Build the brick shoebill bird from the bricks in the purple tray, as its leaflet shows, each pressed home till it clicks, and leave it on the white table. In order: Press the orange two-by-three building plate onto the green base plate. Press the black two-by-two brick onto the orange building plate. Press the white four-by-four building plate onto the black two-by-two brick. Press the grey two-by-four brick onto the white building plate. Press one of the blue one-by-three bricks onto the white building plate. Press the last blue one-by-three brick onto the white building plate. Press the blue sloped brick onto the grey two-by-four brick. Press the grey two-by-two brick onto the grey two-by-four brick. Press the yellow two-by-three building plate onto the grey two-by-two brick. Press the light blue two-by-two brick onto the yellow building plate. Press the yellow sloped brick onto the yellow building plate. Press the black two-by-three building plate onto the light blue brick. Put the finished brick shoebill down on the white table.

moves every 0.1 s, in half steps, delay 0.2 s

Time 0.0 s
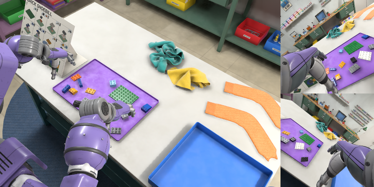C550 R482702385500600500561500579096t515488623i521606624m504606625r487607622e460662291 L417709459500600500439500421096t515512623i521394624m504394625r487393622e346703467

hold
B501499501
B502495502
B504490504
B506485507
B508480510
B510475512
B511471513
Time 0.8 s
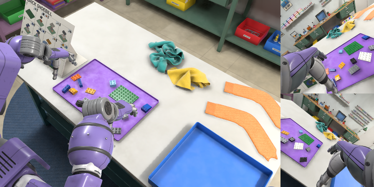C550 R485702386500600500560500580096t515488623i521606624m504606625r487607622e464662291 L420709458500600500440500420096t515512623i521394624m504394625r487393622e348703466

B512468514
B514466516
B515464517
B516462518
B516461518
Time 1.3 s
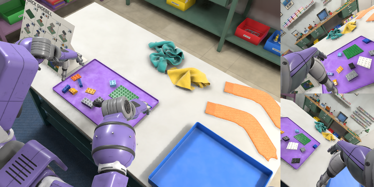C550 R499702387500600500556500583096t515488623i521606624m504606625r487607622e482662292 L430709457500600500444500417096t515512623i521394624m504394625r487393622e358703461

B516461518
B515462518
B515462518
B515464517
B514466515
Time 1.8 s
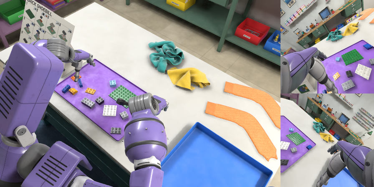C550 R516702392500600500551500586096t515488623i521606624m504606625r487607622e505662295 L443709456500600500449500414096t515512623i521394624m504394625r487393622e371703456

B512469514
B510473512
B509477511
B508482508
B506487506
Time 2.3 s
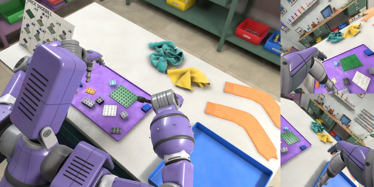C550 R531702396500600500546500589096t515488623i521606624m504606625r487607622e525662299 L454709456500600500454500411096t515512623i521394624m504394625r487393622e382703452

B503492504
hold
hold
hold
hold
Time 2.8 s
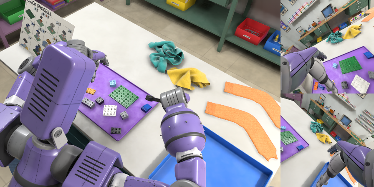C550 R536702397500600500544500590096t515488623i521606624m504606625r487607622e532662301 L458709457500600500456500410096t515512623i521394624m504394625r487393622e387703450

hold
hold
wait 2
Li499500500m500508500r500502501
Li497500500m500530494r500525500
Li495500500m501553474r501555484
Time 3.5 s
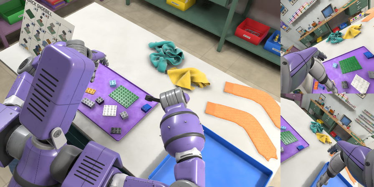C550 R536702397500600500544500590096t515488623i521606624m504606625r487607622e532662301 L458709457500600500455500410096t515512623i521394624m504394625r487393622e387703450

Li495500500m502552453r502561458
Lm502532456r502540445
Lr502513462
Lr501502483
Lr500500495
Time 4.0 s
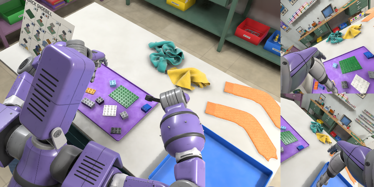C550 R536702397500600500544500590096t515488623i521606624m504606625r487607622e532662301 L458709457500600500456500410072t515512623i516395624m506454583r489458584e387703451

hold
hold
R519498493 L494490505500496500500t500498501i500506502e496488501
R543494484 L486478512500488500500t500493502i500513502e489472501
R578490470 L467472532500472500500t500488501i500516501e471452499
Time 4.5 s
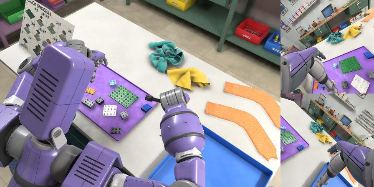C550 R536702397500600500544500590096t515488623i521606624m504606625r487607622e532662301 L458709457500600500455500410072t515512623i515395624m506456575r490460566e387703451

R607486459 L449478551500454500500t500487501i500512500e453436496
R624486450e511536491 L429492575500436500500t500490500i500509500e440440492
R625488446e514548490 L421512589500426500500i500511500e445454489
R628490443e511534497 L413532599500420500500t500497498i500512500e452470492
R627496447e514528508 L415548600500422500500t500492499i500511499e463484491
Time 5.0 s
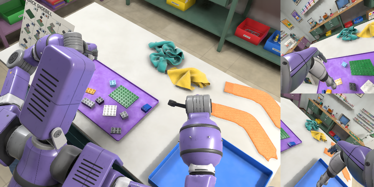C550 R557700390499600500544500590096t515488623i521606624m504606625r487607622e535673297 L448704467500600500485500401048t515497626i515412625m506456575r490460566e378691450

R610494454e509504513 L415564593502426501500t500489500i500512500e467488490
R584496465e504494514 L419578580502434501500t500488500i500510500e471486491
R556494475 L431600567502444501500t500489500i500504500e479490494
R532494485 L451616552500458500500t500490500i500504500e490510499
R517496493 L472622531500476500500t500490500
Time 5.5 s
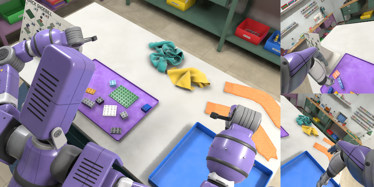C550 R586698377499600500544500590096t515488623i521606624m504606625r487607622e538678298 L426718490500600500549500413028t515487624i515430626m506457575r490460566e368686448

L489612509500490500500t500498499i500505499m500500499
L498582499502498501500t501488497i502515496m500500497r500500498
L499554498t500497500i499500500m499500500r501500500
L500530500t500493499i500505499m499500500
L500520500t501486496i502510496m500500498r500500498
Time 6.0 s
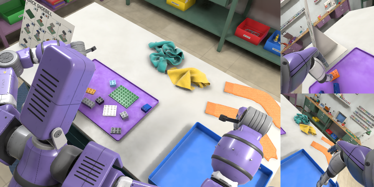C550 R590697375500600500544500590096t515488623i521606624m504606625r487607622e538677300 L419745497500600500566500425013t515475624i516438624m506457573r490460566e366693448

L499510502t499502501i499495501m500500501r500500501
hold
Lm500500502
Lt500504501
hold
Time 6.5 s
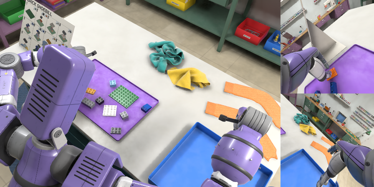C550 R590697375500600500544500590096t515488623i521606624m504606625r487607622e538677300 L419750497500600500566500425006t515469623i516439625m506457574r490460566e366695449

Li500499500
L500502500
L499512502500502500500
L497524503
L497528503499502502500
L498522501e502504501
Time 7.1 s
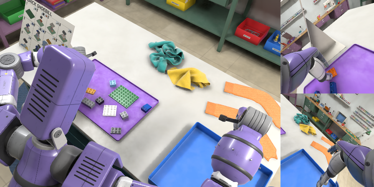C550 R590697375500600500544500590096t515488623i521606624m504606625r487607622e538677300 L419751498500600500565500424012t515473624i515434625m506456574r490460566e366696449

L500516500e502500501
R500500500 L500512500t500497500i500502500
L500508500t500495500i500505500
Lt500495500
Lt500499500i500501500
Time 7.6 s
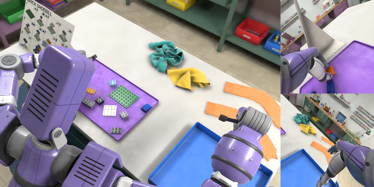C550 R590697375500600500544500590096t515488623i521606624m504606625r487607622e538677300 L419756498499600500565500424011t515471624i515435625m506457574r490460566e366697449

Lt501492498i501508498m500500499r500500499
Lt500498500i500502500m500499500
Lt501494498i501506498m500500499
Lt501488496i502511496m500500497r500500497
L502500501500502500500t502484494i503516494
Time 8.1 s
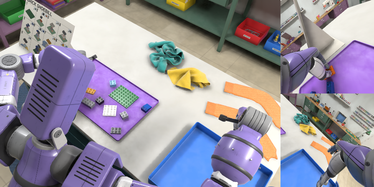C550 R590697375500600500544500590096t515488623i521606624m504606625r487607622e538676300 L419756498499600500565500424000t515465624i516442625m506456574r490460566e366698449

L513500500500516500500t501489496i502511496m500500497r500500497
L525500499500530500500t500490497i501509497m500500497r500500497
L536500498500542500500t500495498i500505498m500500497
L538500499498548499500t500496499i500503499m500500497r500500497
L535500500499542498500t500498500i500501500m500500497r500500497
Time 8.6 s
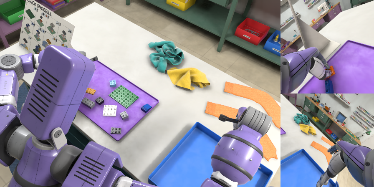C550 R590697375500600500544500590096t515488623i521606624m504606625r487607622e538676300 L422756498499600500553501415000t515463623i516444624m506456569r490460561e366698449

L527500502501530498500t500499500r500499498e496496499
L516502501501518498500i500499500e500496500
Lt501500500m500500501r500499501e500498500
Lt501502500i500498500m500500502r500500502
L500500500500500500500t500506501i499494501r500501505
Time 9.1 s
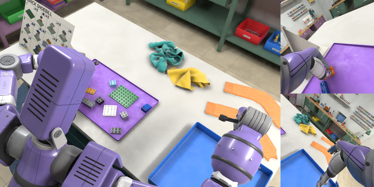C550 R590697375500600500544500590096t515488623i521606624m504606625r487607622e538676299 L429756498500600500528500404000t515463623i516444624m506456566r490459558e365697448

Lt500509501i499491501m500500502r500501506
Lt500509501i499492501m500500502r500501505
Lm500500502r500500503
Lt500502500m500500502
Lm500500502
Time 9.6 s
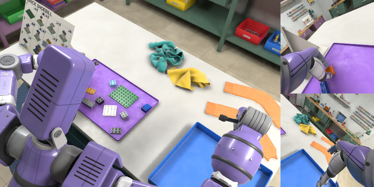C550 R590697375500600500544500590096t515488623i521606624m504606625r487607622e538676299 L429756498500600500527500404011t515472624i515435625m506456570r490460565e365697448

L500498500m500500502
L500488500m500500502
L500478500m500500502
L500482500m500500502
hold
hold
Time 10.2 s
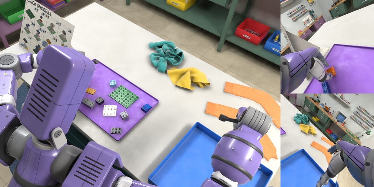C550 R590697375500600500544500590096t515488623i521606624m504606625r487607622e538676299 L429753498500600500527500404013t515473624i515434625m506456573r490460566e365696448

hold
Lt500504501i499494501
Lt500516502i499481502
Lt500528501i500469500
Lt500531499i500468497
Lt500526497i501478496
hold
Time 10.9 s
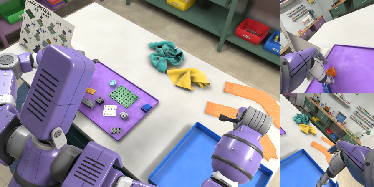C550 R590697375500600500544500590096t515488623i521606624m504606625r487607622e538676299 L429753498500600500528500404044t515492626i515410627m506456574r490460566e365696448

hold
hold
hold
L496492499t500492502i500510502
L493486496t500486501i500516501
L491494495t500485499i500517496
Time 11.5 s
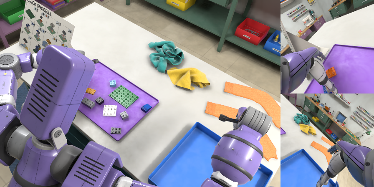C550 R590697375500600500544500590096t515488623i521606624m504606625r487607622e538676299 L429753498500600500527500404072t515512623i515395624m506456574r490460566e365696448

L491510495t500489496i500513490
L495518496t500491491i500511483
L499514498t501488484i501510487
Lt501490486i500503492
Lt500493491i500504498
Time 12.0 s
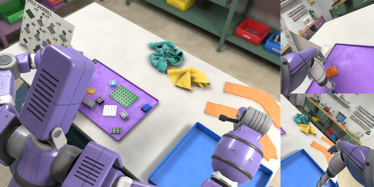C550 R590697375500600500544500590096t515488623i521606624m504606625r487607622e538676299 L427753497500600500527500404041t515494621i515418615m506456574r490460566e363696448

Lt500497497i500503500
Lt499500500i500502499
Lt500493498i501507498m500500498r500500498
Lt500498499i500501500m500501500r499500500
L499504502t501494498i501505499m500500499r500500499
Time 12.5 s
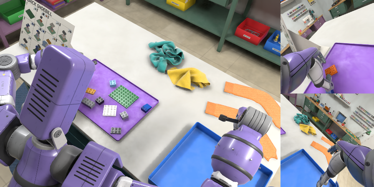C550 R590697375500600500544500590096t515488623i521606624m504606625r487607622e538676299 L427754497500600500527500404027t516483607i516425608m506456574r490460566e363697448

L499516502500506500500t501501500i500497501m500500501r500500501
L499532504501512498500
L499536502501510498500
L500534500e500508500
L500522500502502501500
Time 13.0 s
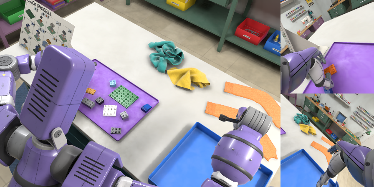C550 R590697375500600500544500590096t515488623i521606624m504606625r487607622e538676299 L427757497500600500524500403022t517479606i517427607m506456574r490460565e362698448

L500514500
hold
L500504500
Li499500500
Lt500496500i500505500
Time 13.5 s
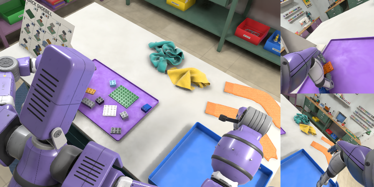C550 R590697375500600500544500590096t515488623i521606624m504606625r487607622e538676299 L427763497500600501521501402024t517480606i517426607m506456574r490460566e362700448

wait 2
Lt500497500i500504500
Li500504501
Lt500498500
Lt500496499i501505498m500500499r500500499
Lt501489496i502511494m500500497r500500497
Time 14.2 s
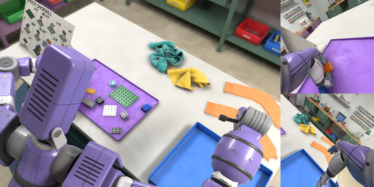C550 R590697375500600500544500590096t515488623i521606624m504606625r487607622e538676299 L427763497500600501521501402016t517476606i517432607m506456574r490460566e362700448

Lt502484494i503515492
Lt502485494i503514493m500500497r500500497
Lt502484494i503516493m500500497r500500497
L500496500m500500497
L499486502t501485495i502515494m500500497r500500497
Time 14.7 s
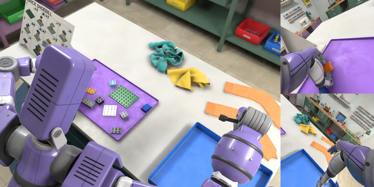C550 R590697375500600500544500590096t515488623i521606624m504606625r487607622e538676299 L427763497500600501521501402015t517475606i518433607m506456571r490460563e362700448

L504472499500502500500t501486495i502514494m500500497r500499497
L513458491500506500500t501487495i502513494m500500497
L540456472500518500500t501488495i502512495m500500497r500499498
L575464452500534500500t501489495i502511495m500500497r500499498e527480506
L603482437499544502500t500490496i501510496m500499498e547482510
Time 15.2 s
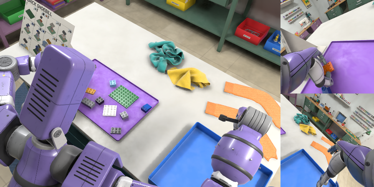C550 R590697375500600500544500590096t515488623i521606624m504606625r487607622e538676299 L428758497500600500520500402015t517475607i518433608m507456566r490459558e362698447

L617492433500552500500i501509496r500499499
L618500429498556499500t500491496m500499499
L615502426498556499500e560504508
L616502427500554500500t500492496e572498505
L616506429500554500500e575498502
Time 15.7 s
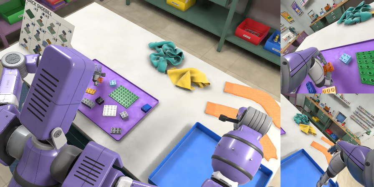C550 R590697375500600500544500590096t515488623i521606624m504606625r487607622e538676299 L453753482500600500481500402016t518475607i517433608m507455563r490457556e373695450

L605508436499550498500
L585512449499540498500
L558512468501526498500
L535514481500514500500
L517514493500508500500
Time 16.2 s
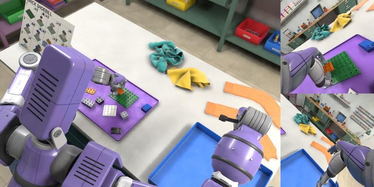C550 R590697375500600500544500590096t515488623i521606624m504606625r487607622e538676299 L480754465500600500441500419016t518475607i517433608m507455563r490457556e390696450

L507514498
L502510501501500498500
hold
hold
hold
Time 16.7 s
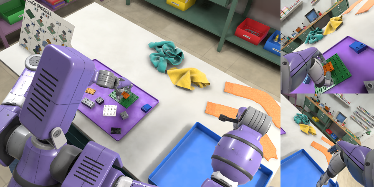C550 R590697375500600500544500590096t515488623i521606624m504606625r487607622e538676299 L485758463500600500435500424016t518475607i517433608m507455563r490457556e394699450

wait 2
L502502501495502496500
L504504499490506493500
L502506499492504493500
L502508499
hold
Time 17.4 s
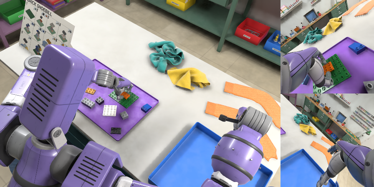C550 R590697375500600500544500590096t515488623i521606624m504606625r487607622e538676299 L486758462503600496433499425016t518475607i517433608m507455563r490457556e393700450

L501506498
L501506498
L501506498
L502504499
hold
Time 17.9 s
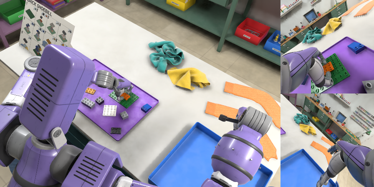C550 R590697375500600500544500590096t515488623i521606624m504606625r487607622e538676299 L486760462504600496434499425016t517475607i517433608m507455563r490457556e392701450

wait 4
L500500500t499493498i501508497
Lt500498499i501503499
Lt500501500i500499500
Lt500502500
Lt500503500i500498500
Lt500503500i500497500
Lt499505500i499494500m500501502r500501501
Lt499503500i499493500m500501506r500501505
Lm500502507r500503506
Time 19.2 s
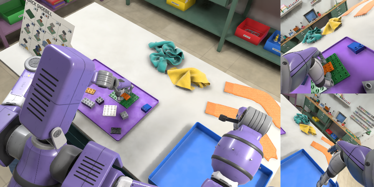C550 R590697375500600500544500590096t515488623i521606624m504606625r487607622e538676299 L486760462504600496434499425020t517478607i517431608m507455563r490457556e392701450

Li499496499m500501507r500502506
Lm500500506r500501505
L500490500i500499500r500500504e502488501
L500480500t500496499i500502500m500499503e502482501
L502474501t501491500i501508501
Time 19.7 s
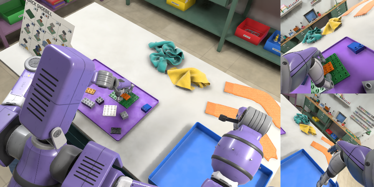C550 R590697375500600500544500590096t515488623i521606624m504606625r487607622e538676299 L486760462504600496434499425025t516481607i516423607m507457571r490460563e392701450

L499478502t501489500i501512501m500500501
L498490501505500504500t501492500i501512500
L496498501510500509500i501505500
L499504498t500496500i501505500
L499504498t500502500i501502499
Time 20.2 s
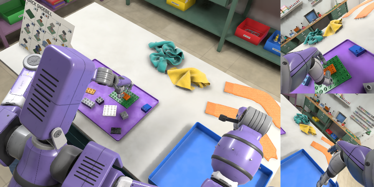C550 R590697375500600500544500590096t515488623i521606624m504606625r487607622e538676299 L486755462503600497434500425011t517471607i517434608m507456574r490460566e392698450

L498506499t500500498i501509497m500500498r500500498
L500506500t500501500i500502500m499500500r500500501
Lt500499499i500502500r500500501
L502506501t501491497i501506497m500500498r500499499
L500506500t500498500i500499500m500500501r500499500
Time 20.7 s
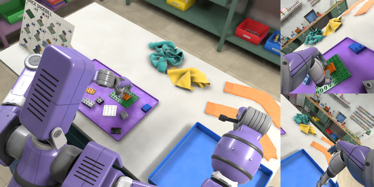C550 R590697375500600500544500590096t515488623i521606624m504606625r487607622e538676299 L485756462500600500434500425005t517469606i519442606m506456573r490460565e394698450

L500508500m500500501
L500510500r500501501
L498514499i499498501
L498518499
L496522499
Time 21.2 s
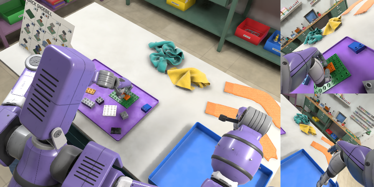C550 R590697375500600500544500590096t515488623i521606624m504606625r487607622e538676299 L486758462500600500434500425002t517466606i519441607m506457575r490459566e394699450

L496526499t500501502i499498502
L496528499499500502500
L496526499i499498503
Lt501500502i500499502m500500499
L498520501t501497500i500502500m500500497r500499498
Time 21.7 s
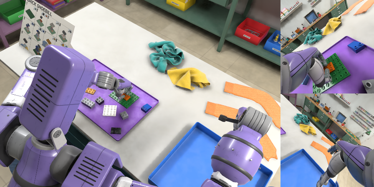C550 R590697375500600500544500590096t515488623i521606624m504606625r487607622e538676299 L486759462501600501434501425002t517466605i518440606m506456575r490460566e394700450

L499514502t501496499i501504499r500500497
L499508502m500500497
L499500502i500503500m500500497r500500497e504492499
L498496501t500499501i500501501m500500497r500500497
L498492501t500501502i499499502m500500497
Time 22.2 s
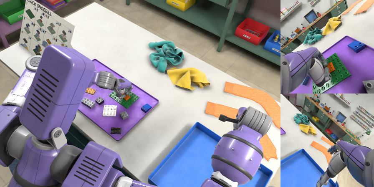C550 R590697375500600500544500590096t515488623i521606624m504606625r487607622e538676299 L486759462500600500434500425000t518462603i519443604m506456571r490460563e394700450

L498488499t499505503i499496503m500500502r500500504
L501480498m500499504r500500505
L502474499
L502472501m500500502
L500478500m500500502
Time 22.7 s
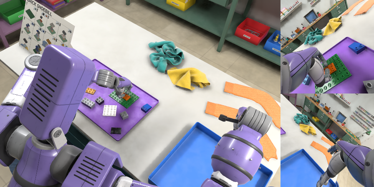C550 R590697375500600500544500590096t515488623i521606624m504606625r487607622e538676299 L485756462500600500434500425003t517466606i518440608m506456571r490460565e394698450

L500486500
L500492500m500500502
hold
hold
hold
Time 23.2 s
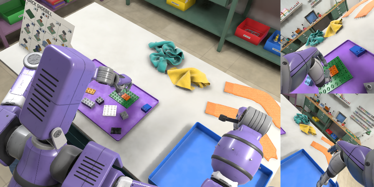C550 R590697375500600500544500590096t515488623i521606624m504606625r487607622e538676299 L486752462500600500434500425004t517467607i518440608m506456574r490460566e394696450

Lt500501501i500498502
Lt501507508i498490511m499499509
Lt501523517i500474517m499491531
Lt501537516i504462513m499463547
Lt499535509i507466505m500441540
Lt498524501i505481500m501446521
Lt497511498i503494499m501469503
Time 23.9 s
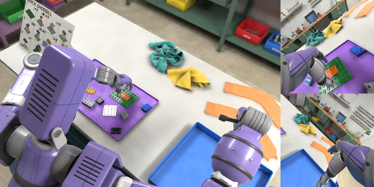C550 R590697375500600500544500590096t515488623i521606624m504606625r487607622e538676299 L485752462500600500434500425057t518495625i519407626m505438615r490460566e394696450

Li501499499m501489499
hold
Lt500498500i501500500m500501500
L498492499t500490501i500509501m500507500
L498480499500496500500t500485501i500515501m500513500
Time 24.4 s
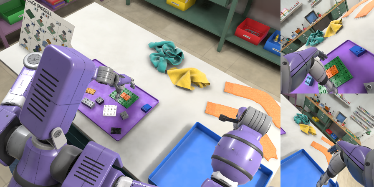C550 R590697375500600500544500590096t515488623i521606624m504606625r487607622e538676299 L485752462500600500434500425096t515512623i524395624m506394625r490460566e394696450

L490472497500484500500t500485501i500515501m500512500
L480472492500468500500t500487500i500512500m500512500e499472498
L464476489500450500500t500486500i500513500m500512500
L450482485500434500500t500487500i500512500m500512500
L444488485500424500500t500494500i500505500m500512500
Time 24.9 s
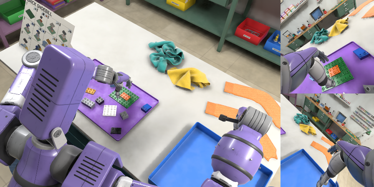C550 R590697375500600500544500590096t515488623i521606624m504606625r487607622e538676299 L482747461500600500446500416066t515493624i524413625m506410625r490460566e393692450

L441490486499420502500t500497500i500505500m500505500e520490496
L441494486499422502500t500498500m500505500e520490496
L442498484499422502500t500497500m500501500e523480494
Re500498500 L441504486499422502500t501486498i499507499m500507499r500500498e524464489
L441506488499420502500t500497500i500502500m500502500r499500500e524446484
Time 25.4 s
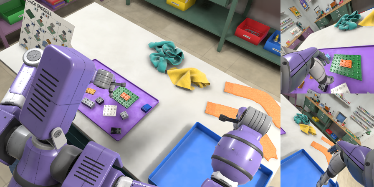C550 R590697375500600500544500590096t515488623i521606624m504606625r487607622e538676299 L468744458501600500509500400044t515483624i524424625m506423625r490460566e396689449

L445508489499426502500t500502500i500499500r500500501e522450484
L452510492499436502500t499507501m500498501e517462486
L467516492499454502500e514474490
L481520494499472502500m500499500e512488493
L493520496e507494496
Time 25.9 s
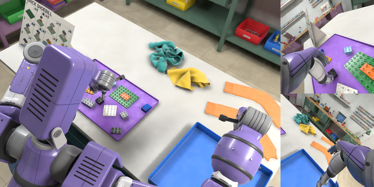C550 R590697375500600500544500590096t515488623i521606624m504606625r487607622e538676299 L455746455501600501566500425040t515481624i524425625m506425625r490460566e400679446

L498516499
hold
hold
hold
L502516501498498499500
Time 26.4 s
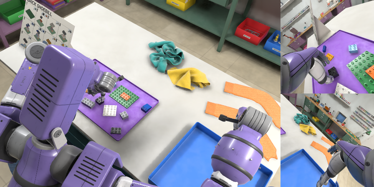C550 R590697375500600500544500590096t515488623i521606624m504606625r487607622e538676299 L453749454500600500571500430042t515482625i524425625m506425625r490460566e402677445

L502530499
L502534501
L502526501
L502518501
L500512500
hold
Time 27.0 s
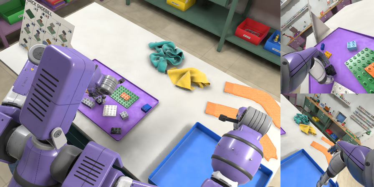C550 R590697375500600500544500590096t515488623i521606624m504606625r487607622e538676299 L453755454500600499572500431042t515482625i524425625m506425625r490460566e403681446

hold
L500500500
Lt500494500i500505500m500505500
Li500509500
Lt500494500i500504500m500505500
Lt500495500i500505500m500505500
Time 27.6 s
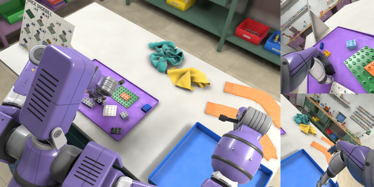C550 R590697375500600500544500590096t515488623i521606624m504606625r487607622e538676299 L454757454500600499572500431040t515481625i524426625m506425625r490460566e403682446

Lt500496500m500505500
Lt501489497i499506499m500505498r500500498
Lt502477492i499511497m500509496r500500497
Lt503472490i498513496m500511495
Lt502476492m499510496r500500497
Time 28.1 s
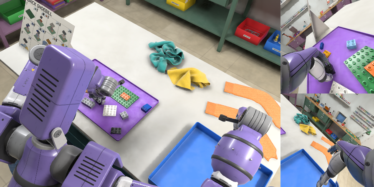C550 R590697375500600500544500590096t515488623i521606624m504606625r487607622e538676299 L453757454500600499572500431028t515475625i524432625m506432625r490460566e403682446

Lt502476492i498514496m499512496r500500497
hold
Lt502477493m500511496r500500497
Lt502478493i499513496
L500492500t502480494i499512497m500510497r500499497
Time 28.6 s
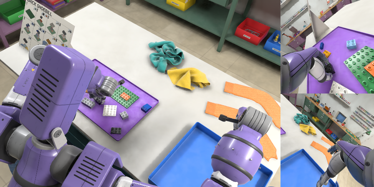C550 R590697375500600500544500590096t515488623i521606624m504606625r487607622e538676299 L454757454500600499572500431026t515473624i523432625m506432625r490460561e403682446

L500478500500502500500t502481494i499511497m500509497r500499497
L508468502500510500500t502482495
L519468506500526500500i499510497r500499498
L533472510500544500500t502483495m499508497e500478494
L545476512500562500500r500499499e494474494
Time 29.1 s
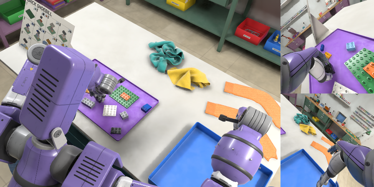C550 R590697375500600500544500590096t515488623i521606624m504606625r487607622e538676299 L454752455500600499569499427026t515473624i524432625m507432625r490459557e402680446

L550482513500572500500r499499499e489480496
L552488514500576500500t502481494i499511497m500509497e485494502
L554494516501578498500t502479494m500510497e478496504
L553496518501578498500t502478494i498512497
L552498520501578498500t502478493
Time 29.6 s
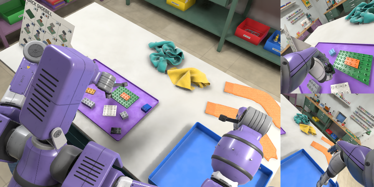C550 R590697375500600500544500590096t515488623i521606624m504606625r487607622e538676299 L466747458499600499517500402026t515474624i524433625m507432625r489457555e401675445

L557502519501580498500
L552508516501572498500t502479494i499511497e483514507
L546510514501566498500t502480495m499509497
L536510511501552498500
L521516506499532498500t502482495i499510497
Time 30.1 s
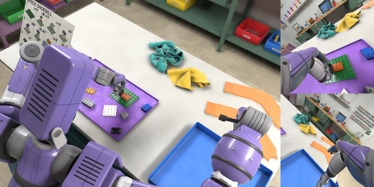C550 R590697375500600500544500590096t515488623i521606624m504606625r487607622e538676299 L480748462499600500453500412026t515474624i524433625m507432625r489457555e396678446

L510516501499514498500t502483495m499508497
L504512501t502484496i499509498m500507498
L502508501t502485496
L500504500
Li498508498
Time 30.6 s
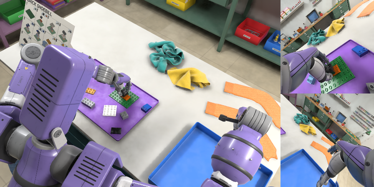C550 R590697375500600500544500590096t515488623i521606624m504606625r487607622e538676299 L484751463500600500436500423027t515474624i524433625m506432625r489457555e395681447

Lt502486496m499506498
L500500500500502500500
Li499508498
Lt502484496i499509498m500507498
Lt502482495i499510497m500508497
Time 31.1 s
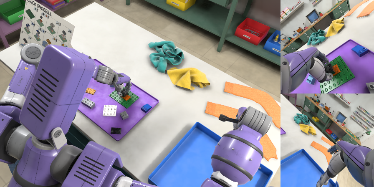C550 R590697375500600500544500590096t515488623i521606624m504606625r487607622e538676299 L484751463500600500435500424027t515474624i523432625m506432625r489457555e395682448

Lt502481495
hold
L500502500500502500500t501481495
L500504500i499511497
L500504500
L500504500
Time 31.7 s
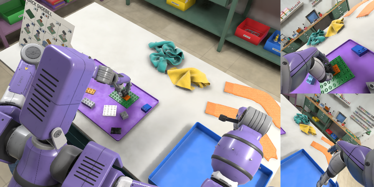C550 R590697375500600500544500590096t515488623i521606624m504606625r487607622e538676299 L484752463500600500434500424026t515474624i523433625m506432625r489457555e395682448

L500504500
L500506500
L500506500
L500506500t502482495i499510497
hold
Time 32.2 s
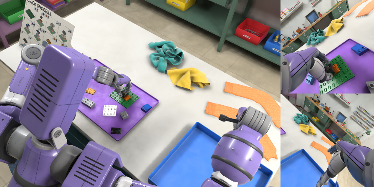C550 R590697375500600500544500590096t515488623i521606624m504606625r487607622e538676299 L484753463500600500434500424026t515474624i524433625m506432625r489457555e395683448

hold
hold
Lt502480494
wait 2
L498508499
L498512499
L498516499
L498520501t502479494i499511497m500509497
L498524501t502478493i498512497m500510497
L498526501t503476493
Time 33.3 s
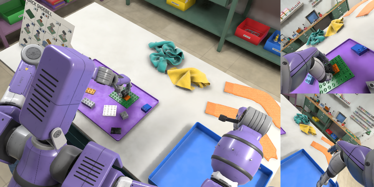C550 R590697375500600500544500590096t515488623i521606624m504606625r487607622e538676299 L484753463501600501434501424026t515474624i524433625m506432625r489457555e395683448

L498526501t503475492i498512497m499510497
Lt503474492
L496520501m499511497
L496512501
L498508501e502496499
L498504501
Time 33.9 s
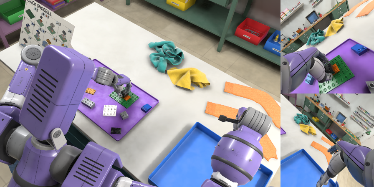C550 R590697375500600500544500590096t515488623i521606624m504606625r487607622e538676299 L484753463501600501434501425026t515474624i523433625m506433624r489457555e395684448

L498504501t502476493m500510497
Lt502478493i499512497
Lt502480494i499511497m500509497
Lt501481495
Lt501482495i499510498m499508497
hold
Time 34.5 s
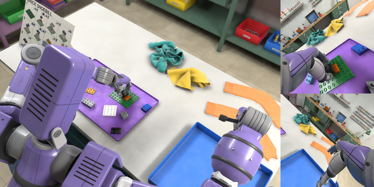C550 R590697375500600500544500590096t515488623i521606624m504606625r487607622e538676299 L484753463500600500434500425026t515474624i524433625m507432625r489457555e395683448

Lt501483495i499509498m499507497
L498510501
L498514501t501484496m500507498
L498518501t501483496
L498520501t502479494i499510497m500509497
L498524501t502478494i499511497
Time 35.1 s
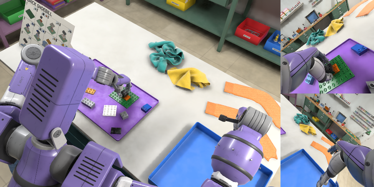C550 R590697375500600500544500590096t515488623i521606624m504606625r487607622e538676299 L484753463501600500434501425026t515474624i524433625m506433624r489457555e395683448

L498528499
Lt502477493i498511497
Lt502476492m499509497
L498518499
L496510499t503475492i499512497m500510497
L496504499t503473492
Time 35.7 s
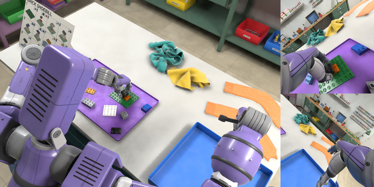C550 R590697375500600500544500590096t515488623i521606624m504606625r487607622e538676299 L484754464501600501434501425026t515474624i523434625m506433624r489457555e395683448

L496502499t503473491i499513496m500511496
L498502499t502474492
Lt502477493i498512497m499511497
Lt502479494i498511497m499509497
Lt502480494i498510497
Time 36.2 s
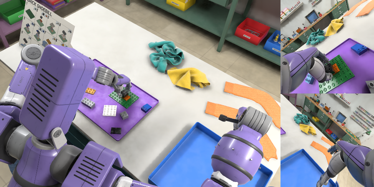C550 R590697375500600500544500590096t515488623i521606624m504606625r487607622e538676299 L484753463500600500434500424026t515474624i524433625m507433624r489457555e395683448

Lt502482495m500508497
Li499509498m500508498
Li499510498
L500500500t502480494i499510497
Lt501485496i499508498m499507498
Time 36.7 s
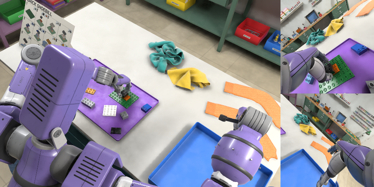C550 R590697375500600500544500590096t515488623i521606624m504606625r487607622e538676299 L484753463500600500434500425026t515474624i524433625m507433624r489457555e395683448

Lt500495499i500503499m500502499
Lt500501500i500499500m500499500
Lt500501500i500499500
Lt500502500i500498500m500498500
Lt500502500i500497500m500498500
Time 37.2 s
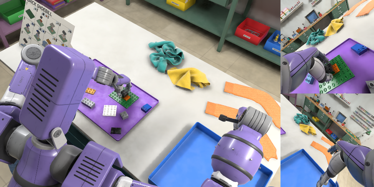C550 R590697375500600500544500590096t515488623i521606624m504606625r487607622e538676299 L484753463500600500434500424029t515476624i524432625m506431625r489457555e395683448

Lt500504500i500495500m500495500r500501502
Lr500501505
Lm500498500r501502508
Lm500499500r501502507
L500498500r501501505
L500488500r500500503
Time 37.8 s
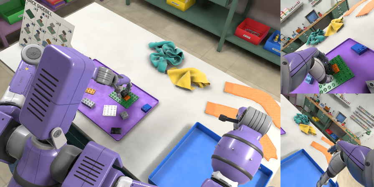C550 R590697375500600500544500590096t515488623i521606624m504606625r487607622e538676299 L484753463500600500434500424038t515480624i524426626m507426625r489459560e395683448

L502478501r500500502
L502472501e499482496
L498472499e495476494
L483480480
L471490464
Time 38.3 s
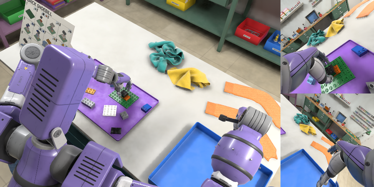C550 R590697375500600500544500590096t515488623i521606624m504606625r487607622e538676299 L484750463500600500434500424039t515480624i524426626m507426625r490460566e395681447

L474502467
L488506486
L499508498
L500508500
L500508500
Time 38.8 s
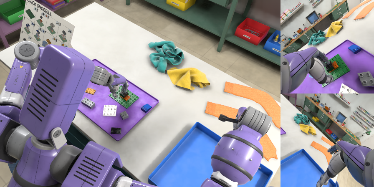C550 R590697375500600500544500590096t515488623i521606624m504606625r487607622e538676299 L480748458500600500434501424039t515480624i524426626m507426625r490460566e391678447

L499512502
L500516500
L498518499m500500501
L496524499
L496526499
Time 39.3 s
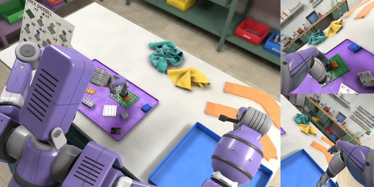C550 R590697375500600500544500590096t515488623i521606624m504606625r487607622e538676299 L480749458501600501434501424038t515480624i524427625m507427624r490460566e391680448

L497522497
Li500498501m500498502
L498516499i500497501
L498508499
L500504500m500497502
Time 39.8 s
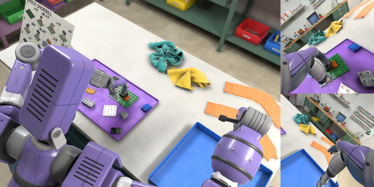C550 R590697375500600500544500590096t515488623i521606624m504606625r487607622e538676299 L480750458502600502435503424038t515480624i524428625m506427624r490460566e390681448

L502500501i500497500
L502498501i500497500
L502494501i500497500
L501488502e503490497
L501482502i500501500e499484496
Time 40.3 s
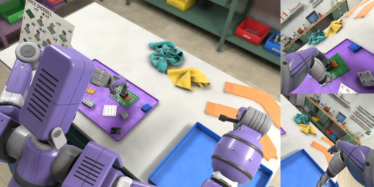C550 R590697375500600500544500590096t515488623i521606624m504606625r487607622e538676299 L480750458500600501434501424039t515480624i524425626m506426626r490460566e391680448

L500474500i500502500m500501499e497482495
L501470498
L499474498
L498486499
L500494500
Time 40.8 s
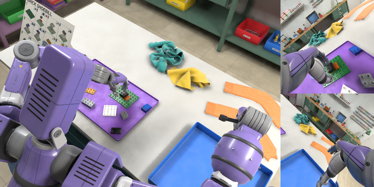C550 R590697375500600500544500590096t515488623i521606624m504606625r487607622e538676299 L480744458500600500434500424040t515480624i524426626m506425626r490460566e390677447

hold
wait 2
Lt500501500i500499500m500501499
Lt500508502i499491502m499510495
Lt500519501i496479501m499522480
Lt500527499i493474499m500529461
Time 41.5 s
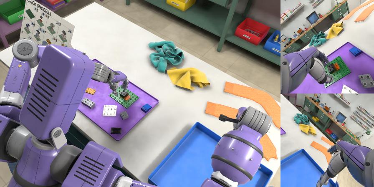C550 R590697375500600500544500590096t515488623i521606624m504606625r487607622e538676299 L480742458500600500434500424039t515480624i524426626m506426625r490460566e390676446

Lt500524497i493479496m501520456
Li495488497m501508471
hold
Lm500500496
hold
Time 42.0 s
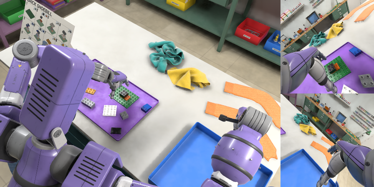C550 R590697375500600500544500590096t515488623i521606624m504606625r487607622e538676299 L480742458500600500434500424067t515510623i516398625m506456578r490460566e390676446

Lt500496501i500501500
L498490499500498500500t500490501i500507501
L495478494500494500500i500512501
L487474481500478500500t501492501i500509500
L476484463500460500500t500493501e512468487
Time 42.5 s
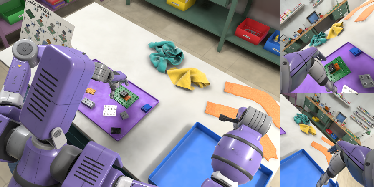C550 R590697375500600500544500590096t515488623i521606624m504606625r487607622e538676299 L480741458500600500435500424061t515505624i515403626m506456574r490460566e390675446

L464500445500442500500t500490501i500499500m500500499
L453518433499428502500t500499500i500496500m500501500
L457536437499430502500t500499500i500502500m500501500
L469550451499444502500t500489500i500516500m500500498r500500498e557506490
L482552469499464502500t501475499i501529498m500500497r500500497e545514495
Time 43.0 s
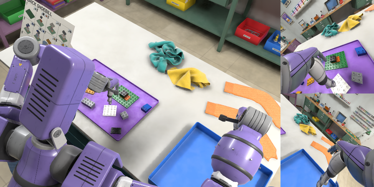C550 R590697375500600500544500590096t515488623i521606624m504606625r487607622e538676299 L472741446500600500474500403049t515496625i515407626m506457574r490460566e394670444

L491544487499482502500t500502499i500497499m500500499r500500499
L497532497m500500502r500500502
L498522499i499482500
L500510500t500507500
L500504500i500499500
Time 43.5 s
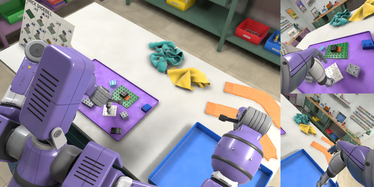C550 R590697375500600500544500590096t515488623i521606624m504606625r487607622e538676299 L468751441500600500497500400043t515493624i515412626m506457573r490460565e403673443

hold
hold
L499514498
L497526495502500499500
L495530494
L497522497
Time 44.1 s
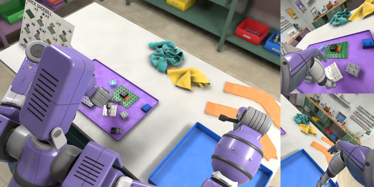C550 R590697375500600500544500590096t515488623i521606624m504606625r487607622e538676299 L468753441500600500496500400049t515497625i515410625m506457574r490460566e404675444

L498514499
L500506500t500499499i500503496
L500506500t500495494i500505493
L500510500t500495492i500504492
L499512502i500504492
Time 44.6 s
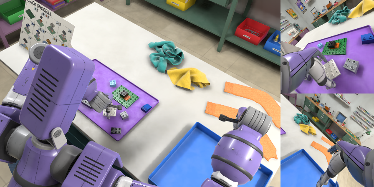C550 R590697375500600500544500590096t515488623i521606624m504606625r487607622e538676299 L467758440500600501496501400048t515497624i515411625m506457574r490460566e405678444

L498512501t500496492i500504492
L498508501t500494491i500505492
Lt500494492
Lt499495501i500504501
Lt499497504i501506503m500500498r500500498
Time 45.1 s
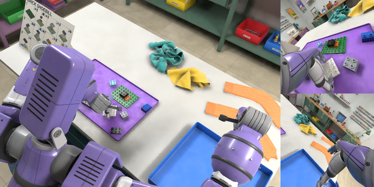C550 R590697375500600500544500590096t515488623i521606624m504606625r487607622e538676299 L467760440500600501496501400037t516489613i515418612m506457574r490460566e405679445

Lt499494500i501509498m500500497r500500497
Lt500495498i501508496
Lt500494497m500500498r500499498
L501494498m500500498
L502482499t501493499r500499499e499484496
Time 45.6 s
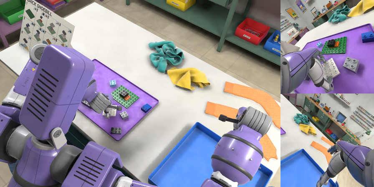C550 R590697375500600500544500590096t515488623i521606624m504606625r487607622e538676299 L467760440500600501497501400032t515486612i515422610m506457572r490460564e405679445

L507462504500504500500i501506499r500500499e492470493
L512448514500512500500t501492499m500500499
L526444533500528500500t501491498i501507498m500500499r500500499
L538446553500546500500
L551458572498562501500t501490498i501509498m500500499r500500499
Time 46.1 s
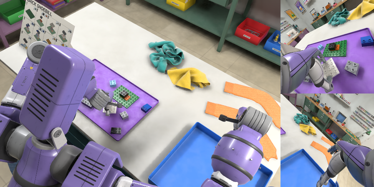C550 R590697375500600500544500590096t515488623i521606624m504606625r487607622e538676299 L468754441500600501493501400032t515486611i516421610m506457570r490459562e403675444

L555474580498568499500e464508510
L550492576501564498500t501488498i502511497m500499498r500500498
L538504560502550499500
L526514537501532498500t501487498i502512497
L516518517501514498500
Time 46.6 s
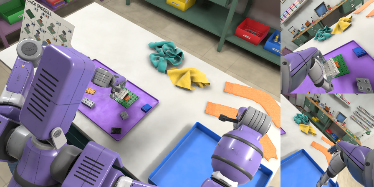C550 R590697375500600500544500590096t515488623i521606624m504606625r487607622e538676299 L480745458499600500446499416032t515486611i516421610m506456568r490459561e395674445

L506518506t501485497i501514496m500500499r500499499
L504512501
L502506501t502484496i502515495m500500499
hold
L500502500t502482496i502516495m500500499r500500499
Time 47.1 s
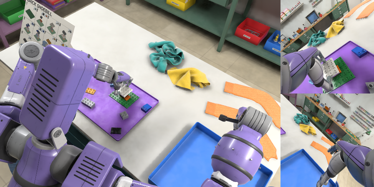C550 R590697375500600500544500590096t515488623i521606624m504606625r487607622e538676299 L484748463500600500435500424032t515486611i515421610m506456566r490458559e395679447

hold
Lt502481495i503518494m500500498
hold
Lt503479495i503519494r500499499
hold
L500500500500502500500t503478494i503520493m500500499
L498502499
L498504499498502499500
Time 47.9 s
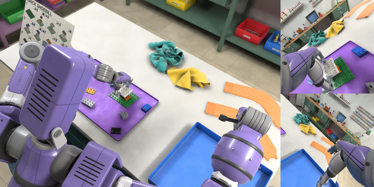C550 R590697375500600500544500590096t515488623i521606624m504606625r487607622e538676299 L484749463500600500435500424032t515486611i516421610m506456564r490457557e395679447

L499508498
L500510500
L500508500
L500506500
L501504498
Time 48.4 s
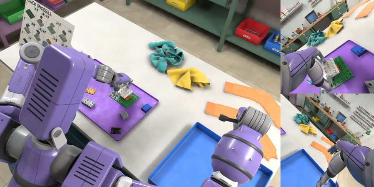C550 R590697375500600500544500590096t515488623i521606624m504606625r487607622e538676299 L484750463500600500434500425032t515486611i515421610m506456563r490457557e395680447

L501504498
L500502500
hold
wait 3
L500498500
L499496502
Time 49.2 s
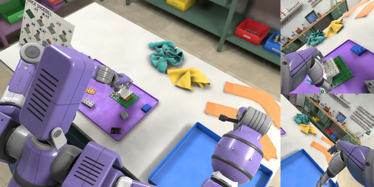C550 R590697375500600500544500590096t515488623i521606624m504606625r487607622e538676299 L484751463500600500434500425032t515486611i515421610m506456563r490457557e395681447

L499496502500502500500
L499498502
L499500502
L499502502
L500504500
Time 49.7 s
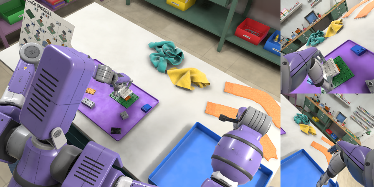C550 R590697375500600500544500590096t515488623i521606624m504606625r487607622e538676299 L484751463500600500433500426032t515486611i515421610m506456563r490457557e394681447

L501506498
hold
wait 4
L500498500t501489498i501511498
L500494500t500500501i500501500
L499486502t500501502i500499502e501486496
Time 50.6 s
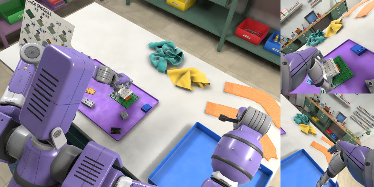C550 R590697375500600500544500590096t515488623i521606624m504606625r487607622e538676299 L484751463500600500433500426032t515486611i515421610m506456563r490457557e394681447

L499480502t500502503i500498503
L499474502t500502503i500497504
L500474500t500506508i500492511m500501505r500502504
L499480498t502508510i500492512m500501507r500502506
L494490492t501506508m500501508r500502507
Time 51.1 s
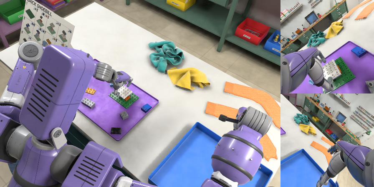C550 R590697375500600500544500590096t515488623i521606624m504606625r487607622e538676299 L484747463500600500433500426036t515488614i515419614m506456563r490457557e394678447

L485498481t500503504i500498503m500500506r500501505
L475500472m500500504r500501503
L470502468t499501500r500500502
L473506471r500500501
L482508482m500500501e490494499
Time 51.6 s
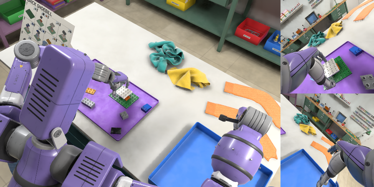C550 R590697375500600500544500590096t515488623i521606624m504606625r487607622e538676299 L480745459500600500433500426046t515495624i515411625m506457573r490460565e391677447

L494510494
L501508498
L502510501
L500510500
L499514498
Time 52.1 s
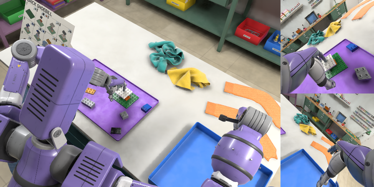C550 R590697375500600500544500590096t515488623i521606624m504606625r487607622e538676299 L477747456500600500433500426047t515496624i515411625m506457574r490460566e388676447

L499516498
L497520497
L496522499499500502500
L496524499
L498524499
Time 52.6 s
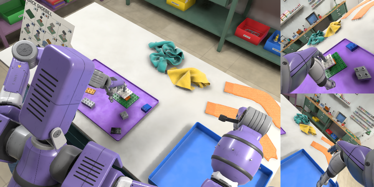C550 R590697375500600500544500590096t515488623i521606624m504606625r487607622e538676299 L477749455502600501433502426048t515496624i514409624m506457574r490460566e388677447

hold
L498516499
L498510499i502502501
L500506500
L500502500
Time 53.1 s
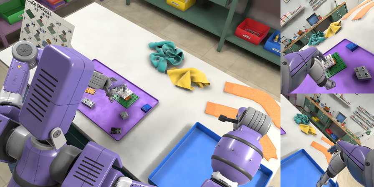C550 R590697375500600500544500590096t515488623i521606624m504606625r487607622e538676299 L477749455502600502433503426048t515496624i514409624m506457574r490460566e388678447

L500500500
L500496500
L501490498
L501482498
L500474500i499499500e498480493
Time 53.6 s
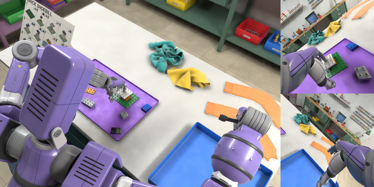C550 R590697375500600500544500590096t515488623i521606624m504606625r487607622e538676299 L477748455500600500433501426047t515496624i516411625m506457574r490460566e389677447

L500470500
L500476500
L500484500
hold
hold
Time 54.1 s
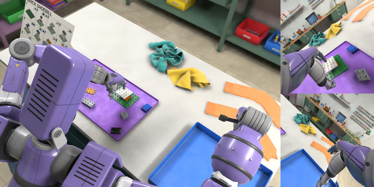C550 R590697375500600500544500590096t515488623i521606624m504606625r487607622e538676299 L477742455500600500433500426047t515496624i515410625m506457574r490460566e388674446

hold
L499512502
L499522502
L500524500
L500516500
L500512500
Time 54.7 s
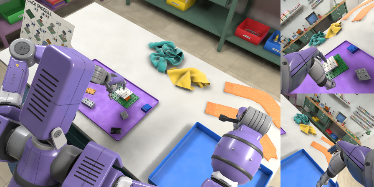C550 R590697375500600500544500590096t515488623i521606624m504606625r487607622e538676299 L477744456500600500433500426047t515496624i515410625m506457574r490460566e388675446

L500512500
L500514500
L500516500
L498516499
L499516498
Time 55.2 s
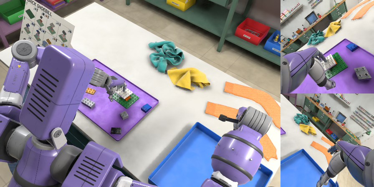C550 R590697375500600500544500590096t515488623i521606624m504606625r487607622e538676299 L477748456500600500433500426047t515496624i515410625m506457574r490460566e388677447

L496522499
L496526499
L496526499i501500500e508504500
hold
L498516501
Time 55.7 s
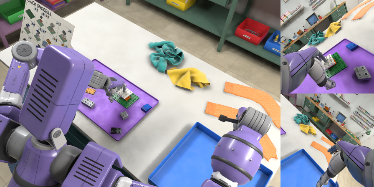C550 R590697375500600500544500590096t515488623i521606624m504606625r487607622e538676299 L477749455502600502433503426048t515496624i514410625m506457574r490460566e388678447

L498510501
L498504501
L498500501i502500500
L500498500
L502494501i501501500
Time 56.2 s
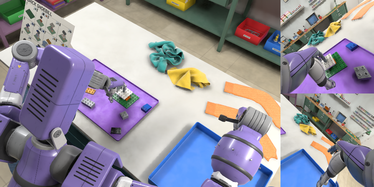C550 R590697375500600500544500590096t515488623i521606624m504606625r487607622e538676299 L477749455502600502433502426048t515496624i515410624m506457574r490460566e388677447

L502486501
L499478502i499500500
L499472502
L500470500
L500476500
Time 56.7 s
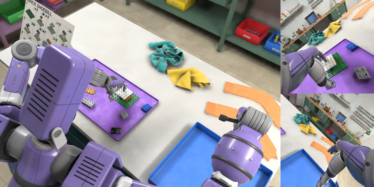C550 R590697375500600500544500590096t515488623i521606624m504606625r487607622e538676299 L477746455500600500433500426047t515496624i516411624m506457574r490460566e388676447

L500484500
hold
hold
hold
Lt500501500i500499501m500500501
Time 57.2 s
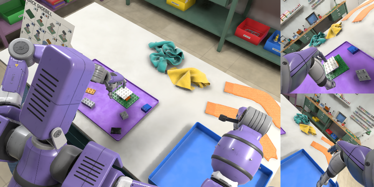C550 R590697375500600500544500590096t515488623i521606624m504606625r487607622e538676299 L477741455500600500433500426047t515496624i515410624m506457574r490460566e387674446

Lt500504500i502495501m499499511
Lt500510501i505491501m499490532
Lt500513500i506487500m499462547
Lt500512499i506492500m501440539
Li504494499m501454520
Lm501472502
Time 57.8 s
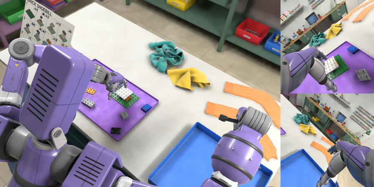C550 R590697375500600500544500590096t515488623i521606624m504606625r487607622e538676299 L477741455500600500433500426075t515508624i520398625m505437616r490460566e387674446

Li501498499m500488499
hold
L498494501t500495501i500505500m500508500
L491480501t500489501i500510500m500512500
L466474496500496500500t500485501m500512500e467476492
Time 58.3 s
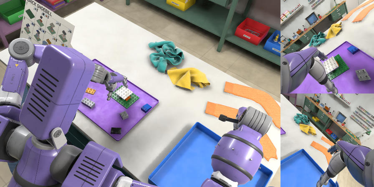C550 R590697375500600500544500590096t515488623i521606624m504606625r487607622e538676299 L477741455500600500433500426096t515512623i523398625m506394625r490460566e387674446

L425478485500492500500t500487500m500511500e429484493
L386490482500488500500t500488500i501506499m500512500e392512496
L363504483500486500500t500487500i500511500m500512500
L368524487499486502500t500487500i500512500m500512500
L391542488499488502500t500495500i500512500m500505500
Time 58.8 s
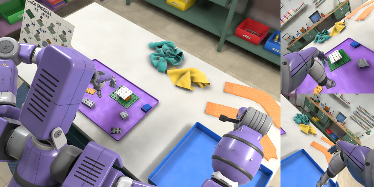C550 R590697375500600500544500590096t515488623i521606624m504606625r487607622e538676299 L460737453501600501438501422065t515493624i524410625m506415625r490460566e374672445

L428542490498492501500t500497500i500505500m500505500
L464524495t500498500i500505500
L490512499499498502500t500497500i500501500m500503500
L496520499t501486498i500507499m500507498r500500498
L498528499t500499500i500501500m500501500r500500501
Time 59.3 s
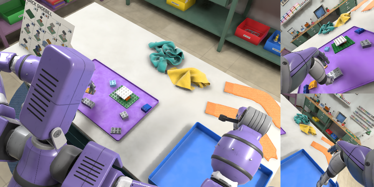C550 R590697375500600500544500590096t515488623i521606624m504606625r487607622e538676299 L440744451501600500443500418044t515484624i524424626m506424625r490460566e352680441

L498524499m500498500r500500501
L500514500e506498502
Le502498501
hold
hold
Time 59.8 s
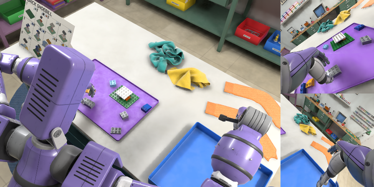C550 R590697375500600500544500590096t515488623i521606624m504606625r487607622e538676299 L440749450500600500444500417041t515481624i524425625m506425625r490460566e353682442

hold
L500514500
L500526500
L500532500
L500528500
L499520502
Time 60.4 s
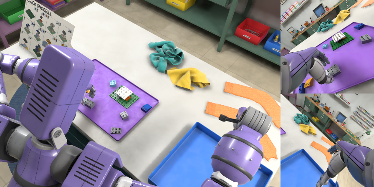C550 R590697375500600500544500590096t515488623i521606624m504606625r487607622e538676299 L440752450500600500444500417042t515482624i524425625m506424625r490460566e353684443

L501512502
L501506502
hold
hold
Lt500497500i500503500m500502500
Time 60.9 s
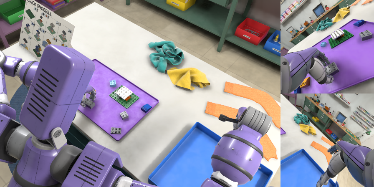C550 R590697375500600500544500590096t515488623i521606624m504606625r487607622e538676299 L440756451500600500444500417042t515482624i524425625m506424625r490460566e354686444

Lt500495500i500505500m500508500
Li500505500m500510500
Lt500496500i500505500m500504500
Lt500496500i500505500m500504500
Lt500496499i500503499m500502499
Lt501483496i499508498m500509497r500500497
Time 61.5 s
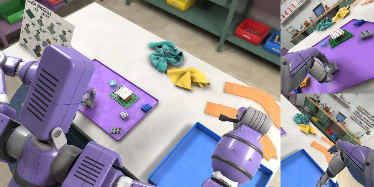C550 R590697375500600500544500590096t515488623i521606624m504606625r487607622e538676299 L440756451500600500444500417031t515477624i524431626m506432625r490460566e354686444

Lt503472491i498513496m500513495
Lt503470489i498514495m500514494r500500497
Lt503470489i498515495m499515494r500500497
Lt502472491i499515496r500500497
Lt502474491i499514496m499514495r500500497
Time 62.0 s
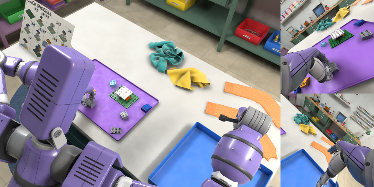C550 R590697375500600500544500590096t515488623i521606624m504606625r487607622e538676299 L440756451500600500444500417026t515474624i523433625m507433625r490460563e354686444

Lt502476492i499513496r500500497
L500498500t502481495i499509498m500510497
L499484498t501484496i499508498m500509497r500499497e495486496
L504466499t501485496i499507498m500508497e499478496
L528448504500502500500t501487497i499506499m500507498e521466500
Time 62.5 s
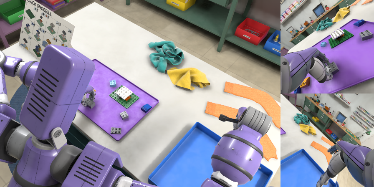C550 R590697375500600500544500590096t515488623i521606624m504606625r487607622e538676299 L440756451500600500444500417026t515475624i524433625m506434625r490460559e354686444

L560440514500506500500t501488497r500499499e550456507
L593446524500510500500t501485496i499507498m499508497
L618456530500512500500r499499499
L630474533500512500500r499499499
L633486536501512498500t501484496e619492509
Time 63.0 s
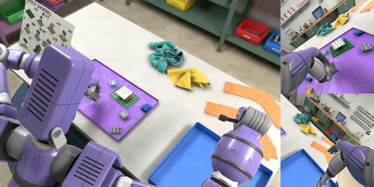C550 R590697375500600500544500590096t515488623i521606624m504606625r487607622e538676299 L451744454500600500441500419027t515475624i524433626m507433625r490458557e363678445

L611498534501510498500t501482495i499509498m500509497
L587504529501508498500t501481495m500510497
L553512518501506498500
L530518511
L511518504t502482495
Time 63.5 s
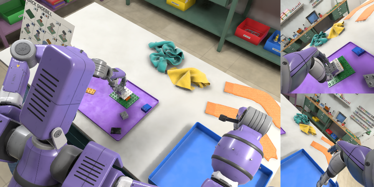C550 R590697375500600500544500590096t515488623i521606624m504606625r487607622e538676299 L480741462499600499433499425026t515475624i524433625m507434625r489457556e389677447

L504512501t501483496i499508498m499509497
Lt501484496i499507498
Lm499508497
Lt501485496
hold
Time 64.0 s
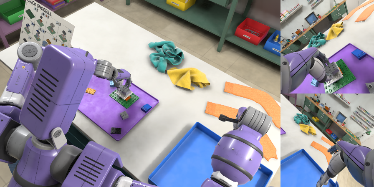C550 R590697375500600500544500590096t515488623i521606624m504606625r487607622e538676299 L484744463500600500432500426027t515475624i524433625m506434625r489457556e393679447

hold
L500502500502500501500t501484496
L502502501503502503500
L501502502
L499502502
L498504501
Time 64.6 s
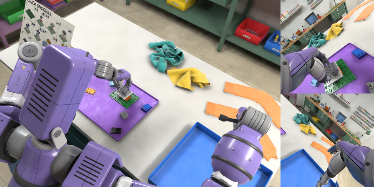C550 R590697375500600500544500590096t515488623i521606624m504606625r487607622e538676299 L484744463499600501432500427027t515475624i524433625m506434625r489457556e394679447

L498506499
L500506500
L500506500
L500504500
L500502500
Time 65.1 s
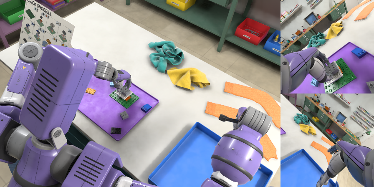C550 R590697375500600500544500590096t515488623i521606624m504606625r487607622e538676299 L484745463499600501432500427027t515475624i524433625m506434625r489457556e394680447

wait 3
L500498500
L500496500
L502496501
hold
L502500499
L502504501
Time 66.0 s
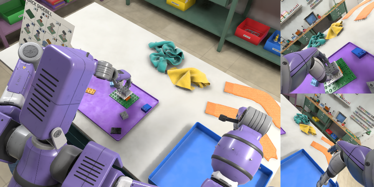C550 R590697375500600500544500590096t515488623i521606624m504606625r487607622e538676299 L484745463499600501432500427027t515475624i524433625m506434625r489457556e394680447

L502506501
L501506502
hold
L500504500
Lt501483495m500509496
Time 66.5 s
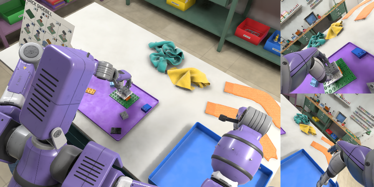C550 R590697375500600500544500590096t515488623i521606624m504606625r487607622e538676299 L485746464499600501432500427027t515475624i524434625m506434625r489457556e394680447

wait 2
L500502500t501481495i499508498m500510497
L501500498t501484496i499507498m500508497
Lt500495499i500502499m500503499
Lt500501500i500499500m499500500
Lt500501500i500499500m500499500
Lt500502500i500498500m500498500
Lt500502500i500497500m500497500
Lt500504500i500496500m500496500
Lt500503500i500496500m500496500
Lt500501500i500497500m500496500r500502505
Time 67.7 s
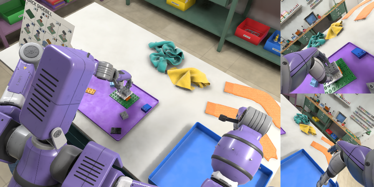C550 R590697375500600500544500590096t515488623i521606624m504606625r487607622e538676299 L485746463499600501432500427032t515478624i524431625m506431625r489457556e395680447

Lr501503506
L499498502r501502508
L499488502r500501506
L499478502r500500504
L500476500
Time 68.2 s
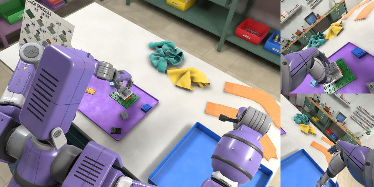C550 R590697375500600500544500590096t515488623i521606624m504606625r487607622e538676299 L485746463499600501432500427038t515480624i524427625m506426625r490460561e394680447

L497480497r500500501e497482495
L484488478498500499500
L469494463
L473500471499500498500
L487504488
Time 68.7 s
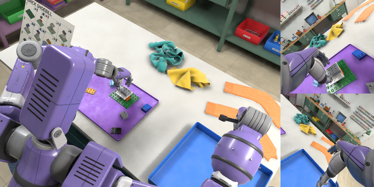C550 R590697375500600500544500590096t515488623i521606624m504606625r487607622e538676299 L484741462499600501432500427038t515480624i524427625m506426625r490460566e393677447

hold
L502506501
L500510500
L498516499
L497520497
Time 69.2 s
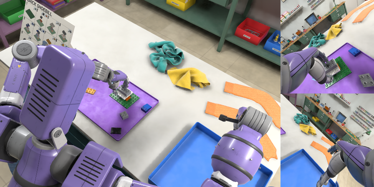C550 R590697375500600500544500590096t515488623i521606624m504606625r487607622e538676299 L480742458500600500432500427038t515480624i524427625m506426625r490460566e389677447

L497524497i500499500
L497530497
L495534496i500498501m500498502
L495534496m501498502
L497526497
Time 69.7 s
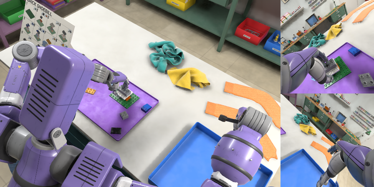C550 R590697375500600500544500590096t515488623i521606624m504606625r487607622e538676299 L480743458502600502432503427038t515480624i524428625m506427624r490460566e389678447

L497520497i500497501m501498503
L498512499
L498506499m501498503e505492497
L498500501
L499498502m501498502
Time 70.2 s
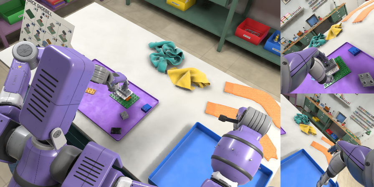C550 R590697375500600500544500590096t515488623i521606624m504606625r487607622e538676299 L480744458502600502432503427038t515480624i524427625m506427625r490460566e389679447

L499496502m500498501
L499488502
L499482502i500501500
L499474502m500501499
L498472501
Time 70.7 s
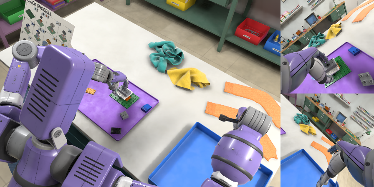C550 R590697375500600500544500590096t515488623i521606624m504606625r487607622e538676299 L480742458500600500432501427040t515480624i523425626m507425627r490460566e389677447

L498476501
L500486500m500501499
L500494500
hold
hold
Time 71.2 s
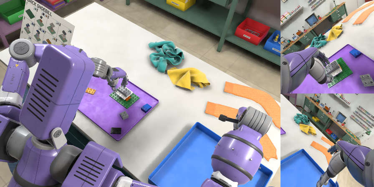C550 R590697375500600500544500590096t515488623i521606624m504606625r487607622e538676299 L479737458500600500432500427039t515480624i523426626m507426626r490460566e388675446

hold
Lt500501501i500499500
Lt500508501i499491501m499508497
Lt500519502i496480501m498522480
Lt500527499i494476499m499529460
Lt500524497i494478497m501521455
Lt500515497i495487497
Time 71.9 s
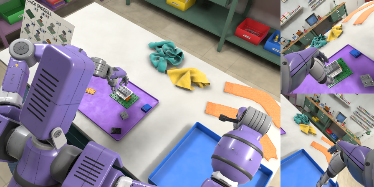C550 R590697375500600500544500590096t515488623i521606624m504606625r487607622e538676299 L479736458500600500432500427050t515492626i521412627m505442614r490460566e388675446

Lm501502490
Lm500500496
hold
L498494501t500490501i500505501
L495482503500496500500t500489501i500511501
L476474511500484500500t500488501i500511501
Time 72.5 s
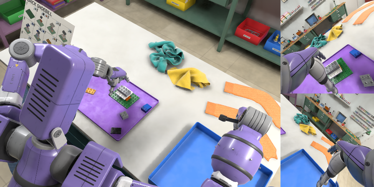C550 R590697375500600500544500590096t515488623i521606624m504606625r487607622e538676299 L479736458500600500432500427071t515512623i515395624m506457575r490460566e388675446

L446476527500466500500t500488500i500512500e464478493
L411482544500448500500e448480492
L387490555500434500500t500490501i500511501m500500499r500500499e436484491
L377502559499428502500t500497500i500503500m500499500r500500501e435512499
L374514558499424502500t500497500i500504500m500499500r500500501
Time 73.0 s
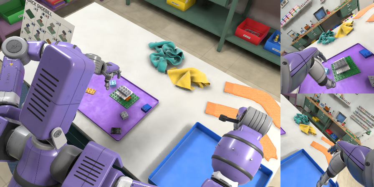C550 R590697375500600500544500590096t515488623i521606624m504606625r487607622e538676299 L469731463500600500449500414046t515495624i515411625m506457574r490460566e381671445

L377528554499424502500t501485499i501515499m500500498r500500499
L378538557499424502500t500501500i500502500m500501500r501500500
L394548551499436502500t500502500r501500500
L418556542499450502500r500500501e479524502
L447556530501468502500
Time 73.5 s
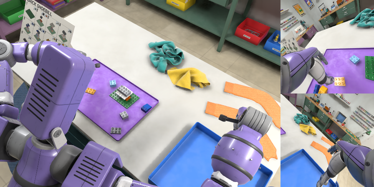C550 R590697375500600500544500590096t515488623i521606624m504606625r487607622e538676299 L438736478501600500512500401027t516483625i516424625m506456573r490460565e366676445

L474546515502484501500
L490534505i500499500
L498522501
L499514502
hold
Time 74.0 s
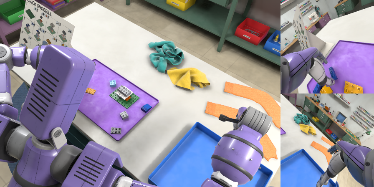C550 R590697375500600500544500590096t515488623i521606624m504606625r487607622e538676299 L425747484501600500537500407038t515490625i515417625m506457574r490460566e362681445

hold
hold
L502514501
L502526501499498502500
L502532501
L502526501
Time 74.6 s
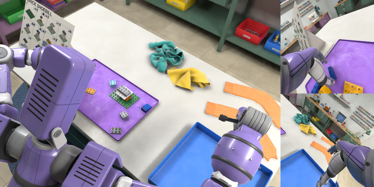C550 R590697375500600500544500590096t515488623i521606624m504606625r487607622e538676299 L425750484500600500537500407038t515490625i515417625m506457574r490460566e363683446

L500520500
L498512499
L500506500
L500502500
hold
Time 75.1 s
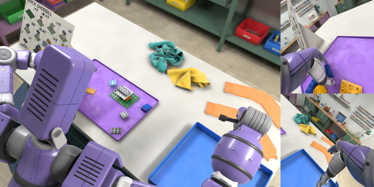C550 R590697375500600500544500590096t515488623i521606624m504606625r487607622e538676299 L425756485499600500538500407038t515490625i515417625m506457574r490460566e364686447

Lt500498500i500503500
Lt500492500i500505500
Lt500490500
Lt500496500i500505500
Lt500497500i500505500
Lt500497499
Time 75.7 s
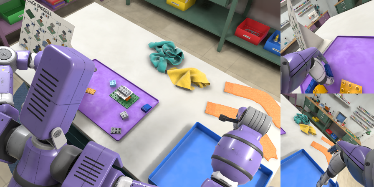C550 R590697375500600500544500590096t515488623i521606624m504606625r487607622e538676299 L425756485499600500538500407030t515484625i515421625m506457574r490460566e364686447

Lt501482496i501516497m500499498r500500497
Lt502470492i503527493m500500497
Lt503469491i504530491m500500497r500500497
Lt502471492m500500497r500500497
Lt502474494i503527493m500500497r500500497
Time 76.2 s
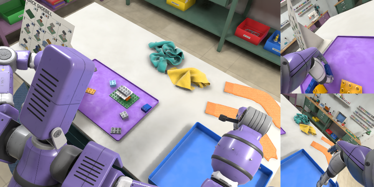C550 R590697375500600500544500590096t515488623i521606624m504606625r487607622e538676299 L425756485499600500538500407025t515480624i515424625m506457572r490460564e364686447

Lt502477495i502524495m500500497
Lt502480496i501520496m500500497r500500497
L500498500t501486497i501514497m500500497
L500488500t501489498i500511498m500500497r500499497
L502472499t501491499i501509499m500500497e499480496
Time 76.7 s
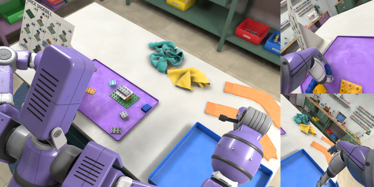C550 R590697375500600500544500590096t515488623i521606624m504606625r487607622e538676299 L425756485499600500538500407025t515481624i516424625m506457567r490460560e364686447

L523450494500496500500t501490498i501511498r500499498
L548434487500490500500t501485498i502515498m500499498r500499499
L579434480500484500500t501484497i501516497r500499499
L604444473500478500500t501482497i501517497m500499499r500499499e616470504
L623458467500474500500t501483497r500499499e639474496
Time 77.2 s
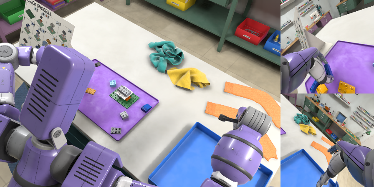C550 R590697375500600500544500590096t515488623i521606624m504606625r487607622e538676299 L432745483500600500542500409026t515481624i515424625m506456563r490458557e368681447

L628470464500474500500t501484497i502516497
L632482465500474500500t501485497i502515497
L633488468500474500500t500486498i502514498
L629498466500474500500t501487498e650524447
L621508468502476499500e641536436
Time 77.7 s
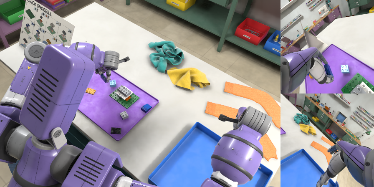C550 R590697375500600500544500590096t515488623i521606624m504606625r487607622e538676299 L464737475500600500561500421026t515481624i515424625m506455563r490457556e402677445

L593520476502480499500t501487498i502513498e611554444
L563532486501486498500e580564457
L530534499t500488498i501512498
L510530501t500487498
L503520503i501513498
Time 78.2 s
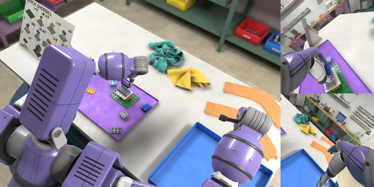C550 R590697375500600500544500590096t515488623i521606624m504606625r487607622e538676299 L488741469500600499574500433027t515481624i516424625m506455563r490457556e433688432

L501514502
hold
L499504502
Lt501490498i501510498
Lt501493499i501507499
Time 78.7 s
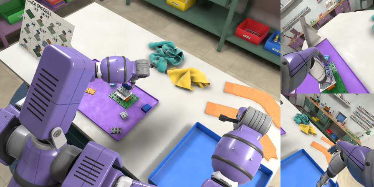C550 R590697375500600500544500590096t515488623i521606624m504606625r487607622e538676299 L488745469500600500574500433025t515480624i515426625m506455563r490457556e435692430

Lt501495499i500505499
Lm500500501r500500501
Lt501492499i501507499
Lt501488498i501511498
L498500499502498499500t501485497i502514498
L493502496511498491500t501484497m500500499
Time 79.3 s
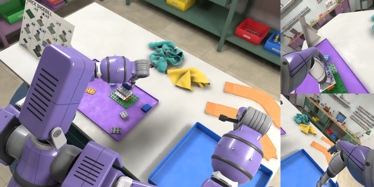C550 R590697375500600500544500590096t515488623i521606624m504606625r487607622e538676299 L488745469500600500574500433027t515481624i515424625m506455563r490457556e435692431

L488504492520498483500i502515497r500500499
L490504493515500484500
L495502496
L498502499
L498504499
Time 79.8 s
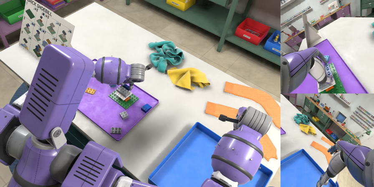C550 R590697375500600500544500590096t515488623i521606624m504606625r487607622e538676299 L487745469509599510575500434026t515481624i516424625m506455563r490457556e428691436

L496506499
L498506499t501483497i501516497
L500506500
L500506500t501484497
hold
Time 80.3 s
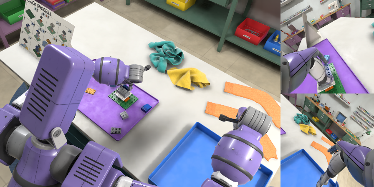C550 R590697375500600500544500590096t515488623i521606624m504606625r487607622e538676299 L486746468510599510575499434026t515481624i516424625m506455563r490457556e427691437

L501506498
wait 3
L500500500
L500494500
L501494496t501485498i501515498
L500496494
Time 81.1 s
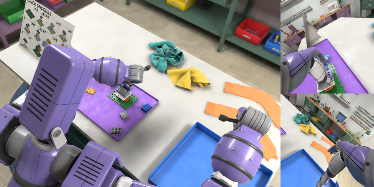C550 R590697375500600500544500590096t515488623i521606624m504606625r487607622e538676299 L486746468510599510575500434026t515481624i515424625m506455563r490457556e427691437

L499502496
L498504499t501486497i502514497
L500506500t501488498i502512498
L501506498t500490498i501510498
hold
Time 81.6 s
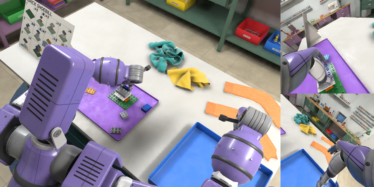C550 R590697375500600500544500590096t515488623i521606624m504606625r487607622e538676299 L486746468510599510575499434027t515482625i515424625m506455563r490457556e427691437

L501504498t501487498i501513498
Lt501483497i502516497
Lt501481496i502518497
hold
Lt501482497
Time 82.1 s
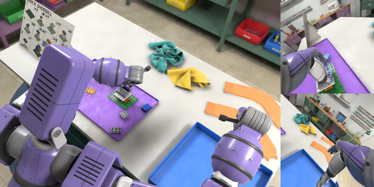C550 R590697375500600500544500590096t515488623i521606624m504606625r487607622e538676299 L486746467510599510575500434026t515481624i515424625m506455563r490457556e427691437

Lt501484497i502517497
L500500500
Lt501486497i501515497
L500496500t501487498i501514498
L500494500
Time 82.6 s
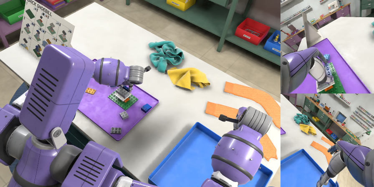C550 R590697375500600500544500590096t515488623i521606624m504606625r487607622e538676299 L486747467510599510575499433026t515481624i515424625m506455563r490457556e427691437

L496494499
L493500496500498500500
L493502496t501487498i501513498
L497504497t500488498i501512498
L499506498
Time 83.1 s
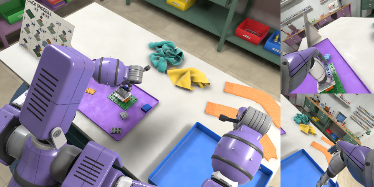C550 R590697375500600500544500590096t515488623i521606624m504606625r487607622e538676299 L486746467510599510575499434027t515482624i515424625m506455563r490457556e426691437

L501508498
L500508500
Lt500487498i501513498
Lt501486498i502514498
Lt501485497
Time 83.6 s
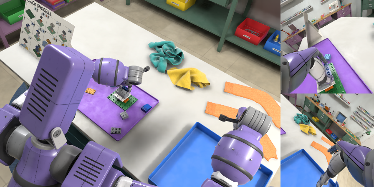C550 R590697375500600500544500590096t515488623i521606624m504606625r487607622e538676299 L485746467510599510575500434027t515482624i515424625m506455563r490457556e426691437

hold
Lt500485497
Lt500484497i501515497
Li501516497
L500506500t500483497
L500500500
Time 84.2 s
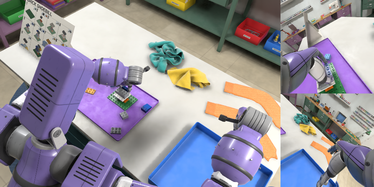C550 R590697375500600500544500590096t515488623i521606624m504606625r487607622e538676299 L485746467510599510575500434027t516481624i516424625m506455563r490457556e426691437

L501494498
L499494498
L497496495t501484497
hold
L499502498t501485498i502514498
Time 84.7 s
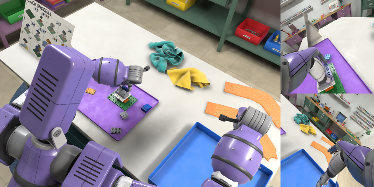C550 R590697375500600500544500590096t515488623i521606624m504606625r487607622e538676299 L485746466509599510575500434026t515481624i515424625m506455563r490457556e426691437

L501506498t501486498
L502508499
Li501514498
hold
Lt501487498i501513498
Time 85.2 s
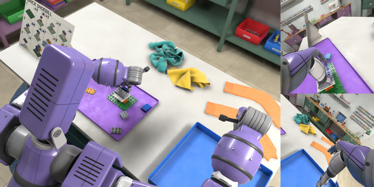C550 R590697375500600500544500590096t515488623i521606624m504606625r487607622e538676299 L485746466510599510575499434027t515481625i516424625m506455563r490457556e426691438

Lt501488498i501513498
Li501512498
Lt501489498
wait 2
L498498499t501487498i501513498
L498494499t501485497i501514497
L495494496500498500500
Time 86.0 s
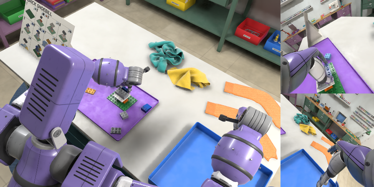C550 R590697375500600500544500590096t515488623i521606624m504606625r487607622e538676299 L485746466510599510575499434027t515482624i516424625m506455563r490457556e426691438

L494498494
L495502496t501485497i501515497
L498504499t501484497i501516497
L500506500t501483497i502516497
L501506498
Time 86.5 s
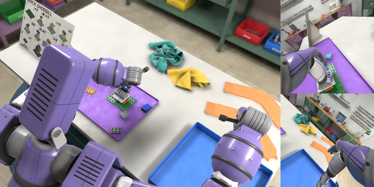C550 R590697375500600500544500590096t515488623i521606624m504606625r487607622e538676299 L484746465510599510576499435027t515481624i515424625m506455563r490457556e425691438

Lt501484497
hold
hold
L500504500
hold
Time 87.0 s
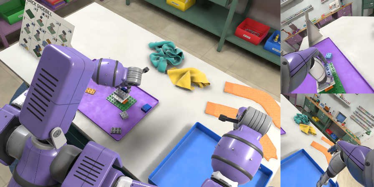C550 R590697375500600500544500590096t515488623i521606624m504606625r487607622e538676299 L484747465509599510576500435026t515481624i515424625m506455563r490457556e425691438

hold
L500496500
L500494500
L497494497
L492498493e495488503
L494502494500498500500e500488500
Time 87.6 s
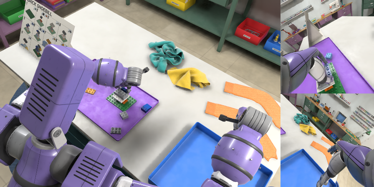C550 R590697375500600500544500590096t515488623i521606624m504606625r487607622e538676299 L484746465509599510576499435026t515481624i515424625m506455563r490457556e425691438

L497504497e501488498
L501506498
L501508498
hold
hold
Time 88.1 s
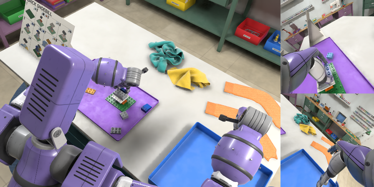C550 R590697375500600500544500590096t515488623i521606624m504606625r487607622e538676299 L483746464509599511576500435026t515481624i516424625m506455563r490457556e424689438

Lt501483497i501517497
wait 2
L500500500
L500496500
L499496498
L500498494
Lt501485497i502516497
L501502498
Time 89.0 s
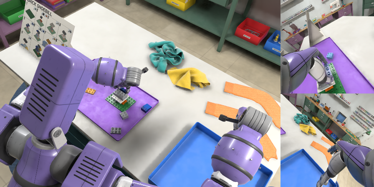C550 R590697375500600500544500590096t515488623i521606624m504606625r487607622e538676299 L483746463509599510576500435026t515481624i515424625m506455563r490457556e424689438

L500504500
L499506502
hold
L500504500
Lt501483497
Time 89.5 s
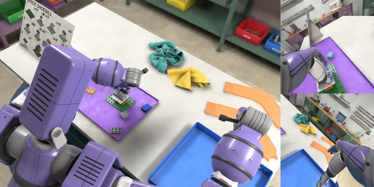C550 R590697375500600500544500590096t515488623i521606624m504606625r487607622e538676299 L483746463509599510576500435027t515482624i515424625m506455563r490457556e424689438

hold
hold
hold
L500496500
L498494499
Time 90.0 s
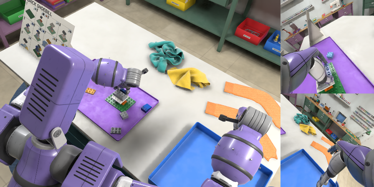C550 R590697375500600500544500590096t515488623i521606624m504606625r487607622e538676299 L483747463509599510576500435027t516481624i515424625m506455563r490457556e424689438

L497494497
L495498496
L495502496
L496504499
L500506500
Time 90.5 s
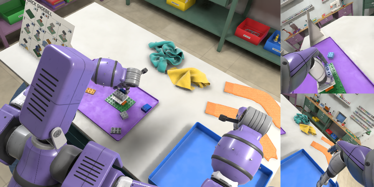C550 R590697375500600500544500590096t515488623i521606624m504606625r487607622e538676299 L482746462509599510576500435027t516481624i515424625m506455563r490457556e424689439

L500508500
hold
hold
hold
hold
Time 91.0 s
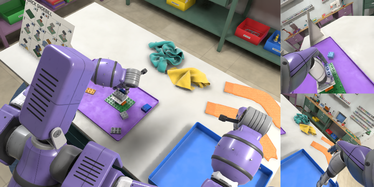C550 R590697375500600500544500590096t515488623i521606624m504606625r487607622e538676299 L482746462509599511576500435026t516481624i515424625m506455563r490457556e423689439

hold
L499502502
L499498502
L500498500
hold
L501502498
L502506501499500502500
L500506500496500505500t500484497
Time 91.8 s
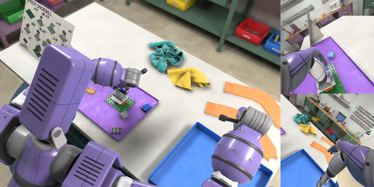C550 R590697375500600500544500590096t515488623i521606624m504606625r487607622e538676299 L482746462509599510576500435027t516481624i515424625m506455563r490457556e423689439

L500504500491500508500
L500504500489500509500
L498504499489500509500
L499504498489500509500
L501504498491500508500
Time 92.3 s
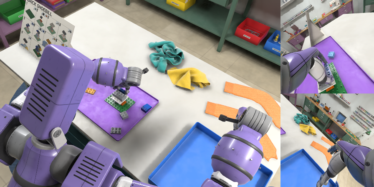C550 R590697375500600500544500590096t515488623i521606624m504606625r487607622e538676299 L482746462505600506576500436027t516481624i515424625m506455563r490457556e425690438

L501504498494500505500
hold
hold
hold
hold
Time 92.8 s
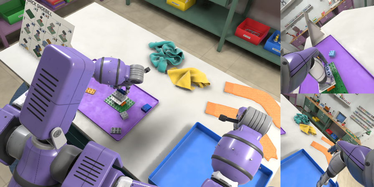C550 R590697375500600500544500590096t515488623i521606624m504606625r487607622e538676299 L482746462500600500577500436027t515481624i515424625m506455563r490457556e427690436

L500500500
L500496500
L499492502
L501488502
L508482509505500497500
L516482515511500491500
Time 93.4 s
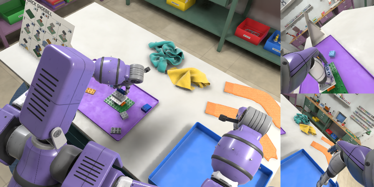C550 R590697375500600500544500590096t515488623i521606624m504606625r487607622e538676299 L482746462500600500577500436027t515481624i515424625m506455563r490457556e427690436

L529496530523500478500
L540518539535500467500e493522510
L541546538535500469500e495554511
L532564526526502477500e495570509
L517560513514502488500e501564504
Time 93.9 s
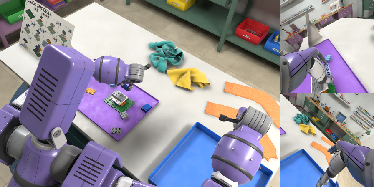C550 R590697375500600500544500590096t515488623i521606624m504606625r487607622e538676299 L488744468513598515577499436027t515481624i515424625m506455563r490457556e427690437

L506544506506500494500
L502526501
L502514501e502518499
L500508500e498518499
L500506500t501488498i501512498e500516500
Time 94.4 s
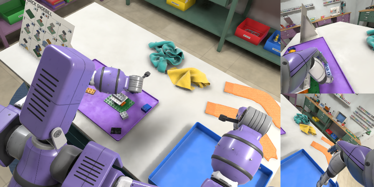C550 R590697375500600500544500590096t515488623i521606624m504606625r487607622e538676299 L493756472524593526576498435026t515481624i515424625m506455563r490457556e427703438

Lt500496500i500504500
Lt500501500i500499500
Lt500501500i500499500
Lt500502500i500498500
Lt500502500i500498500
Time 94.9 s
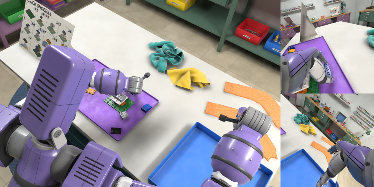C550 R590697375500600500544500590096t515488623i521606624m504606625r487607622e538676299 L493757472524593526576499435028t515483624i515423625m506455563r490457556e426705438

Lt500506500i500494500m500500502r500501502
Lt500508500i500493500m500501506r500501505
Lr500501505
Lm500500506r500501505
Lm500500506r500501505
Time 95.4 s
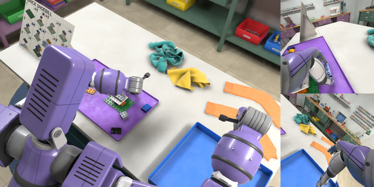C550 R590697375500600500544500590096t515488623i521606624m504606625r487607622e538676299 L493757472524593526576499435037t515488624i515417625m506456565r490458558e426705438

Lr500501505
L500500500499500502500
L502498501491500508500t500499500
L503496503482500518500m500500501
L505494506476500524500
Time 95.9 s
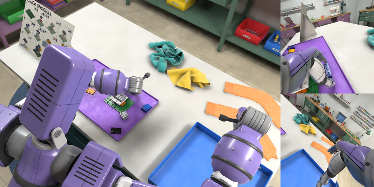C550 R590697375500600500544500590096t515488623i521606624m504606625r487607622e538676299 L493757472524594526576499435042t515492624i515415625m506456573r490460565e427705438

L507496504473500525500
L507496504474500523500
L505498504480500519500
L499498502486500512500
hold
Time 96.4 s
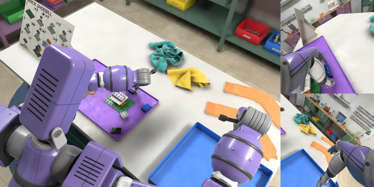C550 R590697375500600500544500590096t515488623i521606624m504606625r487607622e538676299 L493757472506600506576500435041t515492624i515415625m506456574r490460566e439704427

L499498502499500502500
hold
L500500500
hold
hold
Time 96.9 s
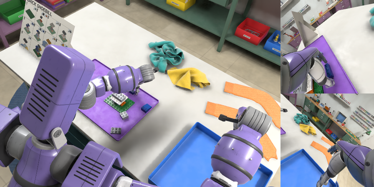C550 R590697375500600500544500590096t515488623i521606624m504606625r487607622e538676299 L493756472500600500576500435041t515492624i515415625m506456574r490460566e447704418

hold
hold
L501500502500502500500
L501500502500504500500
hold
L499500502
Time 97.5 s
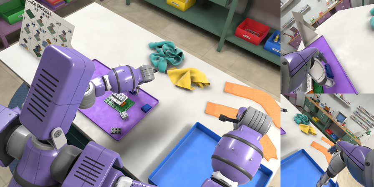C550 R590697375500600500544500590096t515488623i521606624m504606625r487607622e538676299 L493756473500600500576500435041t515492624i515415625m506456574r490460566e446704419

hold
Lt500495500i500506500
Lt500490500i500511500
Lt500499500i500503500
Lt501492499i501508499m500500499r500500499
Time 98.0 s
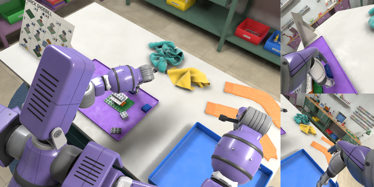C550 R590697375500600500544500590096t515488623i521606624m504606625r487607622e538676299 L493756473500600500575500434040t515491624i515416625m506456574r490460566e446704420

Lt500501500i500502500m500500501r500500501
Lt500497500i500504500m500500501
Lt500494500i500506500m500500499r500501500
Lt501480496i502519496m500500497r500500497
Lt503468492i504530491
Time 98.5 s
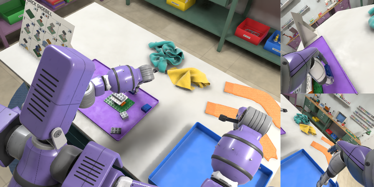C550 R590697375500600500544500590096t515488623i521606624m504606625r487607622e538676299 L493756473500600500575500434030t515485624i515424625m506457575r490460566e446704420

Lm500500497r500500497
Lt502472493i503528492m500500497r500500497
Lt502476495i502524494m500500497
Lt502479496i502521495m500500497r500500497
Lt501483497i502517497m500500497r500500497
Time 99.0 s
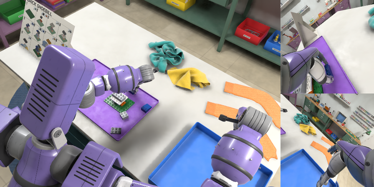C550 R590697375500600500544500590096t515488623i521606624m504606625r487607622e538676299 L493756473500600500575500434026t515482624i516426625m506456570r490460562e446704420

Lt501487498i502513498m500500497
L500492500t500491499i501509499m500500497r500499497
L500476500t500493499i501508499m500500497
L495460494m500499498r500499499
L484446485t500491499i501509499r500498499
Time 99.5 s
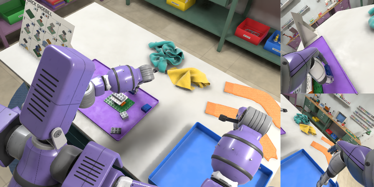C550 R590697375500600500544500590096t515488623i521606624m504606625r487607622e538676299 L493756473500600500575500434027t515483624i515425625m506456566r490460558e446704420

L473438479500498500500t500489498i501511498
L463444470t501488498i502512498m500499499e439458557
L453464454e434446553
L451488454t501487498i502513498e438456544
L466508469498498501500t501486498i501514497
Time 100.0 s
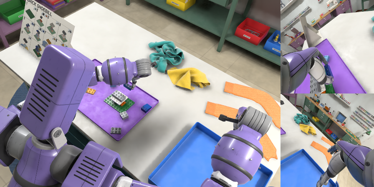C550 R590697375500600500544500590096t515488623i521606624m504606625r487607622e538676299 L489743469500600501575500434028t515483624i515426625m506455564r490457556e435696431

L484518483t501485498i501515497
L496518493
L501512498r500500499
Lt501486498i502514498
Lt501487498i502513498
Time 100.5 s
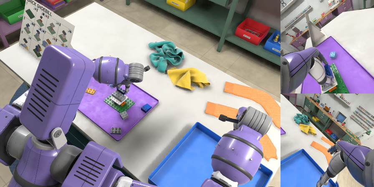C550 R590697375500600500544500590096t515488623i521606624m504606625r487607622e538676299 L481744462500600500576500435028t515483624i515426625m506455563r490457556e427692437

Li501512498
Lt501488499
Lt501489499i501511498
Lt501490499i501510498
hold
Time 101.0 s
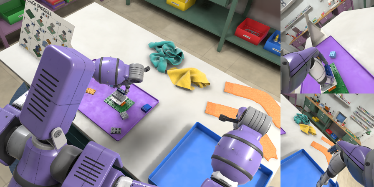C550 R590697375500600500544500590096t515488623i521606624m504606625r487607622e538676299 L482744462500600500576500435028t515483624i515426626m506455563r490457555e427692437

Lt501491499i501509499
Lt500490499
L500502500t500489498i501510498
L499504498500502500500
L497504497t501491498i501510498
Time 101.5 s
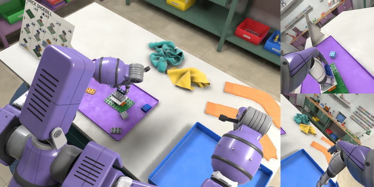C550 R590697375500600500544500590096t515488623i521606624m504606625r487607622e538676299 L482744462500600500576500435028t515483625i515425626m506455563r490457555e427692437

L497504497t501489498i501511498
L499504498t501485498i501515498
L501504498t501482497i502517496
L502506501
L502506501t501484498i502516497
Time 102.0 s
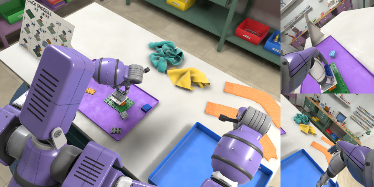C550 R590697375500600500544500590096t515488623i521606624m504606625r487607622e538676299 L481745461500600500575500434028t515483624i515426625m506455563r490457555e426693438

Lt501485498i502514497
hold
Lt501486498i502513498
hold
hold
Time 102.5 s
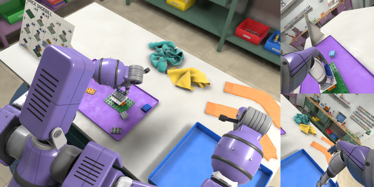C550 R590697375500600500544500590096t515488623i521606624m504606625r487607622e538676299 L481746461500600500575500434028t515483624i515426625m506455563r490457555e427693437

L501500498
L500498500
L498498499
L498498501t501487498e500490500
L498500501e502486499
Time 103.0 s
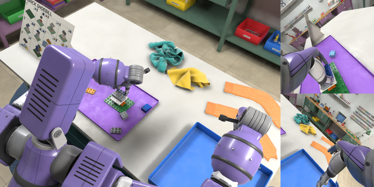C550 R590697375500600500544500590096t515488623i521606624m504606625r487607622e538676299 L481746461500600500575500434028t515483624i516426625m506455563r490457555e427693437

L499502502i501512498e498494499
L500506500
L500506500
hold
hold
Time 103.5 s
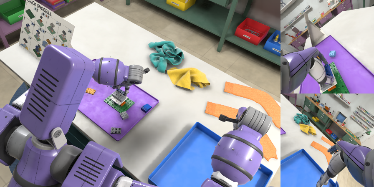C550 R590697375500600500544500590096t515488623i521606624m504606625r487607622e538676299 L481746461500600500575500434028t515483624i516426625m506455563r490457555e426692437

Li501513497
hold
hold
L498508499t502485497i502515497
L499512498t502482497i502517497e502494499
L499514498t502481497e502496499
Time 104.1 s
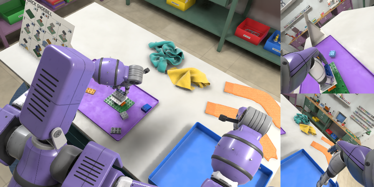C550 R590697375500600500544500590096t515488623i521606624m504606625r487607622e538676299 L481746461500600500575500434028t515483624i515426625m506455563r490457555e426692437

L498514499t501480497i502519496
L498514499
L498512499499500502500t501482497i502518496
L500508500
L499506502t500483497i501516497
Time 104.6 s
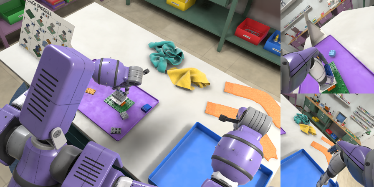C550 R590697375500600500544500590096t515488623i521606624m504606625r487607622e538676299 L481747461500600501575500434028t516483624i516426625m506455563r490457555e426691437

L499504502
L500502500
L500502500
Lt501484498i502515497
Lt501485498
Li502514497
Lt500486498
hold
Lt501489499i501510499
Lt500496500i500503500
Lt500501500i500499500
Lt500501500i500499500
Lt500502500i500498500
Lt500502500i500498500
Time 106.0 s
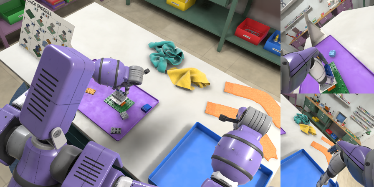C550 R590697375500600500544500590096t515488623i521606624m504606625r487607622e538676299 L481747461499600500575501434030t515485625i515425625m506455563r490457555e427691437

Lt500505500i500494500m500501502r500501502
Lt500504500m500501505r500501505
Lt500502500m500500506r500502508
Lm500500506r500502507
L500496500m500500506r500501505
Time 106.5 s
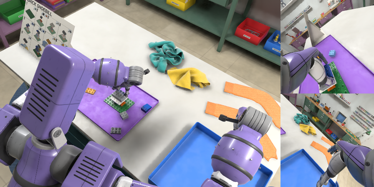C550 R590697375500600500544500590096t515488623i521606624m504606625r487607622e538676299 L481747461499600500575501434037t515489625i515419625m506456566r490458559e427691437

L498484499m500501505r500500503
L494468500500502500500r500500502e491472501
L479462502500510500500e470450508
L458464508500524500500t500501500i500499500e442432518
L422470516500544500500e392438538
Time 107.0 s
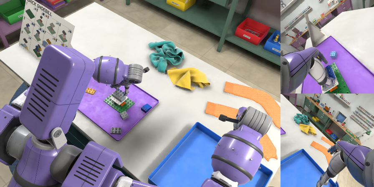C550 R590697375500600500544500590096t515488623i521606624m504606625r487607622e538676299 L480743461499600500575501433037t515489625i515418625m506456574r490460566e426689437

L391480523500560500500e347454548
L368488527498570499500i500499500e314468541
L360494528498576499500e294484523
L363502525498578501500e289506500
L363506525499578502500e284526476
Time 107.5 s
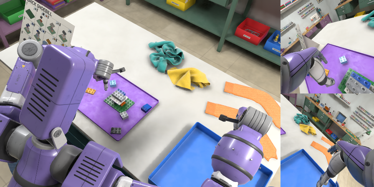C550 R590697375500600500544500590096t515488623i521606624m504606625r487607622e538676299 L456737466500600501536501407038t515490625i515417625m506456574r490460566e396675446

L361512524499578502500e288546448
L361518524498578499500
L380526518498568499500
L402532514500554500500
L437536508499534502500
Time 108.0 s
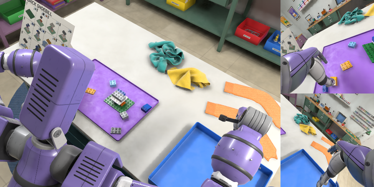C550 R590697375500600500544500590096t515488623i521606624m504606625r487607622e538676299 L421740472500600500469500405038t515490625i515417625m506456574r490460566e343683437

L467536507499518502500
L489530503
L496520501
hold
hold
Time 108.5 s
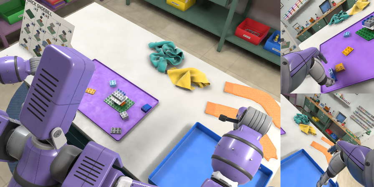C550 R590697375500600500544500590096t515488623i521606624m504606625r487607622e538676299 L409748473500600500448500414038t515490625i515417625m506456574r490460566e326694425

L500500500
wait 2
L495514503501496498500
L493526504501494498500
L491532501
L496526501
L500520500
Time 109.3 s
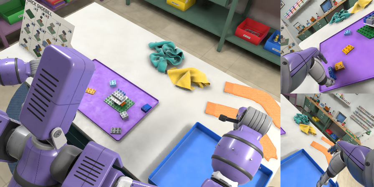C550 R590697375500600500544500590096t515488623i521606624m504606625r487607622e538676299 L408752474500600500450500413038t515490625i515417625m506456574r490460566e326695425

L500514500
hold
hold
hold
Lt500495500i500505500
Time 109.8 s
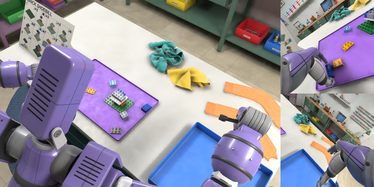C550 R590697375500600500544500590096t515488623i521606624m504606625r487607622e538676299 L408756474500600500451500413038t515490625i515417625m506456574r490460566e326696425

Lt500490500
Lt500496500i500505500
Lt500497500i500505500
Lt500501500i500502500
Lt500488498i501512498m500500499r500500499
Lt502475494i503524494m500500497r500500497
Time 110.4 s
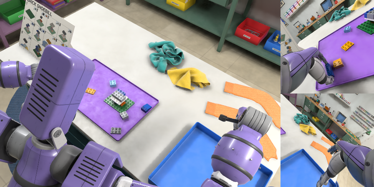C550 R590697375500600500544500590096t515488623i521606624m504606625r487607622e538676299 L408756474501600500451500413030t515484625i515422625m506456574r490460566e326696425

Lt503466490i504532490
Lt502470492i503529492m500500497r500500497
Lt502472492i503528492m500500497r500500497
Lt502475494i502525494m500500497
Lt502479495i502521495m500500497r500500497
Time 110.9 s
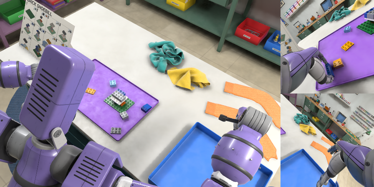C550 R590697375500600500544500590096t515488623i521606624m504606625r487607622e538676299 L408756474501600500451500413025t515481624i515425625m506456570r490460562e326696425

Lt501483497i501518497m500500497r500499497
L500492500t501487498i501514498m500500497
L500478500t501489498i502512498m500500497r500499497
L511462497500492500500t501491499i502510499m500500497
L529448488500480500500t500491499i501509499m500499498r500499498
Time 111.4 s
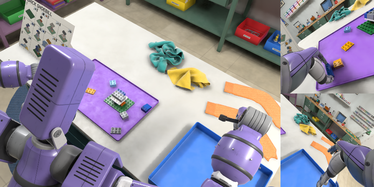C550 R590697375500600500544500590096t515488623i521606624m504606625r487607622e538676299 L408755474501600500451500413026t515482624i515425625m506456566r490459558e326696425

L560442476499462502500t501489498i501511498
L590448465499444502500t501487498i501512498m500499499r500498499
L616458456500432500500e660434593
L627470453500424500500t501486498i501514498e694434584
L630480452502422501500t501485497i501514497e715448562
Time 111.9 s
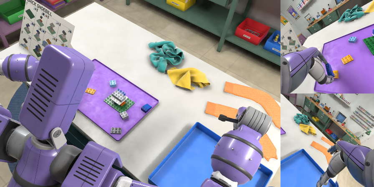C550 R590697375500600500544500590096t515488623i521606624m504606625r487607622e538676299 L421743468500600500480500402027t515482624i515425625m506455563r490457556e337689434

L631496448499420502500e722468534
L628504449499422502500t501486498e714464498
L629504454500422500500e707460467
L615502460502430501500t501485497i502515497e670484456
L590508465500446500500t501484497e629512460
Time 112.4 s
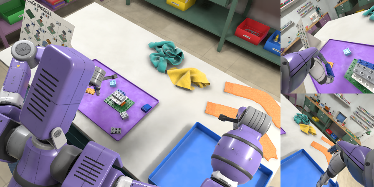C550 R590697375500600500544500590096t515488623i521606624m504606625r487607622e538676299 L454740456500600500547500412027t515482624i515425625m506455563r490456555e389677447

L560514474501464498500e581510468
L534518485501480498500i502515497e551502476
L516516495501490498500t501483497e527498485
L504514499e505502497
L500508500
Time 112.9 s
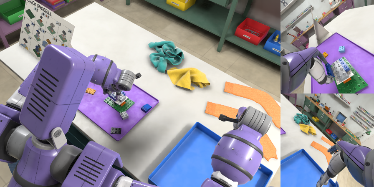C550 R590697375500600500544500590096t515488623i521606624m504606625r487607622e538676299 L472743450500600500576500435027t515482624i516425625m506455563r490456555e419676438

Li501516497
hold
hold
hold
hold
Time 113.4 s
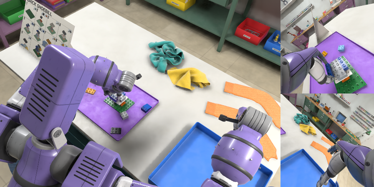C550 R590697375500600500544500590096t515488623i521606624m504606625r487607622e538676299 L472744450500600500576500435027t515482624i515425625m506455563r490456555e420676437

L501500504
L504502507500498500500
L506504508t501484497i501515497
L505504506
hold
L502504501t501485497
L502506501i502514498
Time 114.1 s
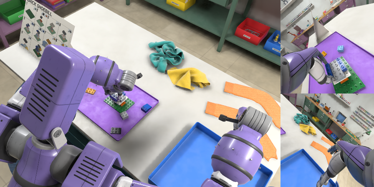C550 R590697375500600500544500590096t515488623i521606624m504606625r487607622e538676299 L473745451500600500577500436027t515482624i514425625m506455563r490456555e421677437

L500506500
L500504500
hold
hold
hold
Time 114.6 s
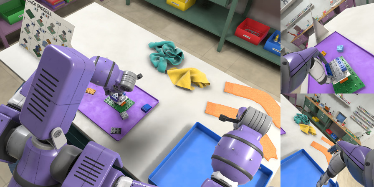C550 R590697375500600500544500590096t515488623i521606624m504606625r487607622e538676299 L473746451500600500577500436027t515482624i515425625m506455563r490456555e421678437

hold
L499498502
L499496502
L499496502500502500500t500486498
L500498500500504500500
L500500500500504500500
L499502502i502514498
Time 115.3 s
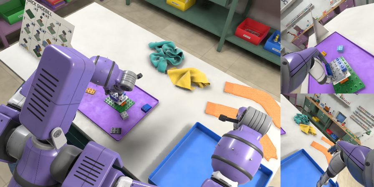C550 R590697375500600500544500590096t515488623i521606624m504606625r487607622e538676299 L473745451500600500576500436027t515482624i515424625m506455563r490456555e421677437

L499504502t501487498i502513498
L500506500
L501506498t501488498i502512498
Li501512498
hold
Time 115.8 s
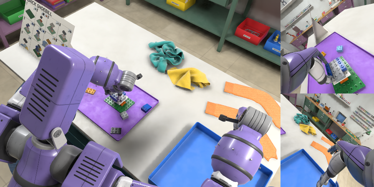C550 R590697375500600500544500590096t515488623i521606624m504606625r487607622e538676299 L473746452500600500575500434027t515482624i515425625m506455563r490456555e421677437

Lt500486498i501514497
Lt501486498
hold
Lt501485497i502515497
Lt501484497i502517497
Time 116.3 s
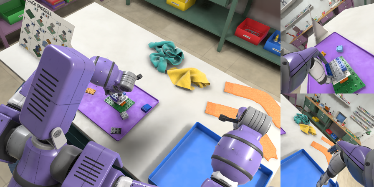C550 R590697375500600500544500590096t515488623i521606624m504606625r487607622e538676299 L473746451500600500575500434027t515482624i515425625m506455563r490456555e421678437

L500502500t501483497
L500506500i502518497
L499510502
L499512502i502517497
L502514501
L502512501
Lt501485497i501515497
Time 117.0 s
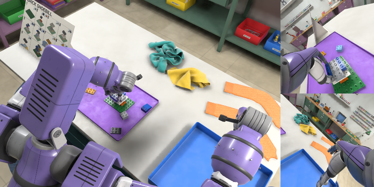C550 R590697375500600500544500590096t515488623i521606624m504606625r487607622e538676299 L473747451500600500575500434027t515482624i515425625m506455563r490456555e421678438

L500506500
L500502500
L500500500t502484497i502516497
L498500499t502483497i502518497
hold
L500500500
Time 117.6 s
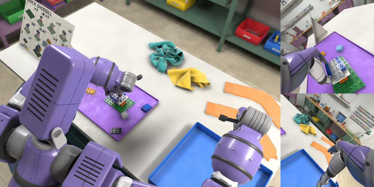C550 R590697375500600500544500590096t515488623i521606624m504606625r487607622e538676299 L473747451500600500575500434027t515482624i515425625m506455563r490456555e421678438

hold
Lt501484497i502516497
Lt501485498i502514498
Lt501486498i502513498
Lt501490499i501510499
Lt500497500i500504500
Lt500501500i499500500
Lt500501500i500499500
Lt500502500i500498500
Lt500502500i500498500
Lt500505500i500495500m500501502r500501502
Lm500501506r500502506
Lr500503506
Lt500501500m500500506r500502507
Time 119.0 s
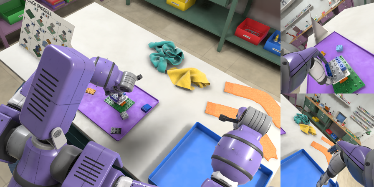C550 R590697375500600500544500590096t515488623i521606624m504606625r487607622e538676299 L473747451500600500575500434034t515487625i515420626m506456563r490457556e421678438

L500496500m500500506r500501505
L500482500
L501468498500502500500m500500504r500500502
L505466497500510500500
L509472497500524500500t500497500i500502500r500500501
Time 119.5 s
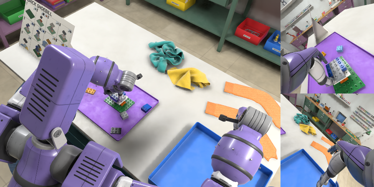C550 R590697375500600500544500590096t515488623i521606624m504606625r487607622e538676299 L473745451500600500575500434037t515489625i515418626m506456573r490460565e421678438

L518482495500544500500t500495500i500504500e489476496
L526488496500562500500i500504500e484476499
L531492493500574500500t500496500i500505500e480480502
L534494492500578500500e474490509
L534496492500580500500t501488498i502514498m500500498r500500498e467490511
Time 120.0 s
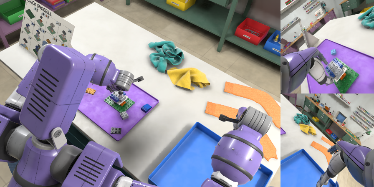C550 R590697375500600500544500590096t515488623i521606624m504606625r487607622e538676299 L477739450500600500548500412031t515485625i515421626m506456574r490460566e418672437

L531498493501578498500t500500499i500502500m500501500r500501500e462492514
L534498492501580498500t500501500i500499500r500500501
L534498492500580500500t499504501m500500501r500500501
L536500492498580499500
L535500494498580499500e463514518
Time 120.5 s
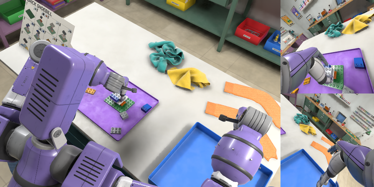C550 R590697375500600500544500590096t515488623i521606624m504606625r487607622e538676299 L486738448500600501479501402025t515481624i515426625m506457574r490460566e410670440

L535502494498582499500e466516517
L533502493499580498500
L534506492499580498500
L535508494499578498500
L535510494498580499500
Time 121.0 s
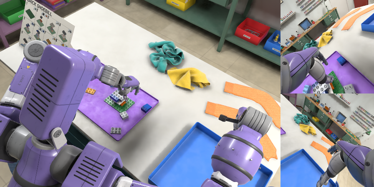C550 R590697375500600500544500590096t515488623i521606624m504606625r487607622e538676299 L495738446499600500420500440026t515481625i515425625m506456574r490460566e403674444

L535508496498580499500
L535508494500580500500
L535510494501580498500
L533514493501582498500
L531518493500582500500e573552474
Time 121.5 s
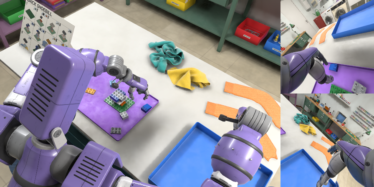C550 R590697375500600500544500590096t515488623i521606624m504606625r487607622e538676299 L504740444499600500400499505026t515481625i515425625m506456574r490460566e405687447

L530520492500570500500e580534464
L526520491500558500500
L516526495501540498500
L509530499502522499500
L502524501502508501500
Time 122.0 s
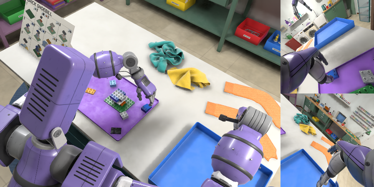C550 R590697375500600500544500590096t515488623i521606624m504606625r487607622e538676299 L511745442500600499422500562026t515481625i515425625m506456574r490460566e423699440

L500514500
L499506502
hold
hold
L500500500
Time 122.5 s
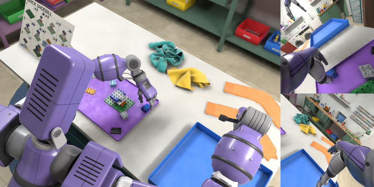C550 R590697375500600500544500590096t515488623i521606624m504606625r487607622e538676299 L512749442500600500426500567026t515481625i515425625m506456574r490460566e427703437

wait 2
L500514500500502500500
L502526501500506500500
L502532499
L501528496
L499518498
L498512499
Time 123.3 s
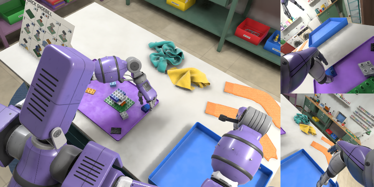C550 R590697375500600500544500590096t515488623i521606624m504606625r487607622e538676299 L512753442500600500427500569026t515481625i515425625m506456574r490460566e429705436

hold
hold
Lt500496500i500503500
Lt500493500i500505500
Li500505500
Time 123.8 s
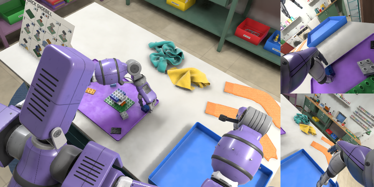C550 R590697375500600500544500590096t515488623i521606624m504606625r487607622e538676299 L512756442500600500427500569026t515481625i515425625m506456574r490460566e428707436

Lt500495500i500505500
Lt500496500i500505500
Lt501493498i501508498m500500499r500500499
Lt502481494i503519494m500500497r500500497
Lt503471489i504528489
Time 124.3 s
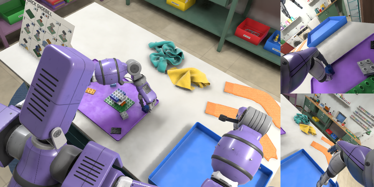C550 R590697375500600500544500590096t515488623i521606624m504606625r487607622e538676299 L512756442500600500427500569016t515475625i515430626m506456574r490460566e428706436

Lt502473491i503525491m500500497r500500497
Lt503471490i504527490m500500497r500500497
Lt503472490m500500497
Lt503474491i504525491m500500497r500500497
Lt502476492i502523492m500500497r500500497
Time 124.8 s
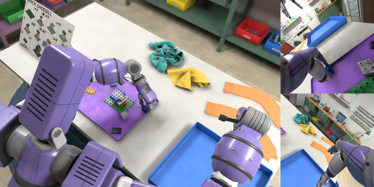C550 R590697375500600500544500590096t515488623i521606624m504606625r487607622e538676299 L512756442500600500427500569013t515473624i516432625m506456570r490460562e428706436

L501500498t502477492i502522492m500500497
L500486500t502478493i503521493m500500497r500499497
L499468502500496500500t501479494i502520494m500500497
L488448507500486500500t501480494i502519494m500499498e468466524
L474436511500470500500m500499498r500499499
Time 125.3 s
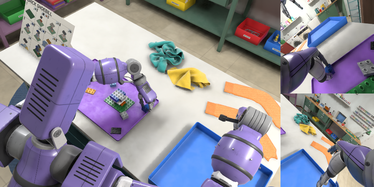C550 R590697375500600500544500590096t515488623i521606624m504606625r487607622e538676299 L512754442500600500427500569014t516473624i516432625m506456565r490459557e428706436

L457436518500448500500t502481494i503518494
L447442523500432500500t502482495i503518495r500498499
L437454527500420500500t502482494
L434466526498418499500t502480494i502520494e397432523
L434478524498418499500t502479493i502521493e412428509
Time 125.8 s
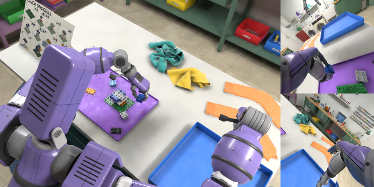C550 R590697375500600500544500590096t515488623i521606624m504606625r487607622e538676299 L503740446500600501406499534014t515473624i516432625m506455563r490457556e411696445

L436486524498418499500t502478493i502522493e427434499
L439496523498418499500e444446493
L438498525498418499500e457454491
L442504524498422499500e471464491
L449508522500430500500t502480493i504521493
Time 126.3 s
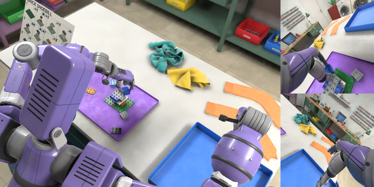C550 R590697375500600500544500590096t515488623i521606624m504606625r487607622e538676299 L486735453500600500407500463014t515473624i515432625m506455563r490457555e390679448

L461512517500448500500
L478516510499470502500t502480494i503520494
L490516505499486502500t502478493i503521493
L498512499t502476492i503524492
hold
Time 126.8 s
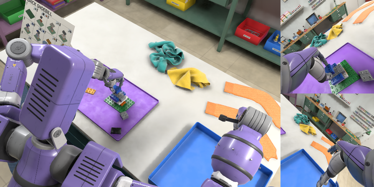C550 R590697375500600500544500590096t515488623i521606624m504606625r487607622e538676299 L476738457500600500433500426014t515473624i515432625m506455563r490457555e385674446

L500502500i503523492
Lt503477492
hold
hold
L501502498500502500500
L501504496500506500500
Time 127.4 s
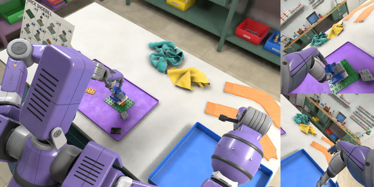C550 R590697375500600500544500590096t515488623i521606624m504606625r487607622e538676299 L476739457500600500434500425014t515473624i515432625m506455563r490457555e385675447

L501506498
L500506500t502478493i503522493
L500506500
L501506498
L501506498
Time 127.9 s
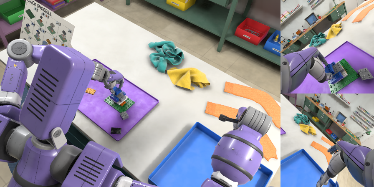C550 R590697375500600500544500590096t515488623i521606624m504606625r487607622e538676299 L476740457500600500432500427014t515473624i515432625m506455563r490457555e385676447

L500504500t502479494i504521494
L500504500t502480494i504520494
hold
hold
hold
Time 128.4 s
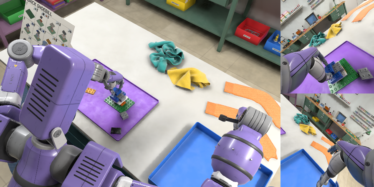C550 R590697375500600500544500590096t515488623i521606624m504606625r487607622e538676299 L476741457500600500432500427014t515473624i516432625m506455563r490457555e385676447

Lt502478493i502522493
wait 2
L500506500
L500510500
L499512502t502479493i503521493
L498514501
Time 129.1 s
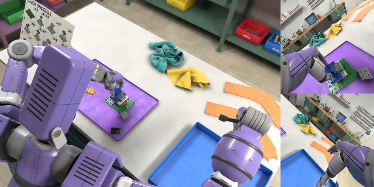C550 R590697375500600500544500590096t515488623i521606624m504606625r487607622e538676299 L476741457500600500432500427014t515473624i515432625m506455563r490457555e385677447

L498518501t502480494i503520494
L498520501t503478493i504521493
Lt503477493i504522493
L499514502
L499510502t502475492i503524492
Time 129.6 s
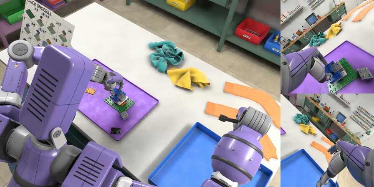C550 R590697375500600500544500590096t515488623i521606624m504606625r487607622e538676299 L476742457501600500432501427014t515473624i515433625m506455563r490457555e385677447

L500506500t502474491i503525491
L500502500
L499498502i504524492
L499498502t502475492
hold
Lt503477493i504522493
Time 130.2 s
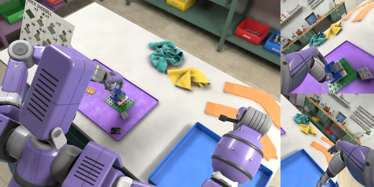C550 R590697375500600500544500590096t515488623i521606624m504606625r487607622e538676299 L476742457500600500432500427014t515473624i515433625m506455563r490457555e385677447

Lt503478493i504521493
Lt502480494i503519494
hold
Lt501485496i502514496
Lt500495499i501505499
Lt500501500i501500500
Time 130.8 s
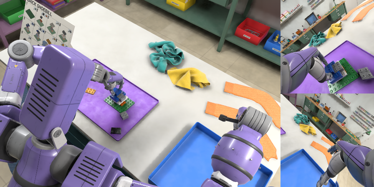C550 R590697375500600500544500590096t515488623i521606624m504606625r487607622e538676299 L476742457500600500432500427014t515473624i515432625m506455563r490457555e385677447

Li500499500
Lt500501500i500498500
Lt500502500i500498500
Lt500506500i500495500m500500502r500501502
Lt501506500i500495500m500501506r500501505
Li500497500r500501505
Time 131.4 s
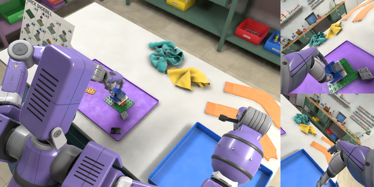C550 R590697375500600500544500590096t515488623i521606624m504606625r487607622e538676299 L476742457500600500432500427019t514476624i515429625m506455563r490457555e385677447

Lm500500506r500501505
L500498500m500500506r500501505
L500486500r500501504e499486496
L502472494500502500500r500501504
L512466468500510500500m500500502
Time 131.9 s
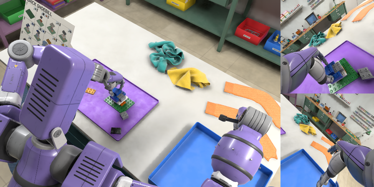C550 R590697375500600500544500590096t515488623i521606624m504606625r487607622e538676299 L476742457500600500432500427026t515482624i515425625m506456572r490459563e385677447

L524474436500520500500i500499500
L537496405500532500500
L545522388500538500500e549502496
L541544406500532500500e553510497
L526552441500520500500
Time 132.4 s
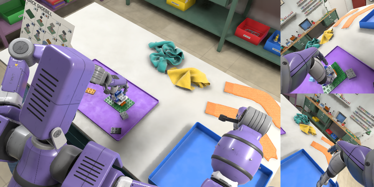C550 R590697375500600500544500590096t515488623i521606624m504606625r487607622e538676299 L482737442500600500420500440026t515482624i515425625m506456575r490459566e388673446

L513548471498510499500
L503536490498504499500
L499524502
L499514504
hold
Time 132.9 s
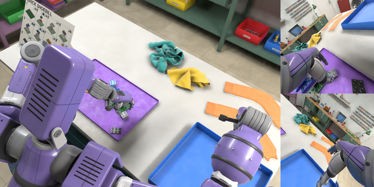C550 R590697375500600500544500590096t515488623i521606624m504606625r487607622e538676299 L486748431500600500413500451026t515482624i515425625m506456575r490459566e397678446

L500502500
L500500500
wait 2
L496514501502498501500
L494526500502494501500
L494532500
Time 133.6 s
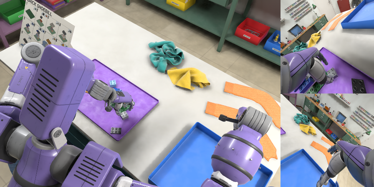C550 R590697375500600500544500590096t515488623i521606624m504606625r487607622e538676299 L486749432500600500413500450026t515482624i515425625m506456575r490459566e397679447

L498528501
L498522501
L500512500e502502501
L500506500e502496499
hold
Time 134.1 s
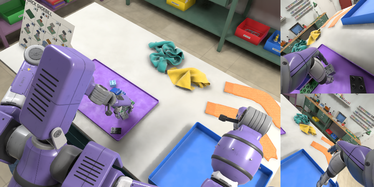C550 R590697375500600500544500590096t515488623i521606624m504606625r487607622e538676299 L485756432500600500414500448026t515482624i515425625m506456575r490459566e398684447

hold
Lt500498500i500502500
Lt500495500i500508500
Li500510500
Lt500496500i500504500
Lt500497500i500504500
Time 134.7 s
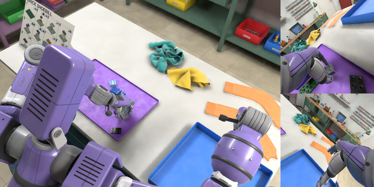C550 R590697375500600500544500590096t515488623i521606624m504606625r487607622e538676299 L485756432500600501414500448024t515480624i515427625m506456575r490459566e398683447

Lt499500500i500501500
Lt500488498i501513497m500500498r500500498
Lt502476493i504524492m500500497r500500497
Lt504467488i505531487m500500497
Lt503470489i504528488m500500497r500500497
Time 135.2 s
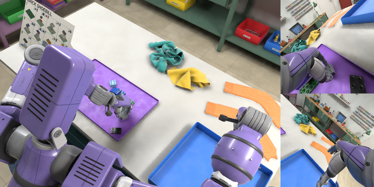C550 R590697375500600500544500590096t515488623i521606624m504606625r487607622e538676299 L485756432500600501414500448016t515476624i515434625m507456574r490459565e398683447

Lt503471490i503529488m500500497r500500497
Lt503474491i502527489m500500497
Lt505475492m500500497r500500497
L500498500t507478494i501523492m500500497
L500486500t504481495i503519494m500500497r500499497
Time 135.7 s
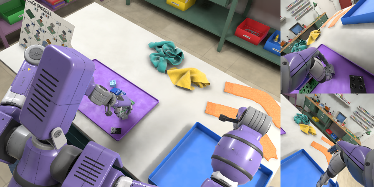C550 R590697375500600500544500590096t515488623i521606624m504606625r487607622e538676299 L485756432500600501414500448014t513474624i516434625m507456569r490459561e398683447

L502470501t502484496i502516495m500500497r500499497
L501444511500496500500t501486497i501514496m500500497
L500424527500488500500t501487497i502513497r500499498
L493422556500474500500m500499498e478458491
L489436578498462499500r499499499e480464492
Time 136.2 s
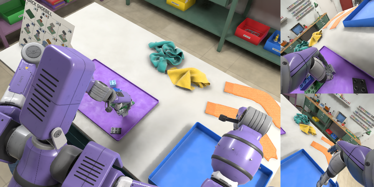C550 R590697375500600500544500590096t515488623i521606624m504606625r487607622e538676299 L485748433500600501415500447015t517476624i515435625m507456564r490458557e397680447

L486462581500462500500t500487497e485480495
L488490565500468500500t500488497i502512496e496496499
L492506541500480500500t500489498i502511497
L495512522500490500500
L498514508t500487497i502513497
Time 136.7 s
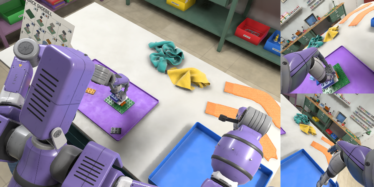C550 R590697375500600500544500590096t515488623i521606624m504606625r487607622e538676299 L483738450500600500434500425016t516476624i515434625m507455563r489457556e393673445

L498510501t501485496i502514496
L498506499t501484496i502516496
Li502515496
Lt500486497
Lt500487497i502514496
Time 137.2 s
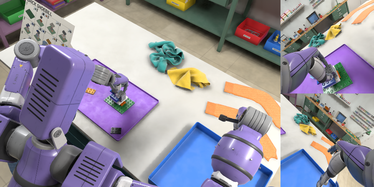C550 R590697375500600500544500590096t515488623i521606624m504606625r487607622e538676299 L482740452500600500435500424016t516475624i515434626m507455563r489457556e393675446

Lt500488497i502513496
Lt500489498i501511497
Lt500490498
Lt500489498
hold
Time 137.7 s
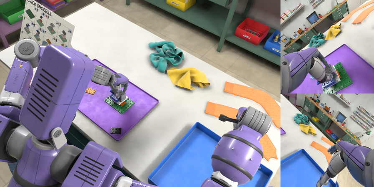C550 R590697375500600500544500590096t515488623i521606624m504606625r487607622e538676299 L482740452500600500435500424016t515476624i515434625m507455563r489457556e393675446

L500498500502502501500
L500498500502506501500
L498500501
L497504503
L497504503
L498504501
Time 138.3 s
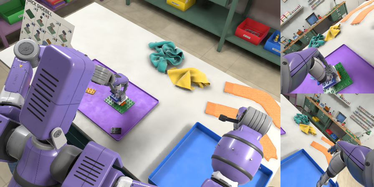C550 R590697375500600500544500590096t515488623i521606624m504606625r487607622e538676299 L482740452500600501433500426016t515476625i515434625m507455563r489457556e392675446

L500504500
L500506500
hold
hold
hold
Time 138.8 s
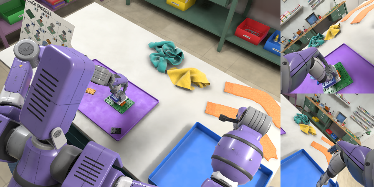C550 R590697375500600500544500590096t515488623i521606624m504606625r487607622e538676299 L482741452500600501433500426016t515476625i515435625m507455563r489457556e392675446

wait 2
L500498500
L500496500
hold
L501498502
L501502502
hold
L502504501
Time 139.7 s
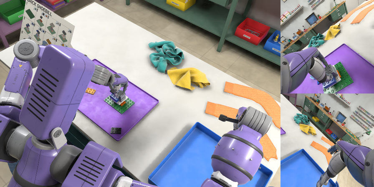C550 R590697375500600500544500590096t515488623i521606624m504606625r487607622e538676299 L482741452500600501433500426016t515476625i515434625m507455563r489457556e392675446

L502504501
L500504500
hold
hold
hold
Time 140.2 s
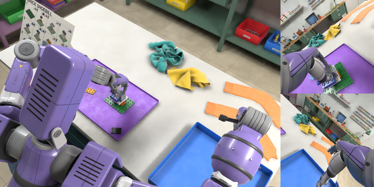C550 R590697375500600500544500590096t515488623i521606624m504606625r487607622e538676299 L482741453500600501433501426016t515476625i515434625m507455563r489457556e392676446

hold
L500506500
L499510502
L499512502
L497514503
L497516503
L496518501
Lt501488497i502511497
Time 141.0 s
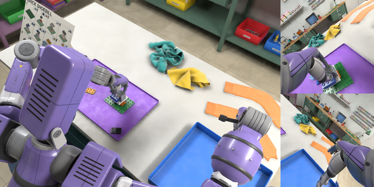C550 R590697375500600500544500590096t515488623i521606624m504606625r487607622e538676299 L482742453500600501433501426016t515476624i515435625m507455563r489457556e392676446

Lt501487497
L498506501i502512497
L498502499t501483496i502516496
L499498498t501481495i503518494
L501496498e501488496
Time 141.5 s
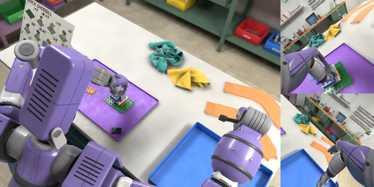C550 R590697375500600500544500590096t515488623i521606624m504606625r487607622e538676299 L482742453500600501433501426016t515476624i515434625m507455563r489457556e392677447

L501496498t501483496i503517495e501488496
Li502515496e501494498
hold
Lt501484496
Lt501486497i502514496
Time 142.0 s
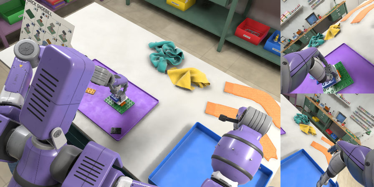C550 R590697375500600500544500590096t515488623i521606624m504606625r487607622e538676299 L481742452500600501433500426016t515476624i516435625m507455563r489457556e392675446

L500498500t501488497i501513496
Li501512497
Lt501489498i501511497
hold
L500502500t501489498
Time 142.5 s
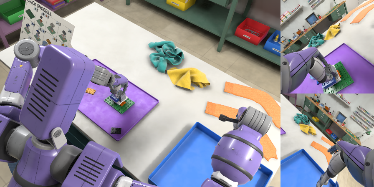C550 R590697375500600500544500590096t515488623i521606624m504606625r487607622e538676299 L482742452500600501433500426016t515476624i515434626m507455563r489457556e392675446

L500508500
L499510502t501490498i502510498
L499510502
L499514502
L498518501
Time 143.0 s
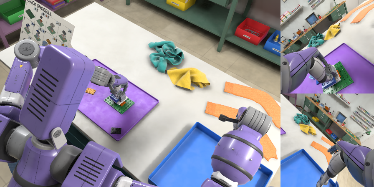C550 R590697375500600500544500590096t515488623i521606624m504606625r487607622e538676299 L482742453500600501433501426016t515476625i515435625m507455563r489457556e392676446

L498520501
L496522501
L496524501t501488497i501510497
Li501511497
L498520501i501512497
L498512501t501483496i502517495
L498508499t502479495i504520493
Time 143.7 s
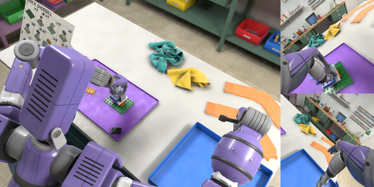C550 R590697375500600500544500590096t515488623i521606624m504606625r487607622e538676299 L481743453500600501433501426016t515476624i515435625m507455563r489457556e392676446

L501502498500500500500t502478495
L501500498i503520493
hold
Lt501480495i502519494
Lt502482496i503517495
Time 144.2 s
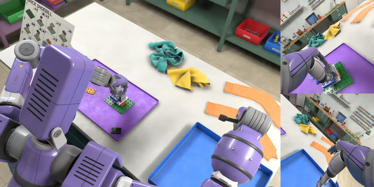C550 R590697375500600500544500590096t515488623i521606624m504606625r487607622e538676299 L482743452500600501433501426016t515476624i516435625m507455563r489457556e392676446

Lt502484496i503515495
Lt502486497i502514496
Lt501488497i501512496
Li501512497
Lt501489498i501511497
L499500502t501494499i501506499
Lt501500500i501500500
Lt500501500i500499500
Lt500502500i500498500
Lt500502500i500498500
Lt500503500i500497500
Lt500504500i500494500m500501505r500502504
Lt500502500m500502507r501503506
Lm500501509r501503507
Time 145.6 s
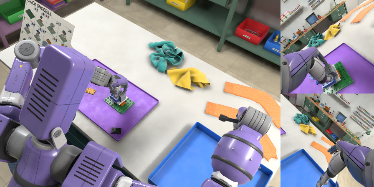C550 R590697375500600500544500590096t515488623i521606624m504606625r487607622e538676299 L481743453500600501433501426021t515479624i515431626m507455563r489457556e392676446

Lt500499500r500501506
L500494500m500499504r500500505
L500484500m500500503r500499503
L500476500
L500472500
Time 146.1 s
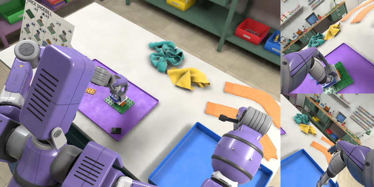C550 R590697375500600500544500590096t515488623i521606624m504606625r487607622e538676299 L481742453500600501433501426024t515481624i515426626m507457572r490460564e392676446

L490478486e489480495
L471488466
L469496463
L484502478498500499500
L497506495498500501500
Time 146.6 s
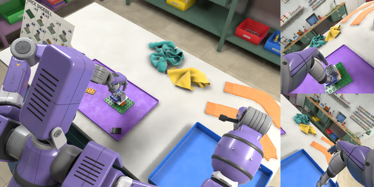C550 R590697375500600500544500590096t515488623i521606624m504606625r487607622e538676299 L479737450500600501433501426024t515480624i515426626m507457574r490460566e389672445

L502508501
L501508502
L499510502
L498514501
L496520501
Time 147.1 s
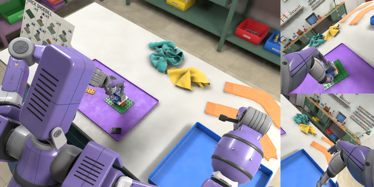C550 R590697375500600500544500590096t515488623i521606624m504606625r487607622e538676299 L477738447500600500433500426024t515480624i515426626m507457574r490460566e388673446

L496524501
L494524500
L494524500i499499500
hold
L496520501
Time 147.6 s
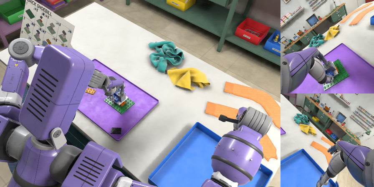C550 R590697375500600500544500590096t515488623i521606624m504606625r487607622e538676299 L477739447502600501433502426024t515480624i516427625m507457574r490460566e388674446

L498514501i499499501
L498510501
L498504501
L498502501
L498500501
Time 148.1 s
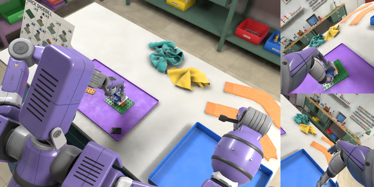C550 R590697375500600500544500590096t515488623i521606624m504606625r487607622e538676299 L477739447502600501433502426024t515480624i515427625m507457574r490460566e388674446

L500494500
L500486500e502486494
L500476500e498482493
L500472500e496480493
L500474500e495486494
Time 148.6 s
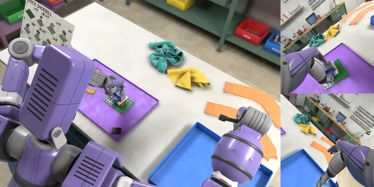C550 R590697375500600500544500590096t515488623i521606624m504606625r487607622e538676299 L477738447500600500433500426024t515480624i515426626m507457574r490460566e388673446

L499484498
L499492498i501501500
hold
hold
hold
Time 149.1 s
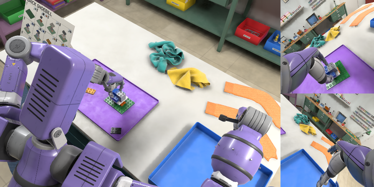C550 R590697375500600500544500590096t515488623i521606624m504606625r487607622e538676299 L477733447500600500433500426024t515480624i515426626m507457574r490460566e387670444

Li500499500
Lt500504501i499494501
Lt500514501i499484501
Lt500524500i500477500
Lt500527498i500477498
Li501483497
Lt500510498
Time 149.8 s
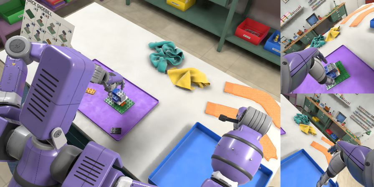C550 R590697375500600500544500590096t515488623i521606624m504606625r487607622e538676299 L477732447500600500433500426043t515493626i514411627m507457574r490460566e387670444

hold
hold
L494494505t500497501i500503501
L484490512500496500500t500492501i499509501
L458498529500488500500t500489501i500512501
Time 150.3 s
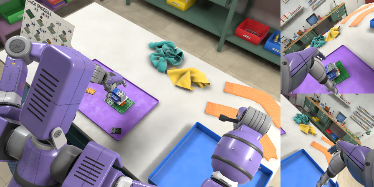C550 R590697375500600500544500590096t515488623i521606624m504606625r487607622e538676299 L477732447500600500433500426071t515512623i515395624m507457574r490460566e387670444

L432514544500480500500t500488500i500511500
L406528561500474500500t500490497e420520503
L391536569500470500500t500490492i500507491e409522497
L390546573500470500500t501487483i501511483e409532495
L399554570500472500500i501511483e425540494
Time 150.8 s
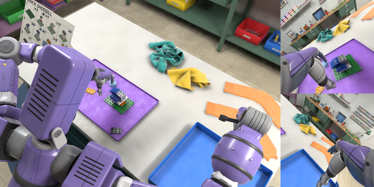C550 R590697375500600500544500590096t515488623i521606624m504606625r487607622e538676299 L461735457500600500445500416047t515496623i515410625m507457574r490460566e375672445

L419562559499478502500t501491489i501509489e445540496
L440562545499484502500t499496498i500503500m500500499e465534498
L465552525500490500500t500499499i500501500m499500500
L486538510t500498499i500502499
L498526501502498501500t501491497i502510495m500500498r500500498
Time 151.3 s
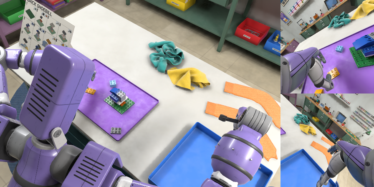C550 R590697375500600500544500590096t515488623i521606624m504606625r487607622e538676299 L439749472500600499463499407026t516482607i516424609m507457574r490460566e357681444

L500518500t500499499i500501499m500499500r500500501
L501508498t500501500r500500501
Li499495502m500500501
hold
L500500500
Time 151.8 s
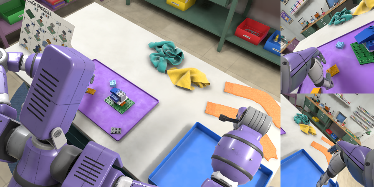C550 R590697375500600500544500590096t515488623i521606624m504606625r487607622e538676299 L439754472500600500464500407023t516480606i517427607m506456574r490460566e357684444

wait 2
L498516499
L496532499498502499500
L498540499
L500534500500500500500
L502524501
L500514500
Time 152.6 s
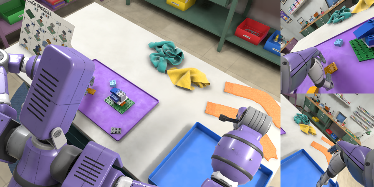C550 R590697375500600500544500590096t515488623i521606624m504606625r487607622e538676299 L438759472500600499463500407025t516481606i516426608m506457574r490460566e357687445

L498506499
hold
hold
L500502500t500498500i500503500
Lt500496500i500505500
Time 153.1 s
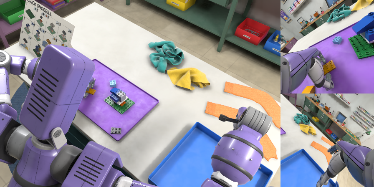C550 R590697375500600500544500590096t515488623i521606624m504606625r487607622e538676299 L438763472500600500464500407025t516481606i516426607m506457574r490460566e357689445

hold
Li500505500
Li500504500
Lt501497500i501504501
Li500500501
Lt501495498i501505498m500500499r500500499
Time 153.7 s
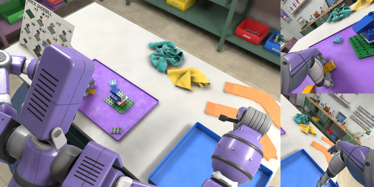C550 R590697375500600500544500590096t515488623i521606624m504606625r487607622e538676299 L438763472500600500464500407018t516477606i517432607m506457574r490460566e357689445

Lt501489496i502511495m500500497r500500497
Lt501484494i503517492
Li503516492m500500497r500500497
L500500500t501484494i503517492m500500497r500500497
L500492500i503516493m500500497
L502480501t501485494m500500497r500500497e497482497
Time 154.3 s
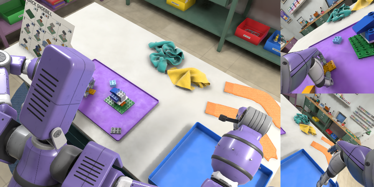C550 R590697375500600500544500590096t515488623i521606624m504606625r487607622e538676299 L438763472500600500464500407015t517475606i518433607m506457570r490460563e357689445

L507458498500502500500t501486494i502514493m500500497r500500497
L517438491500504500500t501487495i501513494m500500497
L542418477500510500500t500488495i500512494m500500497r500499497
L571408467500516500500t500489496i500511495m500500497e546450501
L597422456500522500500t500490495m500499498e572448505
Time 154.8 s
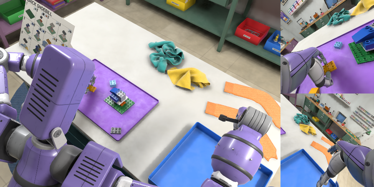C550 R590697375500600500544500590096t515488623i521606624m504606625r487607622e538676299 L441753471500600500462500408015t517475607i519433608m506456566r490459559e357685444

L611444450500526500500i502510496r500499499e590458507
L622464443500530500500t501491496m500499499e601470506
L623478439500530500500t500491496r500499499e606484503
L607492445500524500500t500492496i501509496e594494500
L584502459501518498500e574500497
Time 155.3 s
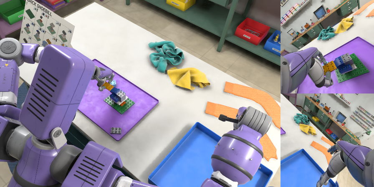C550 R590697375500600500544500590096t515488623i521606624m504606625r487607622e538676299 L467737459500600500443500418016t517475607i518433608m506455563r490458556e376674446

L549512477501512498500
L526518489
L507516496
L500512500
L498506501
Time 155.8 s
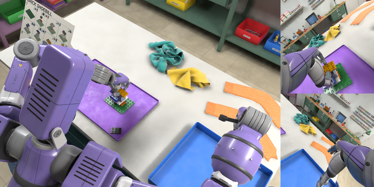C550 R590697375500600500544500590096t515488623i521606624m504606625r487607622e538676299 L483739451500600500433500425016t517475607i517433608m506455563r490457556e393674446

L499504502
hold
hold
hold
L495500503489504488500
L492502506480508477500
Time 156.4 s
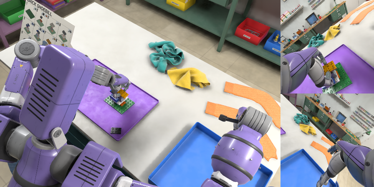C550 R590697375500600500544500590096t515488623i521606624m504606625r487607622e538676299 L482741451500600500433500425016t517475607i517433608m506455563r490457556e393675446

L491502508483506480500
L497502503
L502504499
L502506501
L499508502
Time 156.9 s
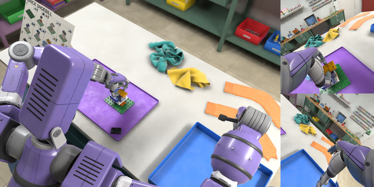C550 R590697375500600500544500590096t515488623i521606624m504606625r487607622e538676299 L482741452511599491431501428016t517475607i517433608m506455563r490457556e385679448

L498506501
L498506499
L500504500
L500504500
hold
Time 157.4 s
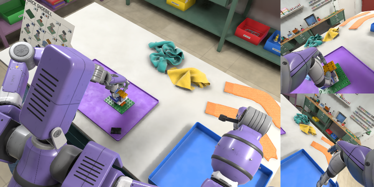C550 R590697375500600500544500590096t515488623i521606624m504606625r487607622e538676299 L482742452511599491431501428016t517475607i517433608m506455563r490457556e385680448

Lt499492497i502510496
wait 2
L499502502
Lt499493498i501508497
Lt499498499i500503499
L498502499t500501500i500499500
Lt500502500
Lt500503500i500498500
Lt500503500i500497500
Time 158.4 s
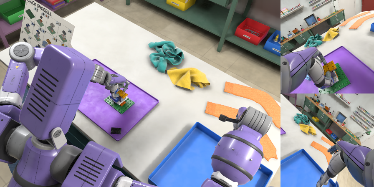C550 R590697375500600500544500590096t515488623i521606624m504606625r487607622e538676299 L481742452511599491431501428017t517475607i517432608m506455563r490457556e385680448

Lt499505500i499494500m500500502r500501502
Lt499503500m500501506r500501505
Lm500502507r500503506
Lm500501507r500502506
L500498500m500500506r500501505
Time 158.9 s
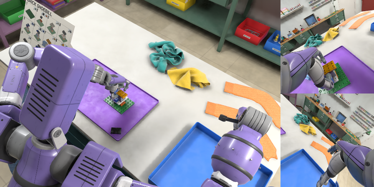C550 R590697375500600500544500590096t515488623i521606624m504606625r487607622e538676299 L481743452511599491431501428025t517481607i516426608m506456566r490458559e385681448

L499488502r500500504
L499478502t500502500i500498500e493482496
L499472502t499508505i499492505m500500501
L501472498501500502500t499512512i499487513
L499474496511500512500t499513516i499487516
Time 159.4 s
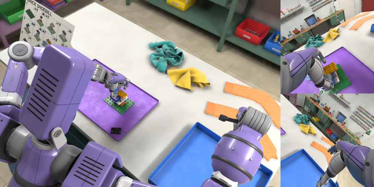C550 R590697375500600500544500590096t515488623i521606624m504606625r487607622e538676299 L481740452511599491431501428026t516482607i516425608m506456573r490460566e384679448

L497478489519500520500t501509512
L486486477516500517500t500504506i500498504
L472496468
L464504468501500502500t499500500e476488497
L469508470e482490497
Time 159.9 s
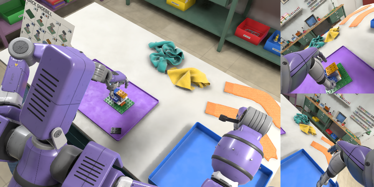C550 R590697375500600500544500590096t515488623i521606624m504606625r487607622e538676299 L479735449501600500431501428048t516496624i515410625m506457574r490460566e388672445

L483508480
L494508492
L498506499
L498506499
L498510499
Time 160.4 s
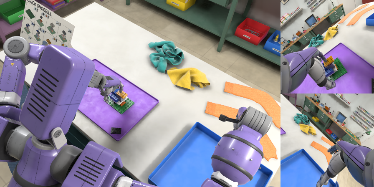C550 R590697375500600500544500590096t515488623i521606624m504606625r487607622e538676299 L474736444500600500431500428048t515496624i515410625m506457574r490460566e385671445

L498514499
L498516501
L498518501
L496522501
L496526501
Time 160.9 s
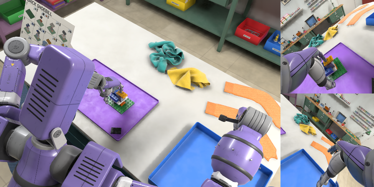C550 R590697375500600500544500590096t515488623i521606624m504606625r487607622e538676299 L474737444501600501431502428048t515496624i515410624m506457574r490460566e384672445

Li500501500
Li500501501
L498516501
L499510502i500502501
L501506502
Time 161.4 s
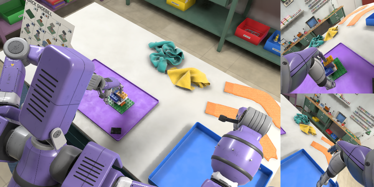C550 R590697375500600500544500590096t515488623i521606624m504606625r487607622e538676299 L474738444503600503431504428048t515496624i515410624m506457574r490460566e384673446

L502502501
L500500500
L500498500
L500490500
L502482501
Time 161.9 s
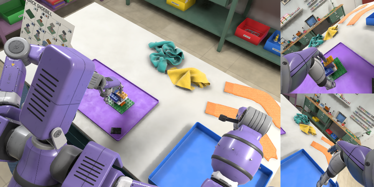C550 R590697375500600500544500590096t515488623i521606624m504606625r487607622e538676299 L474738444501600501431501428048t515496624i515411625m506457574r490460566e384672446

L502472501i500499500
L500470500e496480493
L500478500
L500486500
hold
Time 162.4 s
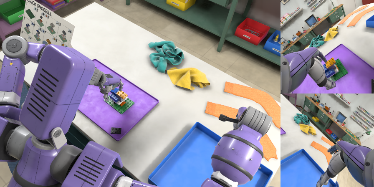C550 R590697375500600500544500590096t515488623i521606624m504606625r487607622e538676299 L474732444500600500431500428048t515496624i515411625m506457574r490460566e384670445

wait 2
Li500499500
Lt500504501i500495501
Lt500509501i500489500
Lt500513500i500487499
Lt500512498i500490498
hold
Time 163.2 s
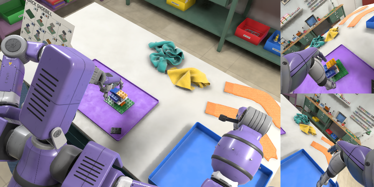C550 R590697375500600500544500590096t515488623i521606624m504606625r487607622e538676299 L474731444500600500431500428055t515500624i515405626m506457574r490460566e384669444

hold
hold
hold
Lt500498501i500501500
L500494506500502500500t500487502i500506501
L499488516500508500500t500482502i500511501
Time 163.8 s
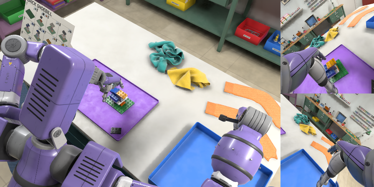C550 R590697375500600500544500590096t515488623i521606624m504606625r487607622e538676299 L474731444500600500431500428070t515512623i515397625m506457574r490460566e384669444

L497492545500520500500
L492506573500532500500t500489500
L486524602500544500500t500489500i500506499
L479536617500552500500t500488499i500508499
L477546625500556500500t500491500i500509500
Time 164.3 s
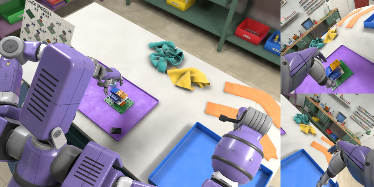C550 R590697375500600500544500590096t515488623i521606624m504606625r487607622e538676299 L473730452500600500422500437046t515494625i515409626m506457574r490460566e379672445

L480552615501552498500t500498500i500510500
L484556587501540498500t500498500i500505500e509558511
L491554558502528499500i500505500
L495546530t500497499i500504499
L498538512502506501500t501488498i502513498m500500498r500499498
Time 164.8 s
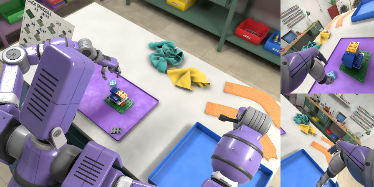C550 R590697375500600500544500590096t515488623i521606624m504606625r487607622e538676299 L468742480500600499403500475029t515484625i515422626m506457574r490460566e375689449

L499524502t500498500i500504500m500500501r500499500
L502512501t500502501i500498501m500500501r500500501
hold
hold
hold
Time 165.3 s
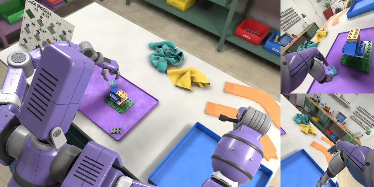C550 R590697375500600500544500590096t515488623i521606624m504606625r487607622e538676299 L467750484500600500402500482020t515478624i516429625m506457574r490459565e377694450

L503514497
L506526495
L505530497
L502522501
L500516500
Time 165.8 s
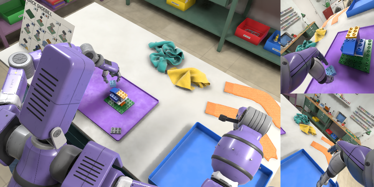C550 R590697375500600500544500590096t515488623i521606624m504606625r487607622e538676299 L468753484500600500402500482025t515481625i515425626m506457574r490460566e378696450

L500510500
hold
hold
Lt500496500i500504500
Lt500494500i500506500
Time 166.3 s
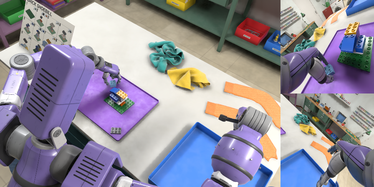C550 R590697375500600500544500590096t515488623i521606624m504606625r487607622e538676299 L468756484500600500402500482025t515481625i515425626m506457574r490460566e378698450

Li500506500
Lt500495500i500506500
Lt500497499i500505499
Lt501486497i502515496m500500498r500500498
Lt502476492i503524491m500500497r500500497
Lt502475492i503524491m500500497
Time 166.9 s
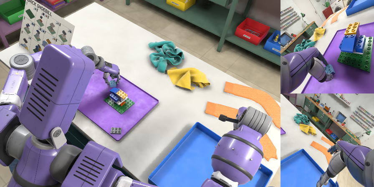C550 R590697375500600500544500590096t515488623i521606624m504606625r487607622e538676299 L468756484500600500402500482016t515476625i515432626m506457574r490460566e378698450

Li503523492m500500497r500500497
Lt502477493i504522493m500500497r500500497
Lt502478493i504521493m500500497
L501498498t501481494i503519494m500500497r500500497
L501486498t501483495i502518494m500500497
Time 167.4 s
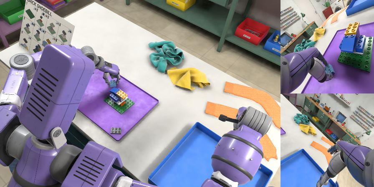C550 R590697375500600500544500590096t515488623i521606624m504606625r487607622e538676299 L468756484500600500402500482014t515474624i515433625m506456570r490460562e378698450

L501468498500498500500i502517495m500500497r500499497
L503438490500494500500t501483496m500500497r500499497e496462499
L509416478500488500500m500500497e493440496
L522406450500472500500m500499498r500499498
L535410425500456500500t502483495m500499498
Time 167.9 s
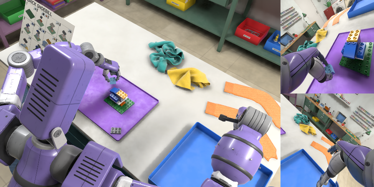C550 R590698375500600500544500590096t515488623i521606624m504606625r487607622e538676299 L469748482500600500402500479014t515474624i516433625m506456565r490459557e377694450

L540434403499446502500t502484496i501516496r500498499
L540456397500442500500e538440484
L537478407500446500500e547464489
L533490420499452498500t501486497i502514496e555474490
L523504446498468499500t501488497i502512496e545480491
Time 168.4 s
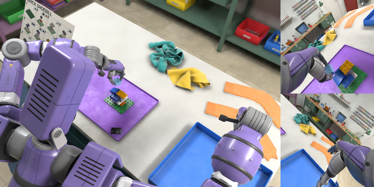C550 R590697375500600500544500590096t515488623i521606624m504606625r487607622e538676299 L477731461500600501419500442015t515474624i515433626m506455563r490457556e381675446

L511512472498482499500t501490498i502510497
L504516489t501490498
L501516496t501487497i502512497
L501510498t501483496i502516496
Li502517495
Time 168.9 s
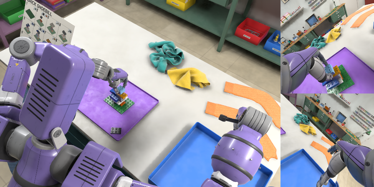C550 R590697375500600500544500590096t515488623i521606624m504606625r487607622e538676299 L481732452500600500432500426015t515475624i515433625m506455563r490457556e390671445

Lt502483495
Lt502485496i503516496
Li502515496
Lt501486496i502514496
hold
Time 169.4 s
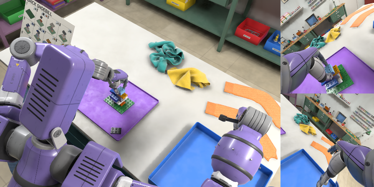C550 R590697375500600500544500590096t515488623i521606624m504606625r487607622e538676299 L482733451500600500432500427015t515474624i515433625m506455563r490457556e390672445

Lt500487497
Lt501485496
Lt501484496i503516496
L499504502500498500500
hold
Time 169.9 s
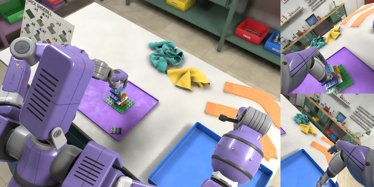C550 R590697375500600500544500590096t515488623i521606624m504606625r487607622e538676299 L482733451500600500432500427015t515474624i515433625m506455563r490457556e390672445

L498506501i502515496
L499504502t501485496
L499504502t501486496i501514496
L499504502
L500506500t501486497
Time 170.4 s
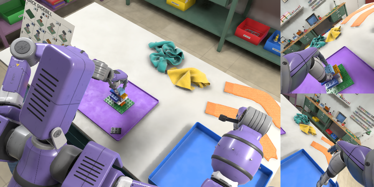C550 R590697375500600500544500590096t515488623i521606624m504606625r487607622e538676299 L481734452500600500433500426015t515474624i516433626m506455563r490457556e390672445

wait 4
Lt501487497i502512497
hold
hold
L500500500t501488497
L498496499
L500496500
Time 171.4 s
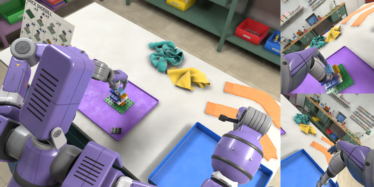C550 R590697375500600500544500590096t515488623i521606624m504606625r487607622e538676299 L481735452500600500433500426015t515475624i515433625m506455563r490457556e390673445

L502498499
L502502499t501486497
hold
L500504500
L500506500
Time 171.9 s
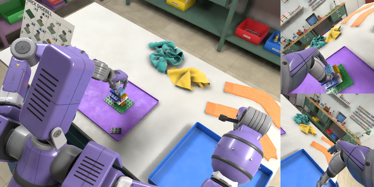C550 R590697375500600500544500590096t515488623i521606624m504606625r487607622e538676299 L481734452500600500433500426015t515475624i515433625m506455563r490457556e391673445

hold
Lt501488497
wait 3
L499502502t502486497
L499500502t501490498i501510498
Lt500496499i500503499
L500500500t500501500i500499500
Lt500501500i500499500
Lt500502500i500498500
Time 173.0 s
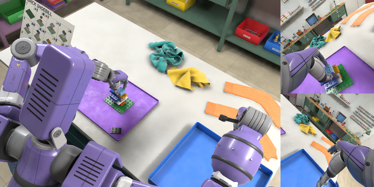C550 R590697375500600500544500590096t515488623i521606624m504606625r487607622e538676299 L481735452500600500433500426016t515475624i515432626m506455563r490457556e391673446

Lt500502500i500498500
Lt500505500i500494500m500500502r500501502
Lt500504500i500495500m500501506r500501505
Lt500502500i500497500r500503507
Lm500500506r500502507
L500498500m500500506r500501505
L500490500r500500503
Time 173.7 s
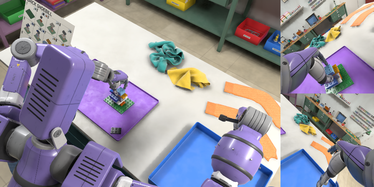C550 R590697375500600500544500590096t515488623i521606624m504606625r487607622e538676299 L481735452500600500433500426024t515480624i515426626m506456567r490458560e391673446

L498480499r500500502
L498476499m500500502
L497480497
L482486482e487484494
L466492467
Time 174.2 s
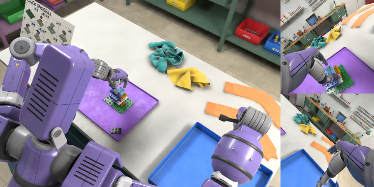C550 R590697375500600500544500590096t515488623i521606624m504606625r487607622e538676299 L481732452500600500433500426024t515480624i515426626m507457573r490460566e390672445

L471498472
L487504488
L501508498
L502510501
L500512500
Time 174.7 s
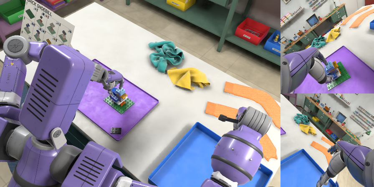C550 R590697375500600500544500590096t515488623i521606624m504606625r487607622e538676299 L476730447501600500433501426024t515480624i515426626m507457574r490460566e386669444

L499514498
L498516499
L498520501499500502500
L497522503i500501500
L495524503
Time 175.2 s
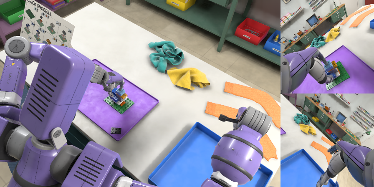C550 R590697375500600500544500590096t515488623i521606624m504606625r487607622e538676299 L477732447501600500433501426024t515480624i515426626m507457574r490460566e386671445

L496524501
hold
L496518501
L498512501
L499508502i500499501
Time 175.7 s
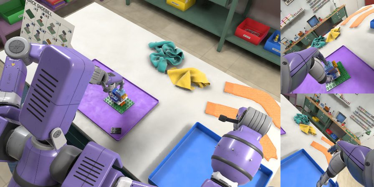C550 R590697375500600500544500590096t515488623i521606624m504606625r487607622e538676299 L477733447502600502433503426023t515480624i515427625m507457574r490460566e386671445

L500504500
L500502500
L500500500
L500492500
L501482498e500484494
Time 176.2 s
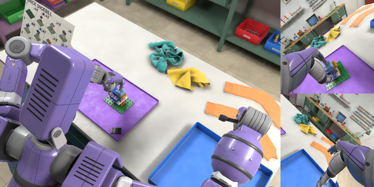C550 R590697375500600500544500590096t515488623i521606624m504606625r487607622e538676299 L477732447501600500433501426023t515480624i515427626m507457574r490460566e386671445

L500474500
L499472502
L499478502i500500499
L500484500
hold
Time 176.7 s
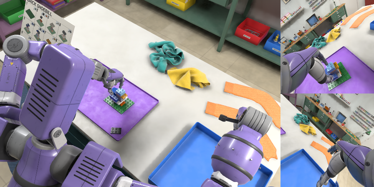C550 R590697375500600500544500590096t515488623i521606624m504606625r487607622e538676299 L476727447500600500433500426024t515480624i515426626m507457574r490460566e386668444

hold
hold
L495494503500496500500t501502500i500499500
L486490506500488500500e491502501
L462496516500470500500e479512506
L436508524500450500500
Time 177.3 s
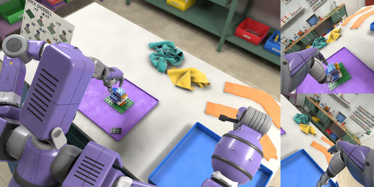C550 R590697375500600500544500590096t515488623i521606624m504606625r487607622e538676299 L476726447500600500433500425024t515480624i515426625m507457574r490460566e385667443

L413516530500434500500
L400518534500424500500e465516504
L395520535499418502500e467522507
L395524537499416502500e470516503
L395530537501416502500e470512501
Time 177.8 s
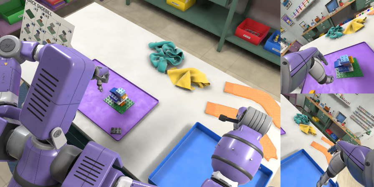C550 R590697375500600500544500590096t515488623i521606624m504606625r487607622e538676299 L459727453501600500473500404026t515482624i515425625m507457574r490460566e378670444

L395538537501416502500e471508499
L397544537499416502500e473512500
L401548537499420502500e472520502
L411554531499432502500
L427558526499448502500
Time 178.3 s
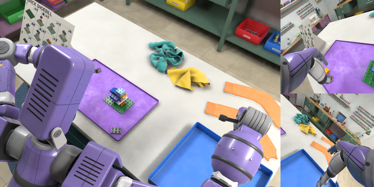C550 R590697375500600500544500590096t515488623i521606624m504606625r487607622e538676299 L433735462501600500544500410026t515482624i515425625m507457574r490460566e370674445

L455550516499470502500
L479540506501486502500
L494526500
L498516499
hold
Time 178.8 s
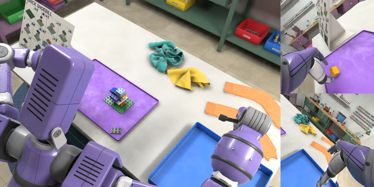C550 R590697375500600500544500590096t515488623i521606624m504606625r487607622e538676299 L417748468500600500575500434026t515482624i515425625m507457574r490460566e364681446

hold
L500500500
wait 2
L498506506499500498500
L497510510
L498516508
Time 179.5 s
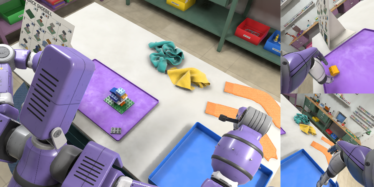C550 R590697375500600500544500590096t515488623i521606624m504606625r487607622e538676299 L417750468500600500575501434026t515482624i515425625m507457574r490460566e365682446

L501518504
L502522501
L500522500
L500518500e504500501
L500512500
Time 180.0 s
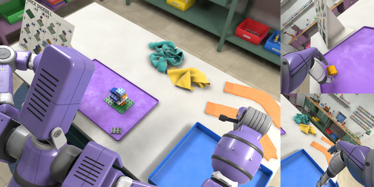C550 R590697375500600500544500590096t515488623i521606624m504606625r487607622e538676299 L417755469500600500575499434026t515482624i515425625m507457574r490460566e364684447

hold
hold
hold
Lt500495500i500504500
Li500509500
Lt500495500i500506500
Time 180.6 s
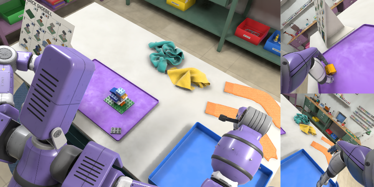C550 R590697375500600500544500590096t515488623i521606624m504606625r487607622e538676299 L417757469501600500575499434026t515482624i515425625m507457574r490460566e365685447

Lt500496500i500504500
Lt500496500i500503500
hold
Lt500494499i501506499m500500499
Lt501482495i503518495m500500497r500500497
Lt502471490i504528489
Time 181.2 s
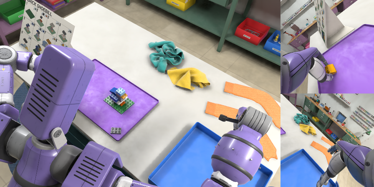C550 R590697375500600500544500590096t515488623i521606624m504606625r487607622e538676299 L417757469501600500575499434017t516476625i515432625m507457574r490460566e365685447

Lt502473491i504527490m500500497r500500497
Lm500500497r500500497
L500490500t502476492i504524491m500500497r500500497
L499474502t502478493i502523492m500500497
L506450500500506500500t503479494i502521493m500500497r500500497
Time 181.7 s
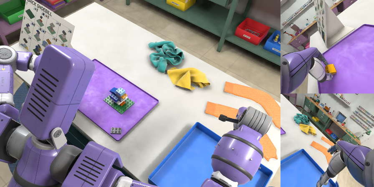C550 R590697375500600500544500590096t515488623i521606624m504606625r487607622e538676299 L417757469501600500575499434014t515474624i517433625m507456570r490460562e365685447

L518426495500514500500t502480494i503520494m500500497
L544412486500530500500t502482495i502518495m500500497r500499497
L573412474500550500500t502483496i502517495m500500497e528446490
L601422464499568502500t502484496i503517495
L617440458499578502500t502486497i503515496m500499498r500499499
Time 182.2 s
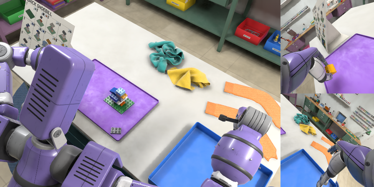C550 R590697375500600500544500590096t515488623i521606624m504606625r487607622e538676299 L423740468501600500564499424014t515474624i515433625m507456565r490459558e365679445

L626458457500582500500
L632468457501582498500t501487496i501514496r500499499e559482499
L634476457501582498500i501513496r499499499e561486498
L634482459501584498500t501487497e559496499
L629492460499582498500t501485497i502515496e556508502
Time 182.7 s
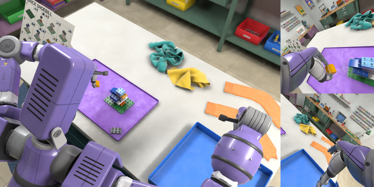C550 R590697375500600500544500590096t515488623i521606624m504606625r487607622e538676299 L453727457499600500501500400015t516474624i515433625m507455563r490458556e378670444

L622500462499580498500t502480495i503519494e553516504
L602510468499568498500t502479494i503520494
L574524477501550498500t501480494i503519494
L543530488501528498500t501482495i503518495
L518534495499512498500t501483495i503517495
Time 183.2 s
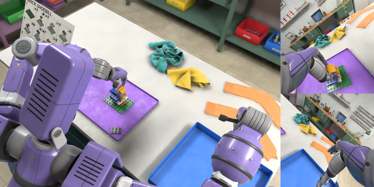C550 R590697375500600500544500590096t515488623i521606624m504606625r487607622e538676299 L483727448499600500439499421015t516474624i515433625m507455563r489457556e393671445

L502528499t501484496
L498522499t501485496i502516496
L499512502i502515496
hold
Lt501486497
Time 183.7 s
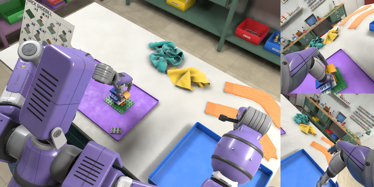C550 R590697375500600500544500590096t515488623i521606624m504606625r487607622e538676299 L487733446500600500433500426015t516474624i515433625m507455563r489457556e396676446

Lt500487497i502514496
Lt500488497i502513496
hold
Lt501488497i502512497
Lt501485496i502514496
Lt501483495i502516495
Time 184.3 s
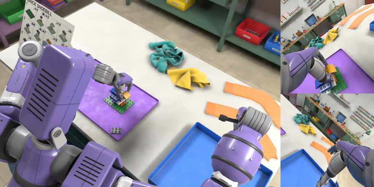C550 R590697375500600500544500590096t515488623i521606624m504606625r487607622e538676299 L487734447500600500433500426015t515475624i515433625m507455563r489457556e396677446

L499500502500502500500i503517495
L496502507500504500500
L495502509500504500500t501482495i503518494
L496504507t502481495i503519494
L497504503t502480495i503520494
L497506503
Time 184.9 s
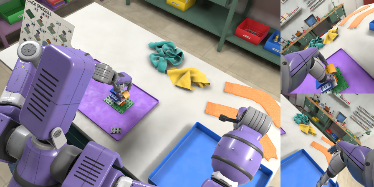C550 R590697375500600500544500590096t515488623i521606624m504606625r487607622e538676299 L486734448500600500431500427015t515474624i515433625m507455563r489457556e395677446

L498506501
L500506500
L500504500t501483495i502517494
L500504500t501484496i502516495
Lt501485496i502515496
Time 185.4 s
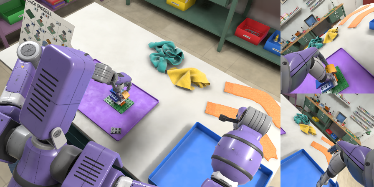C550 R590697375500600500544500590096t515488623i521606624m504606625r487607622e538676299 L486735448500600500431500427015t516474624i516433625m507455563r489457556e395678447

Lt501484496i502516496
Lt501483495i502517495
hold
Lt501484496i502516495
Lt501485496
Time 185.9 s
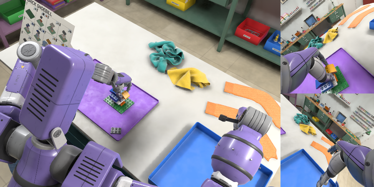C550 R590697375500600500544500590096t515488623i521606624m504606625r487607622e538676299 L486735448500600500431500427015t516474624i516433625m507455563r489457556e395678447

hold
L500504500t501483496i502517495
L500508500
L499512502t501482495i502518494
L498514501
L498512501t501483495i502517495e500500500
Le500500500
L498508501t501481495i503518495
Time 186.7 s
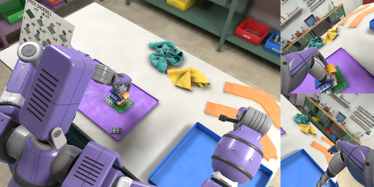C550 R590697375500600500544500590096t515488623i521606624m504606625r487607622e538676299 L486736448500600500431500428015t516475624i515434625m507455563r489457556e395679447

L498504501t501479494i503520493
L498502501t502478494i504521493
L498502499t501478494
L498500499
hold
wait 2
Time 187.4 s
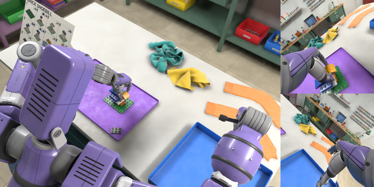C550 R590697375500600500544500590096t515488623i521606624m504606625r487607622e538676299 L485736448500600500431500427015t516474624i516434625m507455563r489457556e394678447

Lt500489497i501511497
Lt501500500i500501500
Lt500501500i500499500
Lt500502500i500499500
Lt500502500i501498500
Lt500502500i500498500
Lt500505500i500494500m500501504r500501504
Lt499504500i499495500m500502507r500501505
Lm500501509r501501505
Lr501501505
L500492500m499499504r500501505
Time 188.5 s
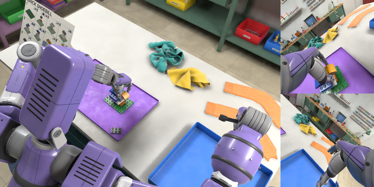C550 R590697375500600500544500590096t515488623i521606624m504606625r487607622e538676299 L485736448500600500431500428024t516480624i516427625m507457566r489458559e394678447

L501478498m499499502r500501504
L497462482500490500500m500500502r500501503
L493454456500476500500e518458482
L482464421500456500500i500499500m500500501e538446472
L472486393500438500500e561448464
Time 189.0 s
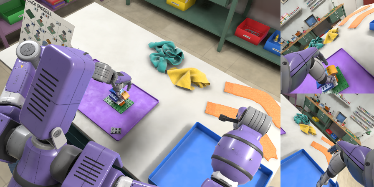C550 R590697375500600500544500590096t515488623i521606624m504606625r487607622e538676299 L485732447500600500433500426025t515481624i515425625m506456573r490460565e394676446

L468516379500430500500e586464459
L470548378501430502500e608486454
L478574401501444502500e604514461
L485586433499462502500e581534475
L489580461499478502500
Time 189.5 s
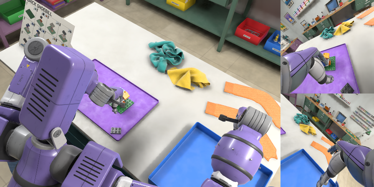C550 R590697375500600500544500590096t515488623i521606624m504606625r487607622e538676299 L479732421501600500478500403026t515481624i515425625m506456574r490460566e411666437

L495558484
L500536494
L501524496e506524506
L501514498e501522509
Le501512504
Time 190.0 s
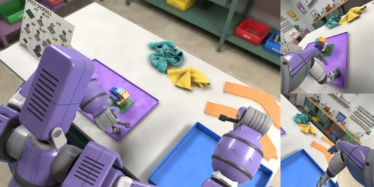C550 R590697375500600500544500590096t515488623i521606624m504606625r487607622e538676299 L477748412500600501496501400026t515481624i515425625m506456574r490460566e425674434

hold
hold
hold
Lt499503501i499496501
Lt499513501i499486501
Lt500523500i500479500
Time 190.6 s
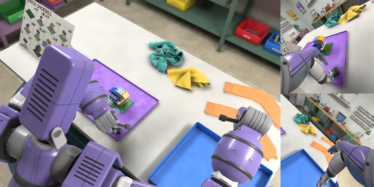C550 R590697375500600500544500590096t515488623i521606624m504606625r487607622e538676299 L477750411500600500496500400026t515482624i515425625m506456574r490460566e425677434

Lt500526498i500475497
Lt501520497
hold
Lt500504499
hold
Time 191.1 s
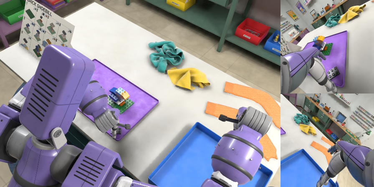C550 R590697375500600500544500590096t515488623i521606624m504606625r487607622e538676299 L477750411500600500496500400069t515510623i515396624m506456574r490460566e425677434

hold
L501490498500504500500t500490502i500510502
L502480492500512500500t500485502i500516501
L503478484500530500500t500484499i500517495
L506484475500550500500t500489495i500513490
L508490467498568499500t500490489i501512484
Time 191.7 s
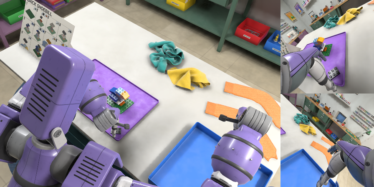C550 R590697375500600500544500590096t515488623i521606624m504606625r487607622e538676299 L477748410500600500490500401055t515502625i515407625m506456574r490460566e424675434

L512492462498578499500t501489484i501511488e466488515
L512498460500584500500t501490487i501503493e463492518
L512502462500584500500t500495492i500502498e463502520
L512506460498586499500t500497497i500502499e459512525
L512506460498586499500i501504499e461516524
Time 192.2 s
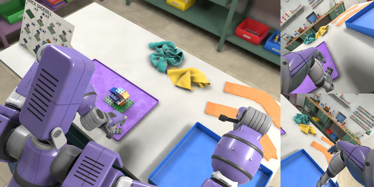C550 R590697375500600500544500590096t515488623i521606624m504606625r487607622e538676299 L479746401500600501433500426029t516484608i516423608m506456574r490460566e418673437

L512508460498584499500t500495499i501507498m500500498r500500498e467514519
L510510459498584499500t500498500i500501500m501500500r500499500e472516517
L507516462498578499500i499498501m500500501r500500501e482514511
L506518468498566499500i499497501m500500501r500500501e491514508
L506524479498544499500e501512504
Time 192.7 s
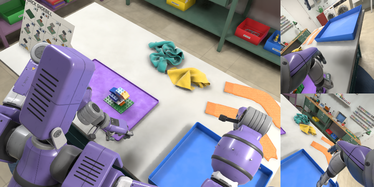C550 R590697375500600500544500590096t515488623i521606624m504606625r487607622e538676299 L482748391500600501400500492023t516480606i517428607m506456574r490460565e410675442

L506528487498526499500
L502524492
L501516496
L500508500500500500500
L500504500
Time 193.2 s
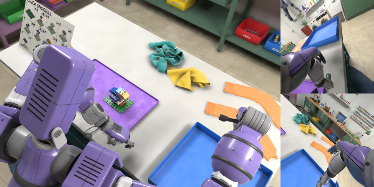C550 R590697375500600500544500590096t515488623i521606624m504606625r487607622e538676299 L483753387500600500402500520024t516480607i516426608m506456574r490460566e410679443

hold
hold
L498488499500504500500
L496478499500512500500
L489478496500530500500
L482484497500550500500
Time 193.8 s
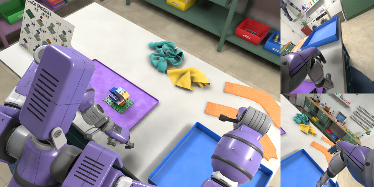C550 R590697375500600500544500590096t515488623i521606624m504606625r487607622e538676299 L483754387500600500402500522024t516480607i516426608m506456574r490460566e410679443

L476490495500562500500
L475494492498568499500e481530515
L474496490500574500500e483576528
L470498489499580502500e497590524
L468498488499586502500e511576512
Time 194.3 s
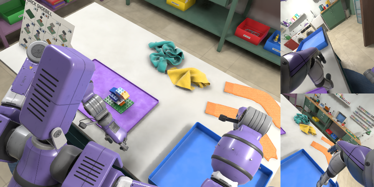C550 R590697375500600500544500590096t515488623i521606624m504606625r487607622e538676299 L479750385500600500420500560024t516480607i516426608m506456574r490460566e405676444

L468500488500588500500
L468502488500586500500
L466502489499584502500
L465502491499586502500e546524485
L465504491502586501500e550514482
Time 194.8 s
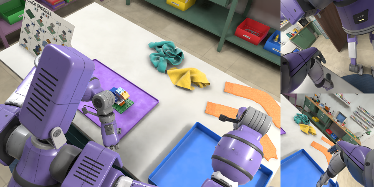C550 R590697375500600500544500590096t515488623i521606624m504606625r487607622e538676299 L471749383501600500480500598024t516480607i516426608m506456574r490460566e408694447

L469508491502582501500e553510477
L474510490502576501500e552510474
L481514494502558501500e540508479
L488520498502538501500
L496520501502518501500
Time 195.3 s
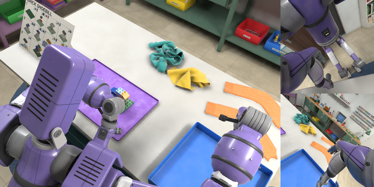C550 R590697375500600500544500590096t515488623i521606624m504606625r487607622e538676299 L463750380500600499549501587024t516480607i516426608m506456574r490460566e419699442

L498516501
L500510500
hold
hold
hold
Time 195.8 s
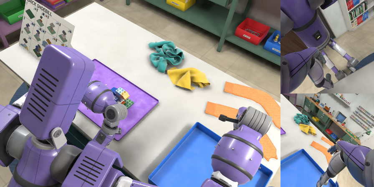C550 R590697375500600500544500590096t515488623i521606624m504606625r487607622e538676299 L461754380500600500564500577024t516480607i516426608m506456574r490460566e422702440

L498488501
L493476510
L475474540500494500500
L458480569500490500500e424486537
L448492580499488502500e411490538
L453504573499488502500e420498528
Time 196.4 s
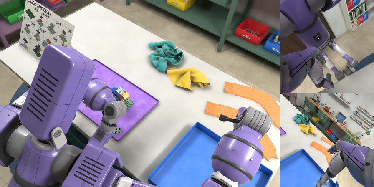C550 R590697375500600500544500590096t515488623i521606624m504606625r487607622e538676299 L459751383500600500563500578024t516480607i516426608m506456574r490460566e419700442

L466516550
L482522526500496500500
L494520506
L497516503
hold
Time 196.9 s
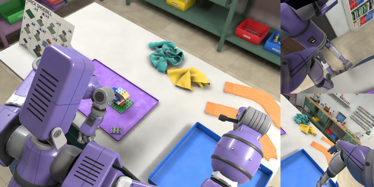C550 R590697375500600500544500590096t515488623i521606624m504606625r487607622e538676299 L449752398500600500557500582024t516480607i516426608m506456574r490460566e402700449

hold
hold
L499488502500496500500
L497478503500490500500
L491478510500472500500
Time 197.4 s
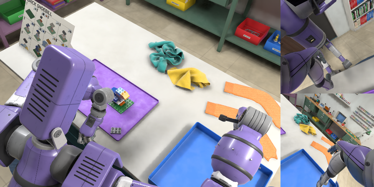C550 R590697375500600500544500590096t515488623i521606624m504606625r487607622e538676299 L449754398500600500556500583024t516480607i516426608m506456574r490460566e401701449

L487484517500452500500e441488509
L480490523500434500500e414488509
L476492524500424500500e396490506
L475494526500420500500e392494498
L475498526500420500500e390496491
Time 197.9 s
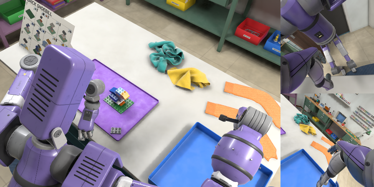C550 R590697375500600500544500590096t515488623i521606624m504606625r487607622e538676299 L446750402500600500521500598024t516480607i516426608m506456574r490460566e389699450

L477500527498420499500e390494483
L478504525498420499500e394494476
L480506525500426500500
L481510521500438500500
L487516517500456500500
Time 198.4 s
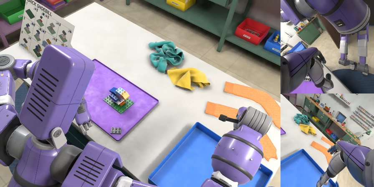C550 R590697375500600500544500590096t515488623i521606624m504606625r487607622e538676299 L440750409500600500452500588024t516480607i516426608m506456574r490460566e361697447

L493520510500474500500
L498518506500490500500
L499514502
hold
hold
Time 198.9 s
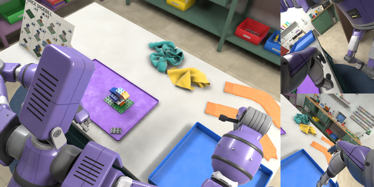C550 R590697375500600500544500590096t515488623i521606624m504606625r487607622e538676299 L437754412500600500429500571024t516480607i516426608m506456574r490460566e350698443

L500500500
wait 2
Lt501501501i500499502
Lt501505508i498492510
Lt502515515i498481516
Lt499525516i499475514
Lt498525509i501481507
Lt500517502
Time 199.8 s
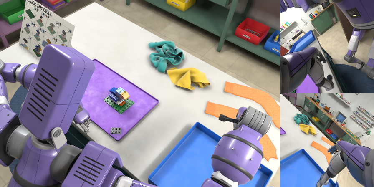C550 R590697375500600500544500590096t515488623i521606624m504606625r487607622e538676299 L437754412500600500429500571034t517486614i514417618m506456574r490460566e350699443

Lt499508499i501495499
hold
hold
L502484499500498500500t499493501i500506501
L511468497500492500500t499488501i499512501
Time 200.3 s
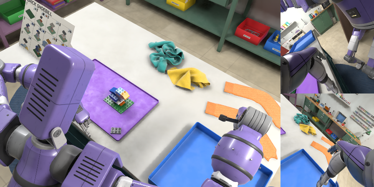C550 R590697375500600500544500590096t515488623i521606624m504606625r487607622e538676299 L437754412500600500429500571071t516512623i515396624m506456574r490460566e350699443

L541460496500476500500t500486501i500512501e530472511
L576464496500458500500i500507499e561460521
L614472497500442500500t500495499i500508499e596450529
L633482497500432500500t500497498i500509500
L635496495501430498500t500492499i500505500
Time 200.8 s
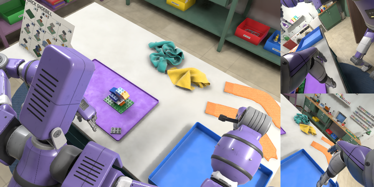C550 R590697375500600500544500590096t515488623i521606624m504606625r487607622e538676299 L448747411500600500416500555048t515496626i515409626m506456574r490460566e356694445

L621508495501436498500t500496500i500504500
L584520499501454496500t500495500
L546526501501474496500i500504500
L516524503t500489499i501511499m500500498r500500498
L502518501t500498500i499500500m500500499r499500500
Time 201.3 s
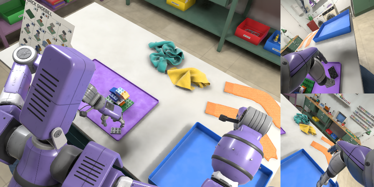C550 R590697375500600500544500590096t515488623i521606624m504606625r487607622e538676299 L476748411499600500400500507038t515491624i515418625m506456574r490460566e386686449

Li500497500m500500501r500500501
L500504500500498500500m500500501r500500501
hold
L499500502500500500500
hold
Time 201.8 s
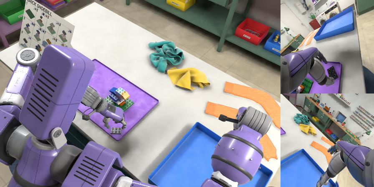C550 R590697375500600500544500590096t515488623i521606624m504606625r487607622e538676299 L477751411500600500400500504035t515488624i515419625m506456574r490460566e388689450

hold
L502514501
L501526502
L501530502
L499524502e502510501
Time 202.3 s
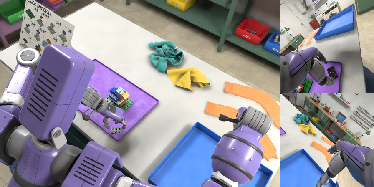C550 R590697375500600500544500590096t515488623i521606624m504606625r487607622e538676299 L477753411500600500400500504035t515488624i515418625m506456574r490460566e388690450

L500520500
L500514500
hold
hold
L500500500
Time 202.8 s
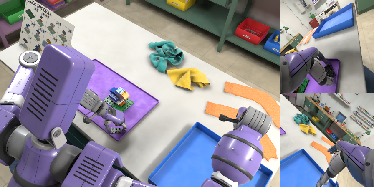C550 R590697375500600500544500590096t515488623i521606624m504606625r487607622e538676299 L477758411500600500400500504035t515488624i515418625m506456574r490460566e389693450

Lt500494500i500505500
hold
Li500505500
Lt500496500i500503500
Lt500488498i501512498m500500498r500500498
Lt501479496i502520496m500500497r500500497
L502500507t501482496i502518496m500500497
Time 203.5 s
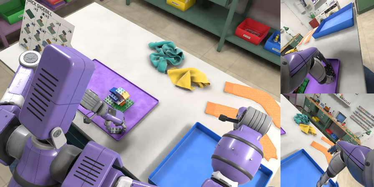C550 R590697375500600500544500590096t515488623i521606624m504606625r487607622e538676299 L477758411500600500400500504027t515482624i515423625m506456574r490460566e389694450

L507502519t501487498i501512498m500500497r500500497
L508504528t500491498i500507499m500500497r500500497
L506504527t500495499i500504499m500500497
L504504520t500497500i500502500m500500497r500500497
Lt500499500i500501500m500500497
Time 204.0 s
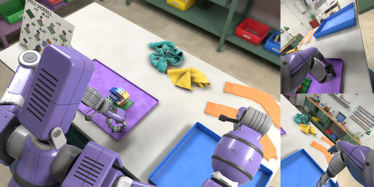C550 R590697375500600500544500590096t515488623i521606624m504606625r487607622e538676299 L478757415500600500400500504017t516476624i516430625m506456569r490460561e389693450

Lt499500500i500500501m500500499
Lt499505501i500495501m500500502r500500502
Lt498510501i499490501m500500506r500500506
L499506502t499511500i499489500m500500506r500501506
Lt499511500i499490500m500500505r500500505
Lt500506500i500496500
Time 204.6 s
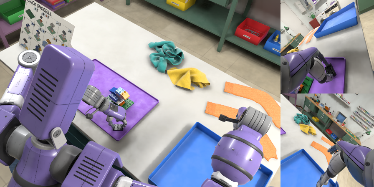C550 R590697375500600500544500590096t515488623i521606624m504606625r487607622e538676299 L479757416500600500400500504022t516479624i516427625m506456569r490460561e388693450

Lt500502500i500499500
Lt500499500
L500496500
L500490500
L499482502
L499476502
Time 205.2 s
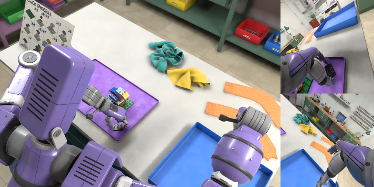C550 R590697375500600500544500590096t515488623i521606624m504606625r487607622e538676299 L479758416500600500400500504035t515488624i515419625m506456574r490460566e388693450

L499478502
hold
hold
hold
Lt500501500i500499500
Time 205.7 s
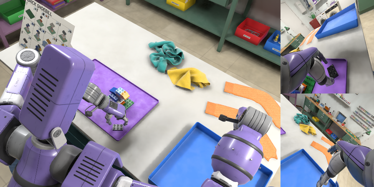C550 R590697375500600500544500590096t515488623i521606624m504606625r487607622e538676299 L479753417500600500400500504035t515488624i515419625m506456574r490460566e387691450

Lt500506501i500493501
Lt500515501i500484501
Lt500521499i500479498
Lt500519498i500484497
hold
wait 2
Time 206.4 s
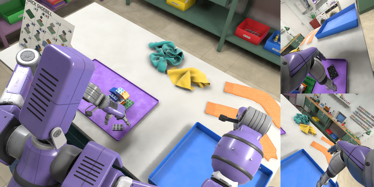C550 R590697375500600500544500590096t515488623i521606624m504606625r487607622e538676299 L479753417500600500400500504064t515507624i515400625m506456574r490460566e387691450

hold
L500498500t500497501i501500500
L500490500500496500500t500489501i500505500
L500482500500490500500t500485501i500510500
L502480501500474500500t500486499i500508499e509482497
L502486499500458500500t500490494
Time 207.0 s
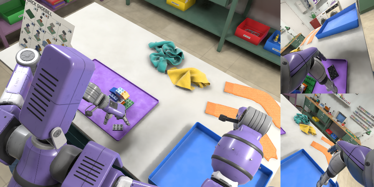C550 R590697375500600500544500590096t515488623i521606624m504606625r487607622e538676299 L479752417500600500400500503061t515506624i515404627m506456574r490460566e387690450

L502492499500440500500t500489488i500506491
L502494499500428500500t501489484i501511483
L502496501500422500500t501490487i501511483e562492490
L502496499500420500500t500495493i501508490
L502498499502420501500t500497498i500503497
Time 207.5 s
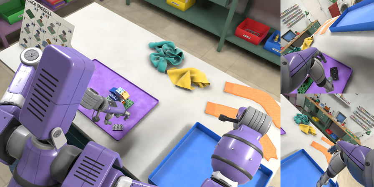C550 R590697375500600500544500590096t515488623i521606624m504606625r487607622e538676299 L479749417500600500410500457033t516486611i516420614m506456574r490460566e393688449

L502500499502420501500t500497499i500501499e582494477
L502504501501422502500t501493498i501504498m500500498r500500498
L500506500499424502500t500499500i500502500m500500501r500500499
L499510498499430502500t500498500i500504500m500500499r500500499e566502470
L501512498502440501500t500503501i500499501m500500501r500500501e555486471
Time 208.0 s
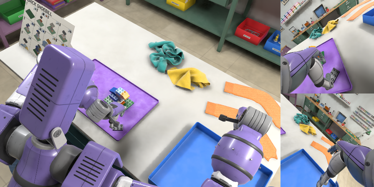C550 R590697375500600500544500590096t515488623i521606624m504606625r487607622e538676299 L479749417500600500458500409022t516478606i517426607m506456573r490460565e411687444

L500518500502460501500e538488478
L499522502500478500500e523502486
L499520502
L502512501500498500500
hold
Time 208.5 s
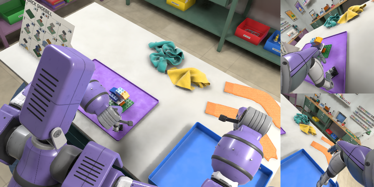C550 R590697375500600500544500590096t515488623i521606624m504606625r487607622e538676299 L479753417500600500496500400024t516480607i517426607m506456574r490460566e423687439

hold
L500500500
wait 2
L500518500499494502500
L499532498499490502500
L499538496
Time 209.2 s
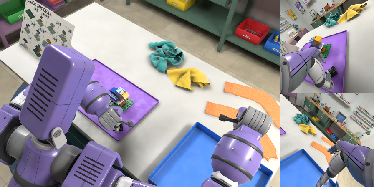C550 R590697375500600500544500590096t515488623i521606624m504606625r487607622e538676299 L480754417500600500496500400024t516481607i517426607m506456574r490460566e423687439

L499534498
L501526498
L500516500
hold
hold
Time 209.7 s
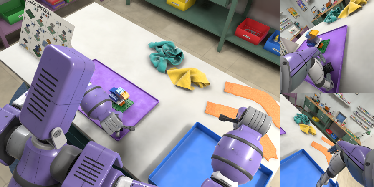C550 R590697375500600500544500590096t515488623i521606624m504606625r487607622e538676299 L480762416499600500500500400024t516481607i517426607m506456574r490460566e426693438

Lt500498500i500502501
Lt500496500i500504501
Li500505501
Lt500496500i500505500
Lt501497500i501505500
hold
Lt500500499i500502499
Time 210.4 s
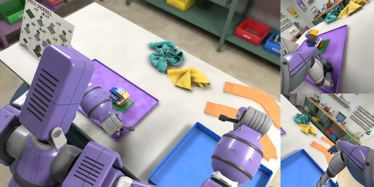C550 R590697375500600500544500590096t515488623i521606624m504606625r487607622e538676299 L479763416500600500500500400018t516477607i517431608m506456574r490460566e426693438

Lt500492497i501509496m500500498r500500498
Lt501485494i502514493m500500497r500500497
Lt501483493i503516492m500500497
Lt502482493i503517492m500500497r500500497
L500500500t501483494i503517493m500500497r500500497
L502492501t501484494i503516493m500500497
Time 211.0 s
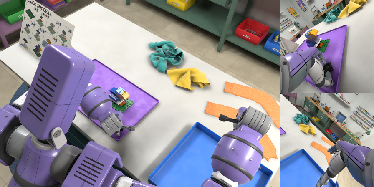C550 R590697375500600500544500590096t515488623i521606624m504606625r487607622e538676299 L479763416499600500500500400016t517475606i517433607m506456571r490460563e426693438

L501482502t501485494i503515493m500500497r500500497
L501462504t501486494i503514493m500500497
L501444509500504500500t501488495i502512495m500500497r500499497e487460502
L502414521500514500500t501489495m500500497
L500396540500524500500t501490496i501511495r500499498
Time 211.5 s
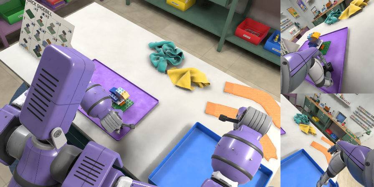C550 R590697375500600500544500590096t515488623i521606624m504606625r487607622e538676299 L480757417500600500500500400015t517475607i518433608m506456566r490460559e425691438

L499394566500540500500i501510495m500499498r500499499
L500410590500554500500t500491496r500499499
L498438610500564500500i502509496r500499499e381484535
L497462620501568498500t500492496r500499499e380504530
L497488606501558498500
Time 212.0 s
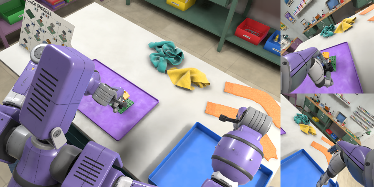C550 R590697375500600500544500590096t515488623i521606624m504606625r487607622e538676299 L480734432499600500468500405016t518475607i517433608m506455563r490458556e409678443

L499502579501544498500
L501514546500526500500
L503518526500514500500
L501516509
L501512502
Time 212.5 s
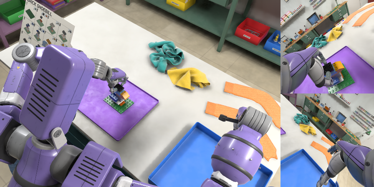C550 R590697375500600500544500590096t515488623i521606624m504606625r487607622e538676299 L479732453500600500434500425016t517475607i518433608m506455563r490457556e388682448

L501506498501500498500
L501502498
hold
hold
hold
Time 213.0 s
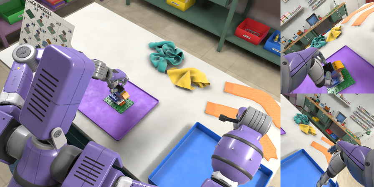C550 R590697375500600500544500590096t515488623i521606624m504606625r487607622e538676299 L480734453500600500433500426016t518475607i518433608m506455563r490457556e388684449

L499502502495504490500
L499502504491506481500
L496504505493504483500
L498500501496502493500
L500502500
L502504501
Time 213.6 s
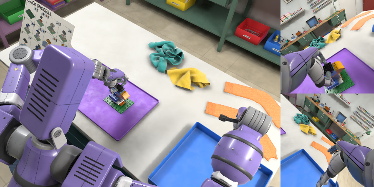C550 R590697375500600500544500590096t515488623i521606624m504606625r487607622e538676299 L480734453509599496431504428016t517475607i518433608m506455563r490457556e383687450

hold
L500506500
L500506500
L500506500
hold
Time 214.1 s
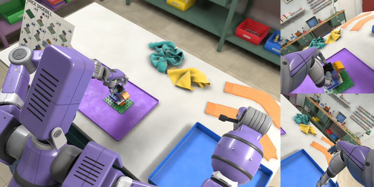C550 R590697375500600500544500590096t515488623i521606624m504606625r487607622e538676299 L480735454510599495431504428016t517475607i518433608m506455563r490457556e382688450

L500502500
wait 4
L502500501t500494498i501507497
Lt500498499i500503499
Lt500501500i500499500
L500500500t500502500
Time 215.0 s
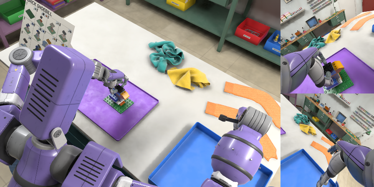C550 R590697375500600500544500590096t515488623i521606624m504606625r487607622e538676299 L480736454510599495431503428016t518475607i518433608m506455563r490457556e383688450

Lt500503500i500498500
Lt500503500i500497500
Lt499505500i499494500m500500502r500501502
Lt499503500m500501506r500501505
Lm500500506r500501505
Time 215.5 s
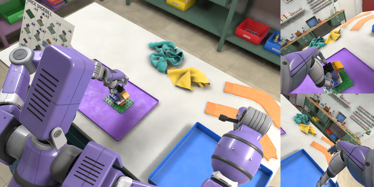C550 R590697375500600500544500590096t515488623i521606624m504606625r487607622e538676299 L480736454510599495431503428020t518478607i518430608m506455563r490457556e383688450

Lm500500506r500501505
L500498500m500500505r500501505
L500490500i500500499m500501505r500501505
L500478500t499502499i499498499
L502472501t498507505i498492505e503482497
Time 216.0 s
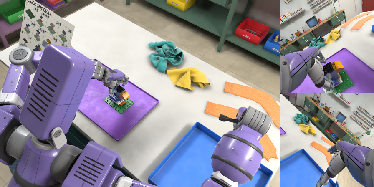C550 R590697375500600500544500590096t515488623i521606624m504606625r487607622e538676299 L480736453510599495431503428025t517481607i517426608m506456572r490459563e383688450

L504472501501500502500t498512512i498487514e507478496
L501474496505500510500t499513516i499488516e521472494
L497476489509500519500t502508512e528466492
L487486475508500515500t501503505i501498504e517472493
L474496467
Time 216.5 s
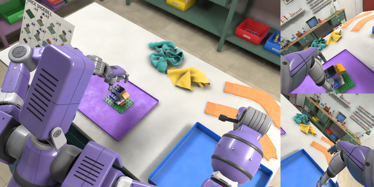C550 R590697375500600500544500590096t515488623i521606624m504606625r487607622e538676299 L480729453505600498431502428045t515494620i515411623m506457574r490459566e384684449

L467504465t499501500
L471506466
L484506478
L495506490499500502500
L501510498
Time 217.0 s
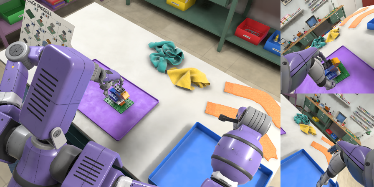C550 R590697375500600500544500590096t515488623i521606624m504606625r487607622e538676299 L474729445501600501431501428047t515496623i515411625m506457574r490459566e383680448

L500512500
L500514500
L500514500
L498518499
L496520501
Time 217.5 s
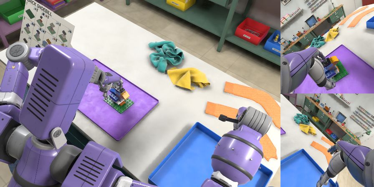C550 R590697375500600500544500590096t515488623i521606624m504606625r487607622e538676299 L473731445500600501431501428047t515496623i515410624m506457574r490459566e383681448

L495524503t500500501i500500501
L495528503
L495526503
hold
L497520503
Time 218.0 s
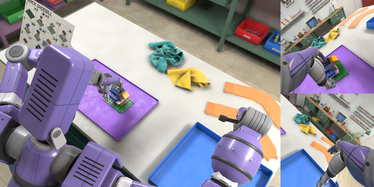C550 R590697375500600500544500590096t515488623i521606624m504606625r487607622e538676299 L473732445503600503430504428048t515496624i515410625m506457574r490459566e382682449

L499514502i499501500
L501510502i499502500e509492499
L502504501
L502502501
L500498500
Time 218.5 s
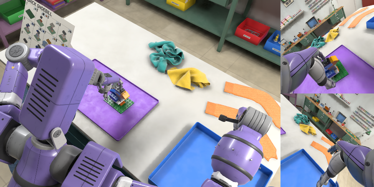C550 R590697375500600500544500590096t515488623i521606624m504606625r487607622e538676299 L473732445502600502430503428048t515496624i515410625m506457574r490459566e382682448

L500492500
L498482499
L498472499
L498470499i501499500
L500476500
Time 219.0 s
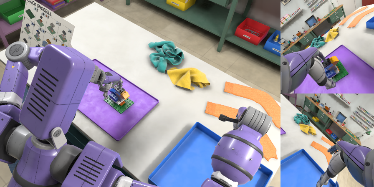C550 R590697375500600500544500590096t515488623i521606624m504606625r487607622e538676299 L473729445500600500431500428047t515496624i514411625m506457574r490459566e383680448

L500484500
hold
hold
hold
Lt500501500i500499500m500500501
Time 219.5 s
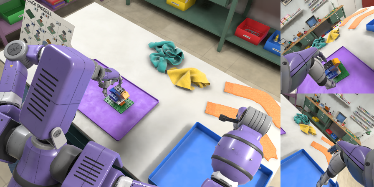C550 R590697375500600500544500590096t515488623i521606624m504606625r487607622e538676299 L473725445500600500431500428048t515496624i515410625m506457574r490459566e383678447

Lt500504500i502495501m499499512
Lt500510500i505489501m499490532
Lt500513499i506489500m499462546
Lt500512498i506490498m501440538
Lt500507499m501454520
Lm501473503
Lm500488499
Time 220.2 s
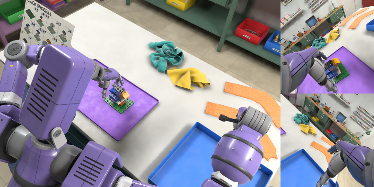C550 R590697375500600500544500590096t515488623i521606624m504606625r487607622e538676299 L473725445500600500431500428082t515509624i521398625m505425622r490459566e383678447

hold
hold
Lm500499500
hold
hold
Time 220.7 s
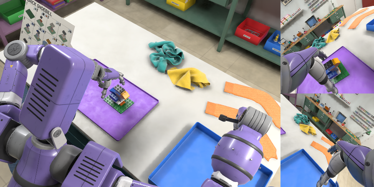C550 R590697375500600500544500590096t515488623i521606624m504606625r487607622e538676299 L473725445500600500431500428096t515512623i523394624m506394625r490459566e383678447

L501500502i501501501m500502500
L508500507500498500500t500495501i501511501m500507500
L516500515t500489501i500517501m500512500
L523504526500498500500t500488501i500514500m500513500
L527510533t500487500i500510500m500513500
L526516531t500488500i500511500m500513500e518508501
L522522523t500487500i500513500m500512500e516508501
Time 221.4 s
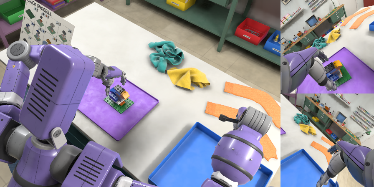C550 R590697375500600500544500590096t515488623i521606624m504606625r487607622e538676299 L477725449500600500432500427077t515501624i524410625m506407625r490459566e385679448

L514524515t500487500i500505500m500511500
L508526507t500496500i500504500m500505500
L504528501t500497500i500502500m500504500
L501530498t500501500i500501500m501500500
L499528498t500492499i500504499m500504499r500500499
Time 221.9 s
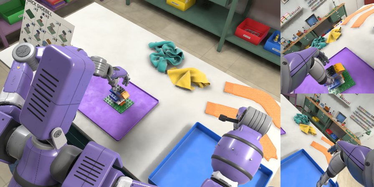C550 R590697375500600500544500590096t515488623i521606624m504606625r487607622e538676299 L481731453500600500432500427049t515486624i524422625m506422625r490459566e389682448

L499520498t500499500i500501500m500501500r500500501
L500514500t500495500i500503500m500503500r500501500
L500510500t500501501i500499501m500499501r500500501
hold
Lt500501500
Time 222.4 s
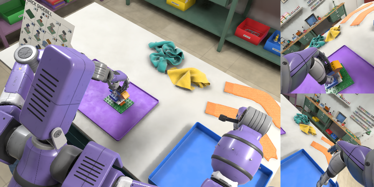C550 R590697375500600500544500590096t515488623i521606624m504606625r487607622e538676299 L481736453500600500432500427042t515482624i524425625m506425625r490460566e389685449

hold
Lt500494500i500506500m500506500
Lm500511500
Li500506500m500505500
Lt500495500i500506500m500505500
Lt500499500i500501500m500501500
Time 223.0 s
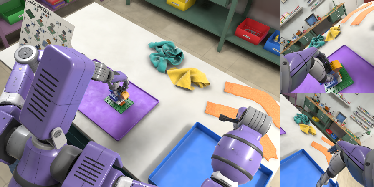C550 R590697375500600500544500590096t515488623i521606624m504606625r487607622e538676299 L481737453500600500432500427033t515478625i524429626m506431626r490460566e389685449

Lt501487497i499506499m500508498r500500498
Lt502475492i498511496m500512495r500500497
Lt502472490i498513495m500514494
Lt502477492i499511496m499512495r500500497
Lt501477493i499512497m499513496r500500497
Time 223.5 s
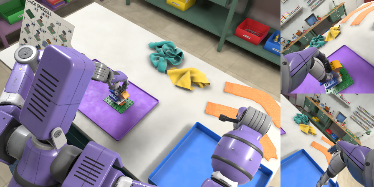C550 R590697375500600500544500590096t515488623i521606624m504606625r487607622e538676299 L481737453500600500432500427026t516474624i523433625m507433625r490460564e389685449

hold
Lr500500497
Lt501478494i499511498m500512496
L500494500t501482495i499509498m500510496r500499497
L500482500t501484496i500507498m500509497r500499497
L508470486t500486496i500506498m499507497
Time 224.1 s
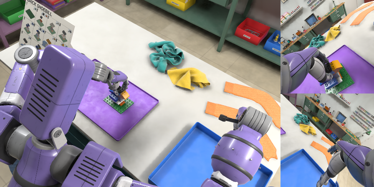C550 R590697375500600500544500590096t515488623i521606624m504606625r487607622e538676299 L481737453500600500432500427026t515475624i523433625m506434626r490459559e389685449

L520462462t500488497i500505499r500499498e526472491
L534464435m499506498e546468487
L545472415t501486497m500507498r500499499e560468483
L551484403t501485496i499506498m500508497e576476477
L551490401500498500500e580478472
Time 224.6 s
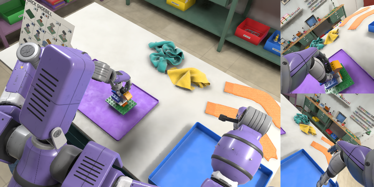C550 R590697375500600500544500590096t515488623i521606624m504606625r487607622e538676299 L486729444500600500432500427027t515475624i524433626m506433626r490458556e394680447

L551496396t501486497r500499500e586482466
L551504394t501485497e588486460
L549510396t501483496i499508499m499509497e587494455
L547510399498500499500t501482495i499508498e582496452
L546514405498500499500t501483495
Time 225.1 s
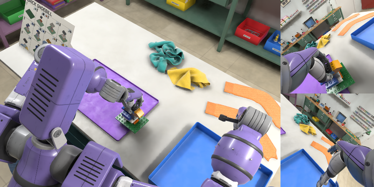C550 R590697375500600500544500590096t515488623i521606624m504606625r487607622e538676299 L499729418500600500432500426027t515475624i524433625m506433625r490457556e415675440

L542524417t501485496i499507498
L534530437t501486497i499506499m500508497
L522528461
L512524483
L504518493t501487497
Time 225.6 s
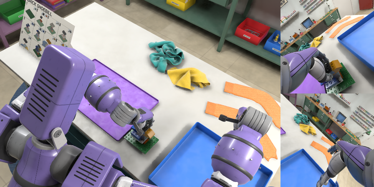C550 R590697375500600500544500590096t515488623i521606624m504606625r487607622e538676299 L509734397500600500433500426027t515475624i524433625m506433626r490456556e433676428

L501512498t501488497i500505498m500507497e506520502
L501508498e502524507
Lt500489498i500504499m500506498e503520505
Lt500487497i499505499m500507498
Lt501484496i499507499m500508497
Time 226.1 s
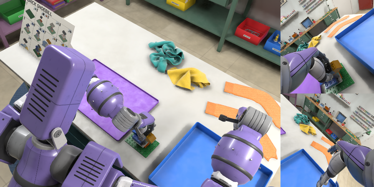C550 R590697375500600500544500590096t515488623i521606624m504606625r487607622e538676299 L510738395500600499432500426027t516475625i524433625m506434625r490456556e436681427

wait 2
Lt501486496i499506498
L500500500t500487497m499507498
Li499505498
Lt501486497
Lt500493499i500503500m500504499
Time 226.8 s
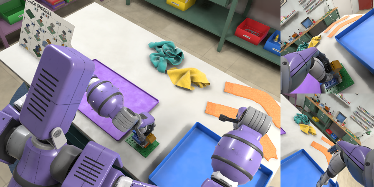C550 R590697375500600500544500590096t515488623i521606624m504606625r487607622e538676299 L510738395500600500433500426027t515475624i524433625m507434625r490456556e437682427

Lt501500500i500501500m501500500
Lt500501500i500499500m501499500
Lt500502500i500498500m500498500
Lt500502500i500498500m500498500
Lt500502500i500497500m500497500
Lt500507500i500492500m500491500r500502504
Lt500509500i500490500m500489500r500503506
Lt500507500r500503507
Lr500501506
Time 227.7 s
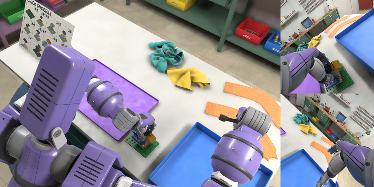C550 R590697375500600500544500590096t515488623i521606624m504606625r487607622e538676299 L510738395500600500432500426036t515480625i524428625m507428626r490457556e437682427

Li500498500
Lr500500503
hold
hold
L500494500
L500480500
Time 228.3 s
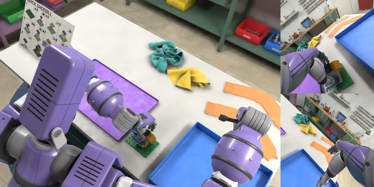C550 R590697375500600500544500590096t515488623i521606624m504606625r487607622e538676299 L510738395500600500433500426052t515487625i524420625m507420626r490460566e437682427

L500454500500498500500t500505500i500495500m499495500
L499426498t500511500i500489500m499489500e492462493
L480410490t500516500i500484500m500485500e478430489
L446408477t500517500i500483500m500483500e467434498
L423426466t500516498i500485498m500484499e462450507
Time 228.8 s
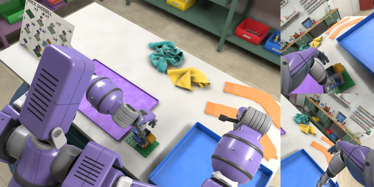C550 R590697375500600500544500590096t515488623i521606624m504606625r487607622e538676299 L510729395500600499433500426061t515491625i524415626m506415626r490460566e436678426

L416452462e469474513
L428482468e485502514
L446498477i500498500m500498500e500526515
L470506489e504530514
L487506496
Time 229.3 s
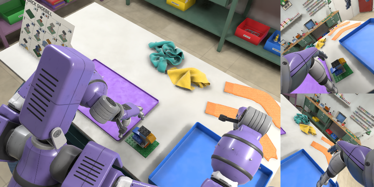C550 R590697375500600500544500590096t515488623i521606624m504606625r487607622e538676299 L494713387501600500433501426096t515511623i524395624m506394625r490460566e428668428

hold
hold
hold
hold
hold
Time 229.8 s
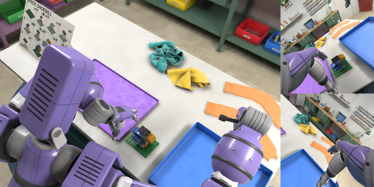C550 R590697375500600500544500590096t515488623i521606624m504606625r487607622e538676299 L489714386500600500433500426096t515512623i524394624m506393625r490460566e429671429

hold
hold
hold
hold
hold
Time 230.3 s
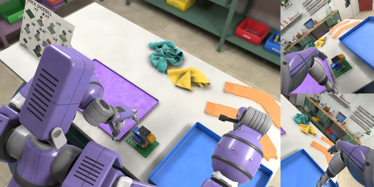C550 R590697375500600500544500590096t515488623i521606624m504606625r487607622e538676299 L490714386500600499433500426096t515512623i524394624m506393625r490460566e429671429

done
